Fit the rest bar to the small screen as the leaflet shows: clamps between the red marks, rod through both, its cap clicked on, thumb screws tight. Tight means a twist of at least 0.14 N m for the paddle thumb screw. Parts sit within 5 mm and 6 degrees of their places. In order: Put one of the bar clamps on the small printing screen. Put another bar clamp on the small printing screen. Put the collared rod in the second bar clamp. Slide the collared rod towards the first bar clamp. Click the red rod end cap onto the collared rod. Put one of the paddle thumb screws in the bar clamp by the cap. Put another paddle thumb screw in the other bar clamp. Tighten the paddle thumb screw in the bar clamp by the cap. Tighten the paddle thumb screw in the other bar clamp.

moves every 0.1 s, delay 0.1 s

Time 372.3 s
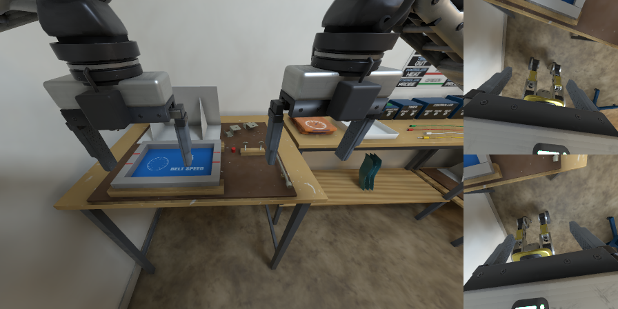C538 R531540301500600500600500509110e595516299 L467541299500600500600500509110e400506281 E495538

hold
E506509
E519528
E531547
E533549
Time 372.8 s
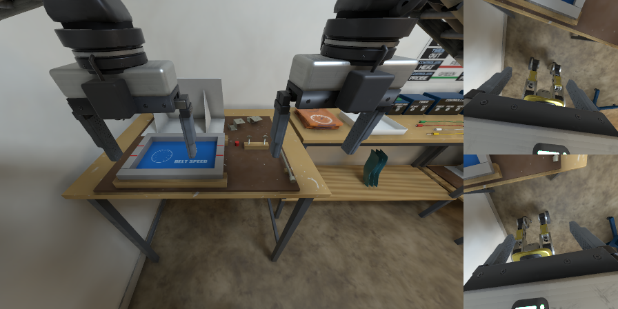C542 R534538300500600500600500505110e598515296 L470540301500600500600500505110e402504286 E497542

E522534
hold
hold
hold
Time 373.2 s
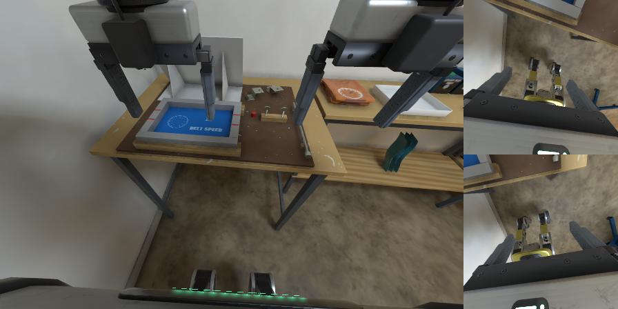C550 R540536299500600500600500495110e604513288 L477538305500600500600500495110e408502297 E503550

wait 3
R500499500 L500499500
R500493500e500493500 L500493500e500493500
R500485500e500485500 L500485500e500485500
R500479500e500480500 L500479500e500480500
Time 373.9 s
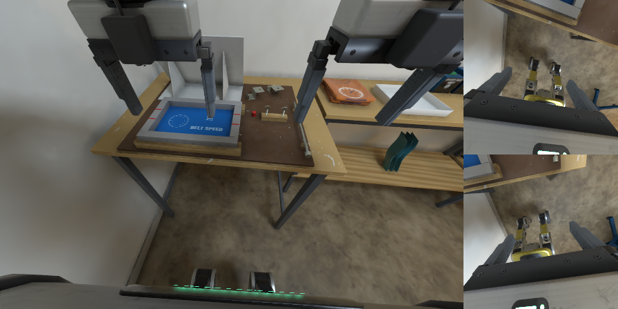C550 R540535299500600500600500495110e604512288 L477537305500600500600500495110e408502297 E503550

R500479500e500479500 L500479500e500479500
R500483500e501481500 L500483500e500481500
R500491500 L500491500
hold
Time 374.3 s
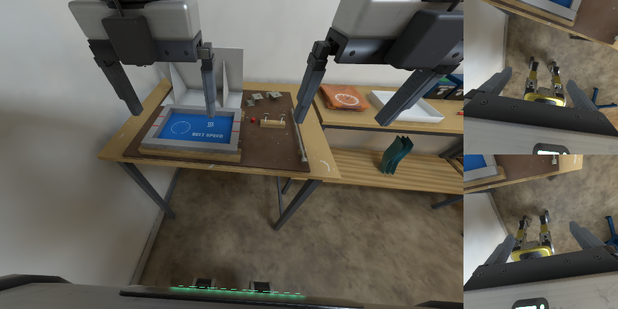C550 R540536299500600500600500495110e604513288 L477538306500600500600500495110e408502297 E503550

hold
hold
hold
hold
B504500502
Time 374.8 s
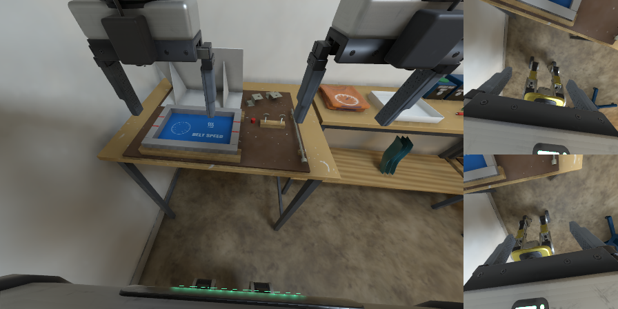C550 R540535299500600500600500495110e604512288 L477537306500600500600500495110e408502297 E503550

B513500507
B526500513
B538501519
B548501524
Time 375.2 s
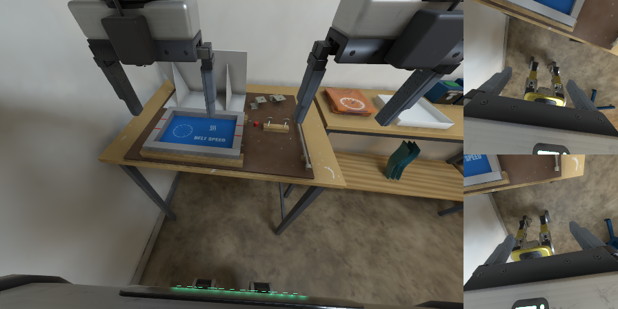C550 R540535299500600500600500495110e604512286 L477537306500600500600500495110e408502296 E503550

B556501528
B561502531
B564502532
B565502532
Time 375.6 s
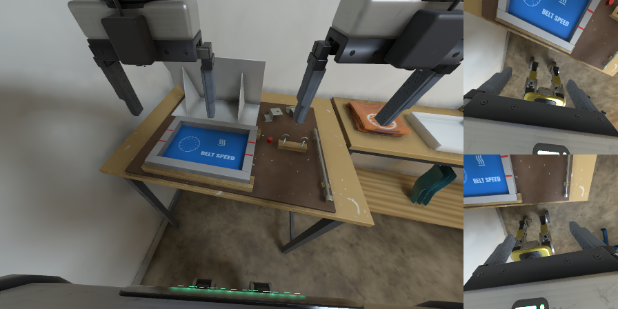C550 R540535299500600500600500495110e604512283 L477537306500600500600500495110e409502295 E503550

B563502532
B558502530
B551501526
B543501522
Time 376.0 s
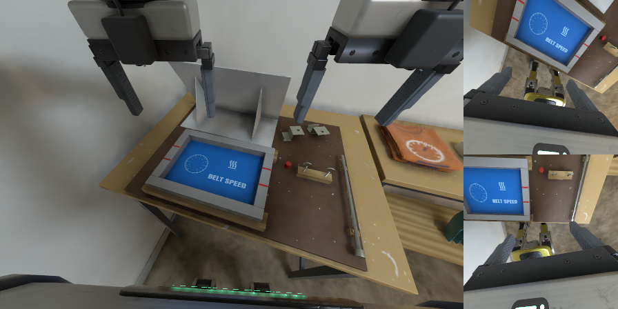C550 R540536299500600500600500495110e604512284 L477537305500600500600500495110e409502295 E503550

B533501517
B521500511
hold
hold
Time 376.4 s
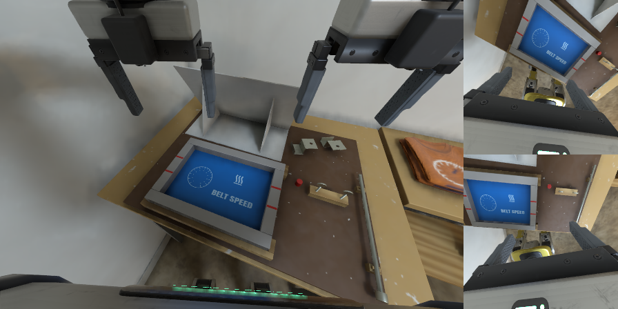C551 R540536299500600500600500495110e604512287 L477537305500600500600500495110e408502296 E503550

hold
hold
hold
hold
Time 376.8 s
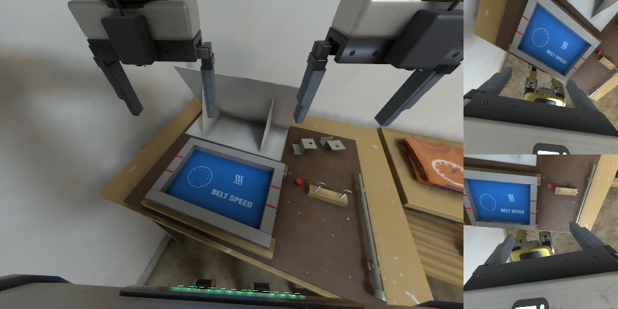C550 R540535299500600500600500495110e604512288 L477537306500600500600500495110e408502297 E503550

hold
hold
R500500500
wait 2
R499500500
R497501498499502502500
R494502496497504504500
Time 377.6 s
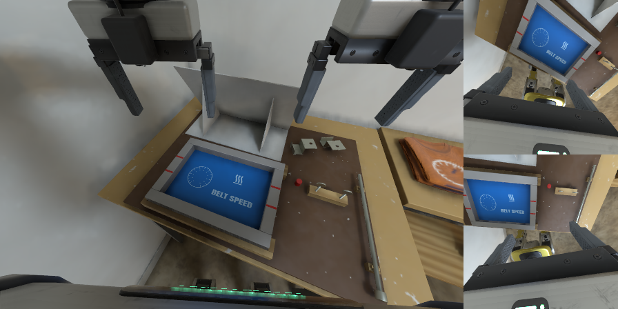C550 R540535299500600500600500495110e604512288 L477537306500600500600500495110e408502297 E503550

R492503494495505506500
R489503491493507508500
R485502489490510510500e505503497
R482501487488512511500e505503496
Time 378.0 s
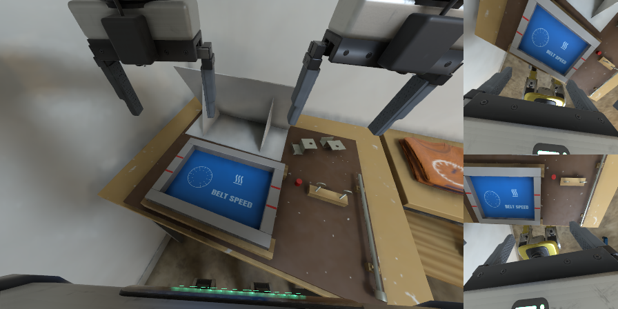C550 R537537296491599493599508487110e605514288 L477537306500600500600500495110e408502297 E503550

R479499485485515513500e506506495
R477496483482517514500e507508495
R475492482479519514500e507508495
R473488482476522515500e508509494
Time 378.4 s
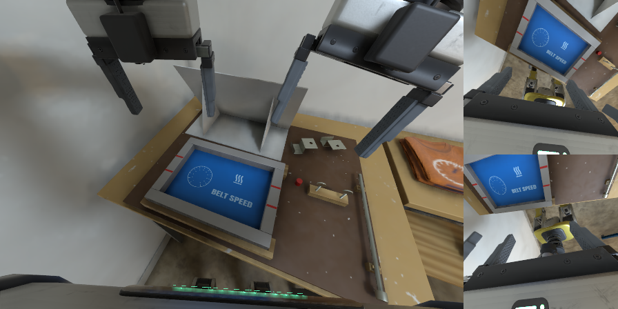C550 R528536289470592476591520463110e607516286 L477537306500600500600500495110e408501297 E503550

R472482484472524515500e509510493
R473475488467526515500e509510492
R473470493462527514500e509512492
R475464500458528513500e509511491
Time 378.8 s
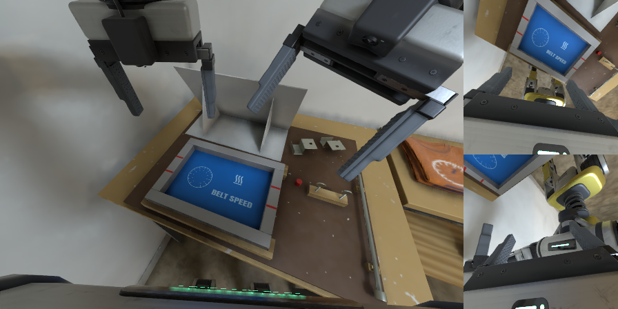C550 R516529282440568458566513426110e611520283 L477537306500600500600500495110e408502297 E503550

R479460508454528513500e510511489
R484457519450528513500
R489457530445527512500
R496461542441526512500
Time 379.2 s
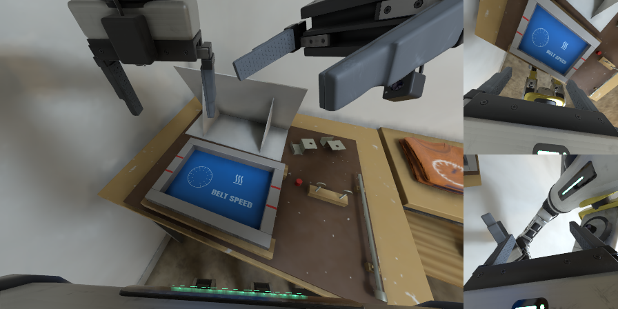C550 R506511286412524458532464412110e615525279 L477537306500600500600500495110e408502297 E503550

R504467553438525513500
R512476562436524514500
R521488569434523516500
R530502573432522519500
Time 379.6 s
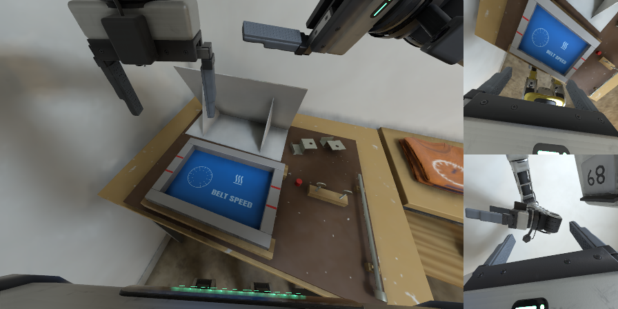C550 R509496311402478500521405477110e620530272 L477537306500600500600500495110e408502297 E503550

R538517574431521521500
R544532571431521524500
R550545563432522526500
R554556552433523529500e507504484
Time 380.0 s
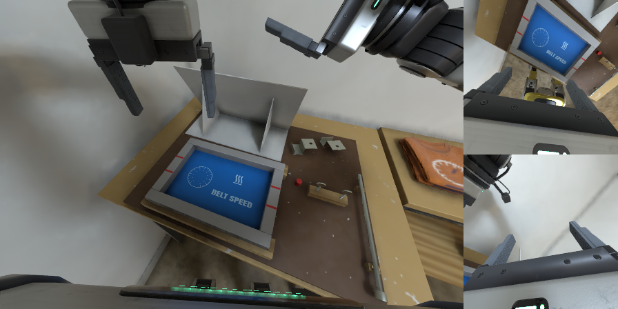C550 R523503339417476550551429549110e623532266 L477537306500600500600500495110e408502297 E503550

R555563539434524531500e506503485
R552566524437525532500e506501486
R546565508442525531500
R540560495446525530500
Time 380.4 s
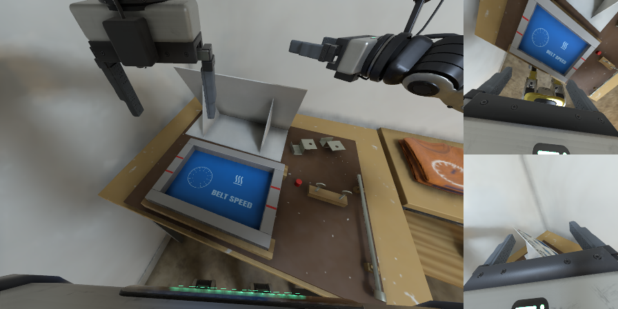C550 R546530357445513582583521552110e625534260 L477538306500600500600500495110e408502297 E503550

R532553484450524528500
R525546476454523525500
R518539470457522523500
R513532466459520521500
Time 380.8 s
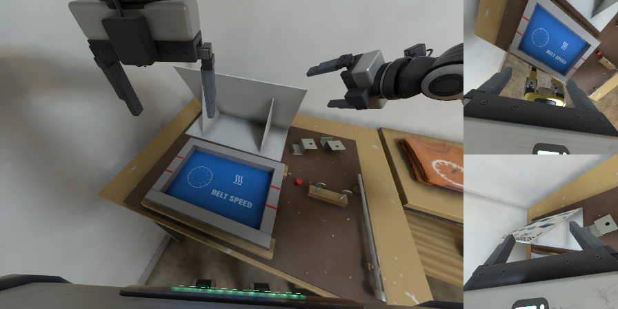C550 R561553351460555573569571485110e627533255 L477537306500600500600500495110e408502297 E503550

R509526464462518519500
R505520463464517516500
R502514462467516514500
R501508464470514512500
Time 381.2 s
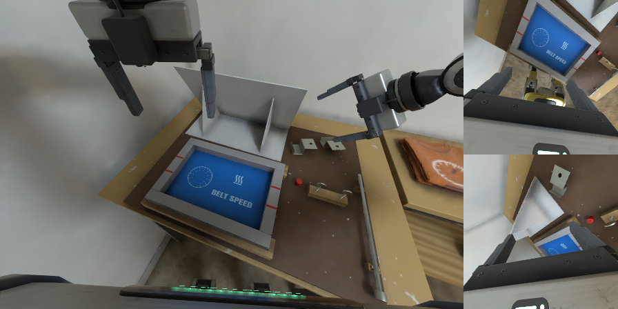C550 R565566333456580541532557424110e628532250 L477537306500600500600500495110e408502297 E503550

R500504466472511510500
R499501469475509509500
R499499472478508507500
R499498476481506505500
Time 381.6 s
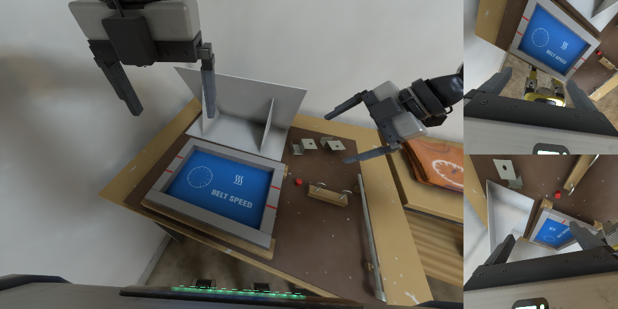C550 R565567320450584518513528405110e629532248 L477537306500600500600500495110e408502297 E503550

R498497480485505504500
R499497485488504504500
R499497488491503503500
R500498493494501501500
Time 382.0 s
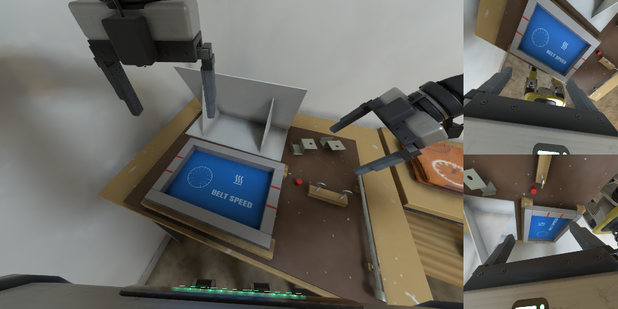C550 R565566311445583503503505400110e629531247 L477537306500600500600500495110e408502297 E503550

R500499497
hold
hold
R501503503
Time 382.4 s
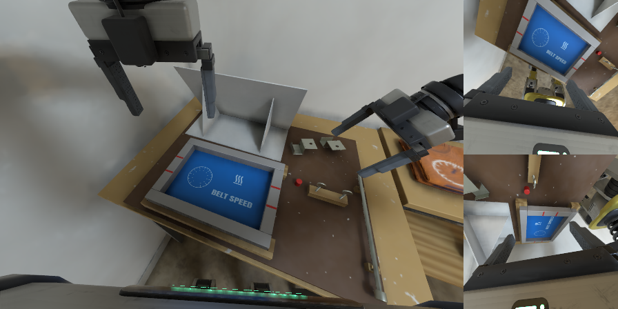C550 R565566309444583499502500400110e629531247 L477537306500600500600500495110e408502297 E503550

R503507508
R506512516
R509516524500501500466
R511520530
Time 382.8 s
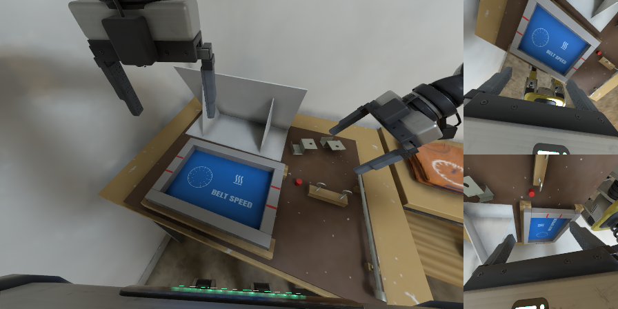C550 R567570316444583499502500400099e628533251 L477537306500600500600500495110e408502297 E503550

R513524534
R515525536
R516525537e489508526
R514525537501500500500
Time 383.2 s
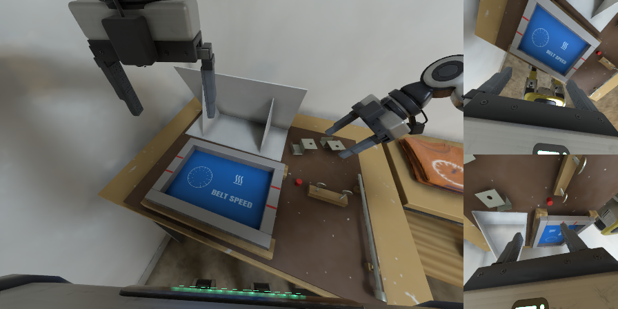C550 R573581331444583498502499400076e624538262 L477537306500600500600500495110e408502297 E503550

R513526537
R512526536
R512525534
R511523531
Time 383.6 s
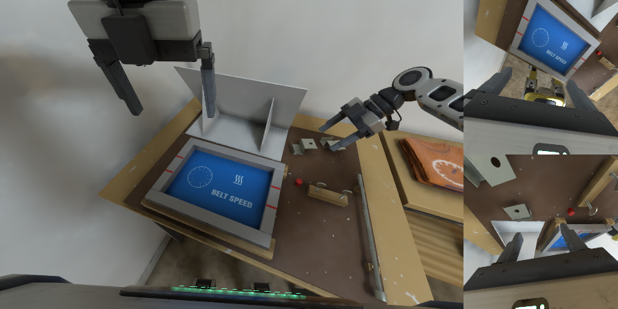C550 R578590344443582499502500400076e618541272 L477537306500600500600500495110e408502297 E503550

R510519527
R508513520
R505508513
R502503506
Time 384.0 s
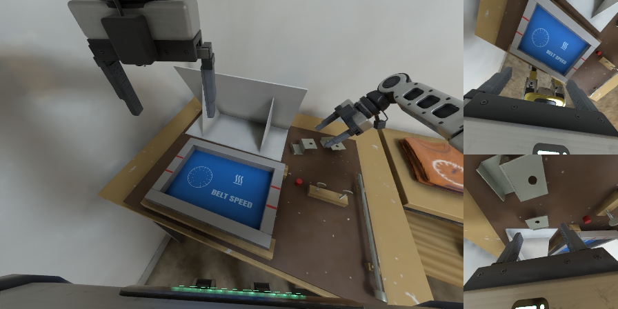C550 R582598354443582499502500400076e609545283 L477537306500600500600500495110e408502297 E503550

hold
hold
R498503500500501500500
R495508500
R490514500500502500500
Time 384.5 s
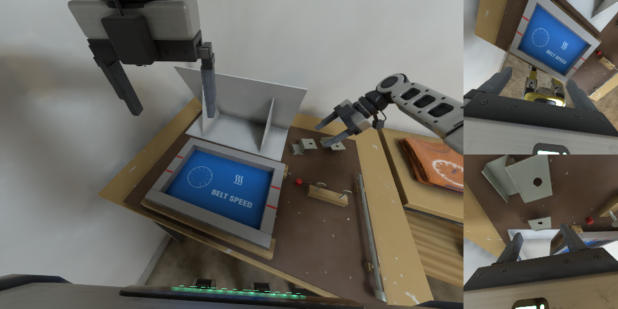C550 R582599356444583499501500400076e607545284 L477537306500600500600500495110e408502297 E503550

R487518500
R486519500
R487518500
R490512500
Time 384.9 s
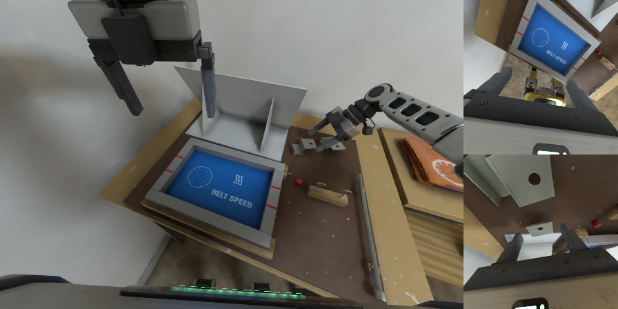C550 R577606355444583500499500400076e606549284 L477537306500600500600500495110e408502297 E503550

R495507500
R499503500
R500501500
hold
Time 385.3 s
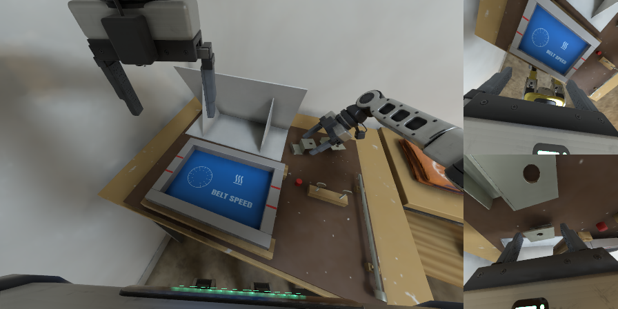C550 R574610355444583500500500400076e605551284 L477537306500600500600500495110e408502297 E503550

hold
R500500500500500500460
R500500500500500500460
R500500500500500500460
R500500500500500500460
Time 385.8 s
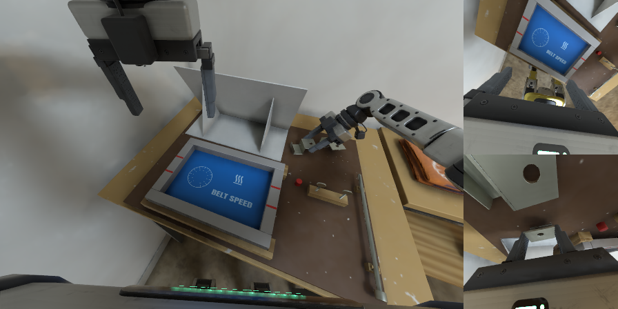C550 R574610355444583500499500400051e605551284 L477537306500600500600500495110e408502297 E503550

R500500500500500500490
R500500500500500500490
R500498500500500500490
R501495500
R500488500501499501500
R499482499502498501500e507490497
R496477497505495501500
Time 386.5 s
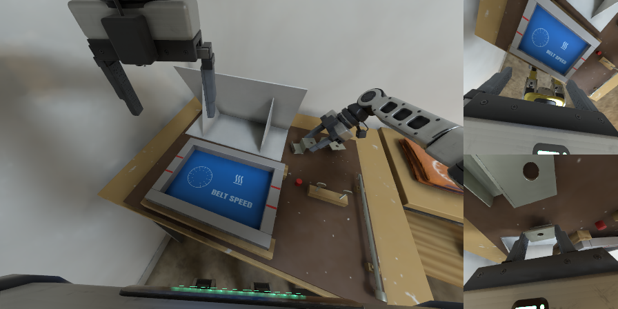C550 R574606355443582501500501400052e607548284 L477537306500600500600500495110e408502297 E503550

R493475494507492501500
R490475493509489502500
R489478492511487502500
R489480491512486502500
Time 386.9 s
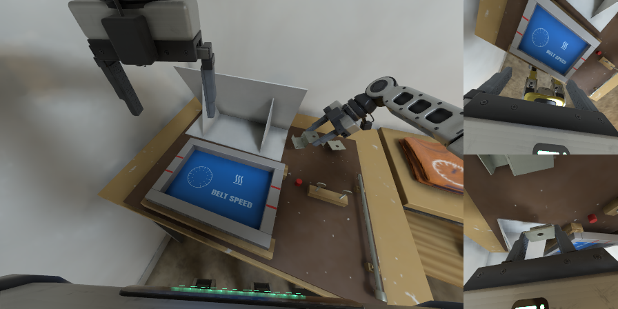C550 R571597353442581502511511401052e611546281 L477537306500600500600500495110e408502297 E503550

R488481490512487502500
R488483491512487502500
R488484492512487501500
R488484493512487501500
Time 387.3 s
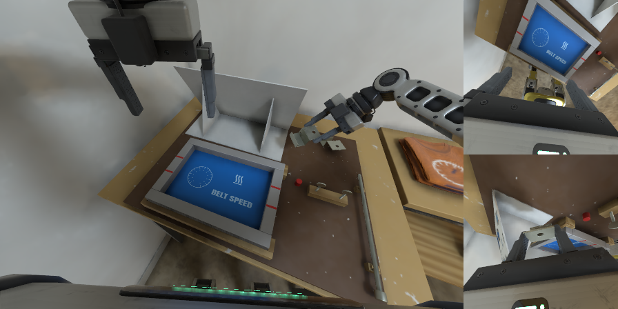C550 R566589349439579505530529409052e615544276 L477537306500600500600500495110e408502297 E503550

R488483492512487501500
R487484492512487501500
R486485493512487501500
R485485493512487501500
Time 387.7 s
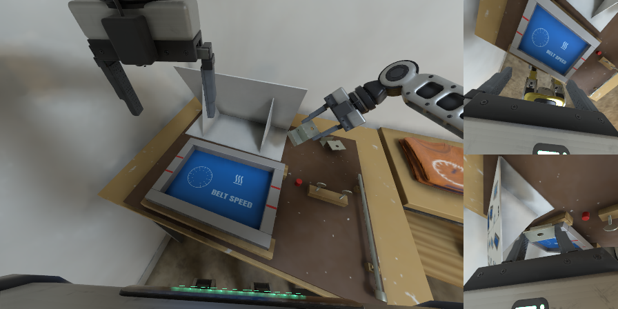C550 R561582346438578508546545423052e617544273 L477537306500600500600500495110e408502297 E503550

R485485492512488501500
R485486492513488501500e504495496
R485487493513488500500
R484487493513487500500
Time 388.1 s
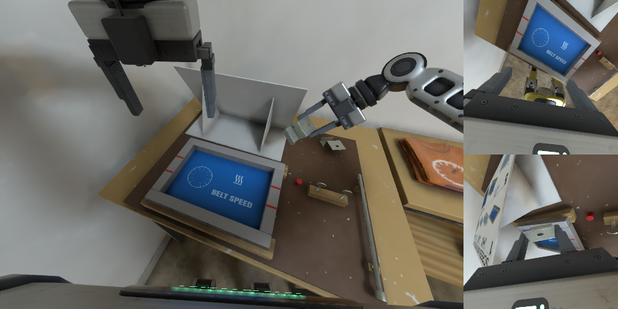C550 R554576343435575510558558443052e618542271 L477537306500600500600500495110e408502297 E503550

R484487493513487500500
R483488492513488500500
R482489492513488500500
R481490493513488500500
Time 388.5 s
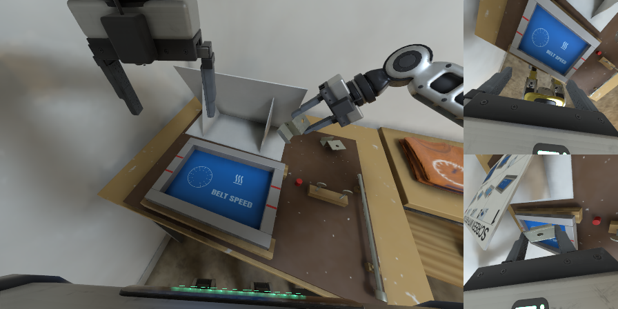C550 R547570340433573513567567468052e619542271 L477537306500600500600500495110e408502297 E503550

R480491494513488500500
R479492494514489500500
R479491493514489500500
R478491494513489500500
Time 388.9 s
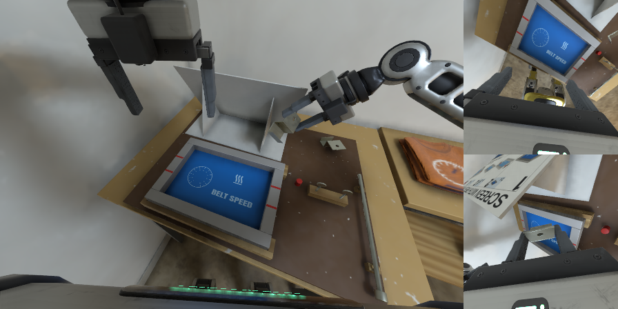C550 R538566337431571515571570494052e618542271 L477537306500600500600500495110e408502297 E503550

R477492495513489499500
R476494495514489499500
R475495494514489499500
R474497494514489499500
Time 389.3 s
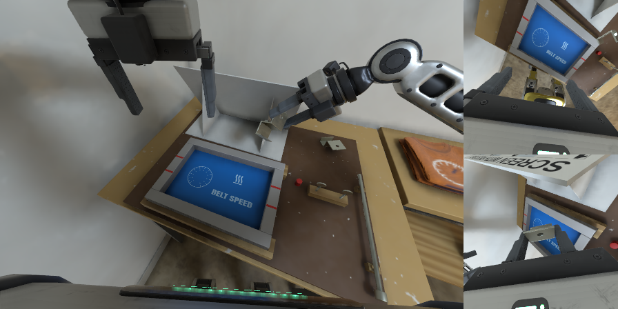C550 R528563334429568518571568521052e616543274 L477537306500600500600500495110e408502297 E503550

R472499494514489499500
R470500495514489499500e490502512
R469501495514490499500
R468502495515490498500
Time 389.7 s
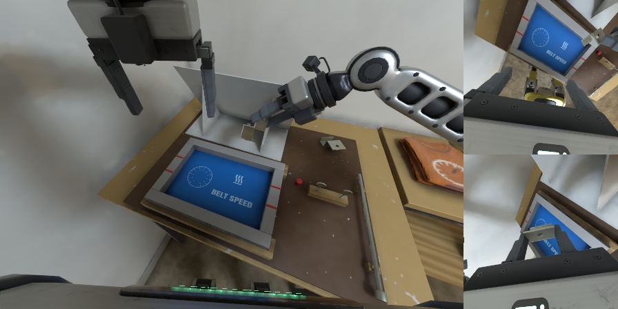C550 R514563332427565521566558549052e611545281 L477537306500600500600500495110e408502297 E503550

R467505495514490498500
R464506496514490498500
R462508496514490498500
R460510497514490498500
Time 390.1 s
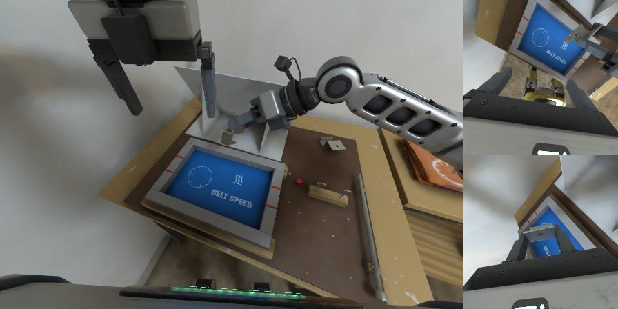C550 R501565330426563523559545567052e605548286 L477537306500600500600500495110e408502297 E503550

R459513497514491498500
R457515497514492498500
R456517497513492498500
R456519499512492498500
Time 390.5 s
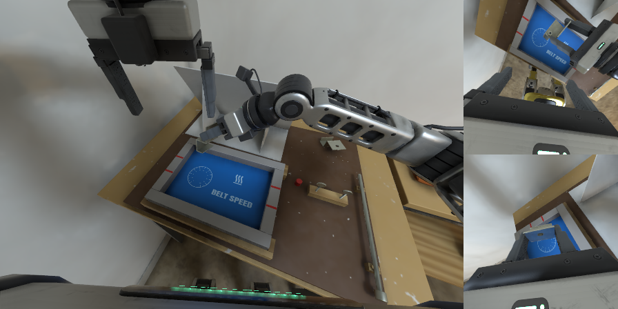C550 R483570329425560526550527582052e592552294 L477537306500600500600500495110e408502297 E503550

R456522501511493499500e464510512
R457524502510494499500e463510509
R459525502509495498500
R464525502507496498500
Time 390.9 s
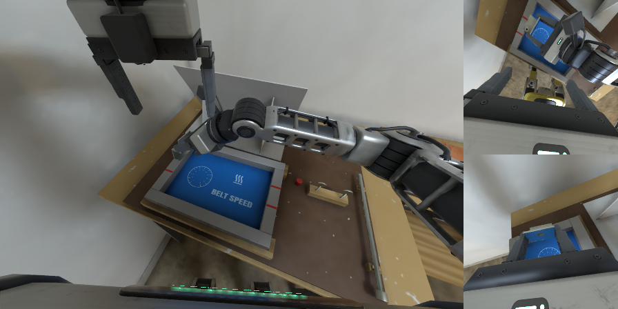C550 R464579329423558527541511591052e576557299 L477537306500600500600500495110e408502297 E503550

R472526502506497499500
R481525501504498500500
R489522500502499500500
R496521500
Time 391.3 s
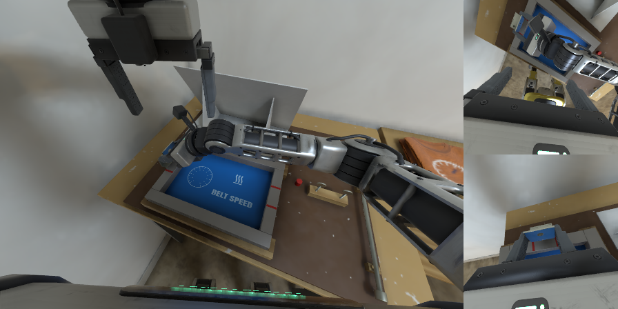C550 R451590329422556529536501593052e564563299 L477537306500600500600500495110e408502297 E503550

R499511502500500500500
R501506501
hold
hold
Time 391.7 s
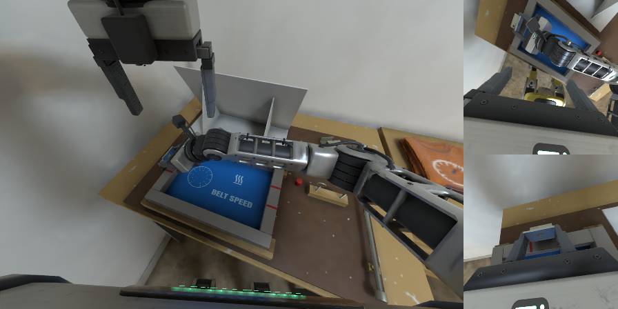C550 R450596329423557529535501594052e562565297 L477537306500600500600500495110e408502297 E503550

hold
R500501501501500500500
R499503502
R498504501
R499504501
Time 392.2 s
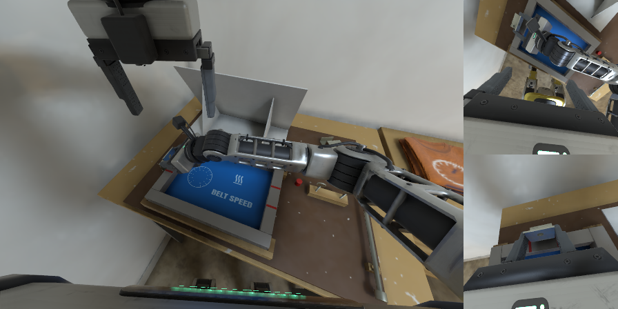C550 R449597330423557529535500593052e562565297 L477537306500600500600500495110e408502297 E503550

R499504500
R499503500
R500503500
R500500500500500500500
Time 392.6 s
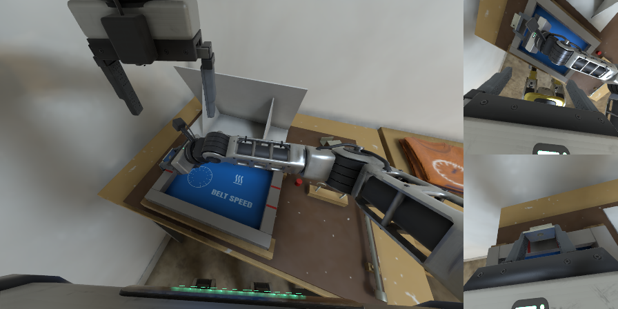C550 R449598330423556530535500593052e561566297 L477537306500600500600500495110e408502297 E503550

hold
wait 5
R501500500
R503500499
R505500499500499500500
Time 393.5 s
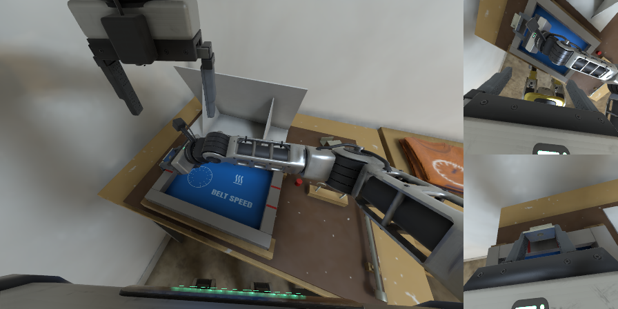C550 R449598330423556529535500594052e562566297 L477537306500600500600500495110e408502297 E503550

R505500499
R505500499
R505500498
R505500498
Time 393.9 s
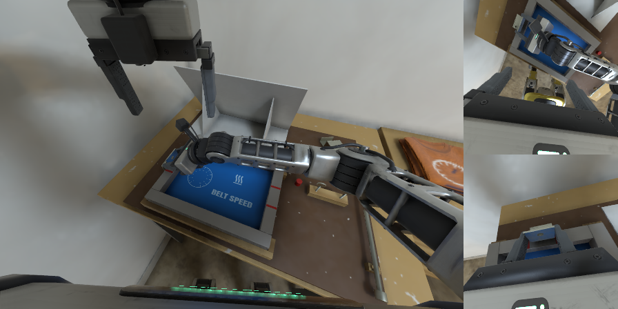C550 R451598329423556529535499594052e564566297 L477537306500600500600500495110e408502297 E503550

R505499498
R505499498
R504499498
R504500498
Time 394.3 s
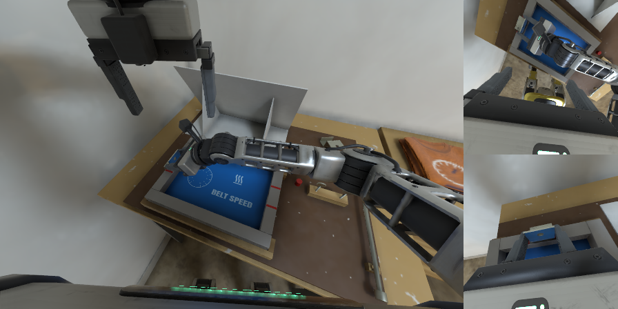C550 R453598329423557529535500594052e566566296 L477537306500600500600500495110e408502297 E503550

R504500499
hold
hold
hold
R500500499500500500522
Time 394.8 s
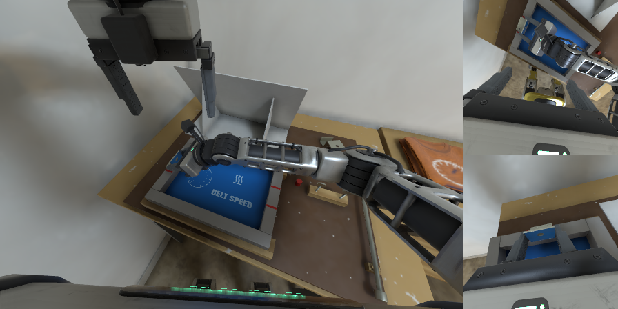C550 R455598328423557529535500594052e568566296 L477537306500600500600500495110e408502297 E503550

hold
R500500500
hold
R500498500 L498500501
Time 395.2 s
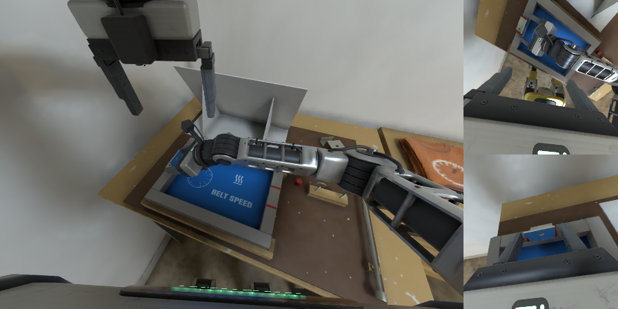C550 R455598328423557529535500594074e568566296 L477537306500600500600500495110e408502297 E503550

R501494500 L494500502e494499496
R503489500 L487501505500500500460e488499492
R505483500 L478500508500500500460
R510480500499502500500 L471500510500500500460
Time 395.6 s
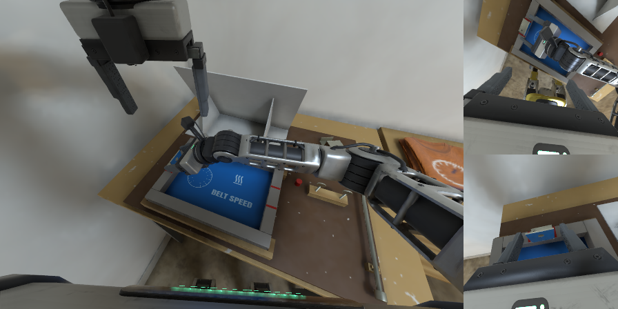C550 R455595328423556529535500594074e568565296 L473538307500600500600500495096e405502296 E503550

R519482502498504499500 L468499511500500500460e477502481
R530488504498506498500 L471499510500500500464e480499481
R541495505497508497500 L480499507
R548501507496510497500 L488500505
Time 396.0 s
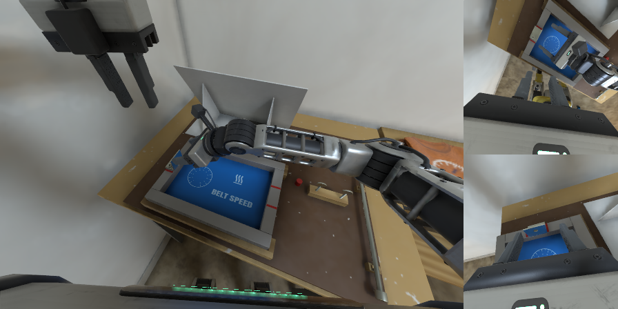C550 R466588329426559533541501591074e575562297 L460537311501600500600499495034e396503289 E503550

R551504507496511497500
R551505507496511497505
R552506507497511497500e536492482
R553506507497512497500 L500500500
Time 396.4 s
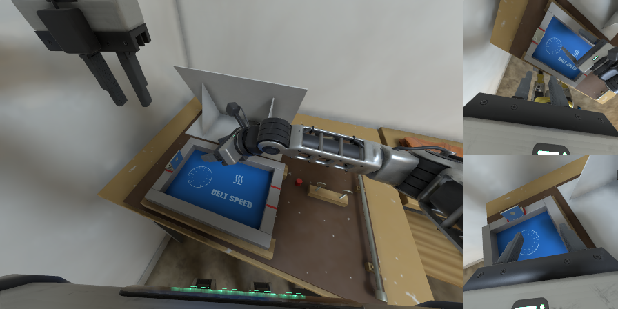C550 R488589332435564541556504583074e591561290 L458537312500600500600500495034e394504287 E503550

R553505507497512497500
R553504507497512497505
R552503507497512497497
R552503507497512497500
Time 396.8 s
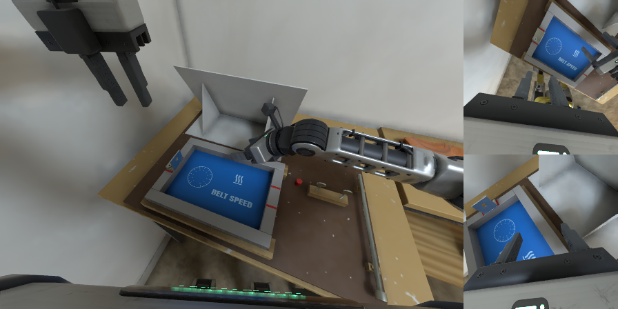C550 R511591335446569549570505571077e606557281 L458537312500600500600500495034e394504287 E503550

R552504506498512498500
R553505506498512498500e524485473
R552505506499512498500e521484474
R552505507499512498500
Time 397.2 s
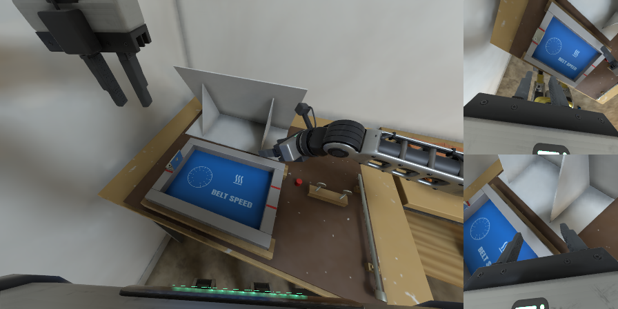C550 R534593338457572555582505557076e617552269 L458537312500600500600500495034e394504287 E503550

R552506506499512498500
R552506506499512498500
R552505506499513499500
R553505505500513499500
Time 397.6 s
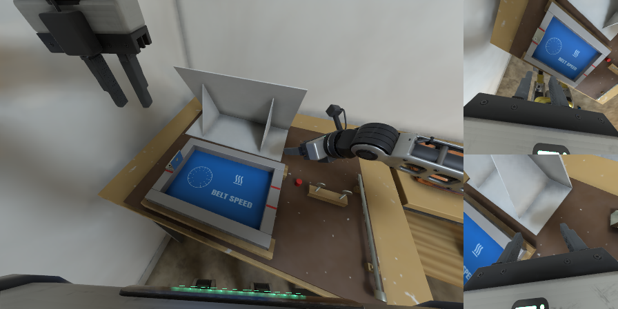C550 R557596340470573561591503541076e624546258 L458537312500600500600500495034e394504287 E503550

R553504505500512499500
R553503506500512499500
R553505506501513499500
R552505505501512498500
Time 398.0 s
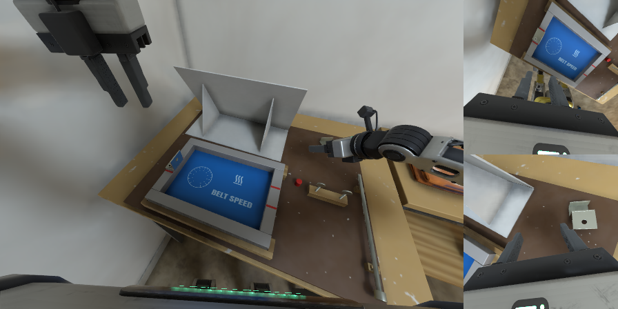C550 R580598343483574565597502523076e628541249 L458537312500600500600500495034e394504287 E503550

R547504505501511499500
R537503505501509499500
R525502504500506499500
R514500502500503500500
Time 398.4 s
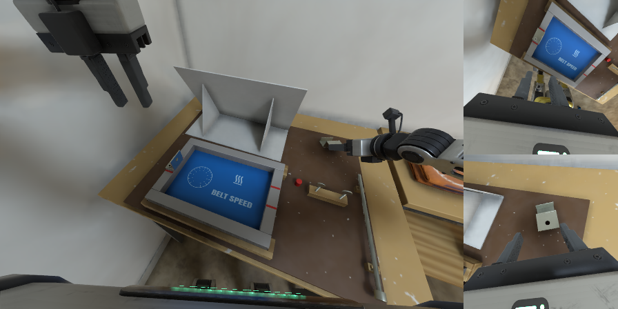C550 R599599345494573568600500508076e629538244 L458537312500600500600500495034e394504287 E503550

R506500501
hold
hold
hold
hold
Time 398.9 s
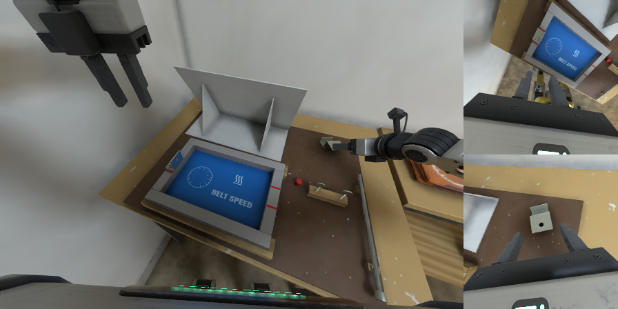C550 R601599345495573568600500507076e629538244 L458537312500600500600500495034e394504287 E503550

R500503502
R500506506500501499500
R500513511
R499517516
R499518517
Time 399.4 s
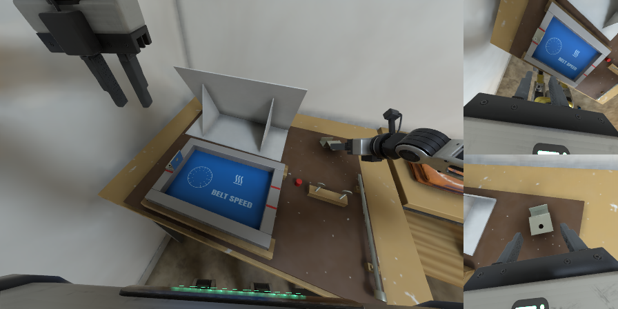C550 R601602348496573568600500506076e628541246 L458537312500600500600500495034e394504287 E503550

R499516515e494509516
R499511511
R500505506
R500503502
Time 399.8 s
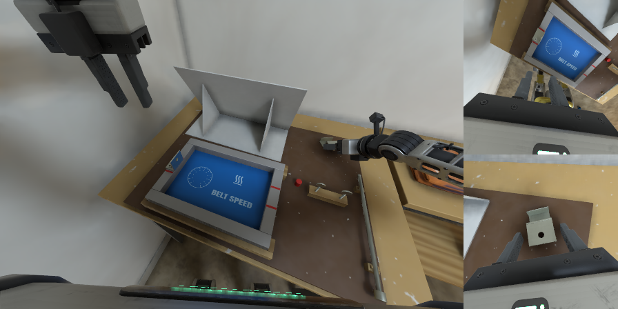C550 R600609354496573568600500506076e626545253 L458538312500600500600500495034e394504287 E503550

hold
hold
hold
R500500500500500500460
R500500500500500500460
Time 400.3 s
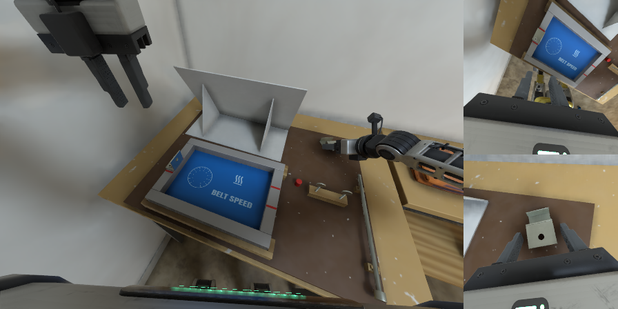C550 R600610355496573568600500506076e626546253 L458538312500600500600500495034e394504287 E503550

R500500500500500500460
R500500500500500500490
R500498500500500500490
R500494500500500500490
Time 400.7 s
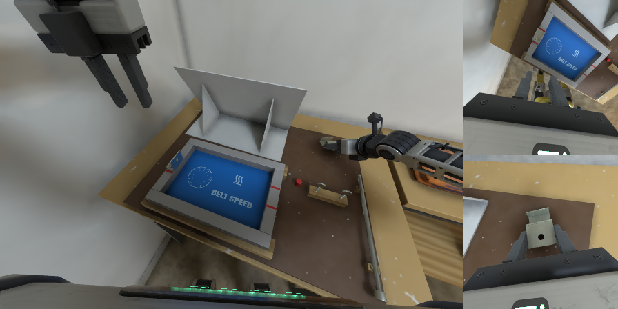C550 R600610355496573568600500506052e626546253 L458538312500600500600500495034e394504287 E503550

R498488499500499499500
R496484496499499497500
R491482493497498494500
R487482489495497490500
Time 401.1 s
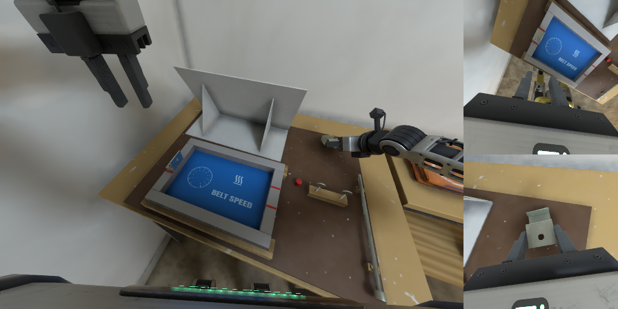C550 R598604353498575566600495508052e626543253 L458538312500600500600500495034e394504287 E503550

R483484485493495488500
R481487483492495486500
R479490483491495485500
R478491482490494485500
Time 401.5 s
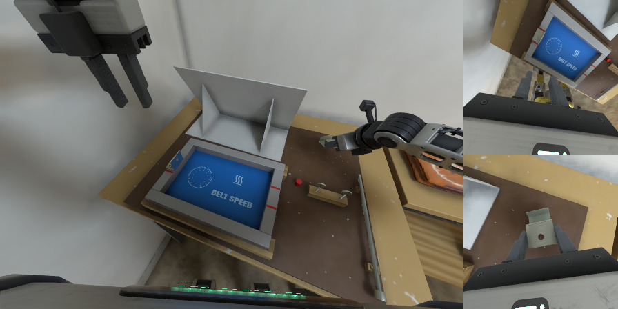C550 R590598346510581557596476516052e625543256 L458538312500600500600500495034e394504287 E503550

R478492482490494486500
R478492481489494487500
R478493481489494487500
R478495481488493487500
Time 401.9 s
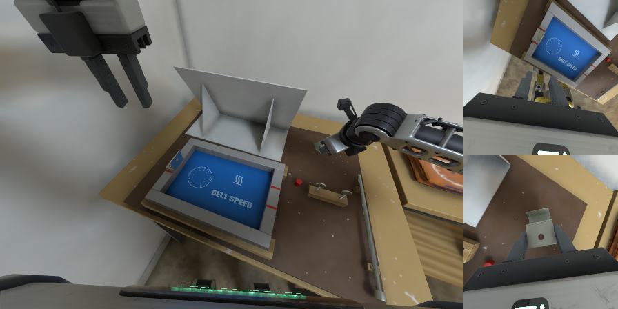C550 R582595339521586547588463528052e623544262 L458538312500600500600500495034e394504287 E503550

R478496482488493487500
R478495482487494488500e483500529
R478495481487494489500
R478495481487493489500
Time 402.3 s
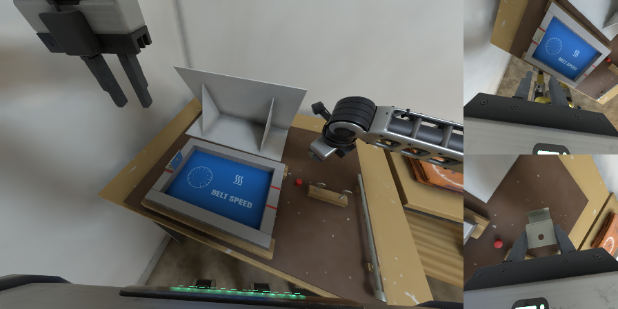C550 R573592331533588534577454544052e617544273 L458537312500600500600500495034e394504287 E503550

R477496481486493489500e478493529
R478496482486494490500e477484530
R478496482486494491500e476481528
R478497482485494491500e473481527
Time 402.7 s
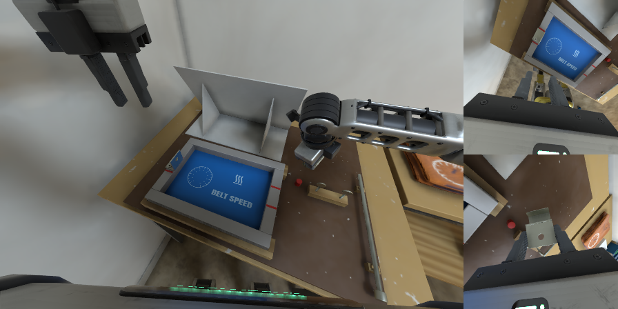C550 R563590323545587520564454561052e608541285 L458537312500600500600500495034e394504287 E503550

R478497481485494492500e471481525
R477498481484494492500e470482523
R477498481484494493500e468482521
R477498482484494493500e467482519
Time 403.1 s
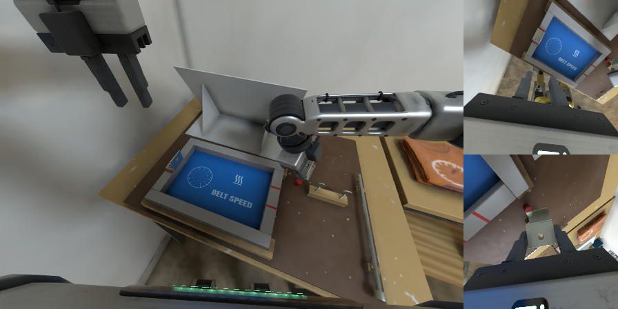C550 R552590313555583502551464578052e591532299 L458538312500600500600500495034e394504287 E503550

R478498481484494494500e465482516 Le501500500
R478499481483495495500e464483514
R479500480483495495500e465487511 Le500500500
R479501481483495495500e466492509
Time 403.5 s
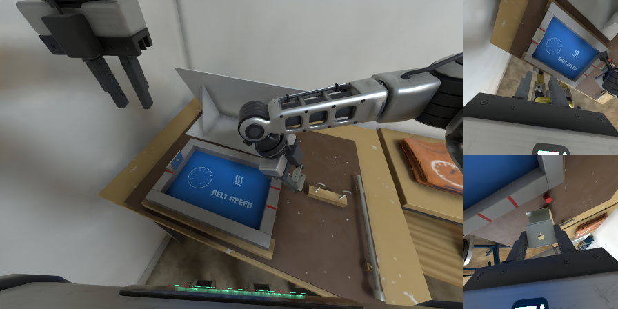C550 R544590306562577488543479588052e580527304 L458539312500600500600500495034e394505287 E503550

R480503483484496496500e467497507
R482505486487497497500e471497505
R487510489491497498500e476499503
R492512494494498499500e481498501
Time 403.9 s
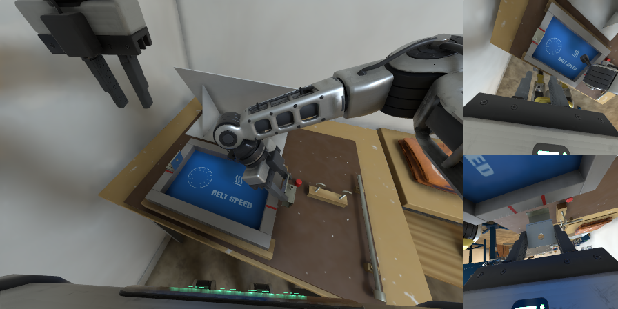C550 R536592299568570476536496593052e566524307 L458538312500600500600500495034e394504287 E503550

R496511498e486497501 L500499500
R498509500e491496500
R499506500e494497500
Re498500500
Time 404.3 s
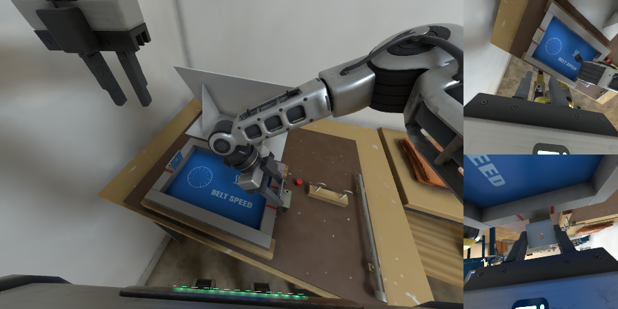C550 R534595298568569475535500594052e559521307 L458536312500600500600500495034e394503287 E503550

hold
hold
hold
R500501500
R500503500
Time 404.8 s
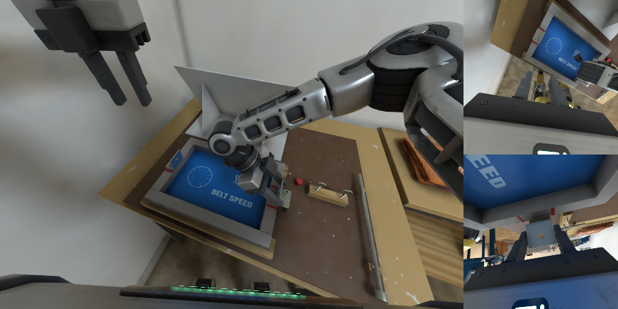C550 R534596298568569475535500594052e559522307 L458537312500600500600500495034e394504287 E503550

R500505500499500499500
R500504500
R500503499
R500503499
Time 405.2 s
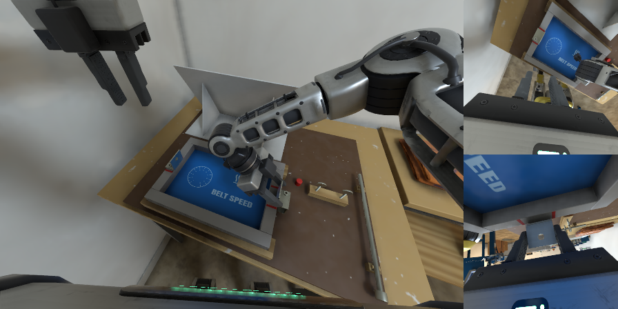C550 R534597298569568474535500594052e558523307 L458537312500600500600500495034e394504287 E503550

R500504499
R500503500
R500500500
hold
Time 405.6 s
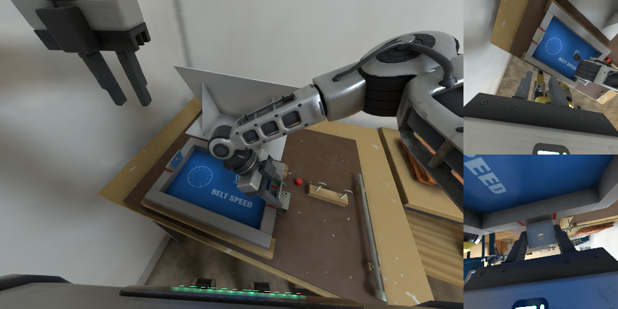C550 R534598298569568474535500594052e558524308 L458537312500600500600500495034e394504287 E503550

hold
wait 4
R498500501
R496500502
R495500502
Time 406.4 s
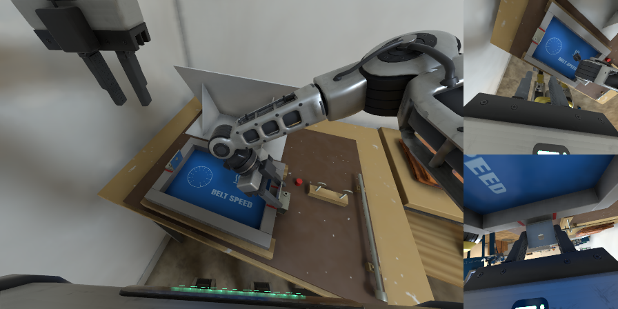C550 R534598298569568474535500594052e558524307 L458537312500600500600500495034e394504287 E503550

R495500501
R495500501
R495500502
R495500503
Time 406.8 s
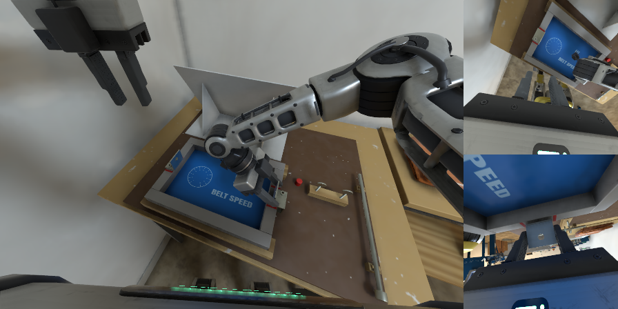C550 R531598299569568474535500594052e555524307 L458537312500600500600500495034e394504287 E503550

R494500502
R494500502500500501500
R495500502
R497501501
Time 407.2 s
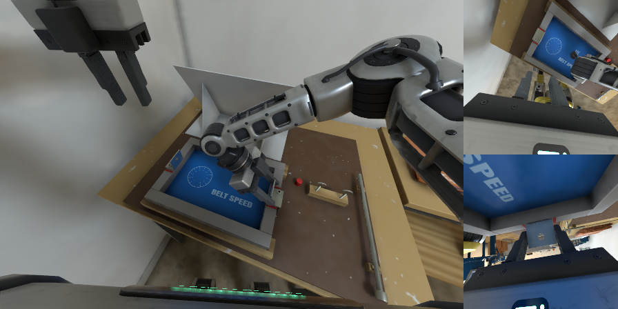C550 R529598300568568474535500594052e554525307 L458537312500600500600500495034e394504287 E503550

R497501500
hold
hold
R500500500500500501522
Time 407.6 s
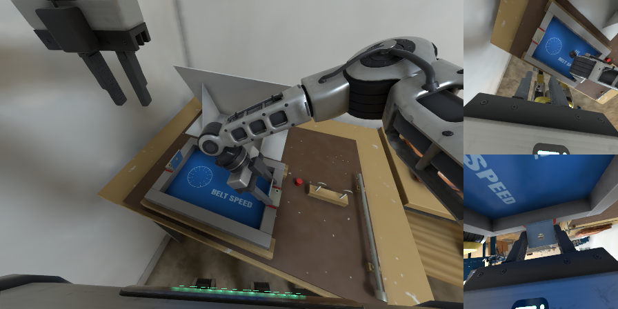C550 R528598300568568474535500594052e553525307 L458537312500600500600500495034e394504287 E503550

hold
R500500500500500500500
hold
hold
R500497501e498496500
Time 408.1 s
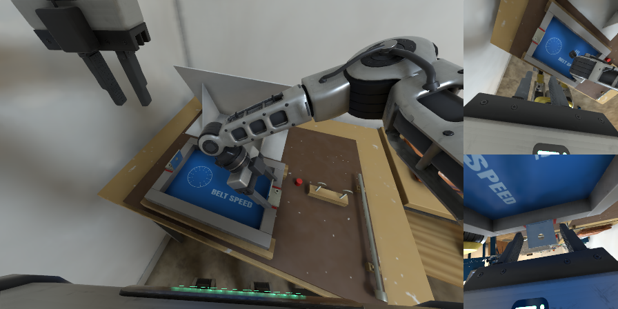C550 R528598300568568474535500594074e553525307 L458537312500600500600500495034e394504287 E503550

R499493501e497489499
R499486501e496481498
R500479499e500479498
R508477496e510480498
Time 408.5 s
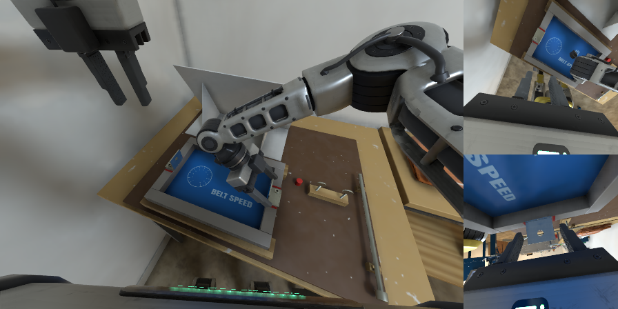C550 R528594300568568474535500594074e552520307 L458536312500600500600500495034e394504287 E503550

R518480493
R526486490
R530491488
R526496490
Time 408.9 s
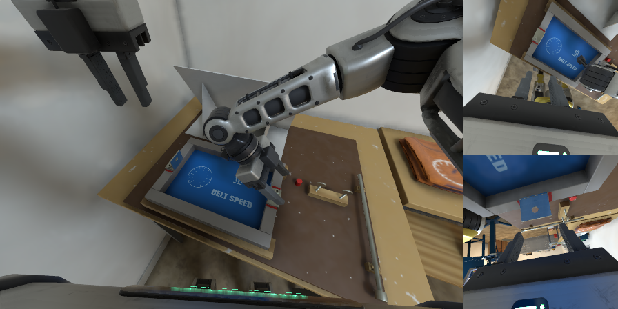C550 R536586297568569474535500594074e563512305 L458537312500600500600500495034e394504287 E503550

R518499493
R509500496
R503500499
hold
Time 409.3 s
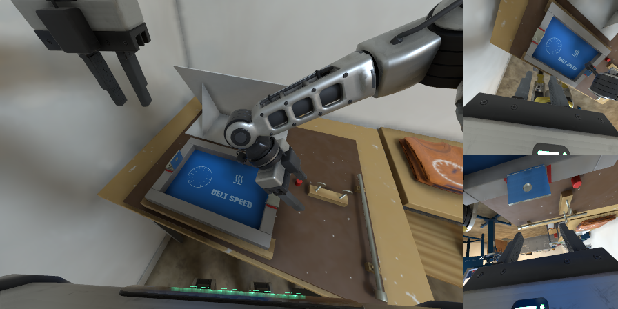C550 R543586294568569474535500594074e567511305 L458537312500600500600500495034e394504287 E503550

hold
hold
B500500493
B500500480
B500500464
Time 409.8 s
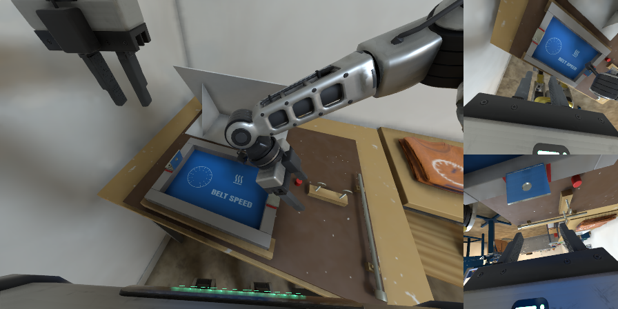C550 R543586294568568474535500594074e568511305 L458537312500600500600500495034e394504287 E503550

B500500449
R501500500 L501500500 B500500439
L501500500 B500500433
R501500499 L501500500 B500500431
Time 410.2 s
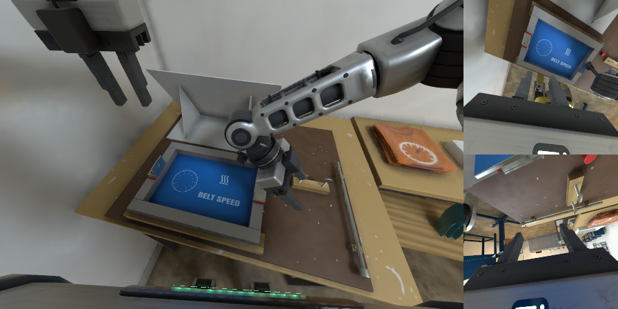C550 R543586294568568474535500594074e568511305 L458537312500600500600500495034e394504287 E503550

B500500433
R500500500 B500500441
B500500452
B500500466
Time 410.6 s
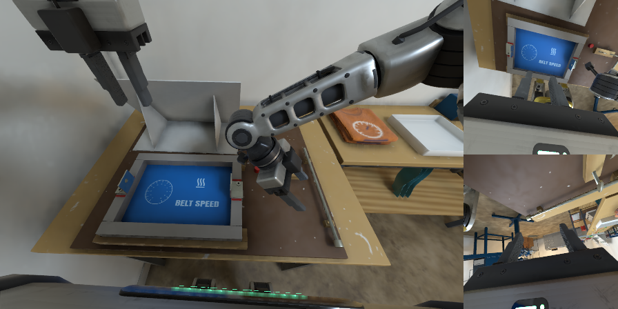C550 R543586294568568474535500594074e568511305 L459537312500600500600500495034e394504287 E503550

R499500500 L499500500 B500500482
hold
L498500500
hold
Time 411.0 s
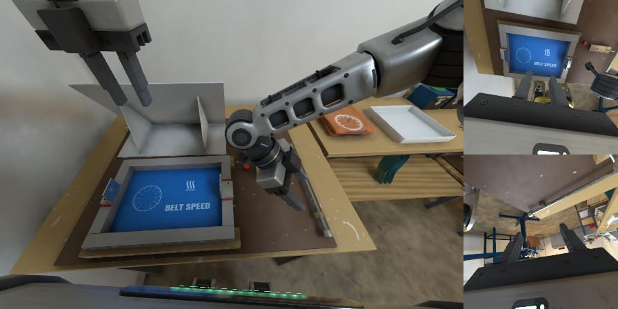C550 R543586294568568474535500594074e568511305 L458537312500600500600500495034e394504287 E503550

hold
hold
R501501500502501501500
R502502501504503502500
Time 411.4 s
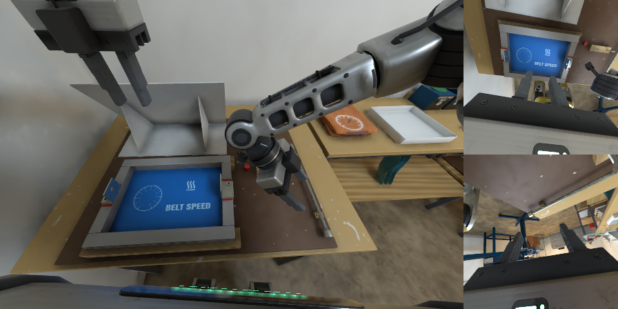C550 R543586294568568474535500594074e568511305 L458537312500600500600500495034e394504287 E503550

R504502502506506503500
R507503502509508504500
R508505503511510505500
R509507504512511506460
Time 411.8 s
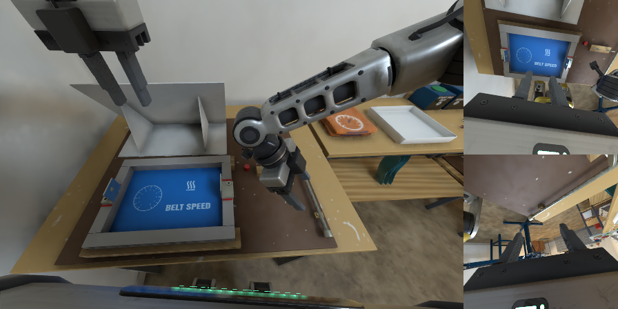C550 R545587295563574476543493590074e572510303 L458537312500600500600500495034e394504287 E503550

R509508505512512507500
R509507505512512507500
R509507505512512507500
R509507504511513507500
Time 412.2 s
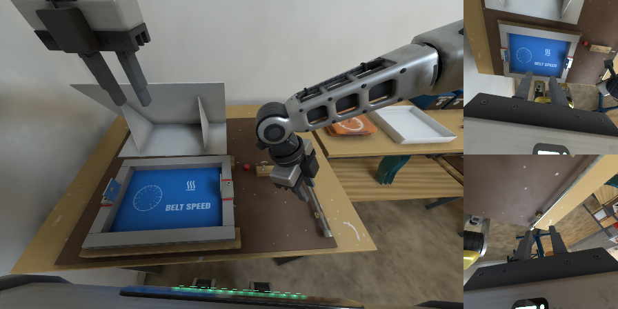C550 R549590297550584481561482577034e585508299 L458537312500600500600500495034e394504287 E503550

R509506504510513507500
R508506504510514507500
R508506504510514508500
R508506505509514508500e524500483
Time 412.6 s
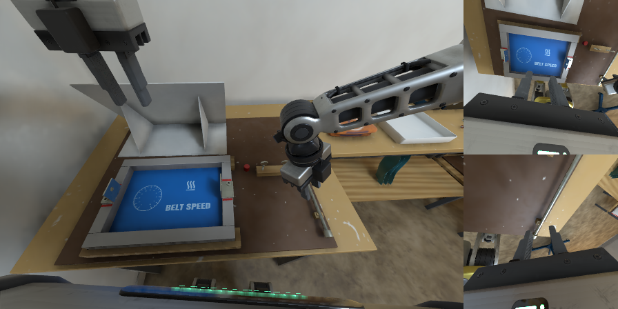C550 R552593298538591485575479562034e594509294 L458537312500600500600500495034e394504287 E503550

R509506505508514508500e524501482
R509506505508514508500e525504481
R508506504508515509500e526509480
R508506504507515509500e527517478
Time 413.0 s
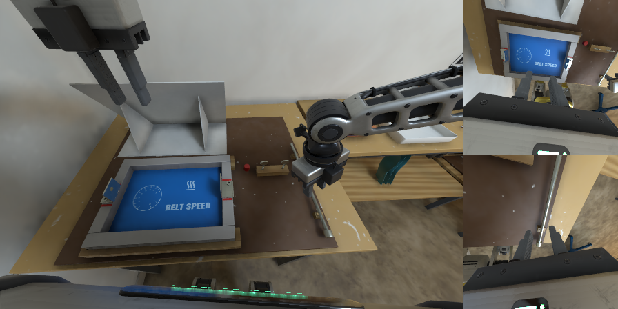C550 R556595301524597490589482542034e604509287 L458536312500600500600500495034e394504287 E503550

R508506505506515509500e525518477
R508506505506514509500
R507505504505513508500
R506504503504512507500
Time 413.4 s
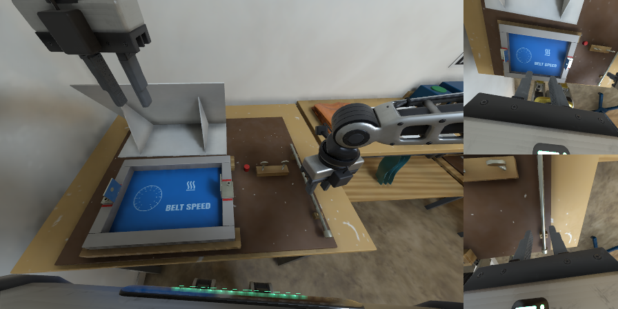C550 R560598303509600496598492519034e615516277 L458537312500600500600500495034e394504287 E503550

R505503503503509505500
R503502502501505503500
R501501501500502502500
hold
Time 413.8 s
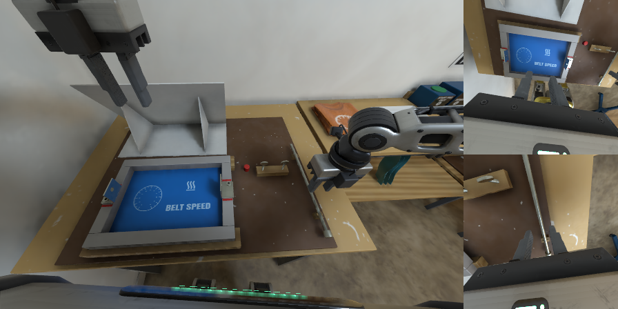C550 R562600304501600500600499505034e620519271 L458537312500600500600500495034e394504287 E503550

hold
R501504500
R501509500
R501517500
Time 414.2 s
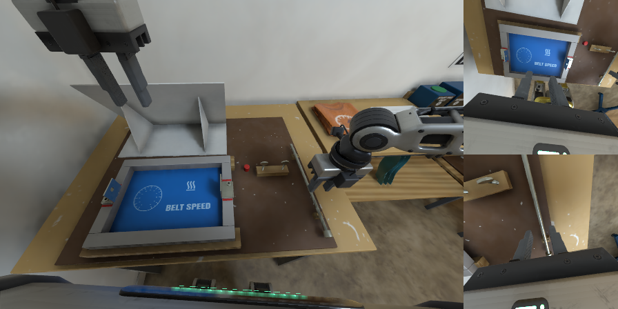C550 R562600304500600500600500505034e620519270 L458537312500600500600500495034e394504287 E503550

R502523500501500500500e500516502
R502524500
R501521500
R500514500
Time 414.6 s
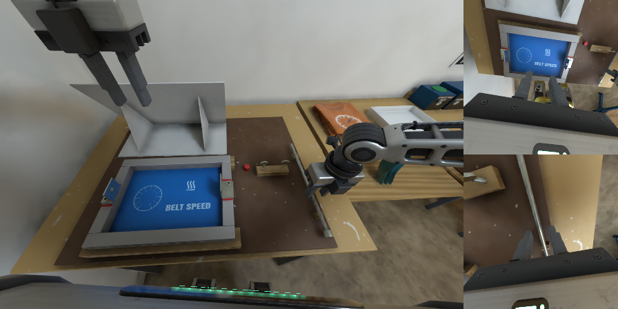C550 R563610304500600500600500505034e620525272 L458537312500600500600500495034e394504287 E503550

R500508500
hold
hold
hold
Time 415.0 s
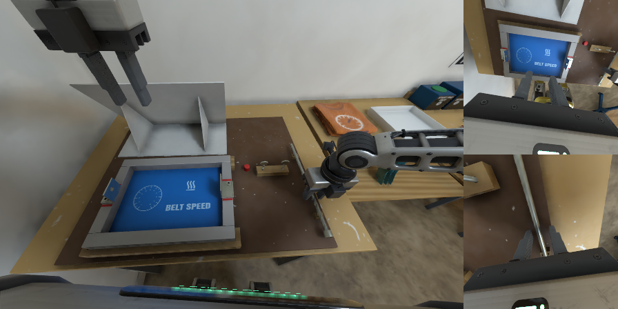C550 R563613304500600500600500505034e619526272 L458537312500600500600500495034e394504287 E503550

R500500500500500500466
hold
hold
hold
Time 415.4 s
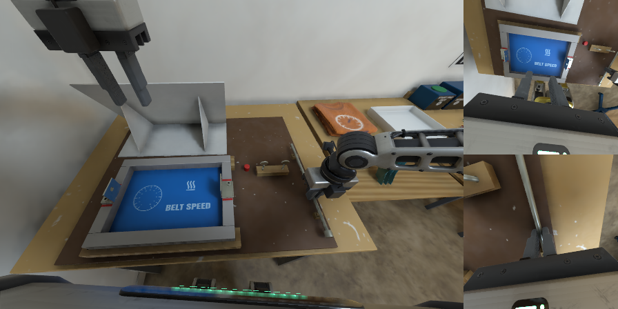C550 R562613304500600500600500505009e619526272 L458537312500600500600500495034e394504287 E503550

R501498500 L501501501500501500500
R501494500 L503504501500503500500
R501486500 L506508503500506500500
R501479500500499500500 L510511504500510500500
R499475500500496500500 L513515506500513500500
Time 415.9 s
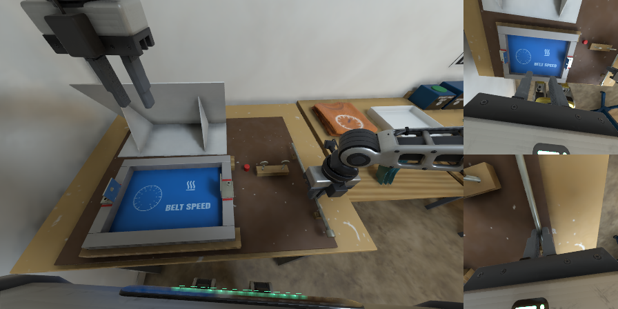C550 R563610304500600500600500505009e620525271 L459539313500600500600500491034e395505288 E503550

R498475501500493500500 L514518507500516500500
R497479502501489500500 L515520507500518500500
R497484501501485500500 L516520507500518500500
R497488501500483500500 L516520507501517500500
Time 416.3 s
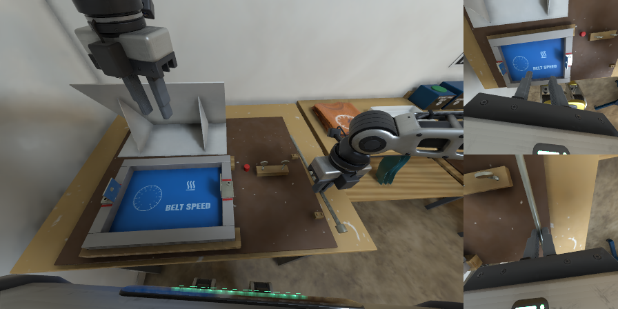C550 R562600304500600500599500516009e621522269 L466546316500600500595500468034e399508293 E503550

R497490502500482499500 L516521507501517500500
R497491502500482500500e497493503 L516521507500518500500
R497492501500482500500 L516521507500518499500
R498493501500483500500 L516520507500517499500
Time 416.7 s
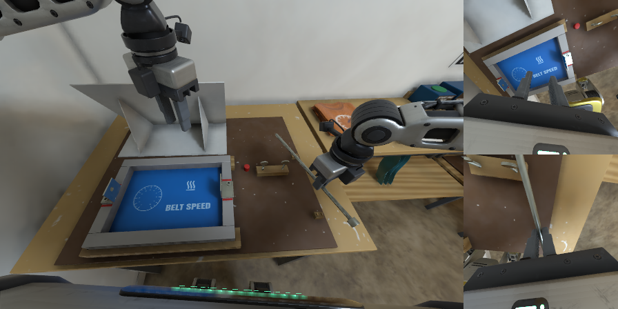C550 R561596305500600500590500545009e620519270 L474556319500600500581500441034e406513300 E503550

R497495501500483500500 L516521507500517500500
R497495502501482500500 L516521508500517500500
R497496502501482500500 L516521509501517500500e515507509
R497496501500482500500 L516520508501518500500
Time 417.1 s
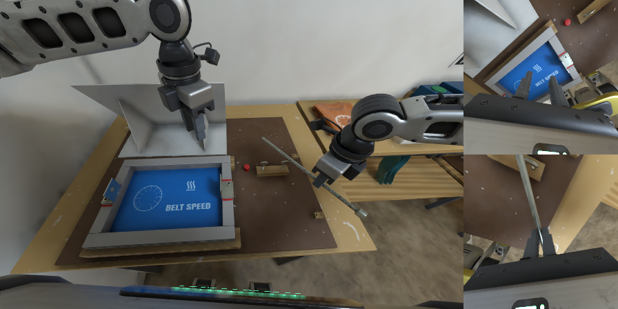C550 R560594305500600500577500564009e620518271 L480565322500600499565500424034e410517303 E503550

R497497501500482500500 L516520506500518500500
R497498501500483500500 L516520506500517500500
R497499501500483500500e497497503 L516520507500517500500
R497500501500482501500e497496503 L517520508500518499500
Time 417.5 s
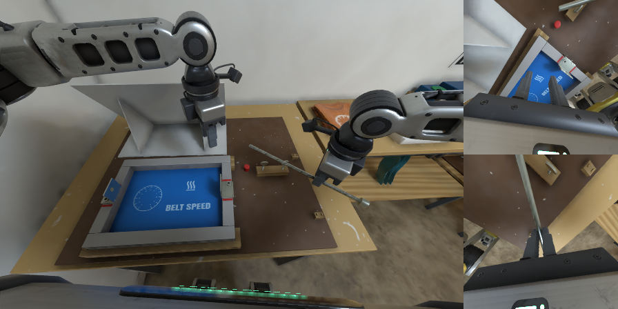C550 R558593306500600501556499583009e619518272 L487573325500600500543500410034e417520307 E503550

R497500502500482501500 L517520507500518499500
R497501502500483500500 L516519507501516500500
R497503502501483500500 L513518506501514500500
R497504502501482500500 L511513505500511500500
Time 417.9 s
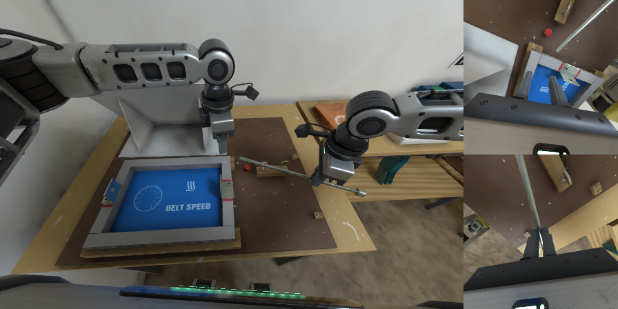C550 R557593306500600500532500595009e618517273 L494583329500600500518500402034e424525310 E503550

R497504501500482500500 L508508503500508500500
R495505501500484500500 L504504502
R493506501500487501500
R490506500500491501500
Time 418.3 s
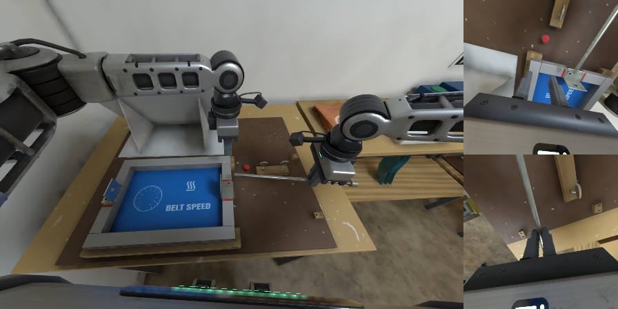C550 R555596307500600500506500600009e617518275 L497587330500600500506500400034e428528311 E503550

R489505500500494500500
R490503500 L500500500500501500500
R492502500
R495501499
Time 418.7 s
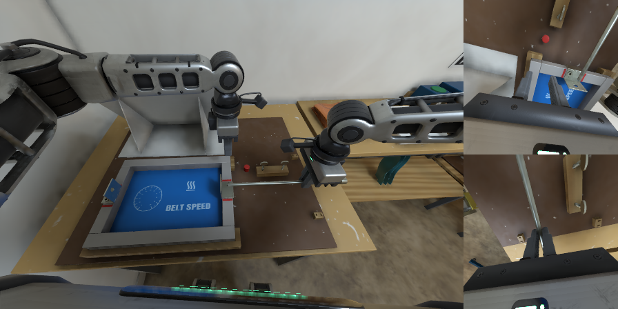C550 R551598307500600500496500600009e614519279 L497587330500600500505500400034e428528311 E503550

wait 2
R500499500
hold
R499499500
R498499500
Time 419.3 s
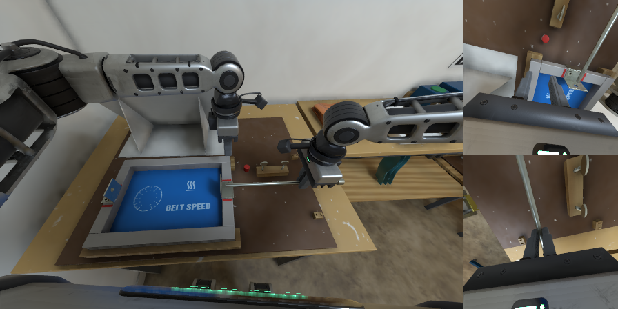C550 R550598307500600500496500600009e613519280 L497587330500600500505500400034e428528311 E503550

R496499500499499501500
R495499500
R495498500
R495498499
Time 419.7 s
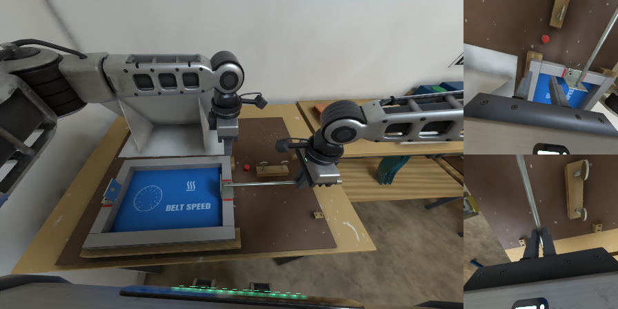C550 R548598307499600499495500600009e612519281 L497587330500600500505500400034e428528311 E503550

R495499499e495496504
R495500500
R495500500
R495499500
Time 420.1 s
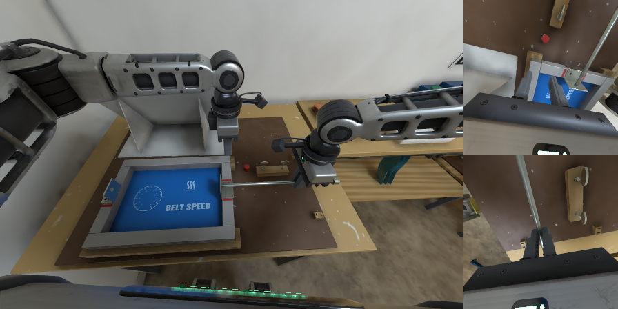C550 R546598307499600499495500600009e610518283 L497586330500600500505500400034e428528311 E503550

R496499500
hold
hold
hold
R497500499 L496500497
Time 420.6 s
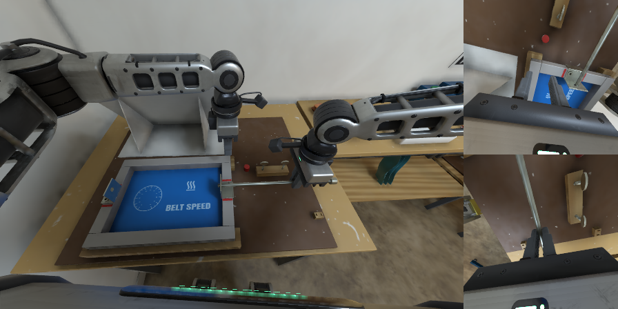C550 R545598307499600500495500600009e609518284 L497586330500600500505500400034e428528311 E503550

R491499499 L491500493
R483499499 L484499488
R477499499 L478499483
R471499499 L472499478e469496489
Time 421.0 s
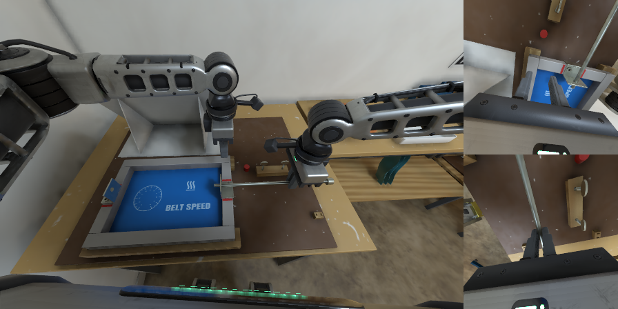C550 R540598306499600499495501600009e604518289 L492586326500600500505500400034e421528309 E503550

R467499499 L469500476e465496486
R466500498 L468501474500500500500
R466500498 L468502473
R467500498501500500500e468498517 L468503474500500500500
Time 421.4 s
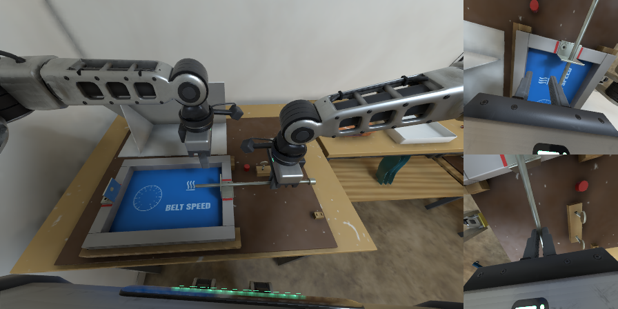C550 R528598306499600499495500600009e595518296 L481586317500600500505500400034e410526304 E503550

R466499499 L468505477
R466499499 L471507480
R467499498 L475511484
R470499498 L480514489
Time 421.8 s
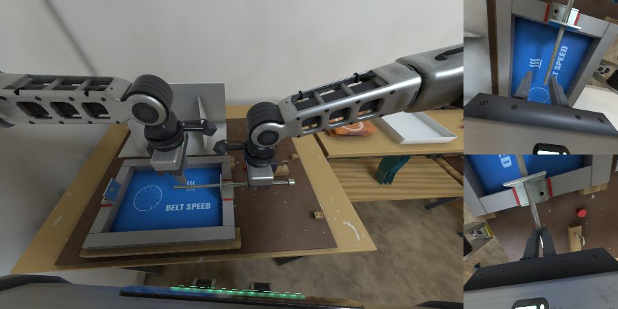C550 R513598305500600500495500600009e581519303 L467588307501600501505501400034e396528295 E503550

R474500499 L485515493
R482500500 L491515496
R489499500 L495514497
R495499500 L498510499
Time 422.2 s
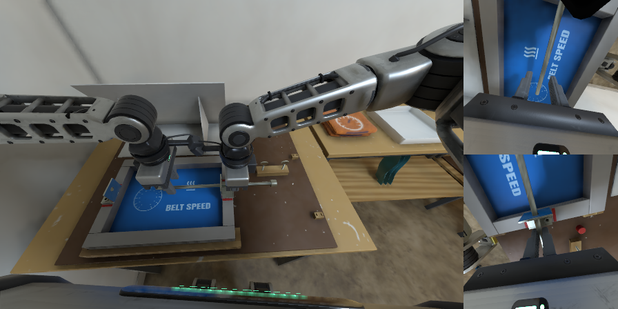C550 R502598305500600500495500600009e571520306 L461595303500600500505500400034e390531289 E503550

R499499500500501500500 L500506500
L501503501
hold
L500500500
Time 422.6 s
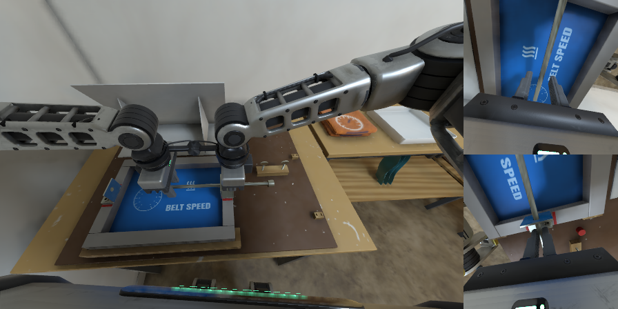C550 R501598305500600500496500600009e569520306 L460598303500600500505500400034e390532288 E503550

hold
L500500500500500500466
hold
hold
hold
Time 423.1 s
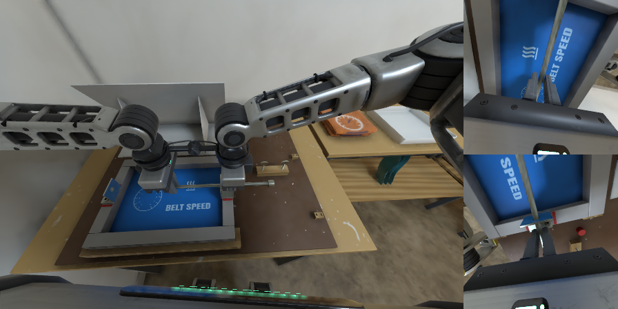C550 R501598305500600500496500600009e569520306 L460598303500600500505500400009e390532288 E503550

R500500500500500500531
hold
hold
hold
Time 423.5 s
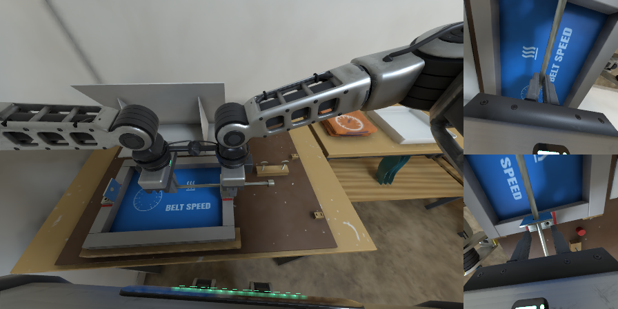C550 R501598305500600500496500600040e569520306 L460598303500600500505500400009e390532289 E503550

L499500500
L496500500
L492500499
L485500499
L479500500500501500500
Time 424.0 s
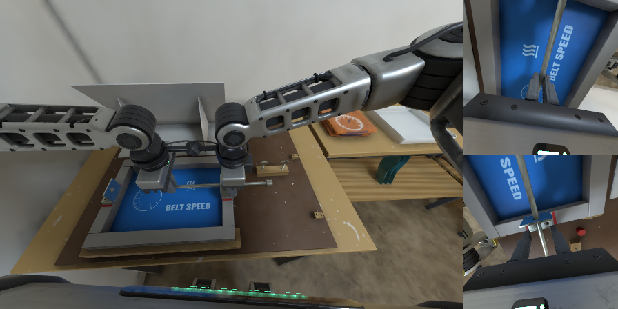C550 R501598305500600500496500600040e569520306 L459598303500600500505500400009e389532287 E503550

L473500500
L470500499
L470499499
L472499499500500501500
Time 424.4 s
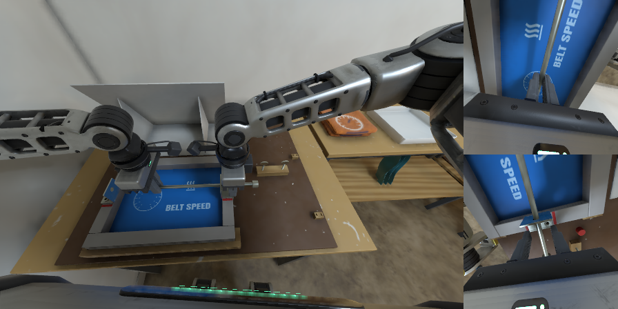C550 R501598305500600500496500600040e569520306 L448598303501600500504500400009e381532276 E503550

L476499499
L481499499
L488500500
L494500500
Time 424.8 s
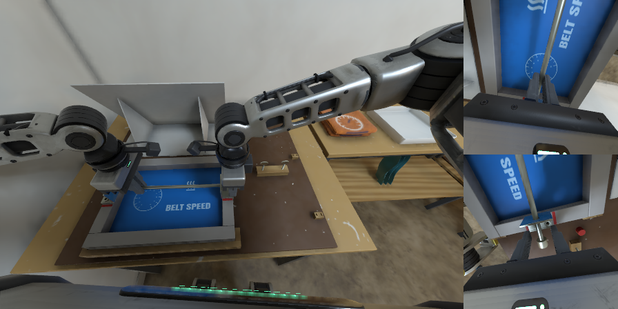C550 R501598305500600500496500600040e569520306 L437598302500600500504500400009e375531265 E503550

hold
hold
hold
L499500500
L497500500
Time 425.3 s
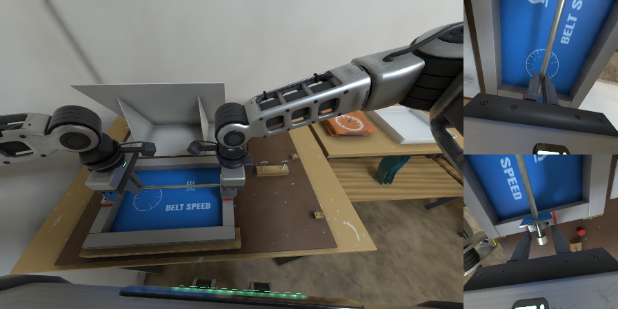C550 R501598305500600500496500600040e569520306 L436598302500600500504500400009e375531264 E503550

L495500499
L495500499
L495500499
L495500499
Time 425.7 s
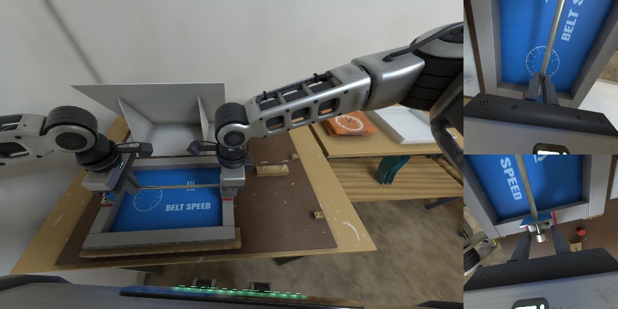C550 R501598305500600500496500600040e569520306 L434598302500600500504500400009e375531262 E503550

L495500499
L496500500
L496500500
L496500499
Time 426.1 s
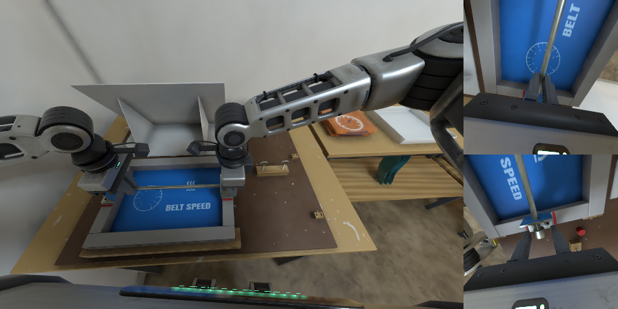C550 R501598305500600500496500600040e569520306 L432598302500600500504500400009e374530260 E503550

hold
L499500500
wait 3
L499499500
L497500499
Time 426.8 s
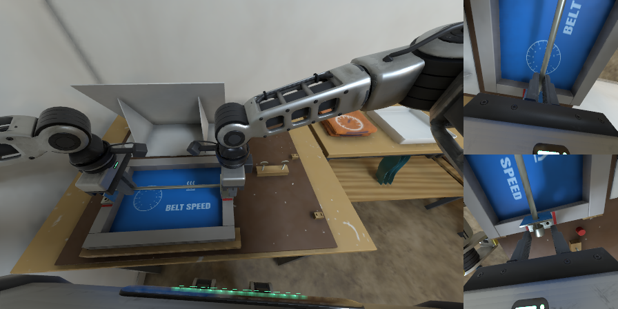C550 R501598305500600500496500600040e569520306 L431598302500600500504500400009e374530259 E503550

L495500499
L494500499
L495500500
L496499500
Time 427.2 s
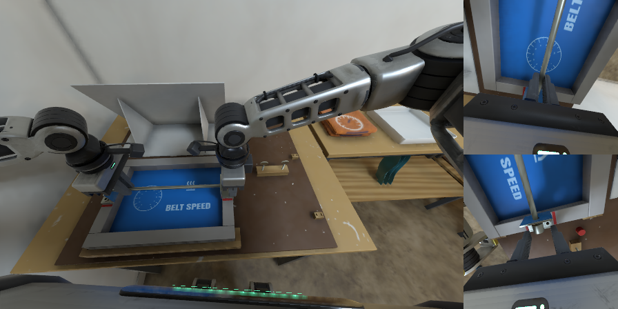C550 R501598305500600500496500600040e569520306 L429598301500600500504500400009e373530257 E503550

L497499500
hold
hold
hold
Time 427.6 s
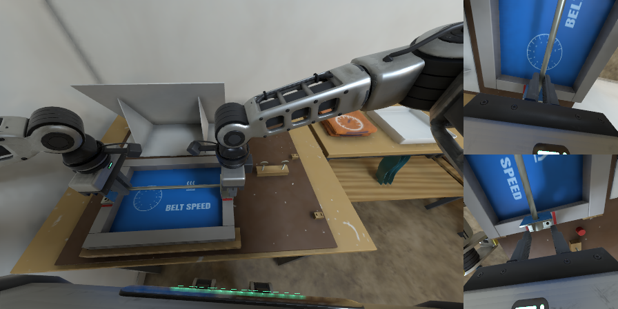C550 R501598305500600500496500600040e569520306 L428598302500600500504500400009e373530256 E503550

L500500500500499500525
hold
hold
hold
R500498500 L500498500
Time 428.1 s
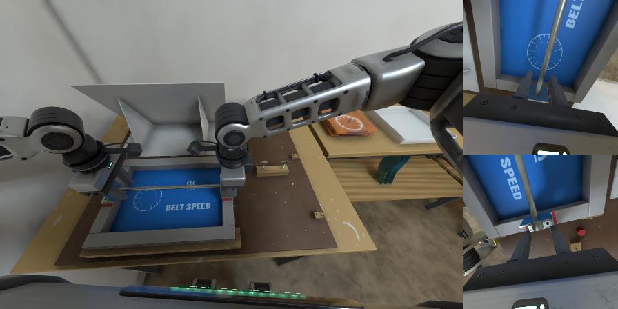C550 R501598305500600500496500600040e569520306 L428598302500600500505500400034e373530256 E503550

R499494500 L500494500
R502489500e503490498 L501489501
R508484501 L504483502
R518484501 L511481504e503494513
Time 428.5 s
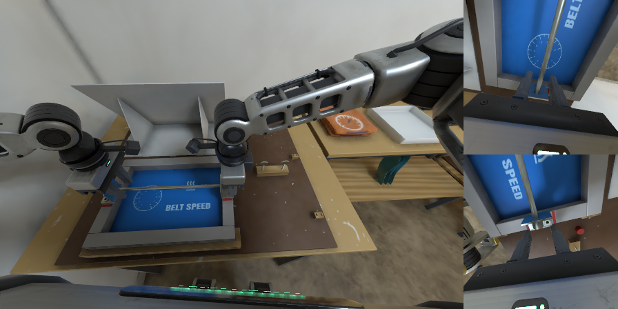C550 R501594305500600500496500600040e571516305 L428594302500600500505500400034e373529257 E503550

R529487501 L520481507e507493524
R539492502500500500496 L530486511
R545496502 L538493514499500500500
R548497503 L544498516
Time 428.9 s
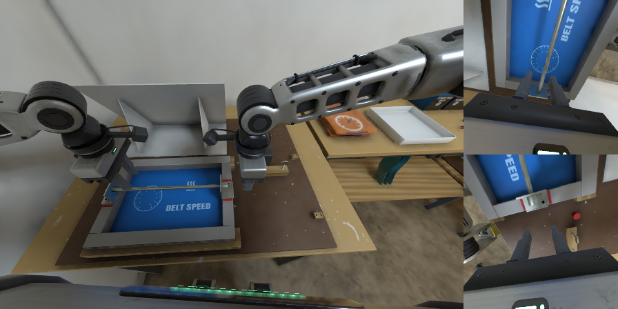C550 R513590305500600501496499600036e582515302 L436588305500600501505501400034e376528266 E503550

R549499503499500500500 L547501516
R547499503 L547502516
R543499503 L546503516
R534499503 L545505516
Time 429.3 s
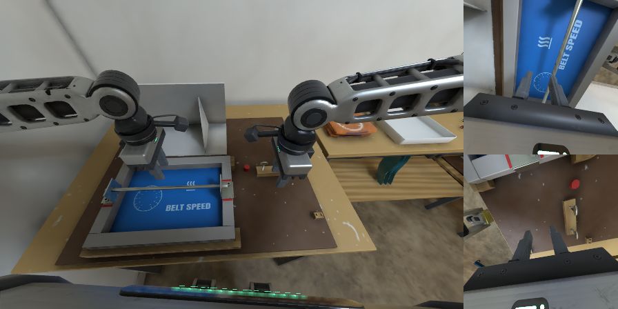C550 R536589307499600500496500600036e605516288 L459588313500600499505499400034e393529291 E503550

R522500502e516499484 L545506515e540494533
R511500501e507497492 L546507515e542494531
R504499500500500500500 L547508515e544501526
L546510515
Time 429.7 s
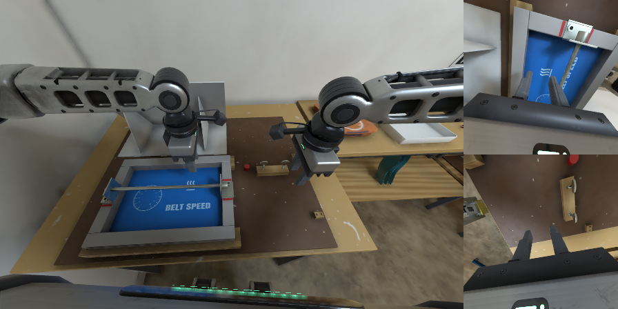C550 R544588307499600500496500600036e610515283 L479590319499600499505499400034e411528305 E503550

R500500500 L544511515500499500500
L543512515
L542514515
L539515514
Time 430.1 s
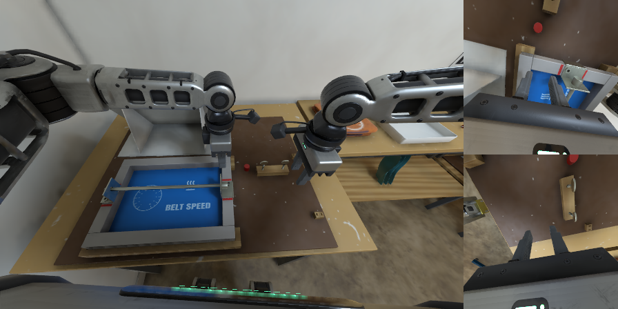C550 R544588307499600500496500600036e610515283 L498595326499600499506499400034e431532311 E503550

L534514512
L526511509
L517508506e519502501
L510505504
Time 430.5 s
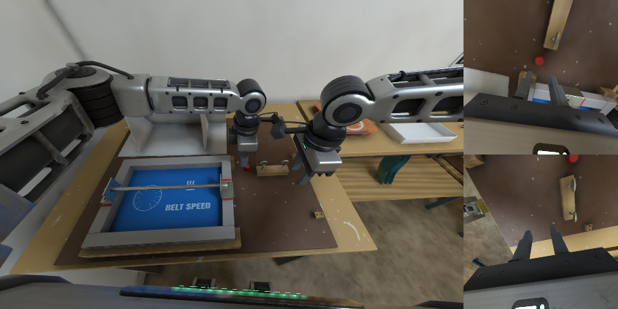C550 R544588307499600500496500600036e610515283 L510600330499600499506499400034e442535312 E503550

hold
hold
hold
hold
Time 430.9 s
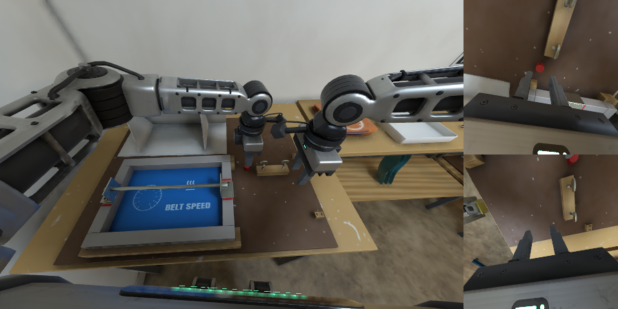C550 R544588307499600500496500600036e610515283 L513601331499600499505499400034e445535313 E503550

L500504501
L500508501501500499500
L500516500
L500522500
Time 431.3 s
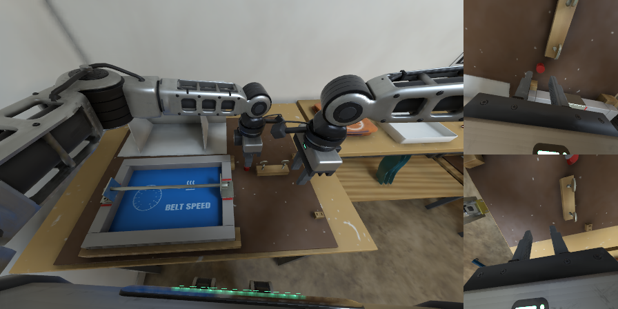C550 R544588307499600500496500600036e610515283 L513603331500600500505500400034e444536312 E503550

L501523500
L501521500
L500515500
L500508500
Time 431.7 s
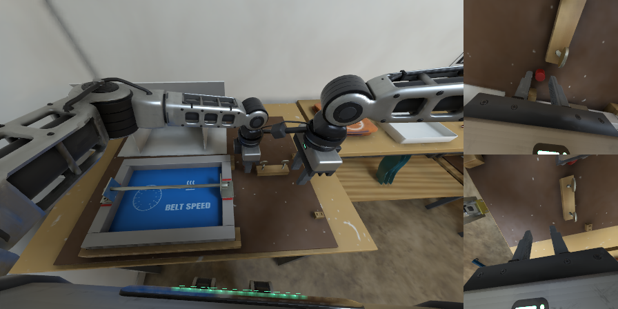C550 R544588307499600500496500600036e610515283 L513613331500600500506500400034e446542312 E503550

L501503500
hold
L500500500
hold
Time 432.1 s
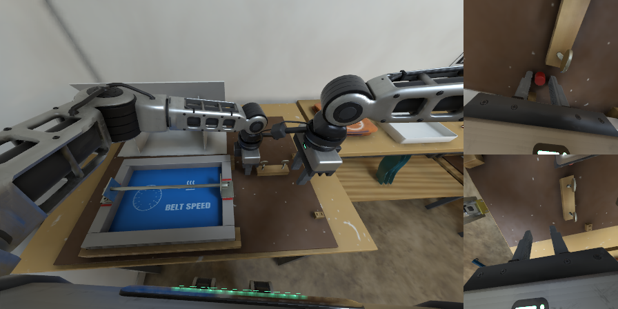C550 R544588307499600500496500600036e610515283 L514614331500600500506500400034e446542312 E503550

L500500500500500500466
L500500500
hold
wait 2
L500496501
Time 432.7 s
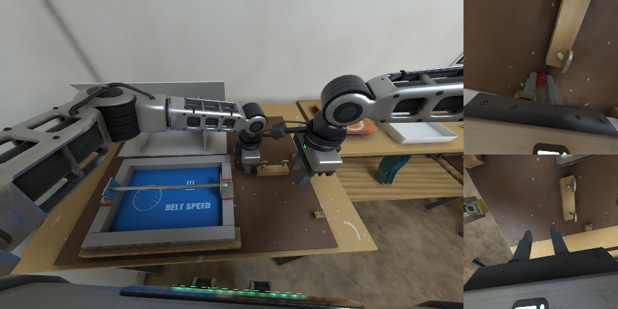C550 R544588307499600500496500600036e610515283 L514614331500600500505500400019e446542312 E503550

L500491501
L499484500
L499477500
L496473500e494483502
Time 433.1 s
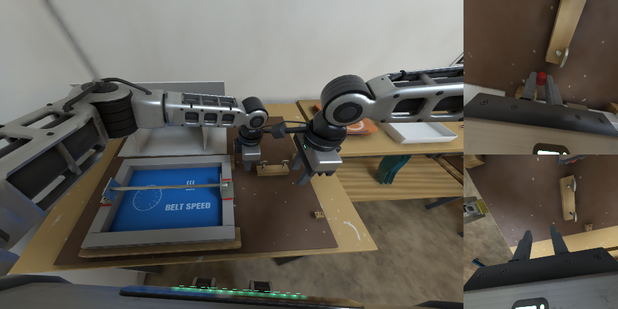C550 R544588307499600500496500600036e610515283 L513609331500600500505500400019e445540312 E503550

L491474500e490482502
L481479501
L469486501
L457492501
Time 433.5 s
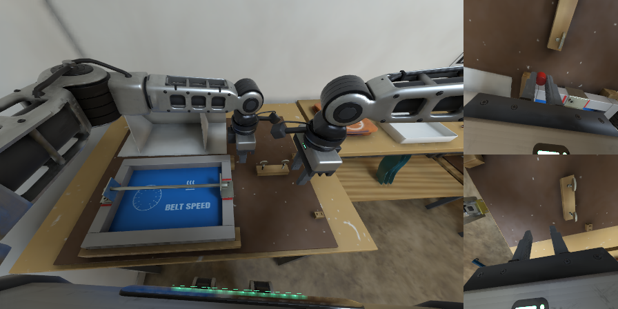C550 R544588307499600500496500600036e610515283 L507599332500600501506501400019e440534312 E503550

L449498501
L446501502
L448502502e457495485
L456503502
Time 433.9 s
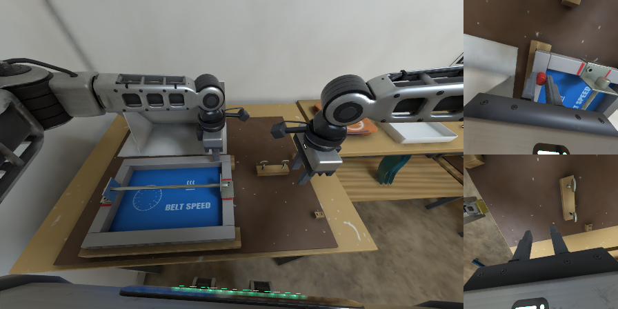C550 R544588307499600500496500600036e610515283 L485598332501600500506500400019e420532308 E503550

L465504502
L477507500
L487507500
L495505500
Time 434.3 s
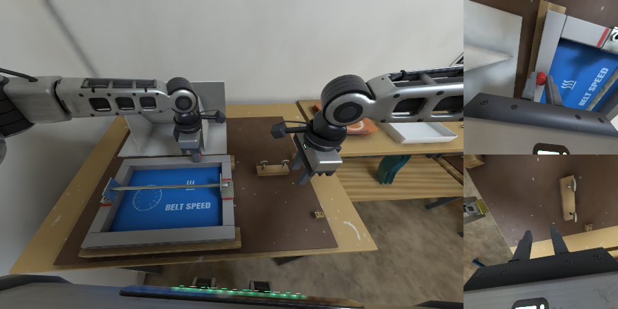C550 R544588307499600500496500600036e610515283 L472600332501600500505500400019e408532303 E503550

L499503500
L500502500
hold
hold
L500501500500500500517
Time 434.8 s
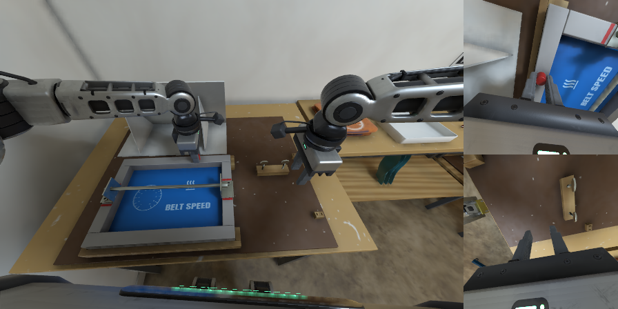C550 R544588307499600500496500600036e610515283 L471601333500600500505500400019e407532302 E503550

hold
hold
hold
L500499500500500501500
L500499500500500504500
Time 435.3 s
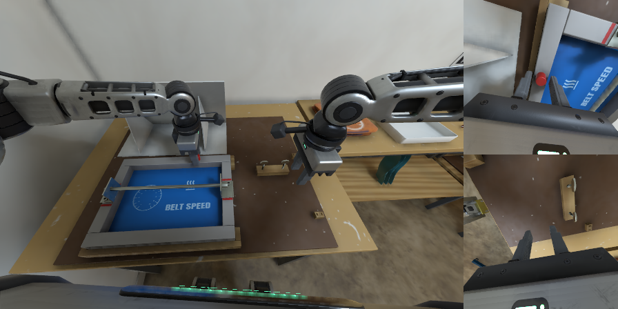C550 R544588307499600500496500600036e610515283 L471601333500600500505500400036e407533302 E503550

L500499501499500508500
L499498501499500513500
L499498500499500516500
L499499500499500518500
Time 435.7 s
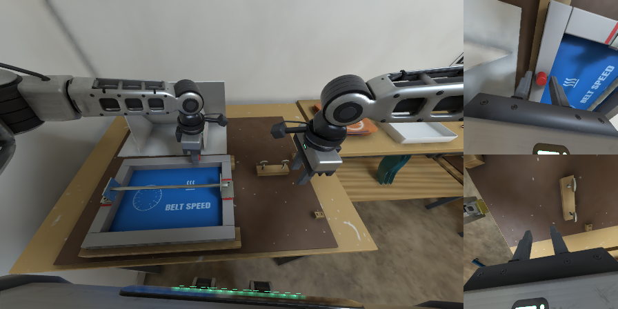C550 R544588307499600500496500600036e610515283 L471601333489599499505500400036e412531305 E503550

L499499500499500518500
L499499500499500518500
L500499500499500518500
L500499500499500518500
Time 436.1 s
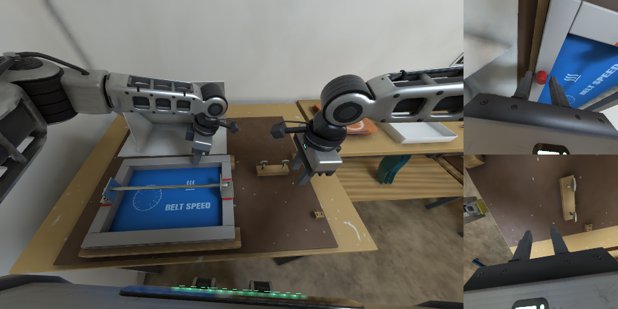C550 R544588307499600500496500600036e610515283 L471600333463593498506500400036e426530310 E503550

L500499500499500517500e533496505
L500499500499501517500e535492504
L500499500500501514500e530493502
L501499500500500510500e522496501
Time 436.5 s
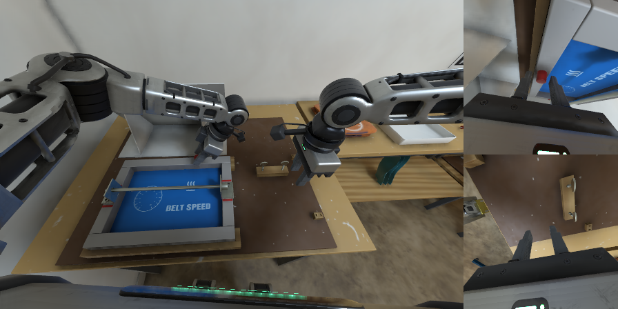C550 R544589307499600500496500600036e610515283 L471601333440580496505499400036e441530313 E503550

L501499501500500506500e514496500
L500500500
hold
hold
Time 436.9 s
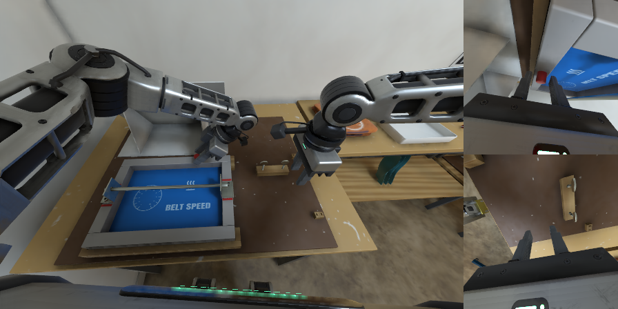C550 R544588307499600500496500600036e610515283 L471600333432573496505500400036e447528313 E503550

hold
L500501500500500500464
hold
L500500500
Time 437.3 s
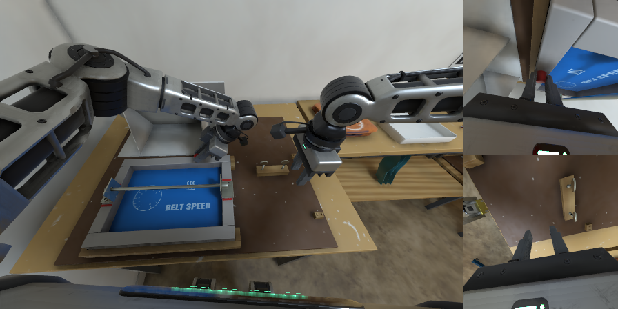C550 R544588307499600500496500600036e610515283 L471600333432573496505500400019e447528313 E503550

hold
R497500500 L500498500
R493500499 L500495500
R484500499 L497489501500500498500e494489500
R475500498 L494484502500500496500e488479499
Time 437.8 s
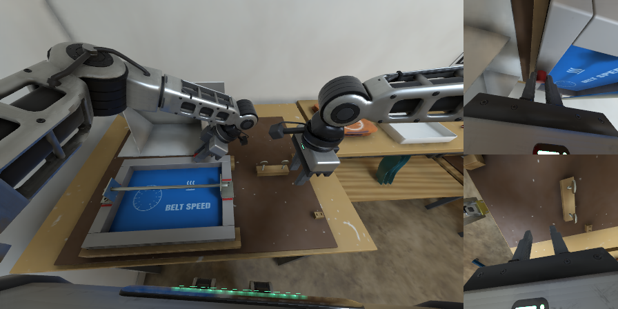C550 R543588307499600500496500600036e609515284 L471599333432573496505500400019e447528313 E503550

R466500498500500500503 L489480503500499492500e478474498
R459501497500499500500 L484479505500499488500e465476495
R455502496500499500495 L479481506501500485500
R454501497 L476483505501500484500
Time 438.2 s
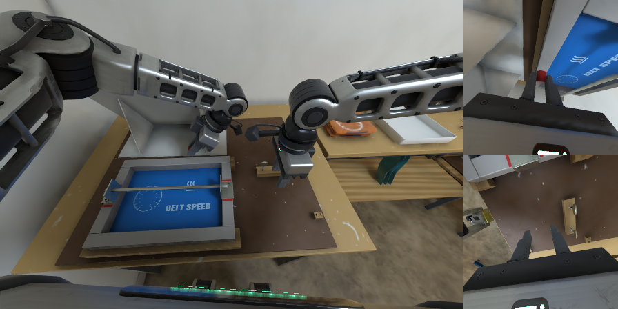C550 R529589306499600500495500600039e597514293 L466592334441581496506500400019e437518312 E503550

R454500498 L475485504500500483500
R454502498e455499518 L475488501500500482500
R458503498 L475490499501500482500
R465505497 L476491498501500482500
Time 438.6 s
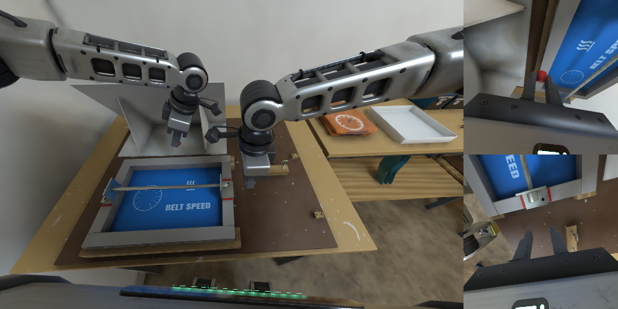C550 R509589305500600500495500600034e578514303 L456585336463593497505499400019e414513305 E503550

R475509497500499500500 L476492496500500483500
R485513499 L475493494500500483500
R493514500 L475495491501500482500
R498514501 L476497489501500482500
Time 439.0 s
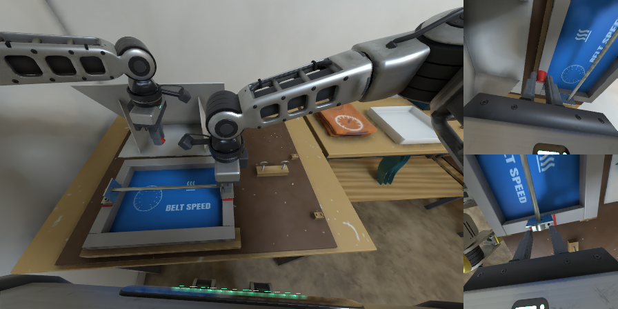C550 R497593304500600500494500600034e566518306 L445582334489599499505499400019e394516291 E503550

R500511501 L477499487500500482500
R500507501 L477501485500500483500
R500504500 L477503483501500483500
L476504481501500482500
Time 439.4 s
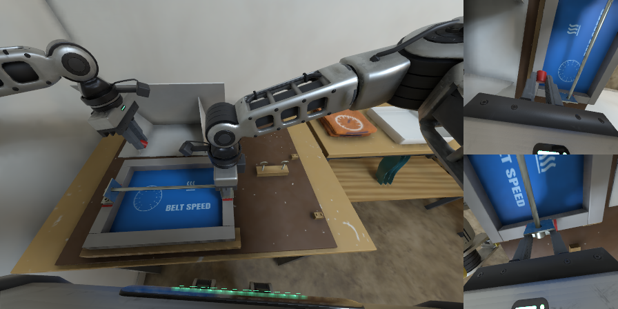C550 R497598305500600500494500600034e565521307 L435581328516599500504499400019e379522273 E503550

L476504479500500482500
L476505478500500482500
L477507476501500482500
L477509474501500483500
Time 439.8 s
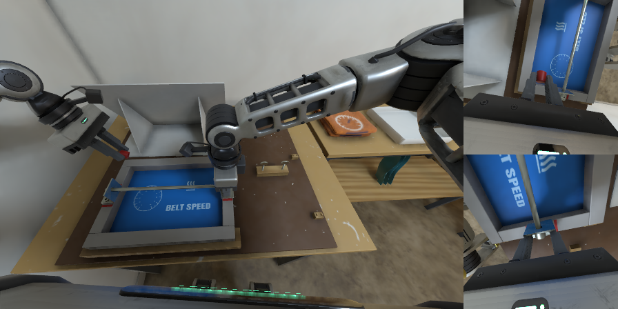C550 R497599304500600500494500600034e565521307 L424583320542591501504499400019e372527253 E503550

L477511472500500483500e497510461
Re499497500 L479513471500500483500e500510465
L482515473501500485500
L486516480501500489500
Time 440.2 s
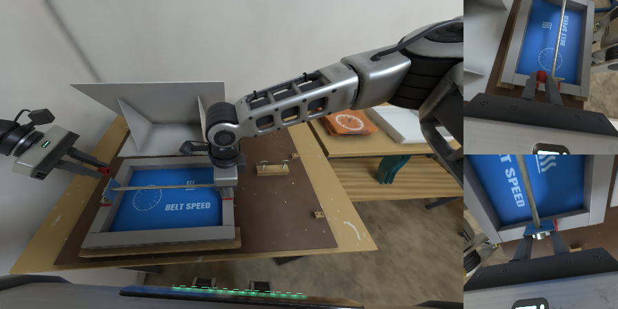C550 R497598304500600500494500600034e565520306 L414587307564577502505499400019e371531236 E503550

L490517487500500493500
L496515494
L499512497500501499500
L500508499
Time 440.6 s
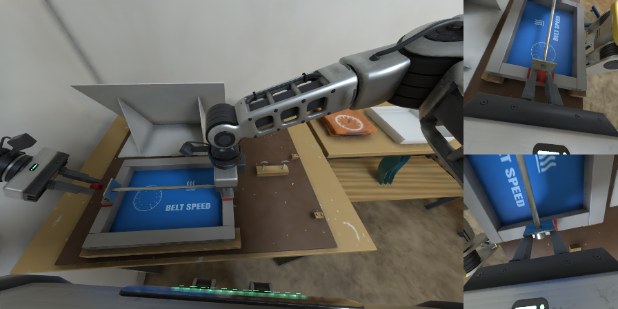C550 R497598304500600500494500600034e565520306 L410594301573568503505500400019e371532231 E503550

L500505500
hold
hold
hold
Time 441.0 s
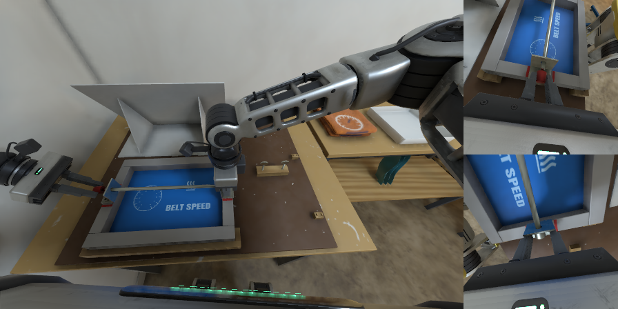C550 R497598305500600500494500600034e565520307 L410596301573568502504500400019e371532233 E503550

R500500500500500500466 L501500500
L502500501500500501500
L503501501
L503501500500500501500
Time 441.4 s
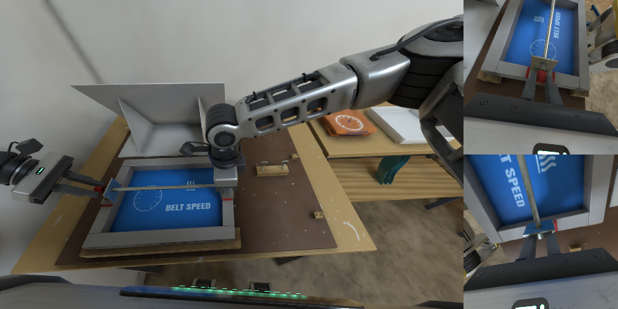C550 R497598305500600500494500600019e565520307 L411597301573569503504500400019e371532233 E503550

L504501499
L505500500
L505500500
L506500500
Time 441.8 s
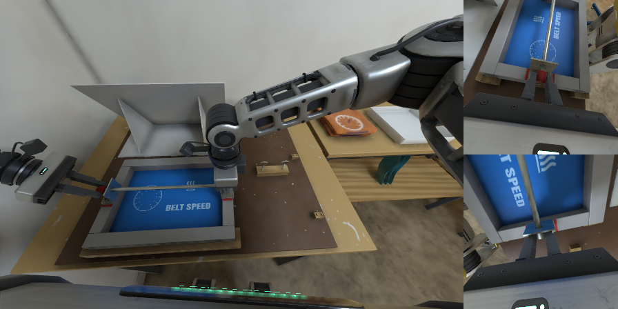C550 R497598305500600500495500600019e565520307 L412597301572569503504500400019e371532233 E503550

L507500500500500500500
R500500500 L499500500
hold
hold
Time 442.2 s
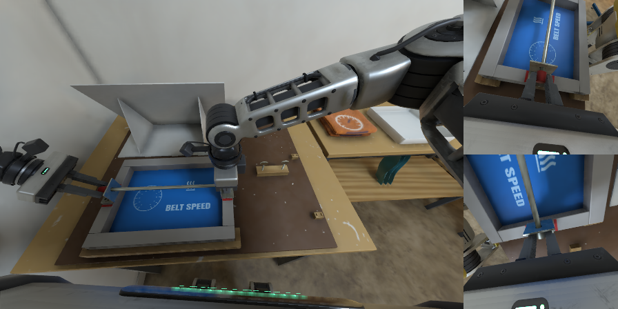C550 R497598305500600500495500600019e565520306 L413597301572569503504500400019e371532233 E503550

R500500500
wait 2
L499501500
L498501500
L496500500
L496499501
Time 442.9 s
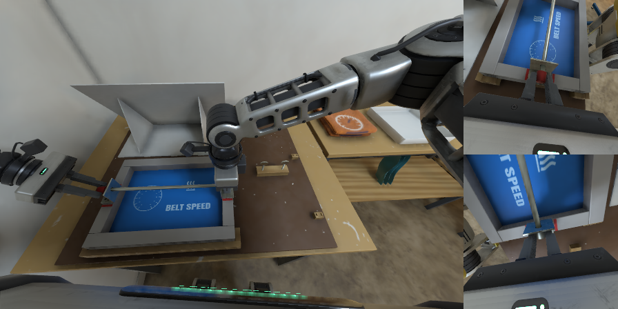C550 R497598305500600500495500600019e565520306 L412597301572569503504500400019e371532233 E503550

L497500501
L498500500
hold
hold
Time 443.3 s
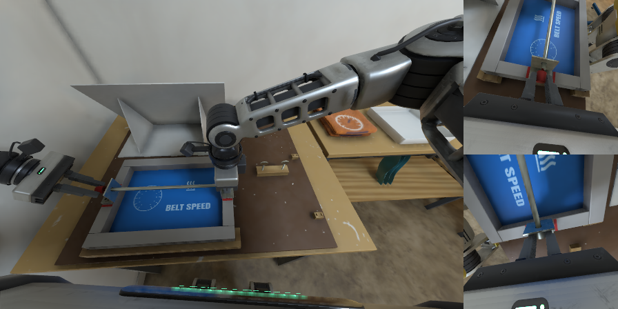C550 R497598305500600500495500600019e565520306 L411597301572569503504500400019e371532233 E503550

hold
L501500500500500501500
L502500500501500502500
L503500500
L503500500500500501500
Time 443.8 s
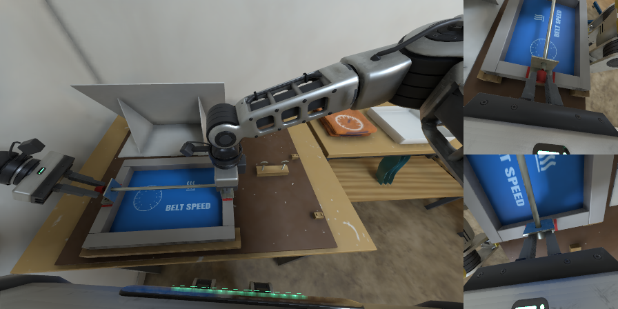C550 R497598305500600500495500600019e565520306 L411597301571570503504500400019e371532232 E503550

L504500500
L505500500
L505500500
L506500500
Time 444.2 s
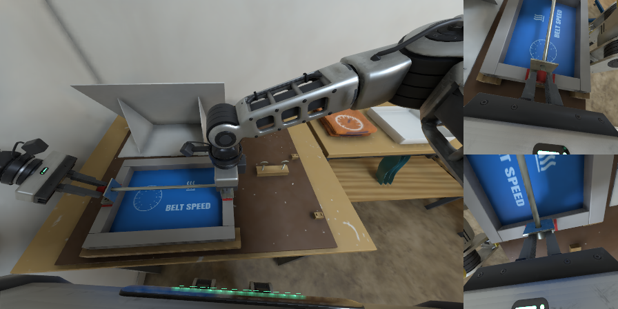C550 R497598305500600500495500600019e566520306 L413597301570571503504500400019e371532232 E503550

L507500501500500500500
R501500500 L497501500
hold
hold
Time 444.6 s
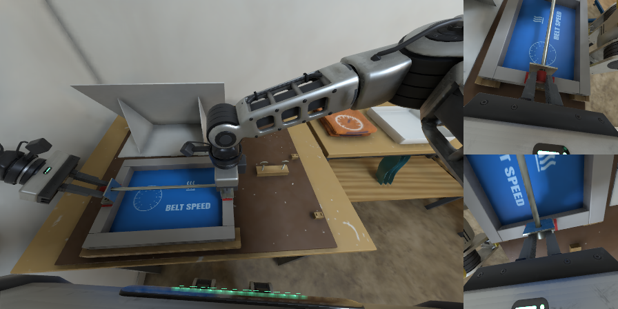C550 R497598305500600500495500600019e566520306 L413597301571571503504500400019e371532232 E503550

hold
hold
hold
L499500501
L498500501
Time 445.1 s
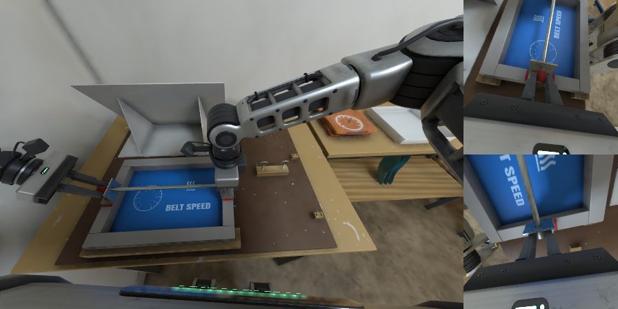C550 R497598305500600500495500600019e566520306 L413597301571571503504500400019e371532232 E503550

L495500500
R500500500 L495500499
L496500499
L497500500
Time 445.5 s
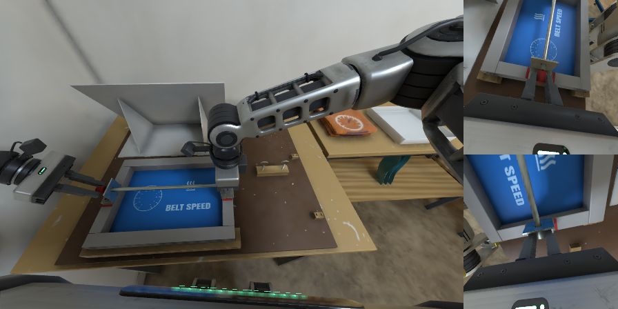C550 R497598305500600500495500600019e566520306 L411597301570571503504500400019e371532232 E503550

L498500500
hold
hold
L501500500
L502500500499501500500
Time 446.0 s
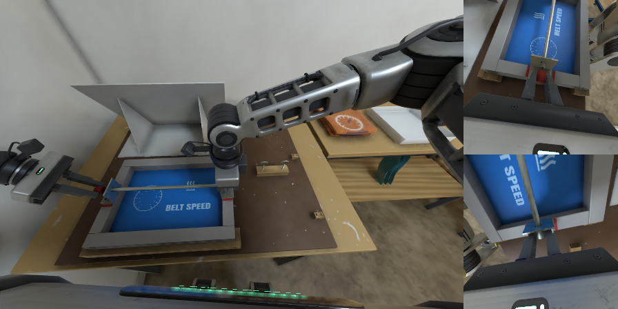C550 R497598305500600500495500600019e566520306 L410597301570571503504500400019e371532232 E503550

L503500501
L504500501
L505500500
L506500500
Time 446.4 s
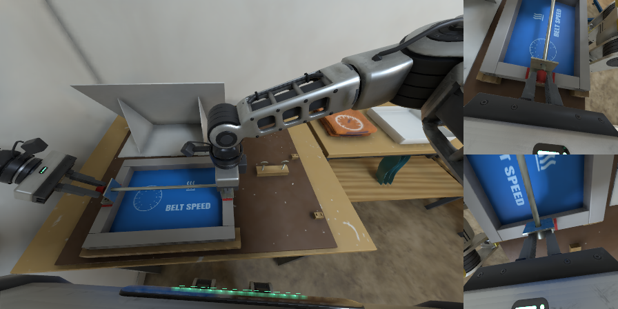C550 R497598305500600500495500600019e566520306 L412597301570571502503499400019e371531233 E503550

L506500500
L506500500
L507500501
R500500500 L499501500
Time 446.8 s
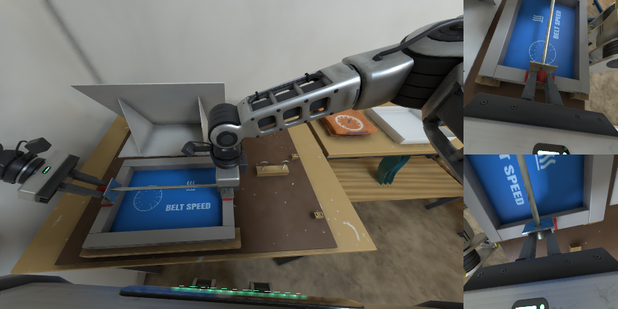C550 R497598305500600500495500600019e566520306 L415597301570571502503499400019e371531233 E503550

hold
L496500500
hold
hold
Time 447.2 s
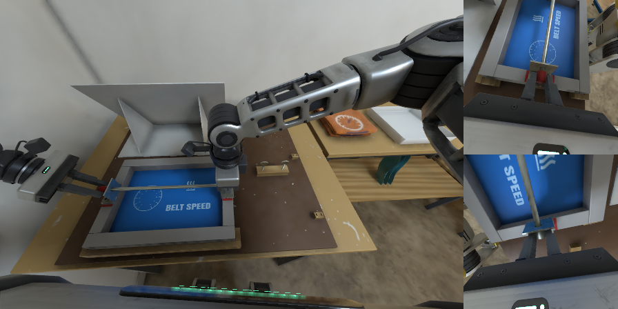C550 R497598305500600500495500600019e566520306 L413597301570571502503499400019e371531233 E503550

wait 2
L499500500
L497500500501499499500
L496500500
L497500500
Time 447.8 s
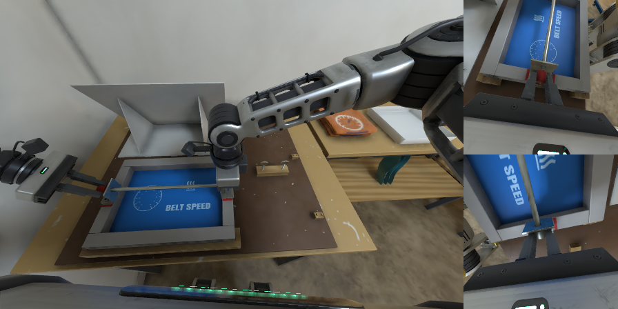C550 R498598305500600500495500600019e566520306 L412597301571570503504500400019e371531232 E503550

L498500500
hold
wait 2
L501500500
L502501500500500501500
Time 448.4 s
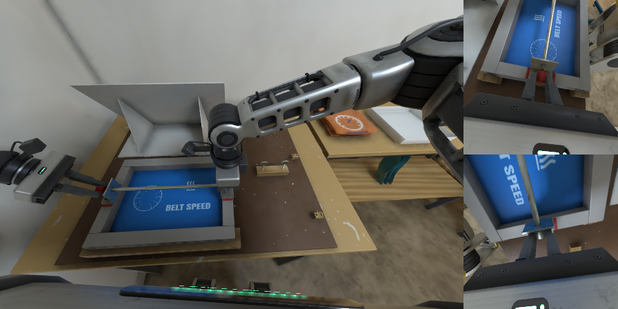C550 R498598305500600500495500600019e566520306 L411597301571570503504500400019e371531232 E503550

L504501500
L505500500
L505499500
L505499500
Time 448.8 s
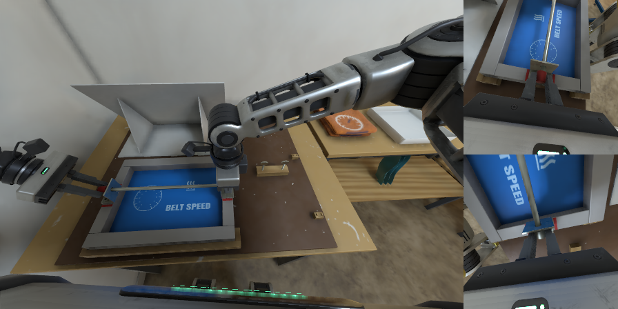C550 R498598305500600500495500600019e566520306 L413597301570571503504500400019e371531232 E503550

L506500500
L506501501
L504500501
hold
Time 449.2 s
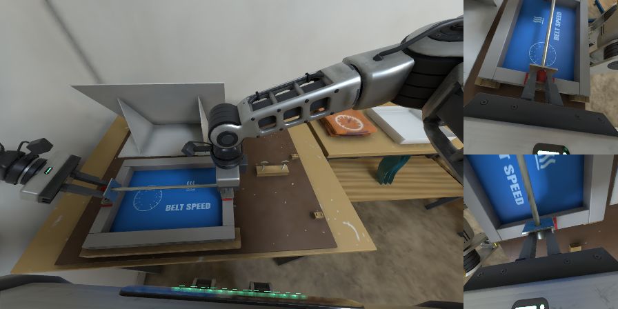C550 R498598305500600500495500600019e566520306 L415597301570571503504500400019e371531233 E503550

hold
hold
hold
R499500500 L501500500
R498500500
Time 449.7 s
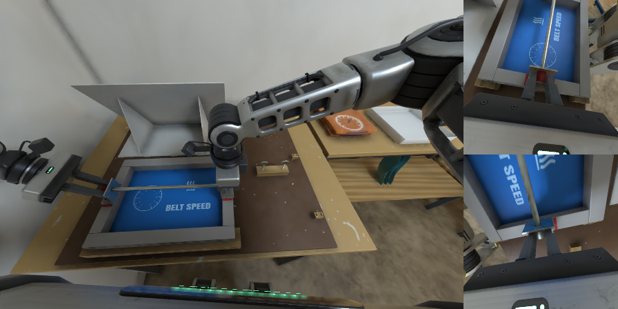C550 R498598305500600500495500600019e566520306 L416597301570571503504500400019e371531233 E503550

L501500500
R498500500 L501500500
L502501500
R498500500
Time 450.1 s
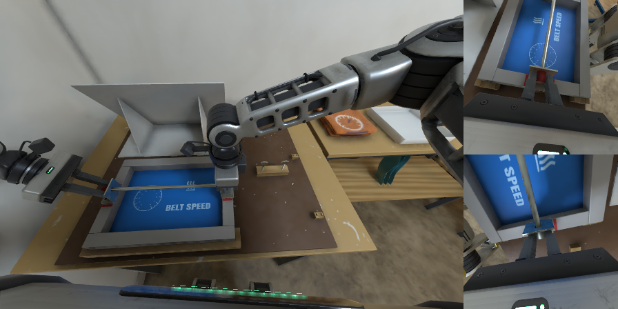C550 R497598305500600500495500600019e565520307 L416597301570571503504500400019e371531233 E503550

L503501500
R497500499
R496500499 L504501500
hold
R495500500 L505501500
hold
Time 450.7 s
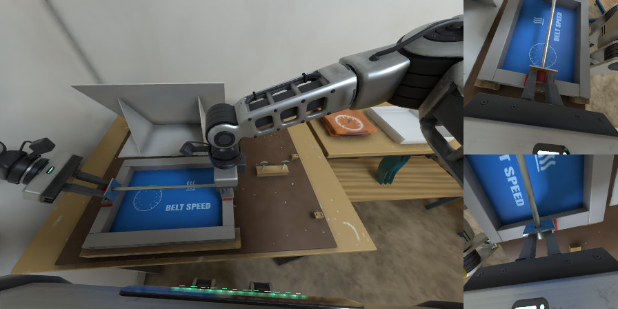C550 R497598305501600500495500600019e565520307 L416597301570571503504500400019e371531233 E503550

hold
L504501500
R497500500 L501501500
R498500500 L500501499
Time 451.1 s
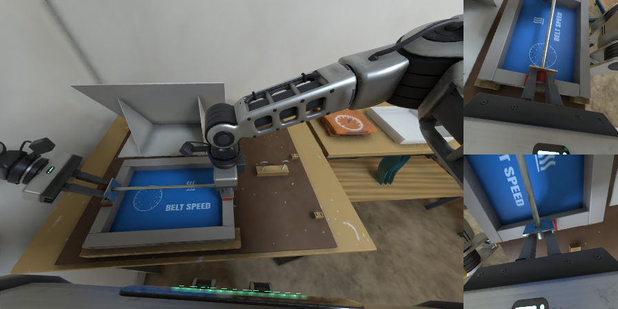C550 R497598305501600500495500600019e565520307 L416597301570571503504500400019e371531233 E503550

hold
hold
hold
R499500500500500501515 L501501500500500500514
hold
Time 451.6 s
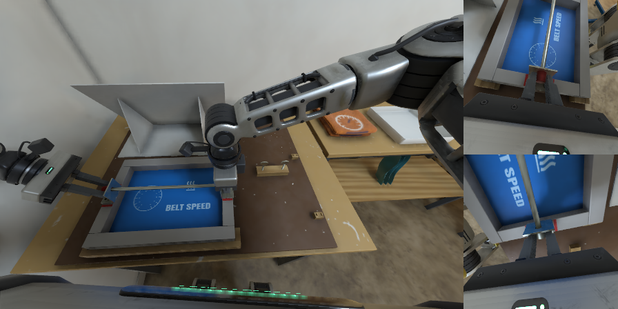C550 R497598305500600500495500600019e565520307 L416597301571571503504500400019e371531232 E503550

R500500500
hold
R500498500 L500498500
R500494500 L499494500
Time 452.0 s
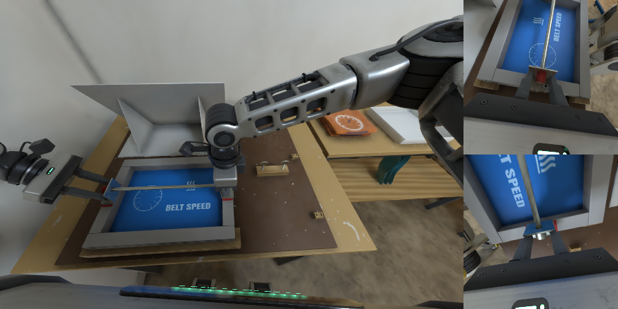C550 R496598305500600500495500600034e565520307 L416597301571571503504500400033e371531232 E503550

R501487501 L499488500
R503481501 L498481500500500501500
R510479503 L503478501
R520482504 L512479501500500502500
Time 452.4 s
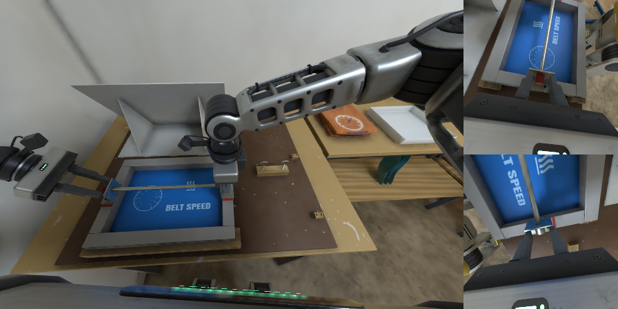C550 R497593305499600500495500600034e566517306 L415592301570571503504500400033e371531230 E503550

R531487507 L524482504499500503500
R541494509e538494488 L534487507499500505500
R547499511e542496484 L542493508500500506500
R548501513 L547497508500500506500
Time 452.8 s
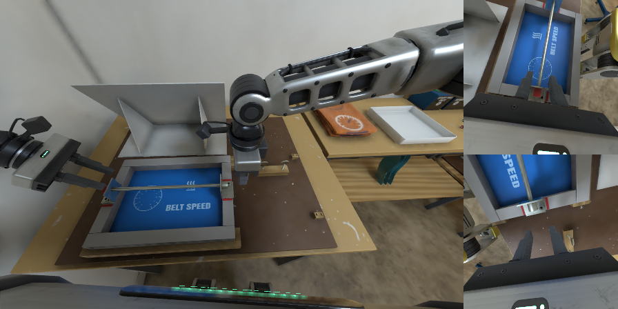C550 R510587308499600500495500600034e580514302 L425584303566575503504500400033e371531232 E503550

R548502513500500500492 L548498508500500506500
R549501513 L547497507500500506500
R549502513 L546497508500500507500
R548502515e531502475 L547497510499500507500e511489554
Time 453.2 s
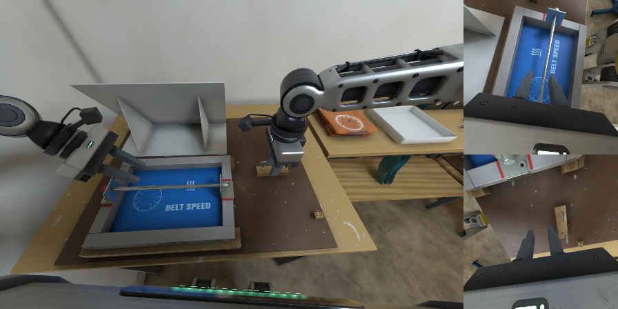C550 R531588313499600500495500600026e598515293 L445583306559581503504500400033e371529247 E503550

R548503518e526502477 L548497511499500507493
R547503520e523504478 L547498511500499508500
R543504521e517505482 L547500510500499508500
R536504522500501500500 L547501512500500508500
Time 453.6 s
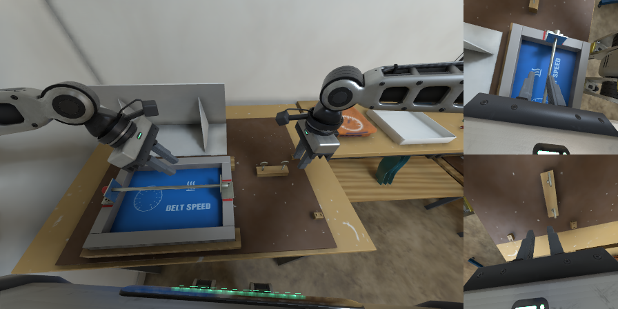C550 R551589321499600500495500600026e611517282 L466582311549587502504500400026e379523272 E503550

R526503520 L547501513500500509500
R516503514 L547502512499500509500
R509501508 L547503511499500509500
R503500504 L547503512500500510500
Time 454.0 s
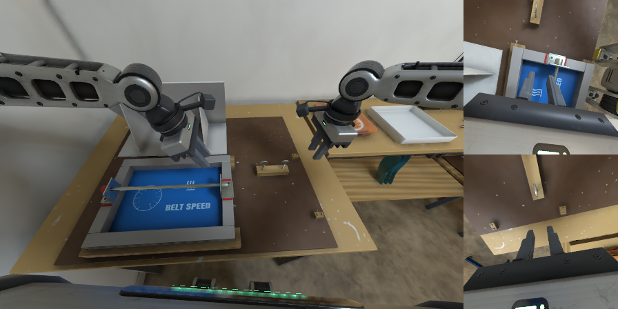C550 R563590329499600500495500600026e614518279 L486582316537593501504499400026e398517295 E503550

L546504512500499510500
L545505512500500510500
L543507512500500511500e564496517
L541509511500500511500e564498511
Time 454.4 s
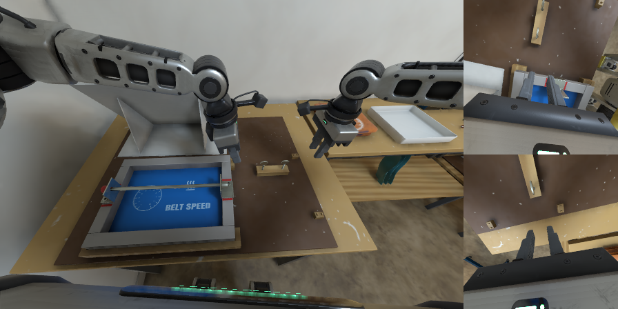C550 R564590330499600500495500600026e614518279 L506584321522598500505499400026e425515309 E503550

L537511511500500511500
L532512511500500510500
L524509510500500508500
L515506507500500506500
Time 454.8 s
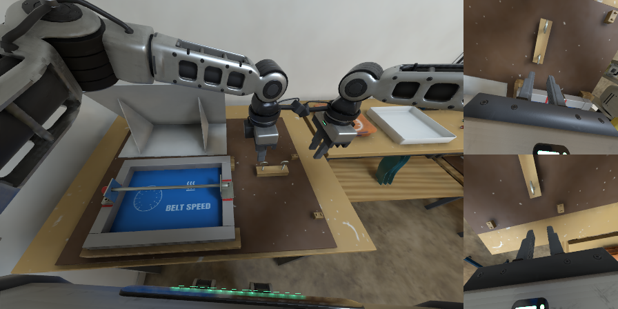C550 R564591330499600500495500600026e614519279 L523589326505600499505499400026e451517312 E503550

L508503504
L503501502501500501500
hold
L500500500
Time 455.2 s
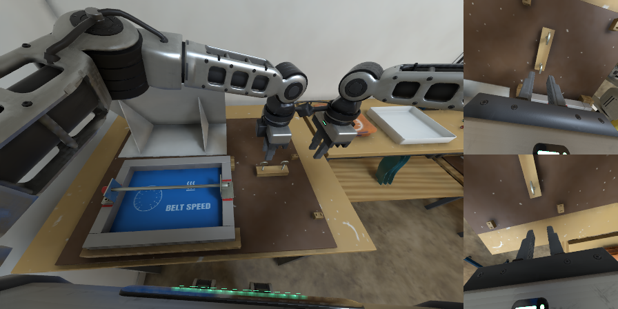C550 R564591330499600500495500600026e614519279 L527591328499600499505499400026e460519311 E503550

hold
L500502500
L500506500
L500513499500500499500
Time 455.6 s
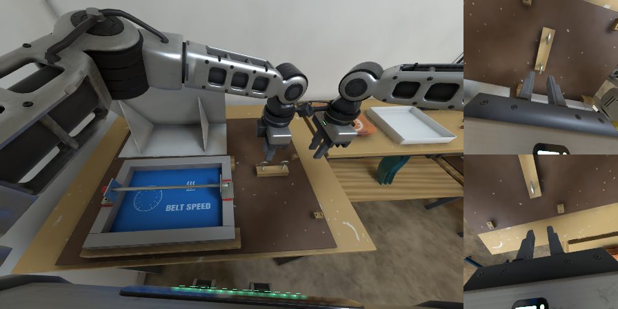C550 R564591330499600500495500600026e614519279 L527592328499600500505500400026e460520311 E503550

L501520499
L500523500500499499500e503509500
L501522500e504509500
L501516500
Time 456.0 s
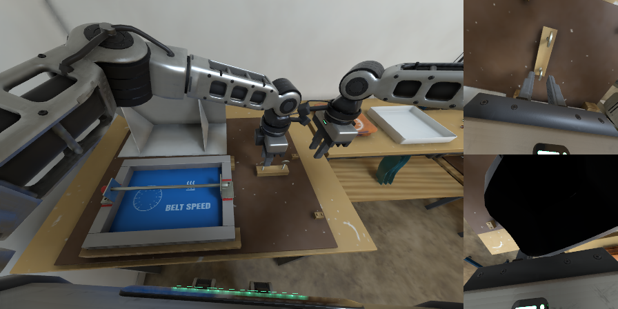C550 R564590330499600500495500600026e614518279 L527599328501600500506500400026e460522311 E503550

R500500500 L500510500
L500506500
hold
L500500500
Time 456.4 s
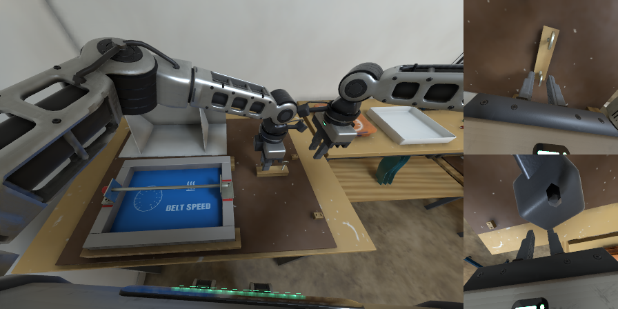C550 R564591330499600500495500600026e614519279 L528604328501600500506500400026e461526311 E503550

hold
hold
L500500500500500500474
hold
hold
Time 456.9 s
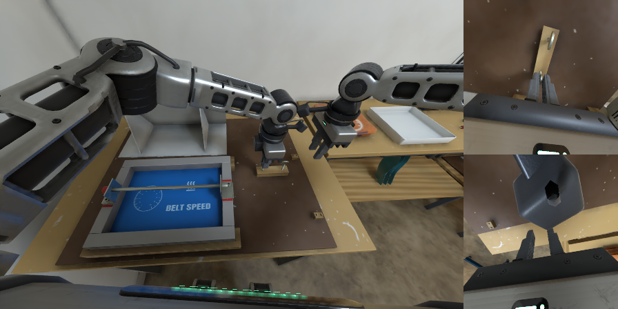C550 R564591330499600500495500600026e614519279 L528604328501600500506500400003e461526311 E503550

hold
L500498500
L499496500
L499491500
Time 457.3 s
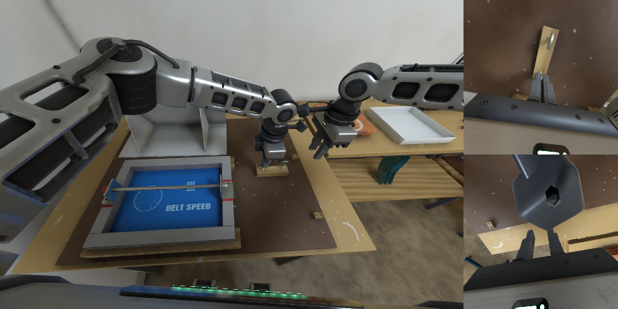C550 R564591330499600500495500600026e614519279 L528604328501600500506500400003e461526311 E503550

L500485500
R497500499 L498481500
R492500499 L495479499500499500500
R483500499 L489478498500497500500
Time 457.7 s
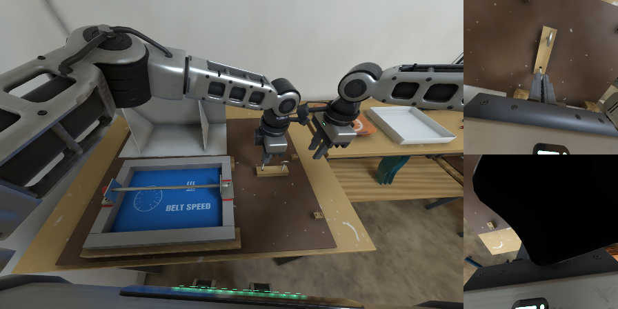C550 R563591329499600500495500600026e613519280 L527597328501600500506500400003e459523311 E503550

R473499499500501499500 L480480496500495501500
R467500499 L469483494500492500500e470481500
R466501499 L459486492500489500500e460481499
R471500499 L453488491499487500500e455484496
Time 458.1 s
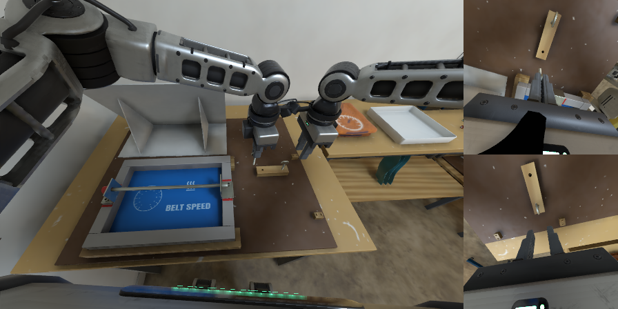C550 R552591329500600500496500600026e608518285 L516588326501600501516501401003e450515312 E503550

R480499500 L452487491499486501500
R490500499500501500500 L451488489499486501500
L451489488499485501500
R499500500 L450491487499484500500e452490483
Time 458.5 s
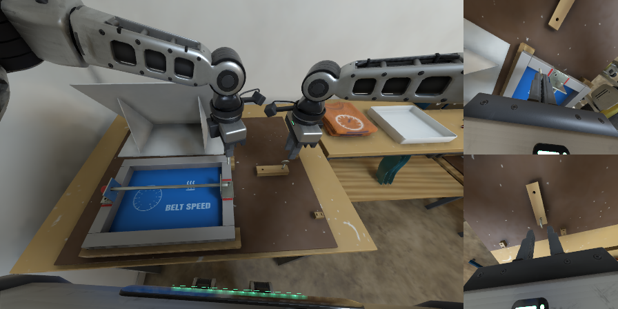C550 R544590329500600500497500600026e603518290 L493582321501600500539500408003e424508307 E503550

L450491489500484500500e453491479
L449492489500484501500e454494475
L449494488499483501500e455499471
L450493487499482501500e455501467
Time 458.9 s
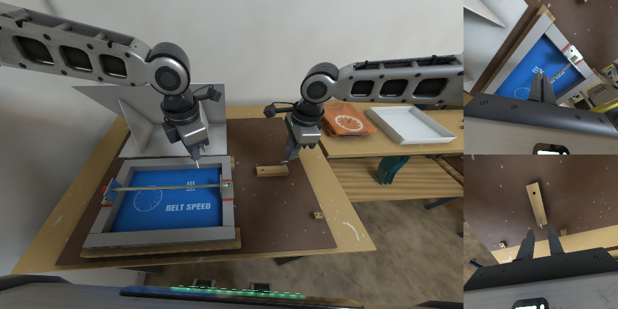C550 R544591329500600500497500600026e603518290 L474579316501600501557500418003e409505299 E503550

L450492486499482501500e457504463
L452492486500482501500e460507461
L454495488500482501500e464511461
L456496489499482501500e468514460
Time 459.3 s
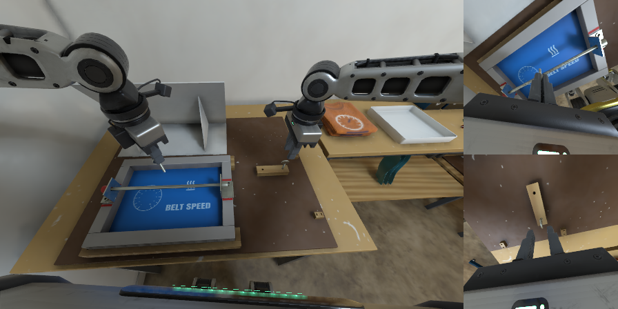C550 R544590329500600500497500600026e603518290 L453576310501600501577500436003e390507283 E503550

L457497489499481500500e472517459
L459497489500481501500
L462497490500482501500
L464498490499482501500
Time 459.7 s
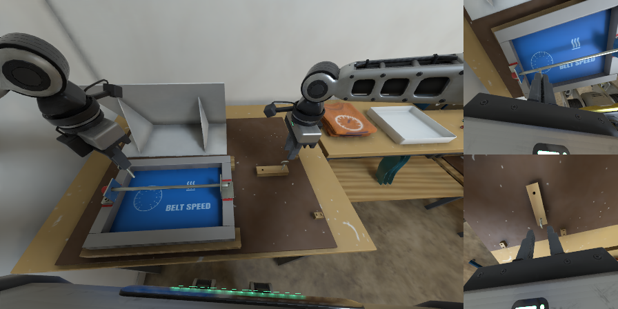C550 R544591329500600500497500600026e603518290 L435575305500600501592500460003e377515265 E503550

L466499489499481501500
L469500488500481501500
L472502489500482501500
L477505491500484500500
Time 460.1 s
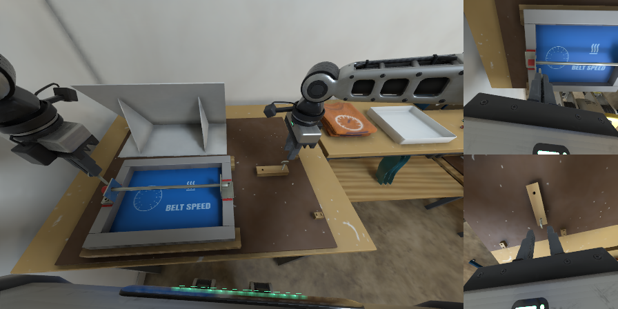C550 R544591329500600500497500600026e603518290 L421574300500600500599500487003e372525250 E503550

L483510493500487500500
L489516495500491501500
L494521496
L497521498500498500500
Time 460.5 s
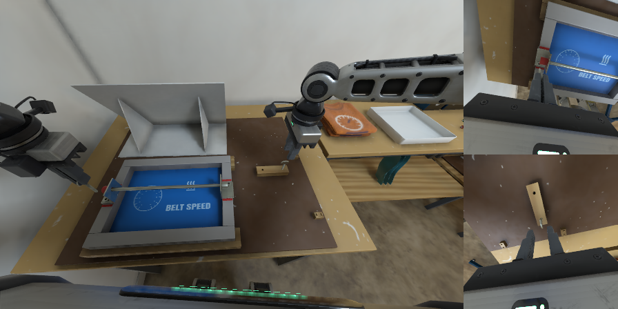C550 R544591329500600500497500600026e603518290 L414580298500600500600500504003e371532241 E503550

L499518499
L500514500
L500508500
L500503500
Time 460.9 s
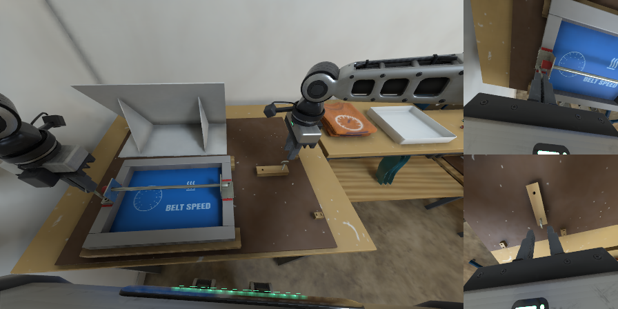C550 R544591329500600500497500600026e603518290 L414587297500600500600500506003e371533239 E503550

L500501500
hold
hold
R500504500
R501509501500501500500
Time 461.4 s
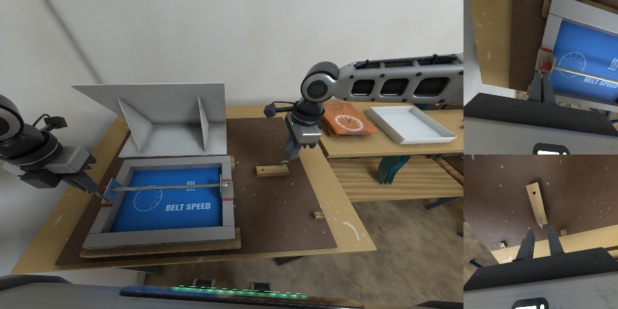C550 R544591329500600500497500600026e603518290 L414587297500600500600500506003e371533239 E503550

R501517501
R500523500500501500500
R500523500501501500500e497508503
R501520500e498506502
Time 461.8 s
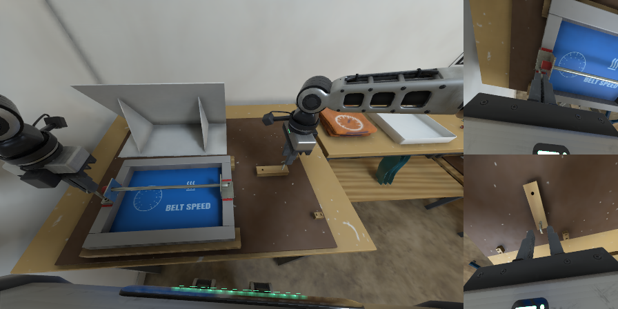C550 R544599329500600500499500600026e602521291 L414587297500600500600500505003e371533239 E503550

R501513500
R500507500
R500503500
hold
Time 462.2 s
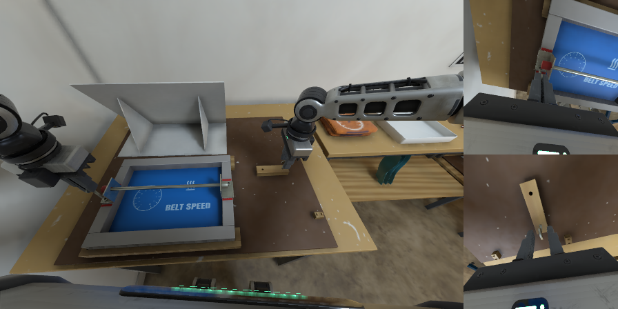C550 R544603329500600501499499600026e601523292 L414587297500600500600500505003e371533239 E503550

hold
R500500500500500500474
hold
hold
hold
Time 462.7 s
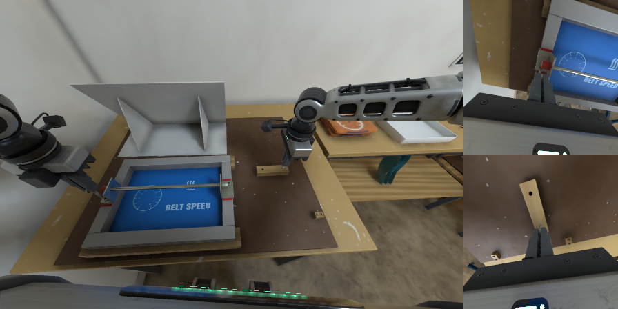C550 R545603329500600501499499600003e601523292 L414587297500600500600500505003e371533239 E503550

R500499500
R500496500 L499501500
R500493501
R500488501 L499502500
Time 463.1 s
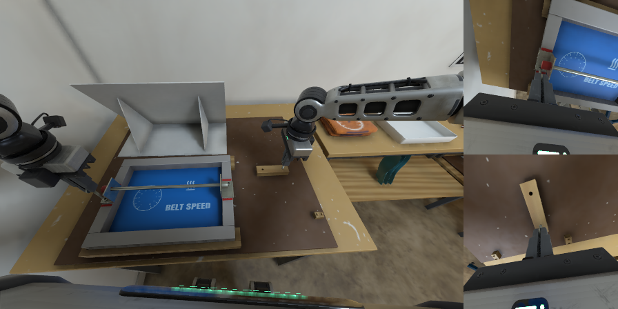C550 R544603329500600501499499600003e601523292 L413587297500600500600500505003e371533239 E503550

R500483500
R499478500500499500500
R497477499499498500500
R494481498499494500500
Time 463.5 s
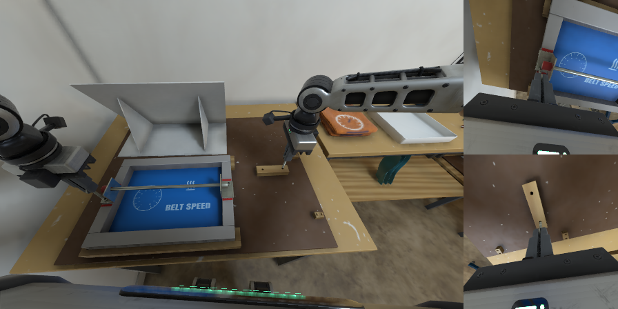C550 R544595329500600501498499600003e602520291 L413587297500600500600500505003e371533239 E503550

R490486496500490500500
R486490494500486500500e493492504
R483493493500484500500
R482495493500482500500
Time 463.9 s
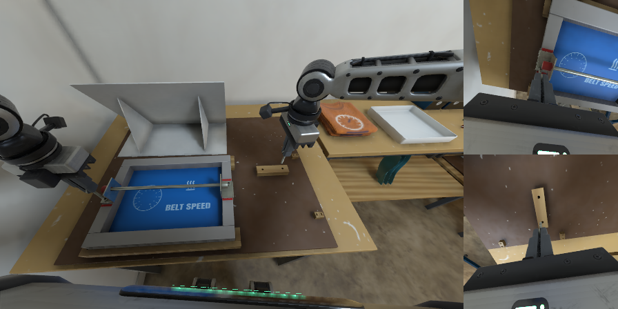C550 R540589327500600500484500599003e601516292 L413587297500600500600500505003e371533239 E503550

R482496492500482500500
R482496492500482500500
R482495491500482500500
R481495491499482500500
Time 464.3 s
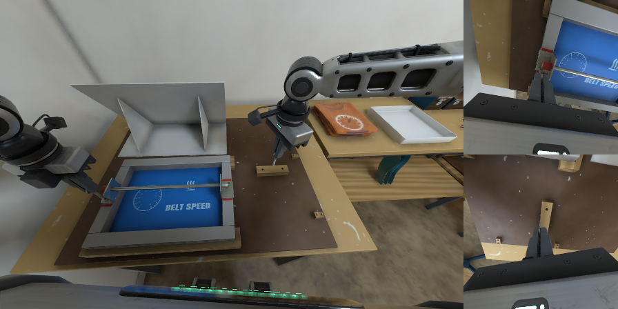C550 R532587324500600500459500591003e596515295 L413587297500600500600500505003e371533239 E503550

R481495492499482500500
R481494493500482500500e487495507
R481493492500482500500e487494506
R482494492500482500500e487495506
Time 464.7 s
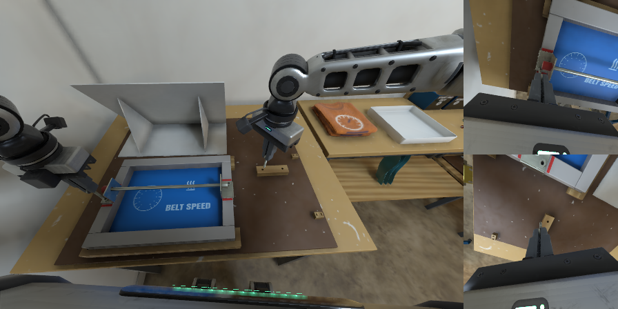C550 R524585320500600500435501576003e591515298 L413588297500600500600500505003e371533239 E503550

R482495492500481500500
R482495493500481501500 L500500500
R483495492500482500500
R483494493500482500500
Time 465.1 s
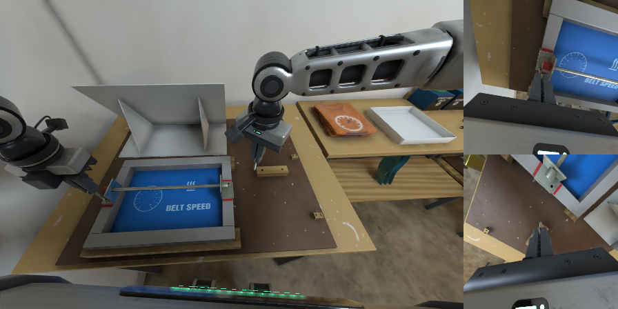C550 R516583317500600500416500555003e585514300 L413588297500600500600500505003e371533239 E503550

R482494493500482500500
R482495492499482500500
R482495491500482500500
R482495492500482500500e484496503
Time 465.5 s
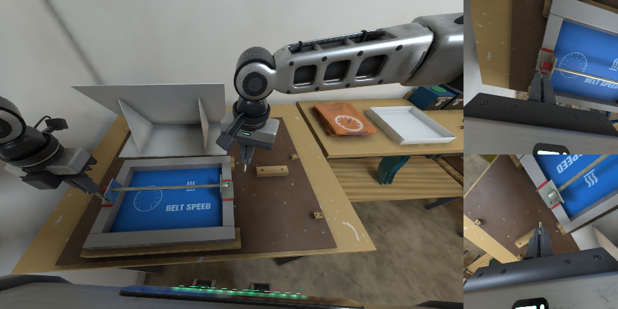C550 R508580313501600499404501527003e577514303 L413588297500600500600500505003e371533239 E503550

R482496492500482500500e484496503
R484500493500484500500
R487504495500487501500
R491512497500491501500
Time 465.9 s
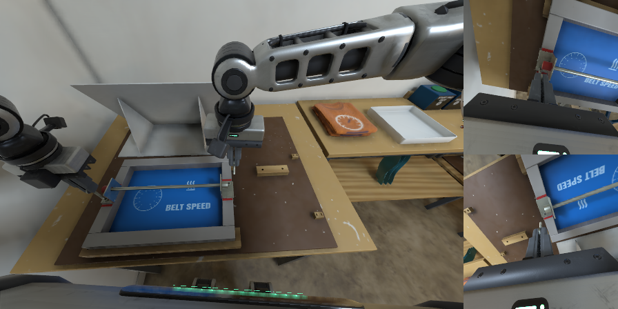C550 R500579310501600500400501502003e571513304 L413588297500600500600500505003e371533239 E503550

R495517498500495500500
R498517499
R500513499
R500509499
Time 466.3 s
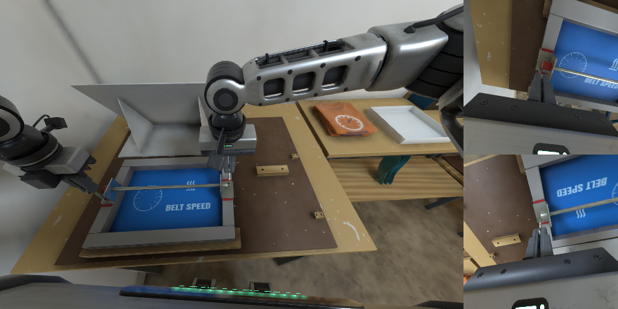C550 R498585309501600500400501495003e569516305 L413588297500600500600500505003e371533239 E503550

R500505500
hold
hold
R500500500
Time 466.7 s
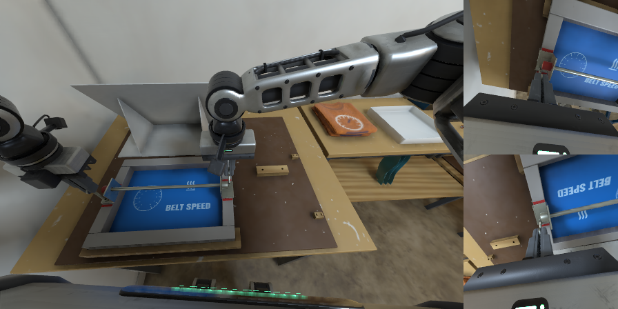C550 R498587309500600500400500495003e569517306 L413588297500600500600500505003e371533239 E503550

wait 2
R500501499 L501501500
R499502499500499500500 L501502500500501500500
R499502499 L501503500
R500502499 L500503500
R500503500 L500503500
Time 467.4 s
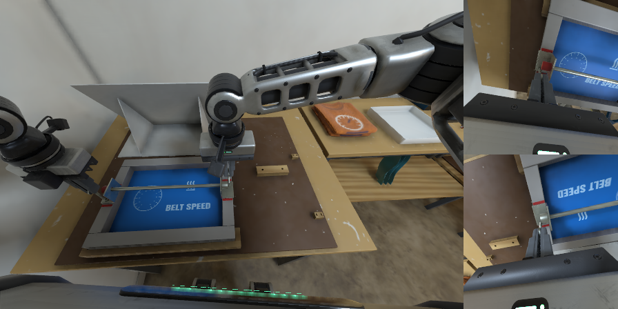C550 R498588309500600500400500495003e568518306 L414589297500600500600500505003e371533239 E503550

R500504500 L500504500
R499503500 L500505500
R500500500 L500500500
L499500500
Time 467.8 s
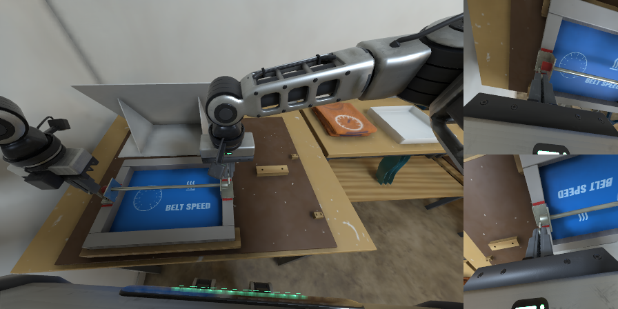C550 R498589309500600500400500495003e568518306 L413589297499600500600501504003e370533240 E503550

hold
hold
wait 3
R500501500 L500500501
R499502501
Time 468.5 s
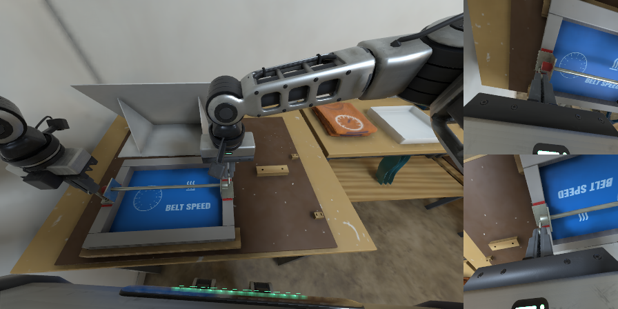C550 R498589309500600500400500495003e568518306 L413589297500600500600500505003e371533239 E503550

R499503500 L500501502
hold
R500502500 L499503501
R500502500 L499504501
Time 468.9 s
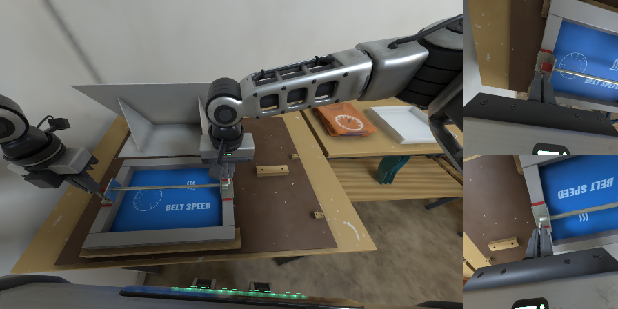C550 R498590309500600500400500495003e568519306 L413589298500600500600500505003e371532240 E503550

R500502500 L499505501
R499499501 L499500501
hold
hold
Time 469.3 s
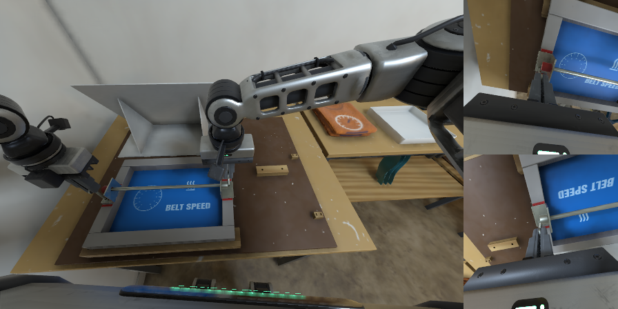C550 R498590309500600500400500495003e568519306 L413589298500600500600500505003e371532240 E503550

hold
R500500500
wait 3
L500501499
L500502499
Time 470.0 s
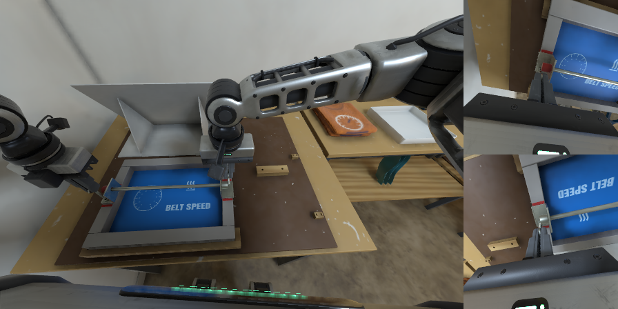C550 R498590309501600500400501495003e568519306 L413589298500600500600500505003e371532240 E503550

L500503498
L500504498
L500506499
L500500500500500500500
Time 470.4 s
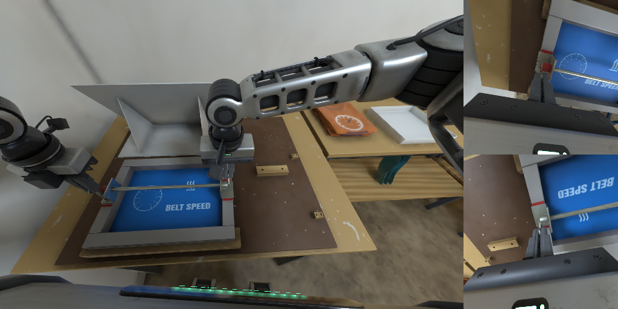C550 R498590309500600500400500495003e568519306 L413589298500600501600500505003e371533239 E503550

L500500499499500500500
hold
hold
hold
hold
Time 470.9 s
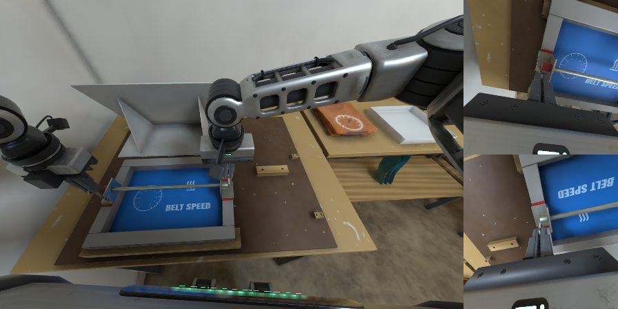C550 R498590309500600500400500495003e568519306 L413589298499600500600501505003e371532239 E503550

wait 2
L501500499
L501501499
L501502499
L500503499500500499500
L500504499
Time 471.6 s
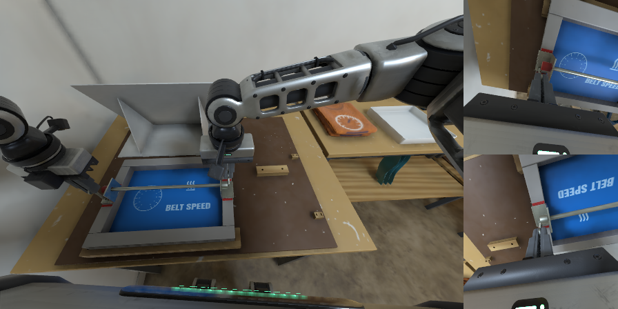C550 R498590309500600500400500495003e568519306 L413589297499600501600500505003e371533239 E503550

L501505499
L500500500
hold
hold
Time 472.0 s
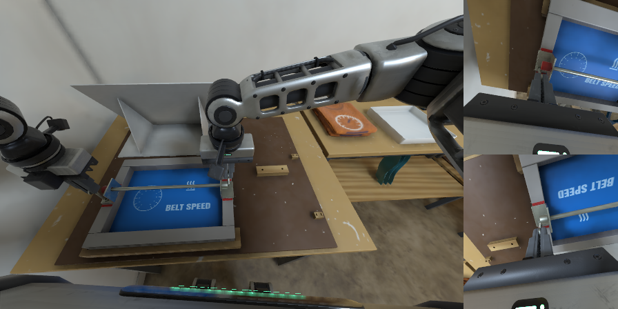C550 R498590309501600500400501495003e568519306 L414589297500600500600500505003e371533239 E503550

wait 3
L500500499
L501500499
hold
L502501500
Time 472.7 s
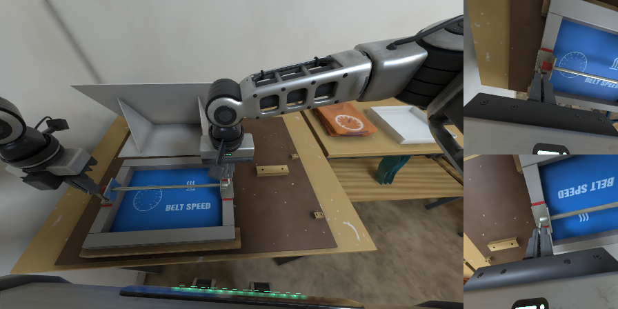C550 R498590309501600500400501495003e568519306 L414589297500600500600500505003e371533239 E503550

L501502500
L501503500
L500505500
L500506500
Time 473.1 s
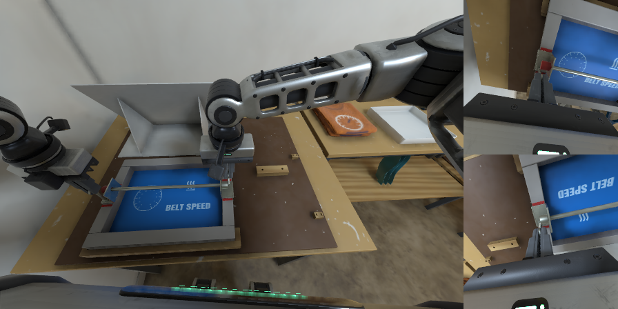C550 R498590309500600500400500495003e568519306 L414589297500600500600500505003e371532239 E503550

L500500500
hold
hold
hold
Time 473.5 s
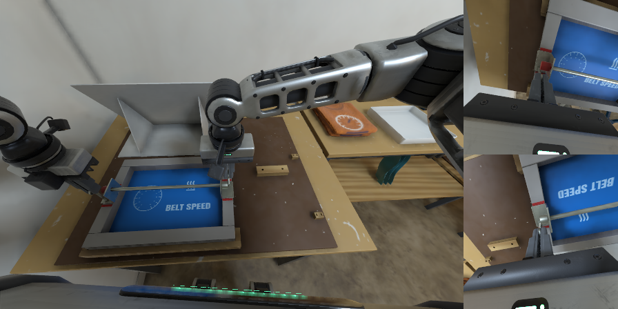C550 R498590309501600500400501495003e568519306 L414589297500600500600500505003e371532239 E503550

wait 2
L500500501
hold
L500500501
hold
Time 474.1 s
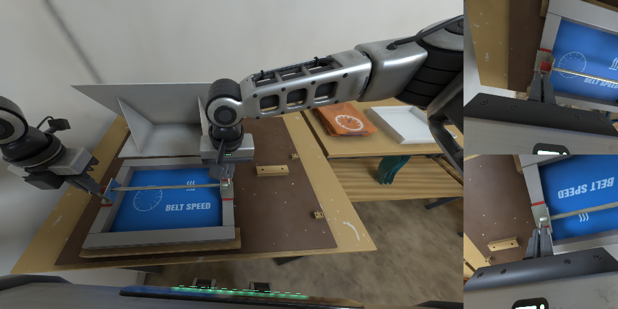C550 R498590309501600500400501495003e568519306 L414589297500600500600500505003e371532239 E503550

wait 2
L499500500
hold
L500502500
L500503500
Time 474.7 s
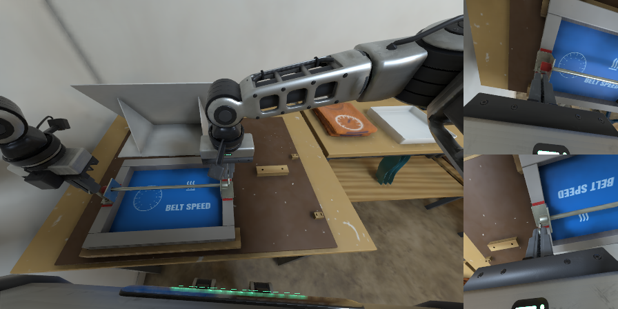C550 R498590309501600500400501495003e568519306 L414589297500600500600500505003e371532240 E503550

L500503500
L500503500
hold
hold
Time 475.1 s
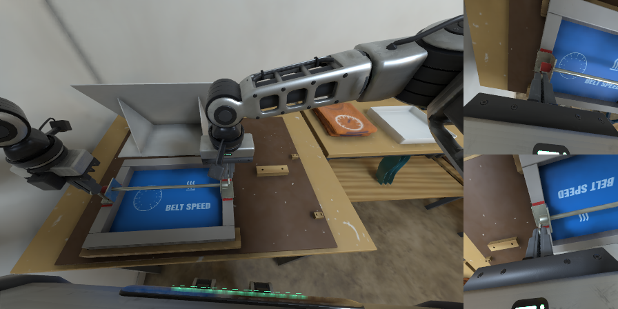C550 R498590309500600500400500495003e568519306 L414590297500600500600500505003e371532240 E503550

R500500500500522500500 L500501499499521500500
R500501500500544500500 L500501499499543501500
R500501500500552500500e499496500 L500501499500552501500
R500500500500552500500 L500501498500552500500e500501499
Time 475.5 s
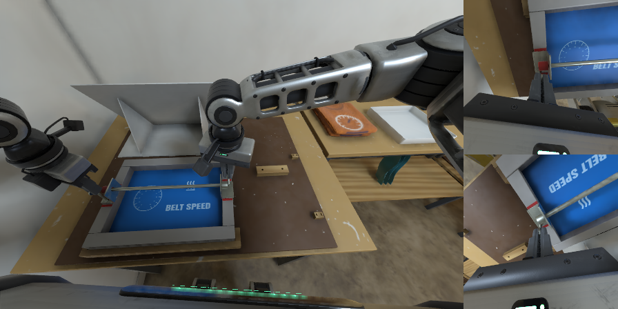C550 R498590309500600500407500535003e568519306 L414590297500600500593500464003e371532240 E503550

R500501500500552499500 L500501498500552500500e500503498
R500501501500552499500 L500501498500552501500e500503498
R500501501500552500500 L499501498500553501500
R500501501501553500500 L499501497500553501500
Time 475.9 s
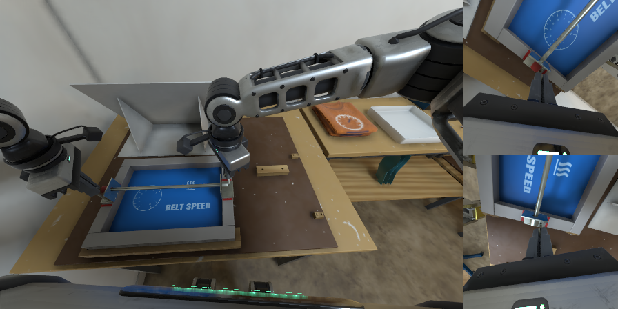C550 R498590309501600500467501595003e567517306 L414590297500600500532500405003e371532239 E503550

R500500500501553499500e498495500 L499501498500552501500
R500500501500552499500e497493499 L499501498500552501500e500502498
R500501501500552500500e498494499 L498501498500552500500
R500501501501553500500 L498501498500552500500
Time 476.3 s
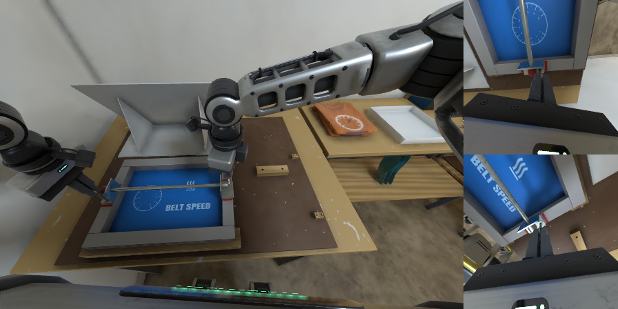C550 R498590309501600499535500594003e567515306 L414589296500600501465501406003e371532238 E503550

R500501500501553499500 L498501499500552500500
R500501500500552499500 L499501500500552500500
R500501500500552500500e498494499 L499501500500552500500e500503499
R500501500501549500531 L499501500500549500531e501504499
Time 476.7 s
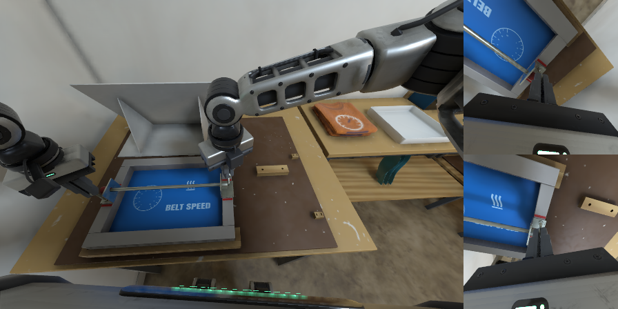C550 R498590309501600499591499541003e566514306 L413590296500600500409500458003e371532237 E503550

R500501500500531499500 L499501500500531500500
R500501500500511499500
hold
R500499500500496500500 L501500500500496499500
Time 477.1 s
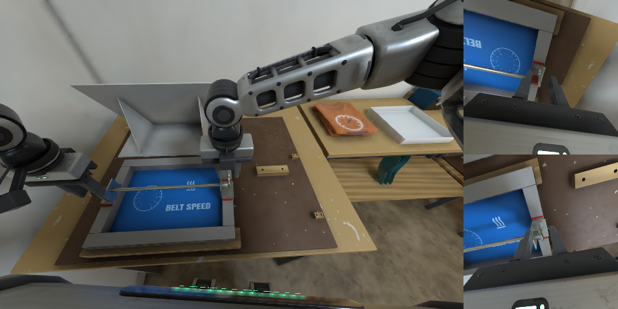C550 R498591309502600499600498505034e565512305 L413590295500600500400500494034e371533237 E503550

R500499500500478500500 L500500500500478500500
R500500500500459501500 L500500501500459500500
R501500500499449501500 L500499501500450500500
R501499500499448500500e501504501 L500499501500448500500
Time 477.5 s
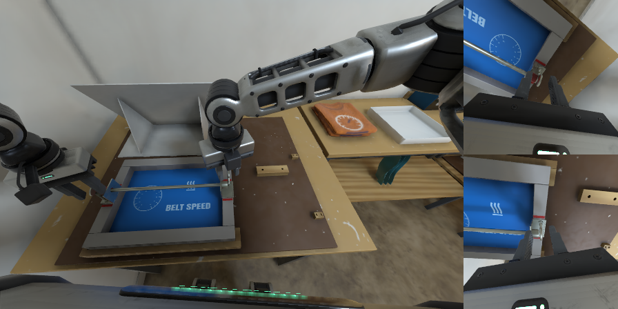C550 R498590309501600500589499545034e566514305 L413590296500600500411500455034e371533237 E503550

R500499500500448500500e500502500 L500500500500448500500e500502500
R500500499500447500500e500503500 L500500500500448500500e500504500
R500500500500447500500e501504500 L500500500500447500500
R500499501500448500500e501504501 L501499501500447500500
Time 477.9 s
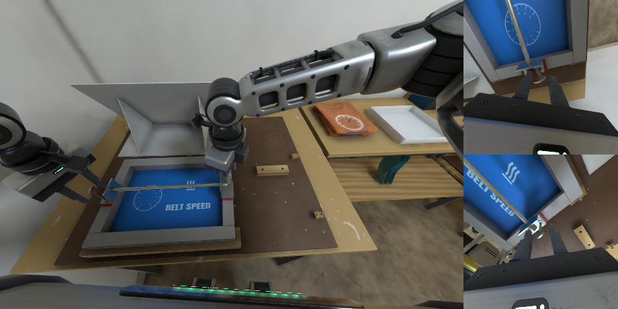C550 R498590309501600500531500595034e567515306 L413590296500600501469500405034e371533237 E503550

R500500500499448500500e501504501 L501500500500448500500
R500500500499448500500e501503500 L500500500500448500500
R500501500500448500500e501504500 L500500500500448500500
R500499501500448500500e501503500 L500498500500448500500
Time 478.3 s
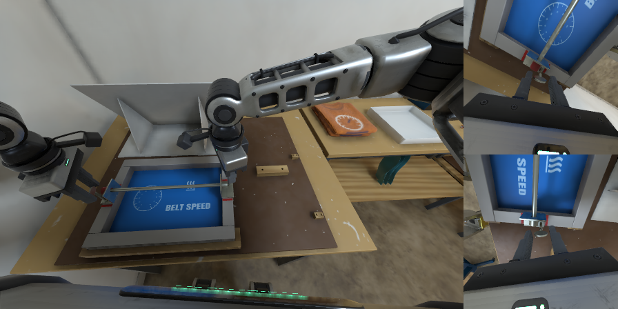C550 R498590309501600500455501589034e567516306 L413590296500600500545500411034e371533238 E503550

R500499500500447500500e501502500 L501498500500448500500
R500500500499447500500e501504501 L501500500500447499500
R499500500499448500500e501504501 L500500501500447499500e500498500
R500500500500452501500e501503500 L500500500500451500500e500501500
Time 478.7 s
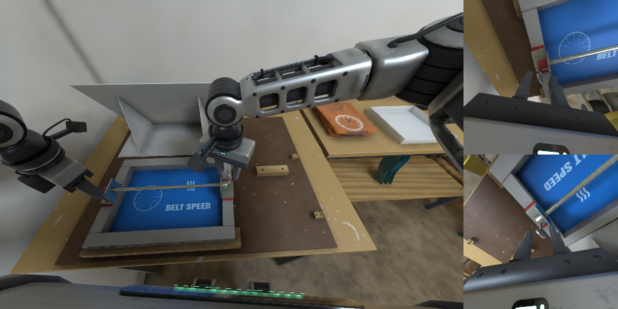C550 R498590309501600500405501531034e568519306 L414590296500600500595500469034e371534238 E503550

R500501500500469500500 L500500500500470500500
R500500501500489500500 L500499500500489500500
R499500500
R500500500500500500466 L500500500500500500466
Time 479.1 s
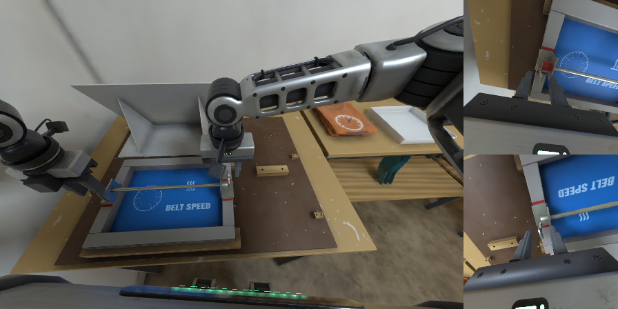C550 R498590309501600500400501494034e568519306 L413589296500600500600500506034e371533238 E503550

hold
hold
hold
R500500500500504500500 L500500500500504500500
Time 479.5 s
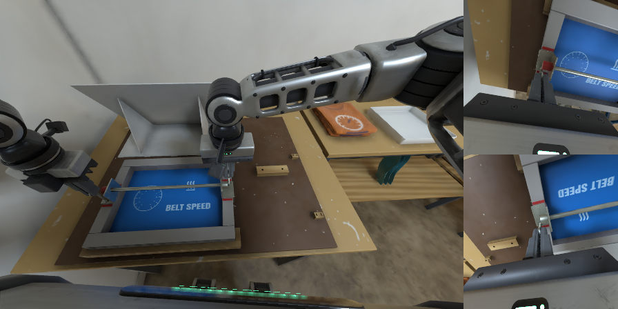C550 R498590309501600500400501494003e568519306 L413589296500600500600500506003e371533238 E503550

R500500500500522500500 L500500500500522500500
R500500499501542500500 L500500500500542500500
R500500499501551500500e498496500 L500500500500551500500
R500500500500552500500e498494500 L500500500499552500500e500501501
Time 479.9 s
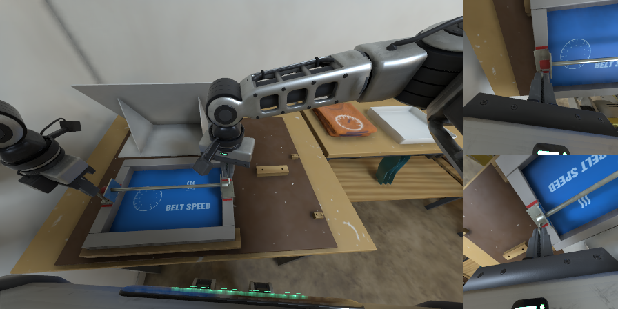C550 R498590309501600501410500545003e568519306 L413590296500600500590501456003e371533238 E503550

R500500500500552500500e498495499 L500500500499552500500
R500500500501552500500e498496499 L500500500500552500500e500501499
R500500500501552500500e499497500 L501500500500552500500e500497499
R500500501500553500500e499496500 L501500500500553500500
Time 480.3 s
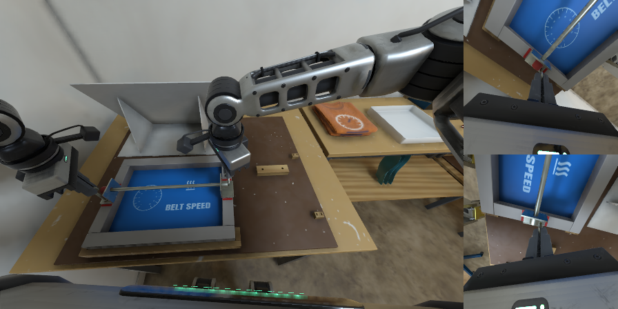C550 R498590309501600501468500595003e567517306 L413590296499600501533501406003e371533238 E503550

R500500500500553500500e499496499 L500500500500553500500
R500500500501552500500e499496499 L500501500499552500500e500499500
R500500500501552500500e499496500 L500500500499552500500
R500500500500553500500e499496500 L499501500500553500500
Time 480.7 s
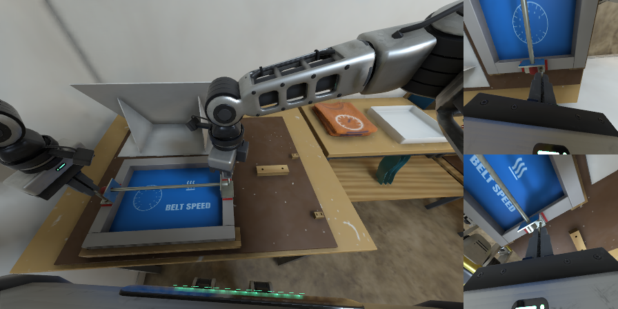C550 R498590309501600501535499594003e567516306 L414589296500600501465500406003e371534238 E503550

R500500500500553500500e499496499 L499501500500553500500
R500500500500552500500e499496499 L500500499500552500500
R500500500500552500500e498495499 L500500500500552501500
R500500500500549500500e498495499 L500500500500549501500
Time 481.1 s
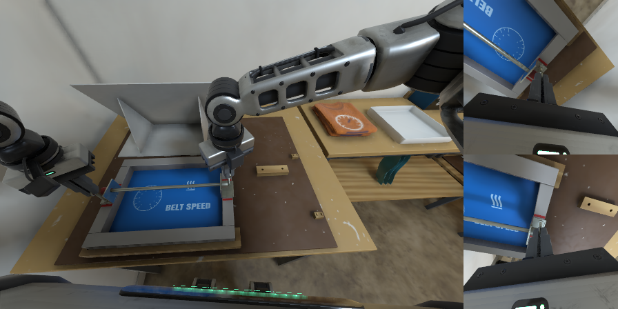C550 R498590309501600500591499541003e567514305 L413589296500600501409501458003e371533237 E503550

R500500500500531500500 L500500500500531500500
L500500500500511500500
hold
R500500500500500500500
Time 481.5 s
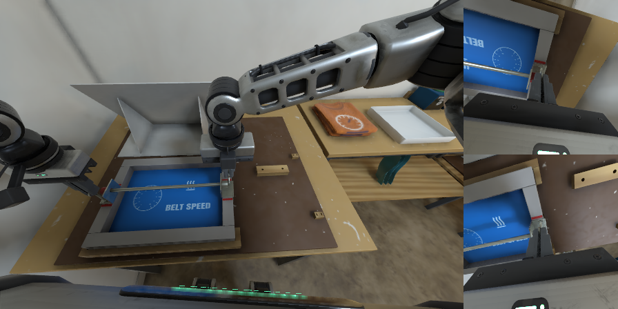C550 R498590309501600499600499505003e566512305 L414589296500600500400500494003e371533238 E503550

hold
R500500500500500500531 L500500500500500500531
hold
hold
hold
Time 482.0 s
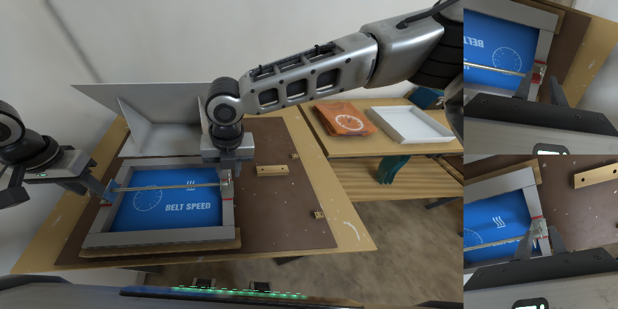C550 R498590309501600499600499505034e566512305 L414589296500600500400500494034e371533238 E503550

R500500500500496500500 L500500500500496500500
R500500500500478500500 L500500500500478500500
R499500500500459500500 L500500500500459500500
R499500500499450500500e501504501 L500500500500450500500
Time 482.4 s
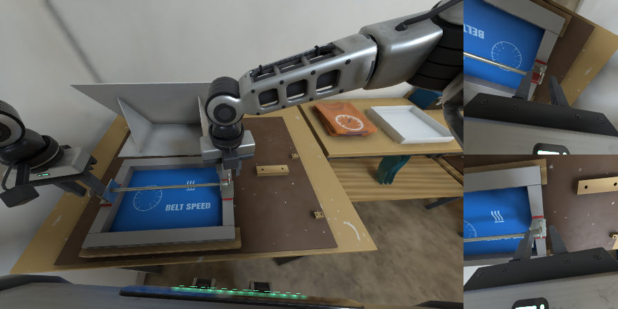C550 R498589309501600500596499527034e566513305 L414589296500600500404500472034e371533238 E503550

R500500500499448500500e501503501 L500500500500448500500
R500500500500448500500e502504501 L500501500500447500500
R500500500500448501500e502504500 L500501500500447500500
R500500500500447501500e502504500 L500500500500448500500
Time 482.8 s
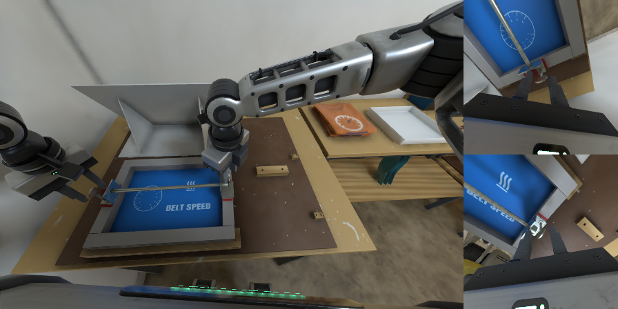C550 R498590309501600500550500587034e567515306 L414590296500600500451500413034e371533238 E503550

R500499500500447500500e502504500 L500499500500448500500
R500500500500448500500e501505501 L500499500500448500500
R500501500499448500500e501505501 L500500501500447500500
R499500500499448500500e501502500 L500500501500447499500
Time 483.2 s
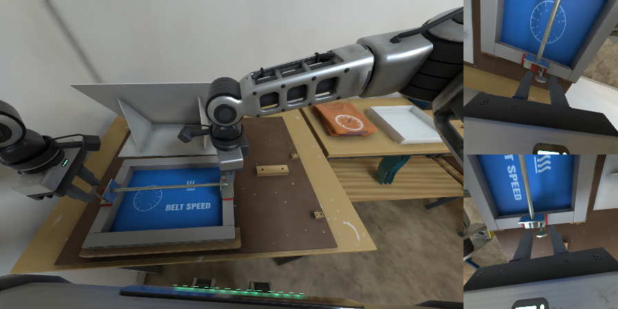C550 R498590309500600500464500593034e568518306 L414590296500600501537501407034e371533238 E503550

R499500500500448500500e501504500 L500500500500448499500
R499499500500447501500e501503500 L500499499499448500500
R500499500500447501500 L501499500499448500500
R501500500500448500500 L501500500500447500500
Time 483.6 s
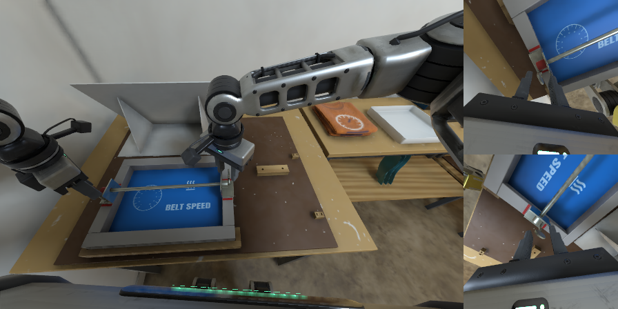C550 R498589309500600499413500549034e568518306 L414589296500600500587500451034e371533238 E503550

R500500500500452500500 L500500500500451500500
R500500500500470500500 L500501500500470499500
R500500500500489500500 L500500500500489499500
L500500500500498500500
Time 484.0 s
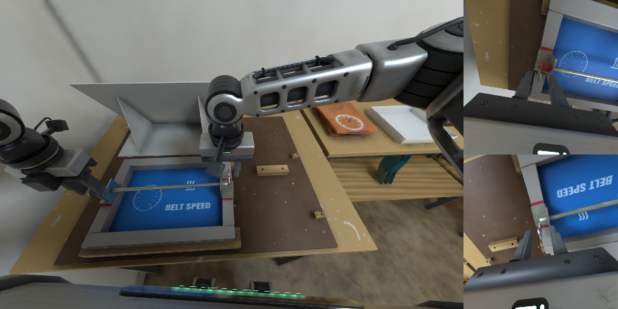C550 R498589309500600499400500495034e568520306 L414589296501600500600499506034e371532238 E503550

R500500500500500500466 L500500500500500500466
hold
hold
hold
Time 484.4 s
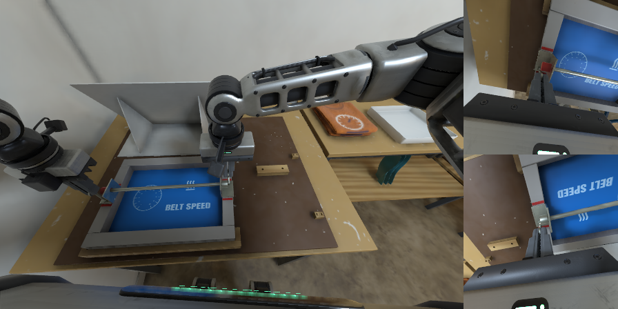C550 R498589309500600499400500495003e568520306 L414589296501600500600499506003e371532238 E503550

R499500500500504500500 L500500500500504500500
R499500500500522500500e499496500 L500500500500522501500
R500500500500541500500e499494500 L500500500500541501500
R500500500500550500500e500495500 L499500500500551500500e500502499
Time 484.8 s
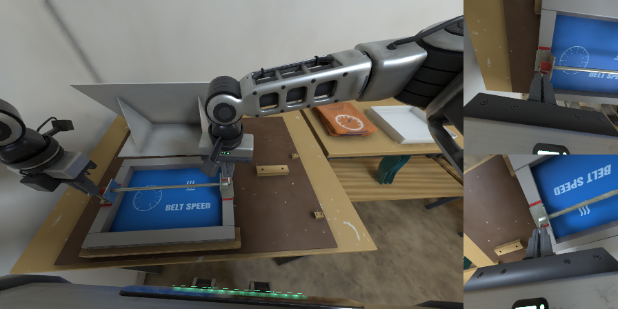C550 R498590309500600499401501517003e568520306 L414589296500600500599500484003e371532238 E503550

R500500500500552500500e500497499 L499500500500552500500e500505498
R500500500500553500500e499497499 L500500500501552500500
R500500500500553500500e498496500 L500500500501553500500
R500500500500552499500e498496500 L500500501501553500500e500498500
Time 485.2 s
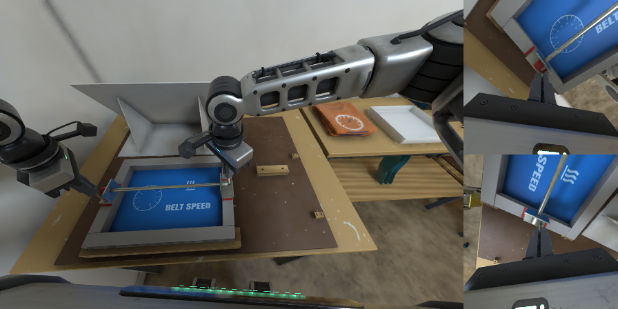C550 R498589309500600500442500581003e568517306 L414589296500600500559500419003e371533238 E503550

R500500500500552499500e498496500 L500500501501552500500e500500501
R500500500500553500500e499497499 L501500500500552500500e500502500
R500500500500553500500e499496500 L501500500501553500500
R500500499500552500500e498496500 L501500500501553500500e500500499
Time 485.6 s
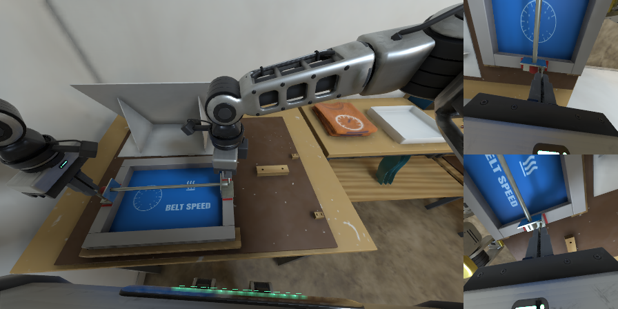C550 R498589309501600500517500599003e567516306 L414589296500600500484500401003e371533238 E503550

R500500499500552499500e498496499 L501500500500552500500e500502499
R500500499500552499500e498496499 L501499500500552500500
R500501500500552500500e499495499 L500499500500552499500
R500501500500553500500 L500499500500552499500
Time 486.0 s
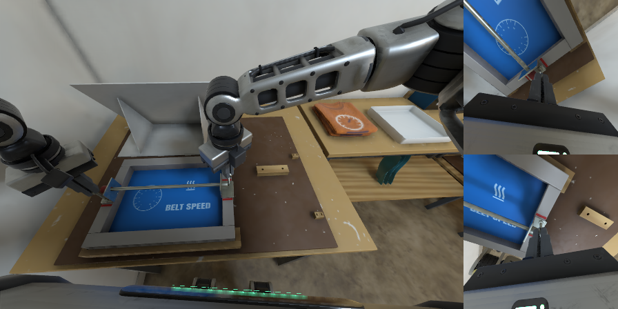C550 R498589309501600500581499558003e567514305 L414589296499600500419500441003e371532238 E503550

R500500500500549500531 L500499500500549500531
R500500500500531500500 L501500500500531500500
L500500500500511499500
R500500500 L500500499500502499500
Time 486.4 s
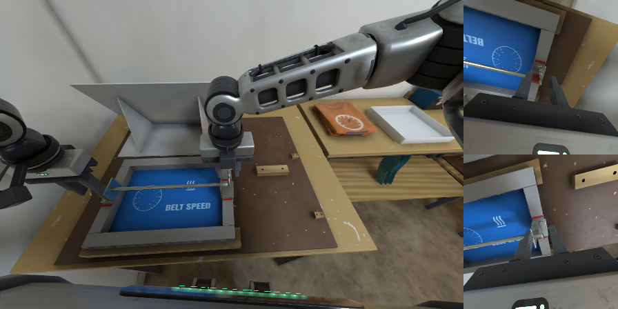C550 R498589309501600499600499505034e566512305 L414589296500600500400500494034e371532238 E503550

R500500500500496500500 L500500500500496500500
R500500500500478500500 L500500500500478500500
R501500500500459500500e501502501 L500500500500459500500
R501500500499450500500e501503501 L500500500500449500500e500502499
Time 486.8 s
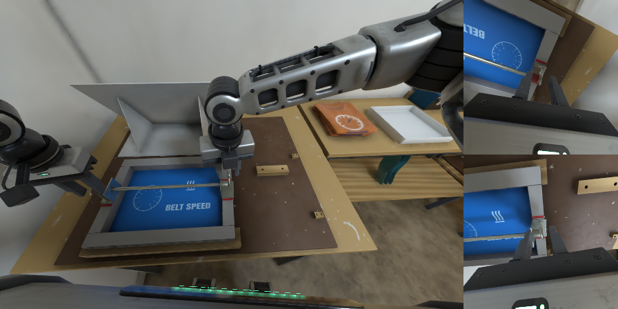C550 R498590309501600500593499536034e566514305 L414589296500600500407500463034e371532238 E503550

R500500500499448500500e501504501 L500500500500448500500
R499500500500447501500e502505500 L500500501500448500500
R499499501500447501500e502504500 L500500500500447500500
R500500500500448500500e501505501 L500499500500447500500
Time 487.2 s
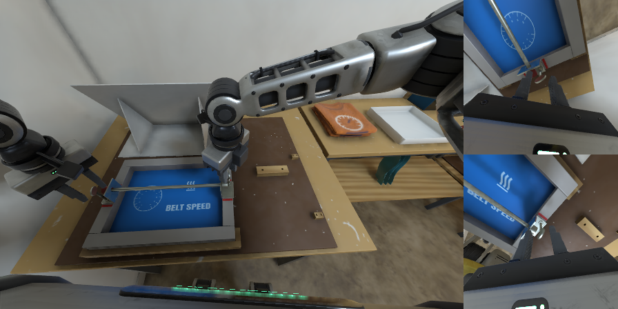C550 R498589309501600500540500592034e567515306 L414589296500600500460500408034e371533238 E503550

R500500500500448500500e501504501 L499499500500448500500
R500501500500447500500e501504500 L499501500499448500500
R500500500500448500500e501505500 L500501500500448500500
R500499500499448500500e502504500 L500500500500448500500
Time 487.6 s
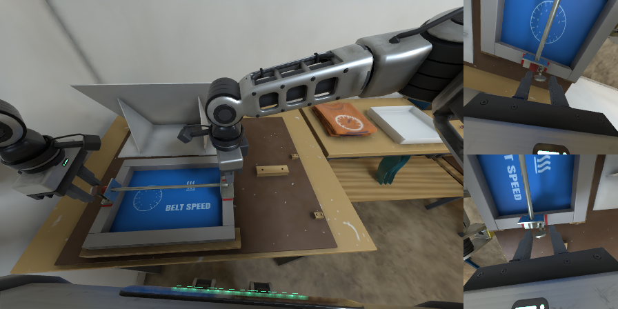C550 R498589309501600500473500596034e567516306 L413589296500600500527500404034e371533238 E503550

R500500500499448501500e501504501 L500500500500447499500
R500501500500448501500e501505501 L500500500500447499500
R500500500500447500500e500503500 L500500500500448500500
R500500500500447500500e500503500 L500501499499448500500
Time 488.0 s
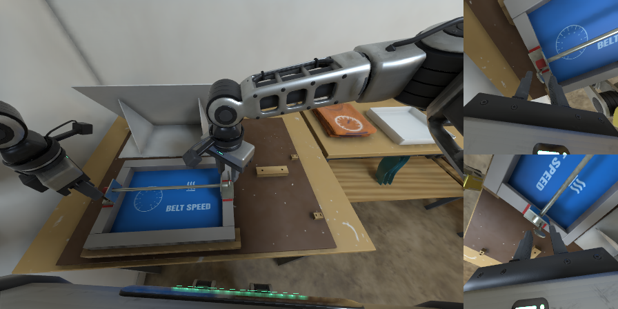C550 R498590309500600499413500549034e568519306 L413590296500600500587500451034e371533238 E503550

R499499500500451501500e501502500 L500500500500451500500
R500499500500470501500 L501499501500469500500
R500500500500489500500
R500500500
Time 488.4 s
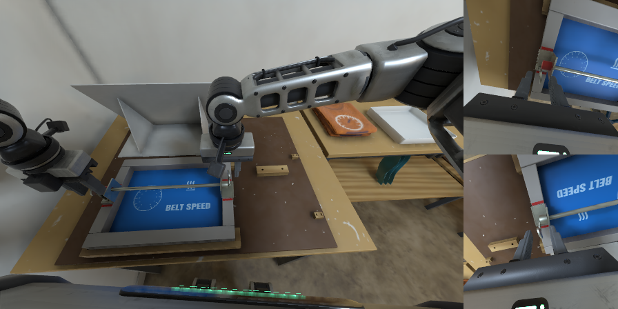C550 R498589309500600499400500495034e568520306 L414589296500600500600500506034e371533238 E503550

R500500500500500500466 L500500500500500500466
R500500500
L500500500
hold
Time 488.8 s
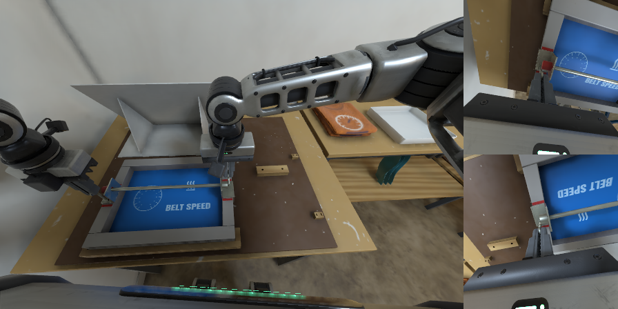C550 R498589309500600499400500494003e569520306 L414589296500600500600500506003e371533238 E503550

R500500500500504500500 L500500500500504499500
R500500500500522500500 L500500500500522499500
R500500500500541500500 L501500500500541500500
R500501500500551500500e499496500 L501500500500551500500
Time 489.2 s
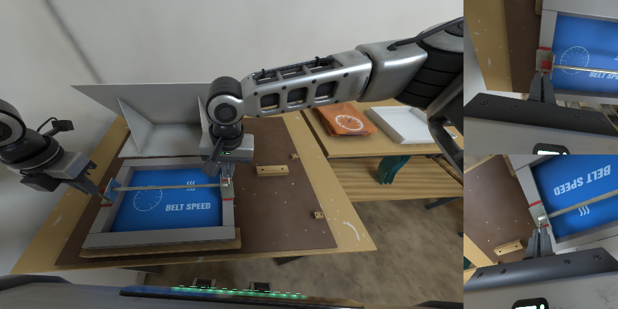C550 R498589309500600499401500517003e569520306 L413589296500600500599500484003e371533238 E503550

R500500500500552499500e498494500 L501500500500553500500
R500500500500552499500e498496500 L501500500500552499500
R500501500500553500500e499497499 L501500500500552499500
R500501500500553500500e499496499 L501500500500552499500
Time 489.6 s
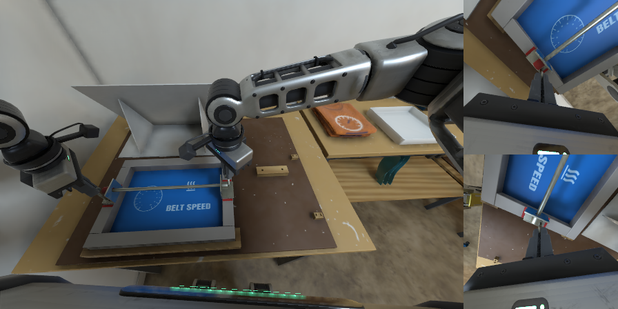C550 R498590309501600500442501581003e568519306 L414590297500600500559500419003e371533239 E503550

R500500501500552500500 L501500500500553499500
R500500501501552500500 L501500499500553499500
R500500501501553500500 L501500499500552500500
R499500500500553500500e497494500 L501500499500552500500
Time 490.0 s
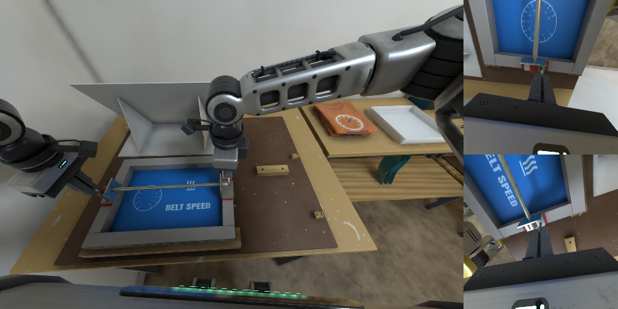C550 R498589309501600500516500599003e568516306 L414589296500600501484501401003e371533238 E503550

R499500500500552500500e497493500 L501501500500553500500e500500500
R500500500500552500500e497494499 L501501500499553500500e500502500
R500500500500553500500 L500501500499552500500
R500500500500553500500 L500501500500552500500
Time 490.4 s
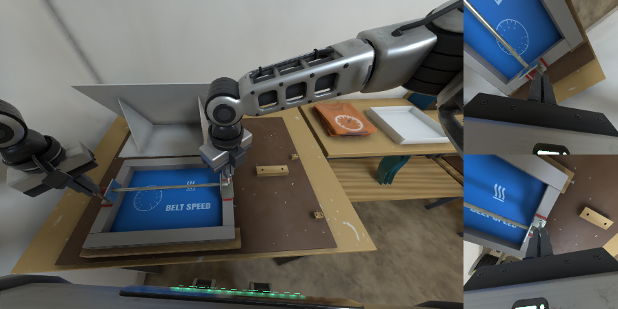C550 R498590310501600500581499558003e567514306 L414589296500600501419500441003e371533238 E503550

R500500499500549499500 L500501500500549500500
R500500499500530499500 L500500500500531500500
R500500500500511500500
hold
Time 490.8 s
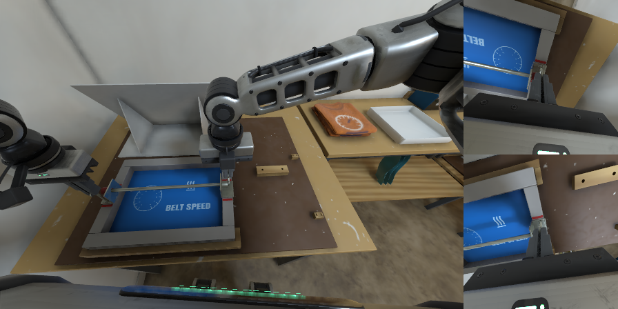C550 R498590309502600500600498506003e566513305 L414589296500600500400500494003e371532238 E503550

L500500500500500500500
hold
R500500500500500500531 L500500500500500500531
hold
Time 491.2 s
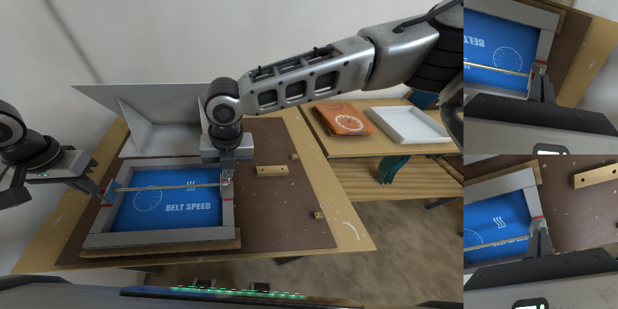C550 R498590309501600500600499505005e566513305 L414589296500600500400500494008e371532238 E503550

hold
hold
R500500500500496500500 L500500500500496500500
R500500500499478500500e499499500 L500500500500478500500
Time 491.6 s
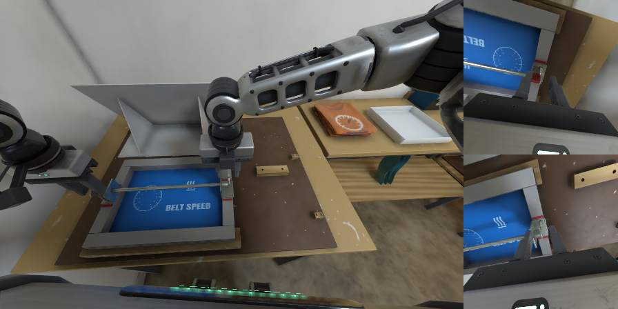C550 R498590309501600500600499506034e566513305 L414589296500600500400500493034e371532238 E503550

R500500500499458500500e500501500 L499500500500459500500
R500500500500449500500e501504501 L499500500500450500500
R500500499500448500500e501506501 L500500500500448500500e500501500
R500500500500448500500e501505501 L500500500500448500500e500502501
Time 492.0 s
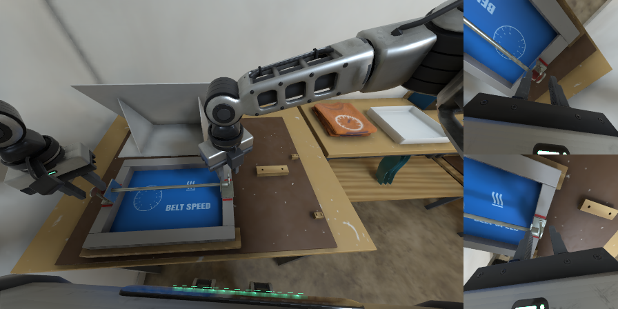C550 R498590309501600500579499562034e566514305 L414590296500600501421500438034e371533238 E503550

R500501500499448500500e501505500 L499500500500448500500e500502500
R500500500499447500500e501504500 L499500500500447499500
R500500500500447500500e501504501 L500501500499447499500
R500500500500448500500e501503501 L500500501500448500500e500499502
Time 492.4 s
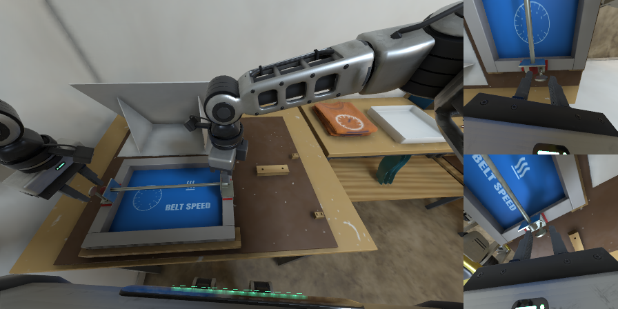C550 R498589309501600500512500599034e567516306 L414589296501600501489501401034e371533238 E503550

R501500501499448500500e501503500 L501500500500448500500e500502501
R501500500499448500500e502504500 L500500499500448500500e500503500
R500499500500448500500e502503500 L500500499499448500500
R500500500500447500500e501504501 L500500500500448499500
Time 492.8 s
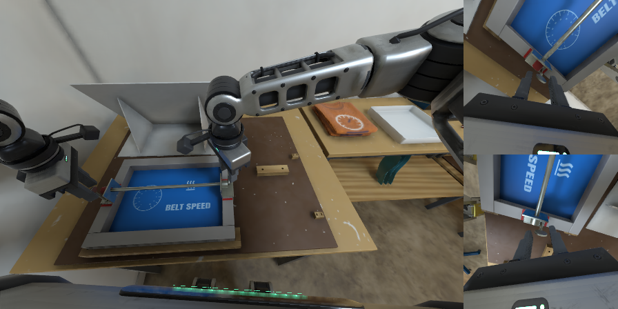C550 R498589309501600500438501579034e568517306 L414589296500600500562500421034e371533238 E503550

R500501500499447500500e501503500 L500500501500447499500e501500500
R500501500499448500500e501502500 L500500500500447500500
R500501500500451500500e501503500 L500500500500451500500
R500499500500469501500 L500499500500470500500
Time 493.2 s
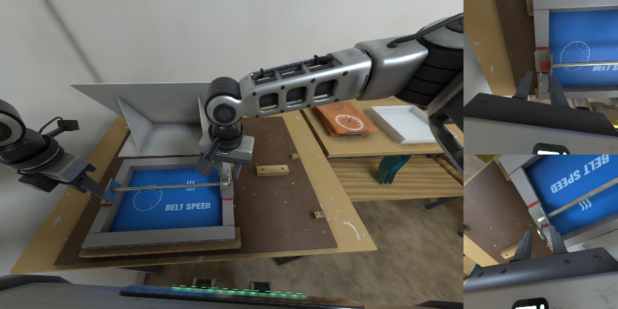C550 R498589309501600500400501504034e568519306 L414589296500600501600500496034e371533238 E503550

R500500500
L500500500500498500500
R499500500500500500466 L500500500500500500466
hold
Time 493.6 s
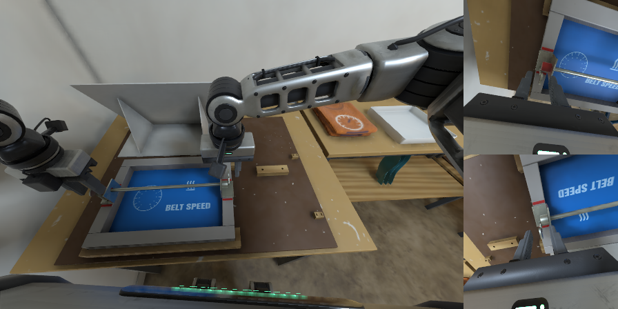C550 R498589309500600500400500494029e568519306 L413589296500600501600500506034e371533238 E503550

R500500500
hold
R500500500500504500500 L500500500500504500500
R500500500500522500500 L500500500500522500500
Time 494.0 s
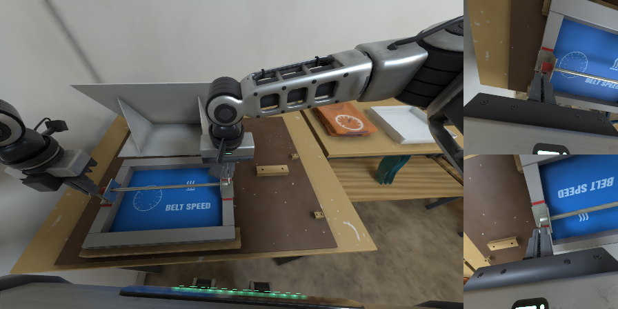C550 R498589309500600500400500496003e568519306 L414589296500600501600500503003e371533238 E503550

R500500500501541500500 L500500500500541500500
R500500500501550499500e498495500 L500500500500550500500
R500500500500552499500e497494500 L500500500500552500500
R500500500500553500500e498495500 L499500500500552501500e500502500
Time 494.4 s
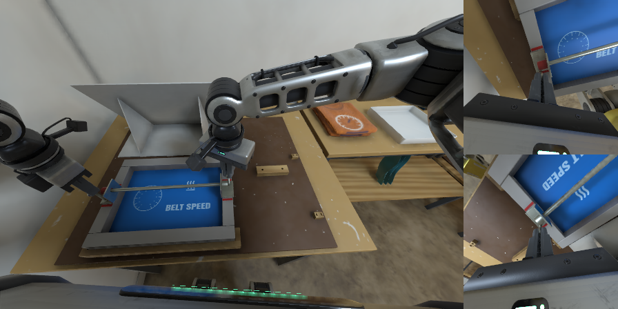C550 R498590309501600500420501560003e568519306 L414589296501600500580499439003e371532238 E503550

R500500500501553500500e499496500 L499500500501552501500e500503499
R500500500501552500500e499497499 L500500500501553500500e500502499
R501500500500552500500e499497499 L500500500500553500500
R501500500500553500500e499497500 L500500501500553500500
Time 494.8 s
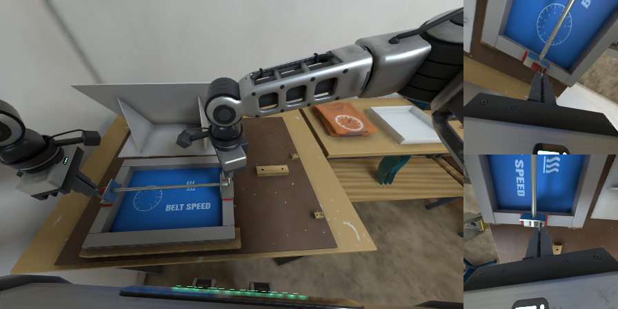C550 R498589309501600500476500597003e567517306 L414589296500600500523500403003e371532238 E503550

R501500500501553499500e498495500 L500501501501552500500e500500499
R500500500500552499500e498495500 L500500500501552500500e500503498
R500500500500552500500e499496499 L500500500501552500500e500503498
R500500500500552500500e499495499 L500500500501553500500e500500499
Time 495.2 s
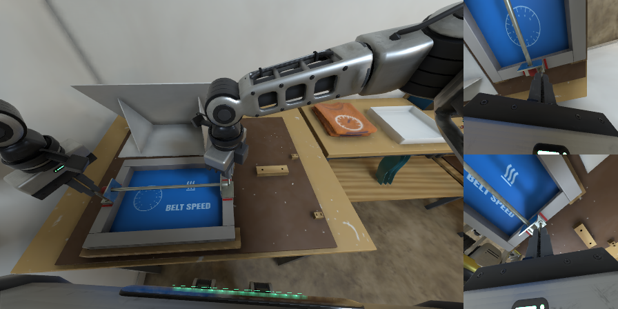C550 R498590309501600500552500585003e567516306 L414590296500600500448500415003e371533238 E503550

R500500500501553500500 L500500500500553500500e500501499
R500500500500553499500 L500500500500552500500
R500500500500549500531 L501500500500549500531
R500500499500530500500 L501500500500531500500
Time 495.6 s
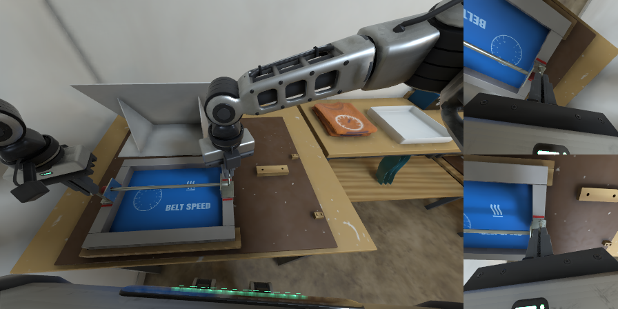C550 R498590309502600499597499524003e566513305 L413589296500600500403500476003e371533238 E503550

R500500500500511500500 L500500500500511499500
hold
R500500500500496500500 L500500500500496500500
R500500499500478500500 L500500500500478500500
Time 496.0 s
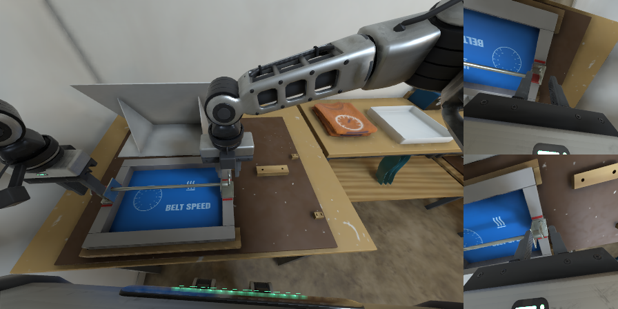C550 R498590309501600499600499506034e566513305 L413589296500600500400500494034e371532238 E503550

R500499500500458500500 L500500500500459500500
R500499500499449500500e501502500 L500500500500449500500
R500500500499448500500e501502500 L500500500500448500500
R500500500500448500500e501504501 L500500500500448500500
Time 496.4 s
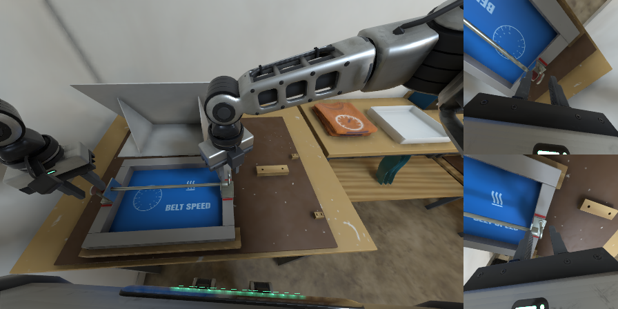C550 R498589309502600499572499569034e567514305 L413589296500600500428500431034e371532238 E503550

R500500500500448500500e502504501 L500500500500447500500e500501500
R500500500499448500500e501504501 L500500500500447500500
R500500501499447500500e501505501 L500499500500448500500
R500500501500447500500e501504500 L500500500500448499500
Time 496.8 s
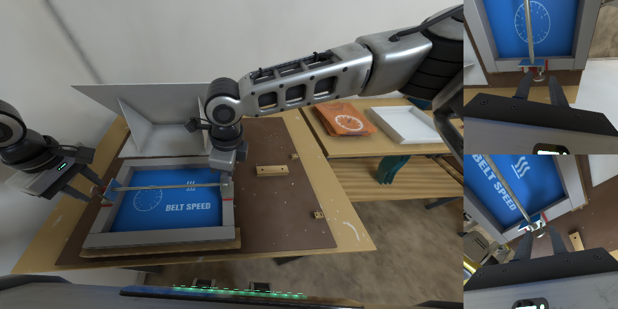C550 R498590309502600500512500599034e567517306 L413590297500600501488501401034e371533238 E503550

R500501500500448500500e501504500 L500501500500448499500
R500500500499448500500e501503500 L499500500500448500500
R500500500499448500500e501501500 L500499500499447500500
R500501500499448500500 L501500500499447500500
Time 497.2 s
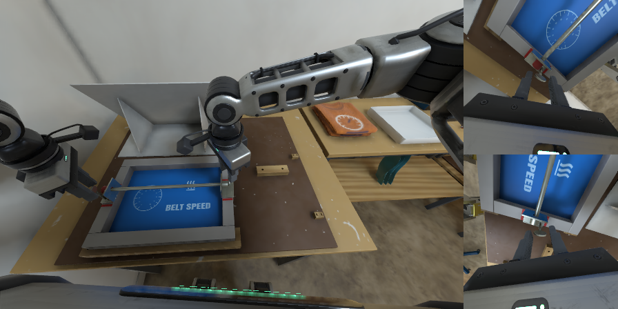C550 R498589309501600500438501578034e567517306 L413589297500600501562500421034e371533238 E503550

R500500500500448500500 L500500500500448500500
R500500500500448501500 L500500499500448499500
R500500500499451501500e501502500 L501500500500451499500
R500500500500469500500 L501500500500469500500
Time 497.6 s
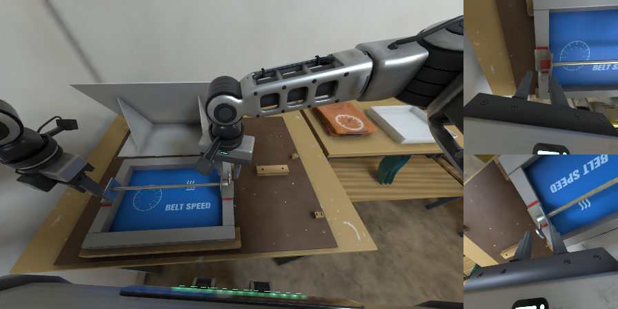C550 R498589309500600500400500504034e568519306 L413589296501600500600499496034e371533238 E503550

R500500500500489500500
R500500500500498500500
R500500500500500500466 L500500500500500500466
hold
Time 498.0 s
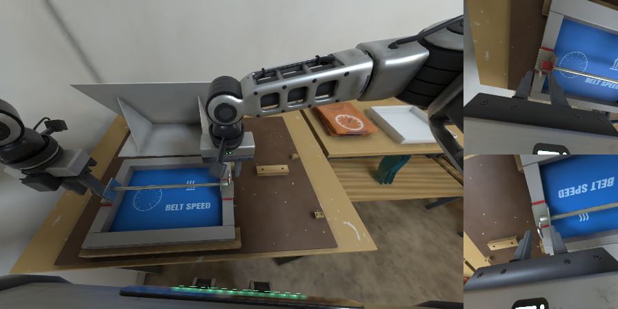C550 R498589309501600500400501494031e568519306 L414589296500600501600500506034e371532238 E503550

hold
hold
R500500500500504500500 L500500500500504500500
R500500500500522500500 L500500500500522500500
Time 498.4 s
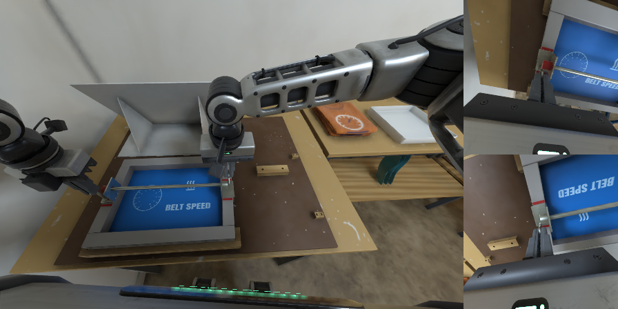C550 R498589309501600500400501495003e568519306 L414589296500600501600500505003e371532238 E503550

R500500500500541500500 L500500500500541500500
R500500500501550500500e498496500 L500500500500551500500
R500500500501552500500e498494500 L500500500500552500500e500501500
R500500500500553500500e498495500 L500500500500552500500e500503500
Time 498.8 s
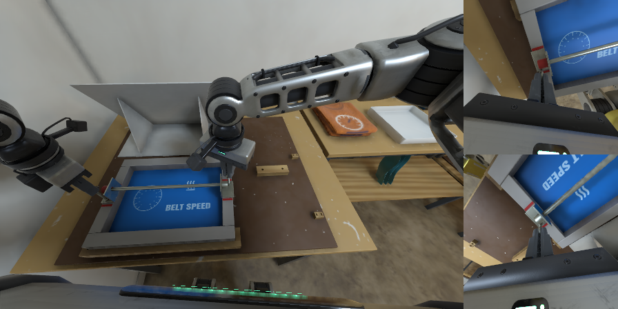C550 R498590309501600500415500552003e568519306 L413589296500600501585500447003e371532238 E503550

R500500500500553500500 L500500500500553500500e500502500
R500499500500552500500 L501500500500553500500
R500499500500552500500 L501500500500552500500
R500499500500553500500 L501500499500552500500
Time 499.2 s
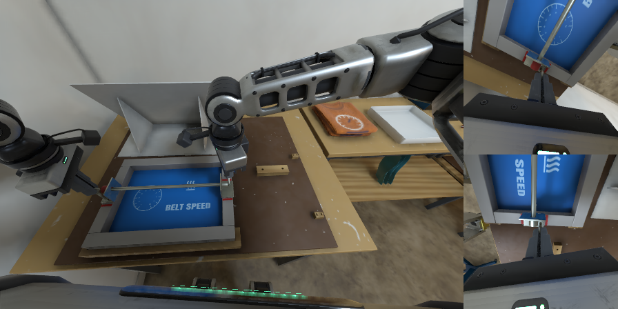C550 R498589309501600500486500599003e568517306 L413589297500600501514501401003e371532238 E503550

R500499500501553500500e498494500 L501500499499553500500
R500499500501552500500e497492499 L501500499499553500500e500502500
R500500500500552500500e498494499 L500501500500552500500
R500500500500553500500e499496499 L500501500500552500500
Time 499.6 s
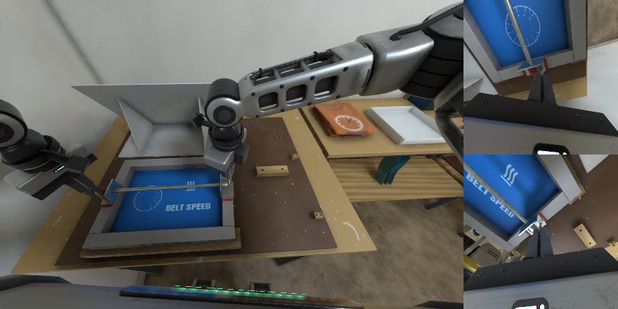C550 R498590309501600500552499585003e567515306 L413589296500600500447500415003e371532238 E503550

R499500500500553500500e498496500 L500500500500553500500
R499500500500552500500e499496500 L500500499500553500500
R500500500501548500500e499495499 L500500500500549500500
R500500500501531500500 L500500500500530500500
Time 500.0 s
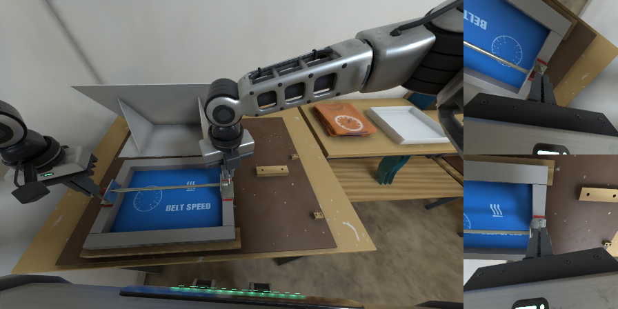C550 R498590309502600499597499524003e566514305 L414590296500600500403500477003e371533238 E503550

L500500500500511500500
hold
hold
R500500500500500500531 L500500500501500500531
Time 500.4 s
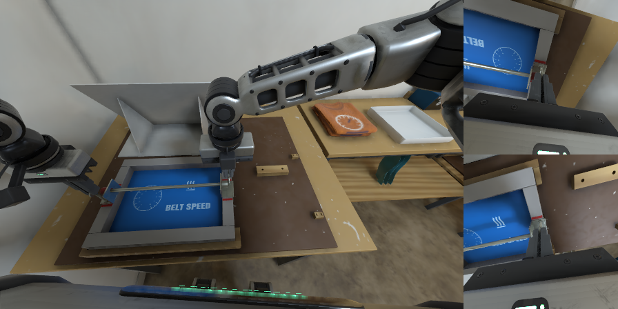C550 R498590309502600500600498506003e566513305 L414589296500600500400500495003e371533238 E503550

hold
hold
hold
R500500500499496500500 L500500500500496500500
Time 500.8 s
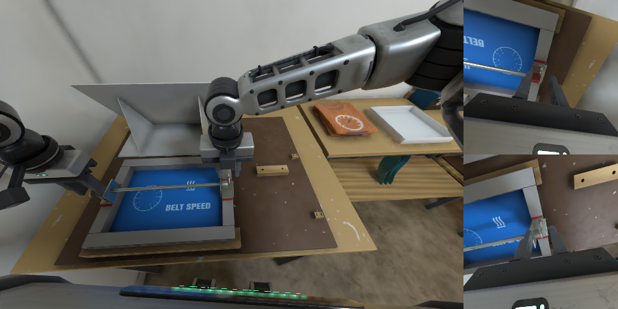C550 R498590309502600500600498506034e566513305 L414589296500600501400500495034e371533238 E503550

R500500500499478500500 L500500500499478500500
R500500500499459501500 L500500500499458500500
R500500499499450501500e501504501 L500500500500449500500
R500500500500448500500e500502500 L500500500500448500500e500502500
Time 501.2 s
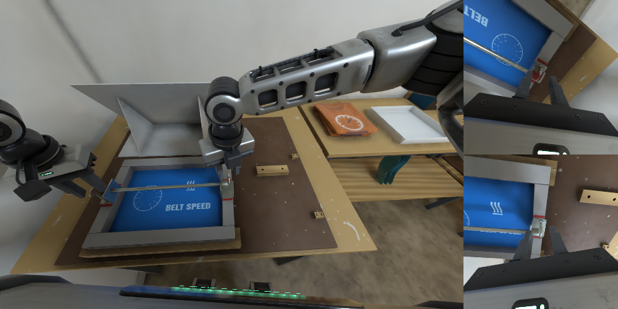C550 R498590309501600499584500554034e567515305 L414589296500600500416500446034e371532238 E503550

R500500500500448500500e500503500 L500500500500448500500
R500500500499448500500e501504501 L500500500500448500500
R500499500499447500500e501503501 L500499500499448500500e500499501
R501500500499447500500e501505501 L500500499499447500500
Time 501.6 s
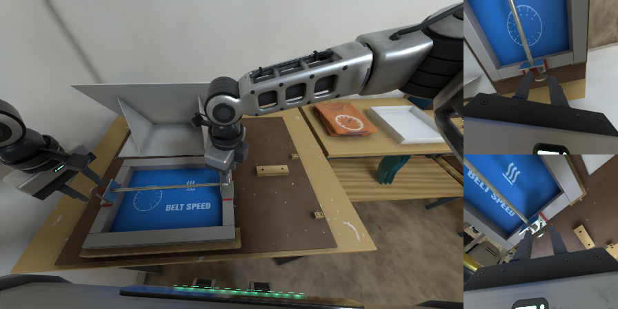C550 R498590309502600499531500595034e567516306 L414590296500600500469500405034e371533238 E503550

R500500500500448500500e501504500 L500500500500447500500
R500500501500448500500e500503500 L500500500500448500500
R500500500499448500500e500503500 L500500500500448500500
R500499500499448500500e501504501 L500500500500448500500
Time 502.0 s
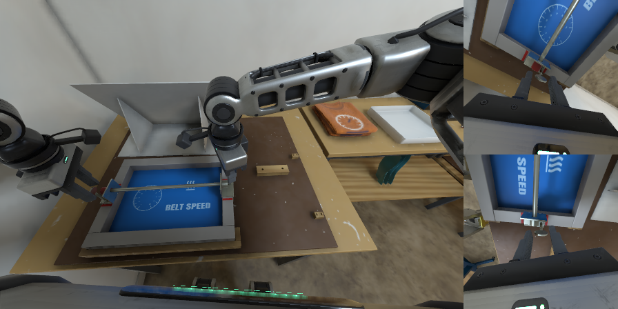C550 R498589309502600500455501589034e567517306 L414589296500600500545500411034e371533238 E503550

R500500500499448500500e501504501 L501500500499448499500
R500500500499448500500e501502500 L501500500499447499500
R500500500499448500500e501502500 L500501500500447500500
R500499500500451500500e502502500 L500500500500451500500
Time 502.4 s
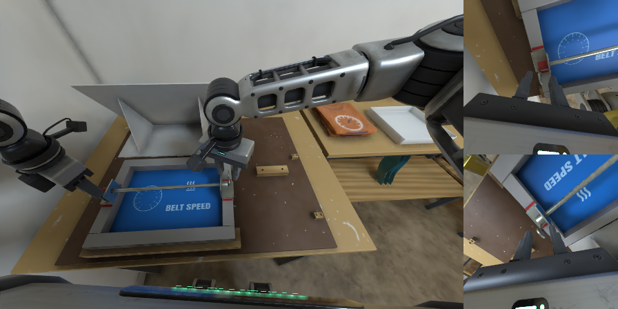C550 R498589309502600500405502531034e567519306 L414589296501600499595499470034e371533238 E503550

R500500500500469500500e501501500 L500500500500470500500
L500501500500489500500
L500500500
R500500500500500500466 L500500500500500500466
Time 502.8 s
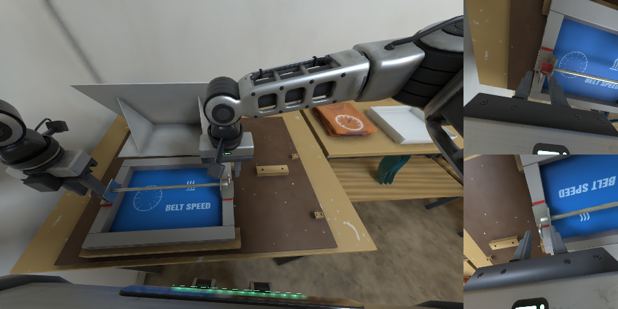C550 R498589309502600500400502495034e568519306 L414589296501600500600499506034e371533238 E503550

hold
L500500500
hold
R500500500500504500500 L500500500500504500500
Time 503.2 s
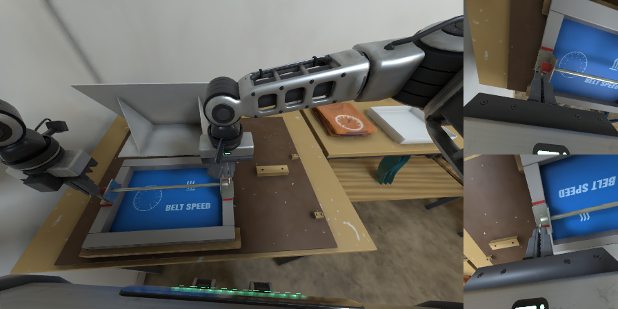C550 R498589309502600500400502494003e568519306 L414589296501600500600499506003e371533238 E503550

R500500500500522500500 L500500500500522500500
R500500500501541500500 L499500500500541500500
R500500500501550500500e500496500 L500500500500551500500
R500500500501552500500e500495499 L500500500500552501500e500500501
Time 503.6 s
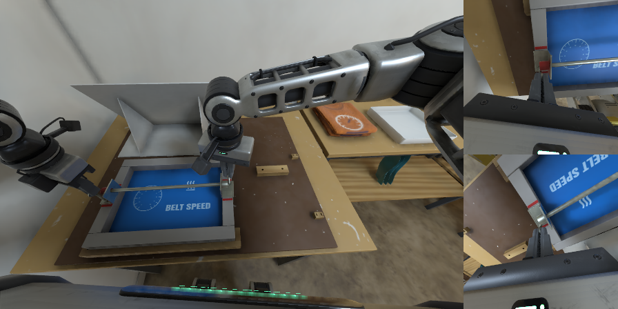C550 R498589309502600500406502535003e567520306 L414589296501600499594499466003e371533238 E503550

R500500500501553500500e500496499 L500499500501552501500
R501500500501553500500e500497499 L500499500501553500500
R501500500501552500500e500496500 L500499500501553500500
R501500500500552500500e499496500 L500499501501552500500
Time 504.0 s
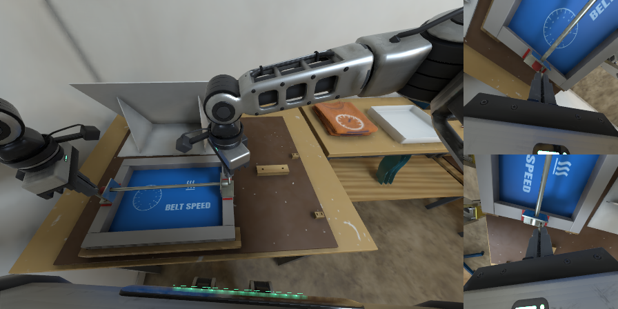C550 R498589309502600500459501591003e567517306 L414589296500600500542499409003e371533238 E503550

R501500499500553500500e499496500 L500499501500552500500
R500500499501553499500e499497499 L499499500500553500500e500502499
R500500500501552499500e499496499 L499500500501553500500e500503498
R500500500501552500500e500496499 L500499499501552500500e500503498
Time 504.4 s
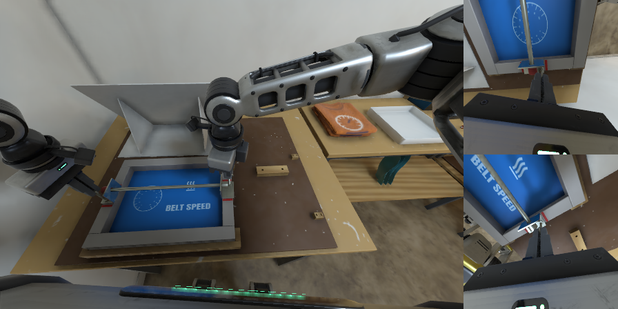C550 R498589309502600500535500594003e567516306 L414589296500600500465500406003e371532239 E503550

R501500500501553500500e500495500 L500499500501552500500e500501499
R500500500500553500500e499495500 L500499500500552500500e500501499
R500500500500552500500e499495499 L500500500500553500500
R500500500501549500531e499495499 L500500500500549500531
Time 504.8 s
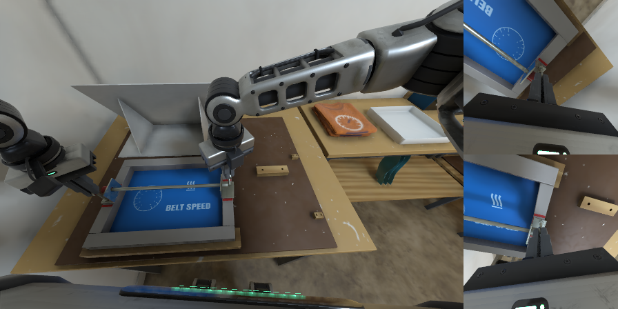C550 R498590309502600499591499541003e567514305 L414590296500600500409500458003e371533238 E503550

R500500500501531500500 L500500500500531499500
hold
hold
hold
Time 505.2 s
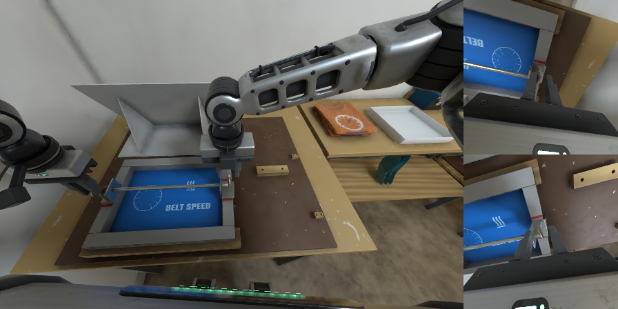C550 R498589309501600500600499505034e566513305 L413589296500600500400500494032e371533238 E503550

hold
R500500500500497500500 L500500500500496500500
R500500500499478500500 L501500500500478500500
R500500500499458500500 L501499500500459500500
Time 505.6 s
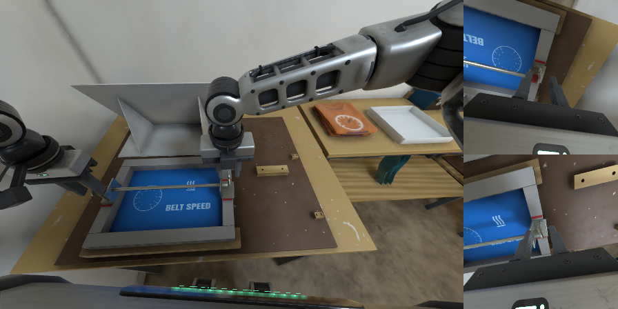C550 R498589309501600500599499511034e566513305 L414589296500600500401500488034e371533238 E503550

R500500501499450500500e501504501 L500499500500450500500
R499500501499448500500e500501500 L500500499500448500500
R499500500500448500500e500503500 L500501499500447500500
R500500500500448500500e501505501 L500500500499448500500
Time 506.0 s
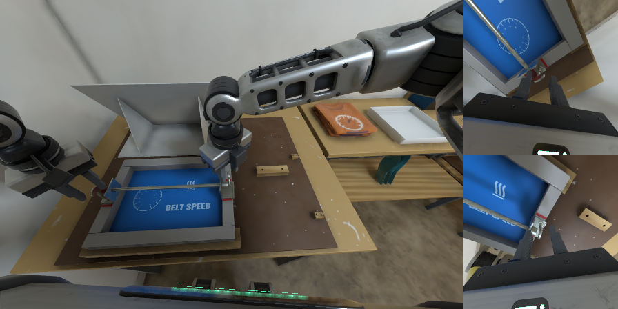C550 R498589309502600499558499582034e567515306 L414589296500600500443500418034e371533238 E503550

R501500500499447500500e502504501 L500499500499448500500
R500501500499447500500e501504501 L500501500500448500500
R500500500499448500500e501504500 L500501500500447500500
R500500500499448500500e501503500 L500500500500447500500
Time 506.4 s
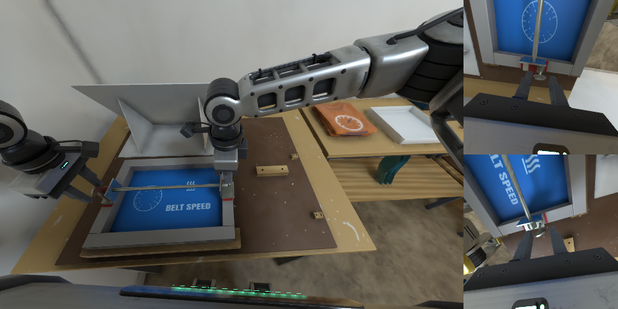C550 R498590309502600500492500600034e567517306 L414590296500600500508500400034e371533238 E503550

R500500500499448500500e501503500 L500499501500448500500
R500500500499448500500e501503501 L500499500500448500500
R500500500499447500500e502504501 L500500500499448499500
R500500501499447501500e502502500 L500501500499448499500
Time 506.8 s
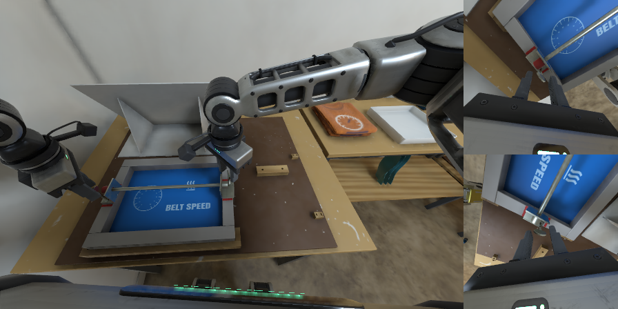C550 R498590309502600500418502557034e567520306 L414590296501600500582499443034e371533238 E503550

R500501500499448500500 L500501500500448500500
R500499500500452500500 L500499500500451500500
R500499500500469500500 L500499500500469500500
L500500500500489500500
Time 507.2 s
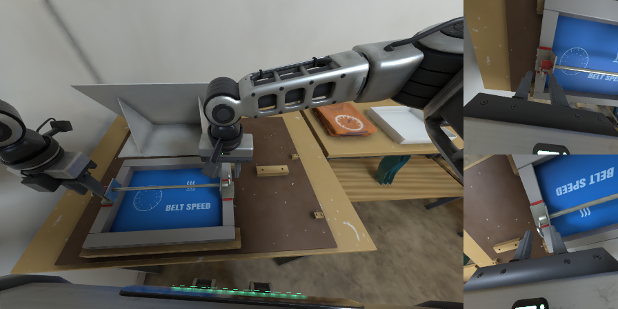C550 R498589309502600500400502499034e568520306 L414589296501600500600499502034e371533238 E503550

hold
R500500500500500500466 L500500500500500500466
hold
hold
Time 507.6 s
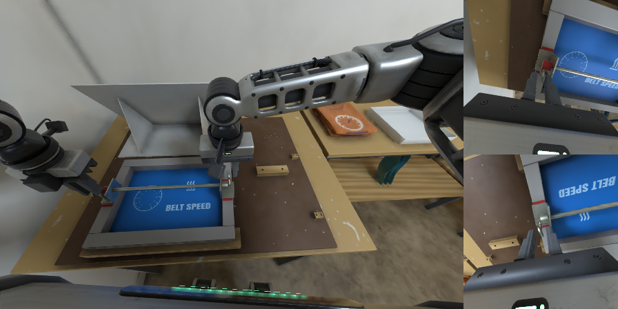C550 R498590309502600500400502494003e568520306 L414589296501600500600499506003e371533238 E503550

hold
R500500500500504500500 L500500500500504500500
R500500500500523500500 L500500500500523500500
R500500500501543500500e499496500 L500500500500542500500
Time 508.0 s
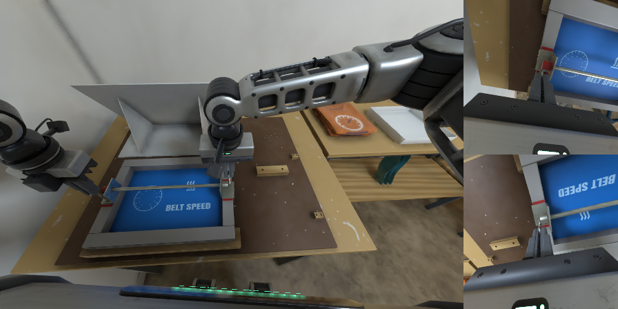C550 R498590309502600500400502501003e568520306 L413589296500600500600500500003e371533238 E503550

R500500500501552500500e499495499 L500500500500552500500e500502500
R500500500501553500500e500496499 L501500500500554499500e500504499
R499500500501554500500e500497500 L501500499500554499500
R499500500501554501500e500497500 L501500500500554500500e500500499
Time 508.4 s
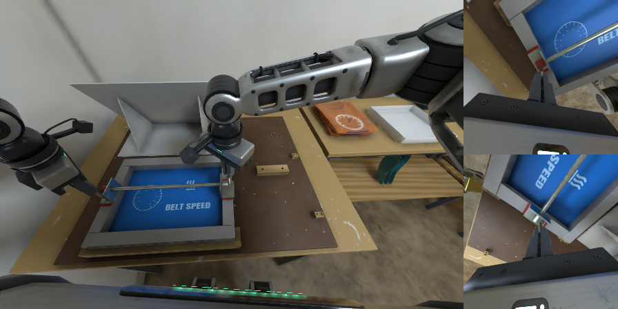C550 R498589309503600500428502570003e567518306 L413589296500600500572500430003e371532238 E503550

R499500501501554501500e500497500 L501500500500554500500
R500500501500554501500e500497499 L501500500500554499500
R500500501500554501500e500497499 L500500500500554499500
R499501501501554500500e500497500 L501500500500554499500
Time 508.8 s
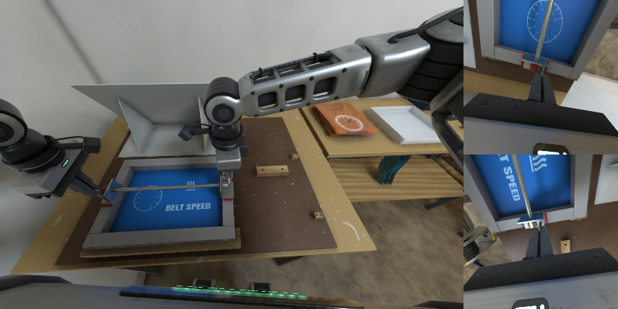C550 R498589309502600499501501600003e567517306 L413589296500600500499500400003e371533239 E503550

R499501501501554500500e499496500 L501500500500554500500
R499500501501551500500e499496499 L500500500500550500500
R500500502501532500500 L500500500500531500500
R500500502500512500500 L500500501500511500500
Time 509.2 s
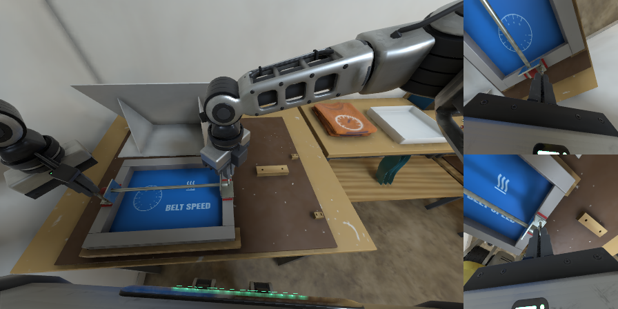C550 R498589309502600499568499573003e567515306 L414589296500600500432500427003e371533238 E503550

L500500501500502500500
hold
R500500502500501500500 L500500500500501500500
R500500502501507500500 L500500501500508500500
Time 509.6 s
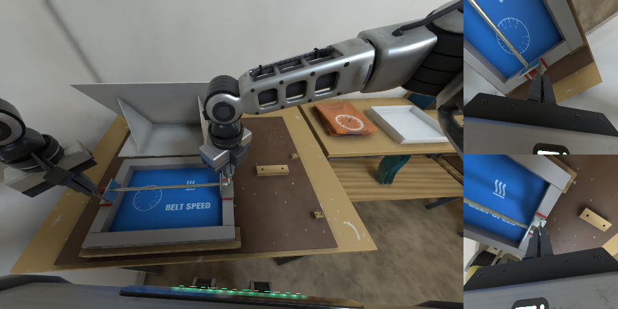C550 R498589309502600499572500570003e567515306 L414589296500600500429500430003e371533238 E503550

R500500502501514500500 L500500501500515500500
R500500502500518500500 L500500502500518500500
R500500503500518500500 L501500502500518500500
R499500503501516500500 L501500502501516500500
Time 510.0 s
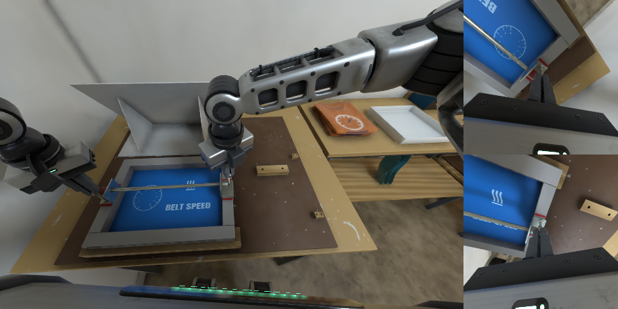C550 R498589309502600499585499553003e567515306 L414589296500600499415500447003e371533239 E503550

R499500503501515500500 L500500502501515500500
R499500503500514500500 L500500502501514500500
R499500502500514500500 L500500501501514500500
R499500502501514500500e499495500 L500500501501514500500
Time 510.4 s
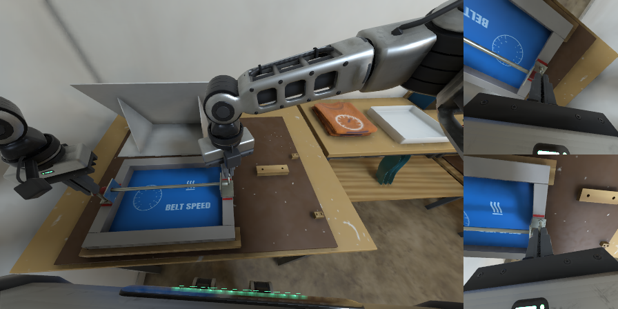C550 R498589309502600499594499534003e566514306 L414589297500600499406500466003e371532239 E503550

R499500502501513500500e499495500 L501500501501514500500
R499500502500510500500e499498500 L501500501501511500500
R499500502500507501500 L500500501501507500500
R499500502500506501500 L500500501501505500500
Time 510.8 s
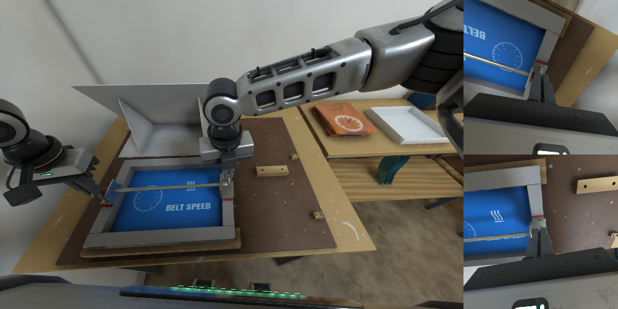C550 R498590309503600499598498518003e566514306 L414590296500600499402500482003e371532239 E503550

R499500502500505501500 L500500501501505500500
R499500502500505500500 L500500501500506500500
R499500502500505501500 L500500501500506500500
hold
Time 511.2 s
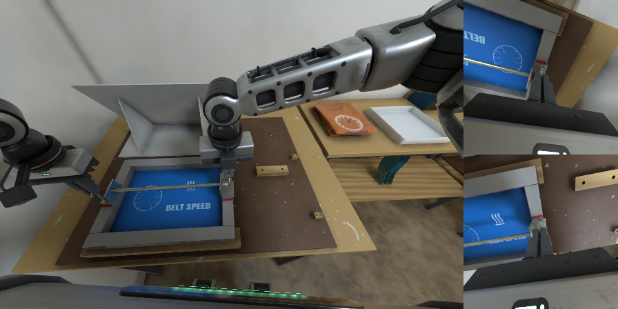C550 R498590309503600499599497511003e566514306 L414590296501600499401500489003e371532239 E503550

hold
R498500502500497500500 L500500501501498500500
R498500502500493500500 L501500502501496500500
R498500502500494501500 L501500502500496500500
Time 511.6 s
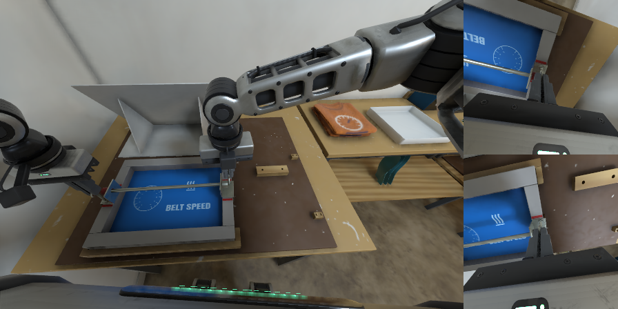C550 R498590309503600499599497512003e566514306 L414590296500600500401500489003e371532239 E503550

R499500502500497501531 L500500501500498500531
L500500501
hold
hold
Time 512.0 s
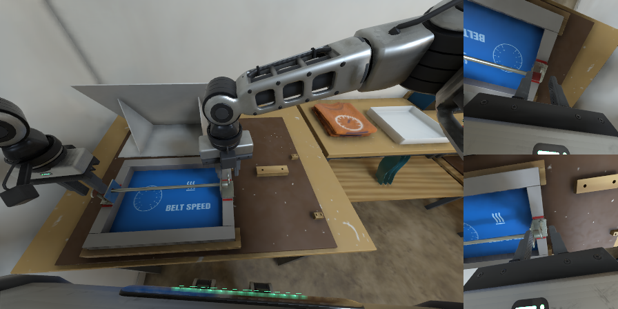C550 R498590310502600499599498516034e566514305 L414590297500600500401500487034e371532239 E503550

R500499499
R500496499 L500497500
R500492500 L500491500
R501485500 L500483499
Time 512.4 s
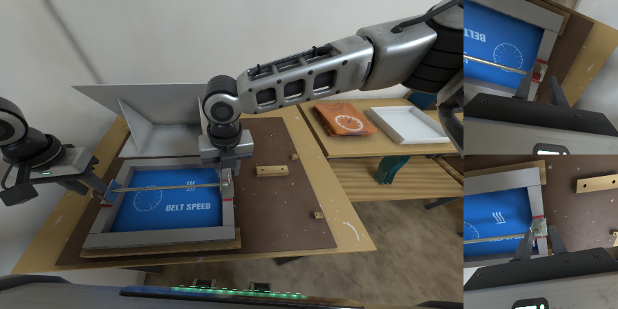C550 R498588310502600499599498516034e566513305 L414588297500600500401500486034e371532239 E503550

R501477499 L500477498
R501470496 L500471495
R501466492e504480493 L500467491
R501468489e504480493 L501469489
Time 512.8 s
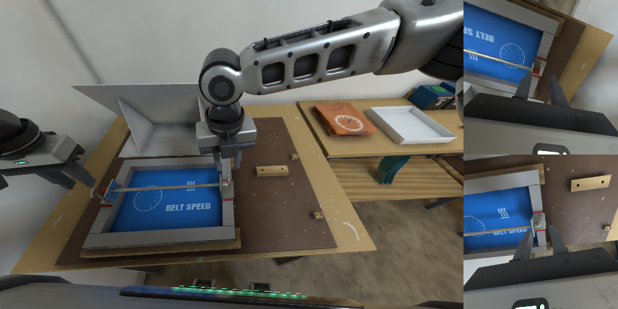C550 R498578308502600499599498516034e567509304 L414577295500600500401500486034e371532238 E503550

R501472488e503484494 L501473488
R500480491e502489496 L500480490
R500488493e501493497 L500487493
R500494497 L500494497
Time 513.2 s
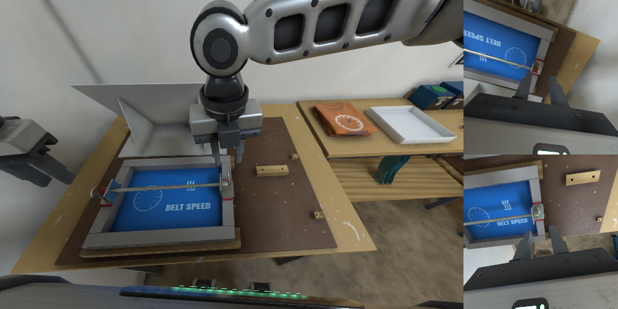C550 R498567304502600500599498516034e569502302 L414567291500600500401500486034e371533237 E503550

R500498499
hold
hold
hold
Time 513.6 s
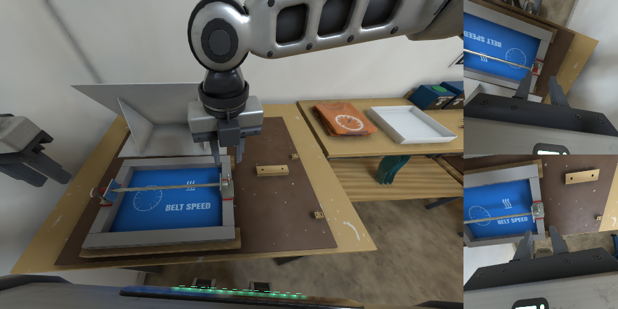C550 R498566303502600499599498516034e569501301 L415566290500600500401500486034e371533237 E503550

hold
hold
hold
hold
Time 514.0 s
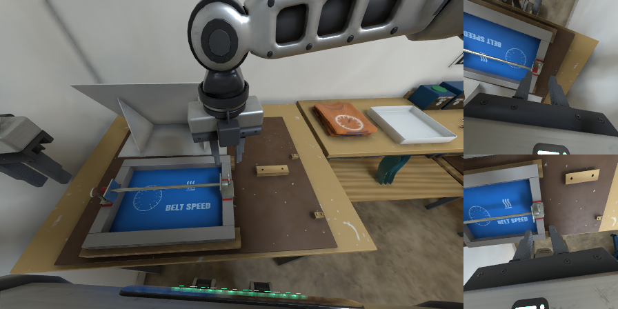C550 R498566303502600499599498516034e569501301 L415566290500600500401500486034e371533237 E503550

hold
hold
hold
hold
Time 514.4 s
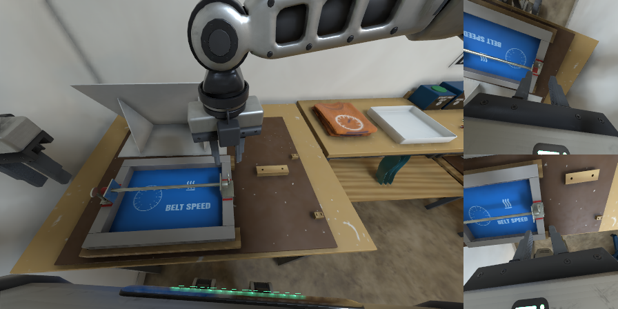C550 R498566303502600499599498516034e569501301 L415566290500600500401500486034e371533237 E503550

done
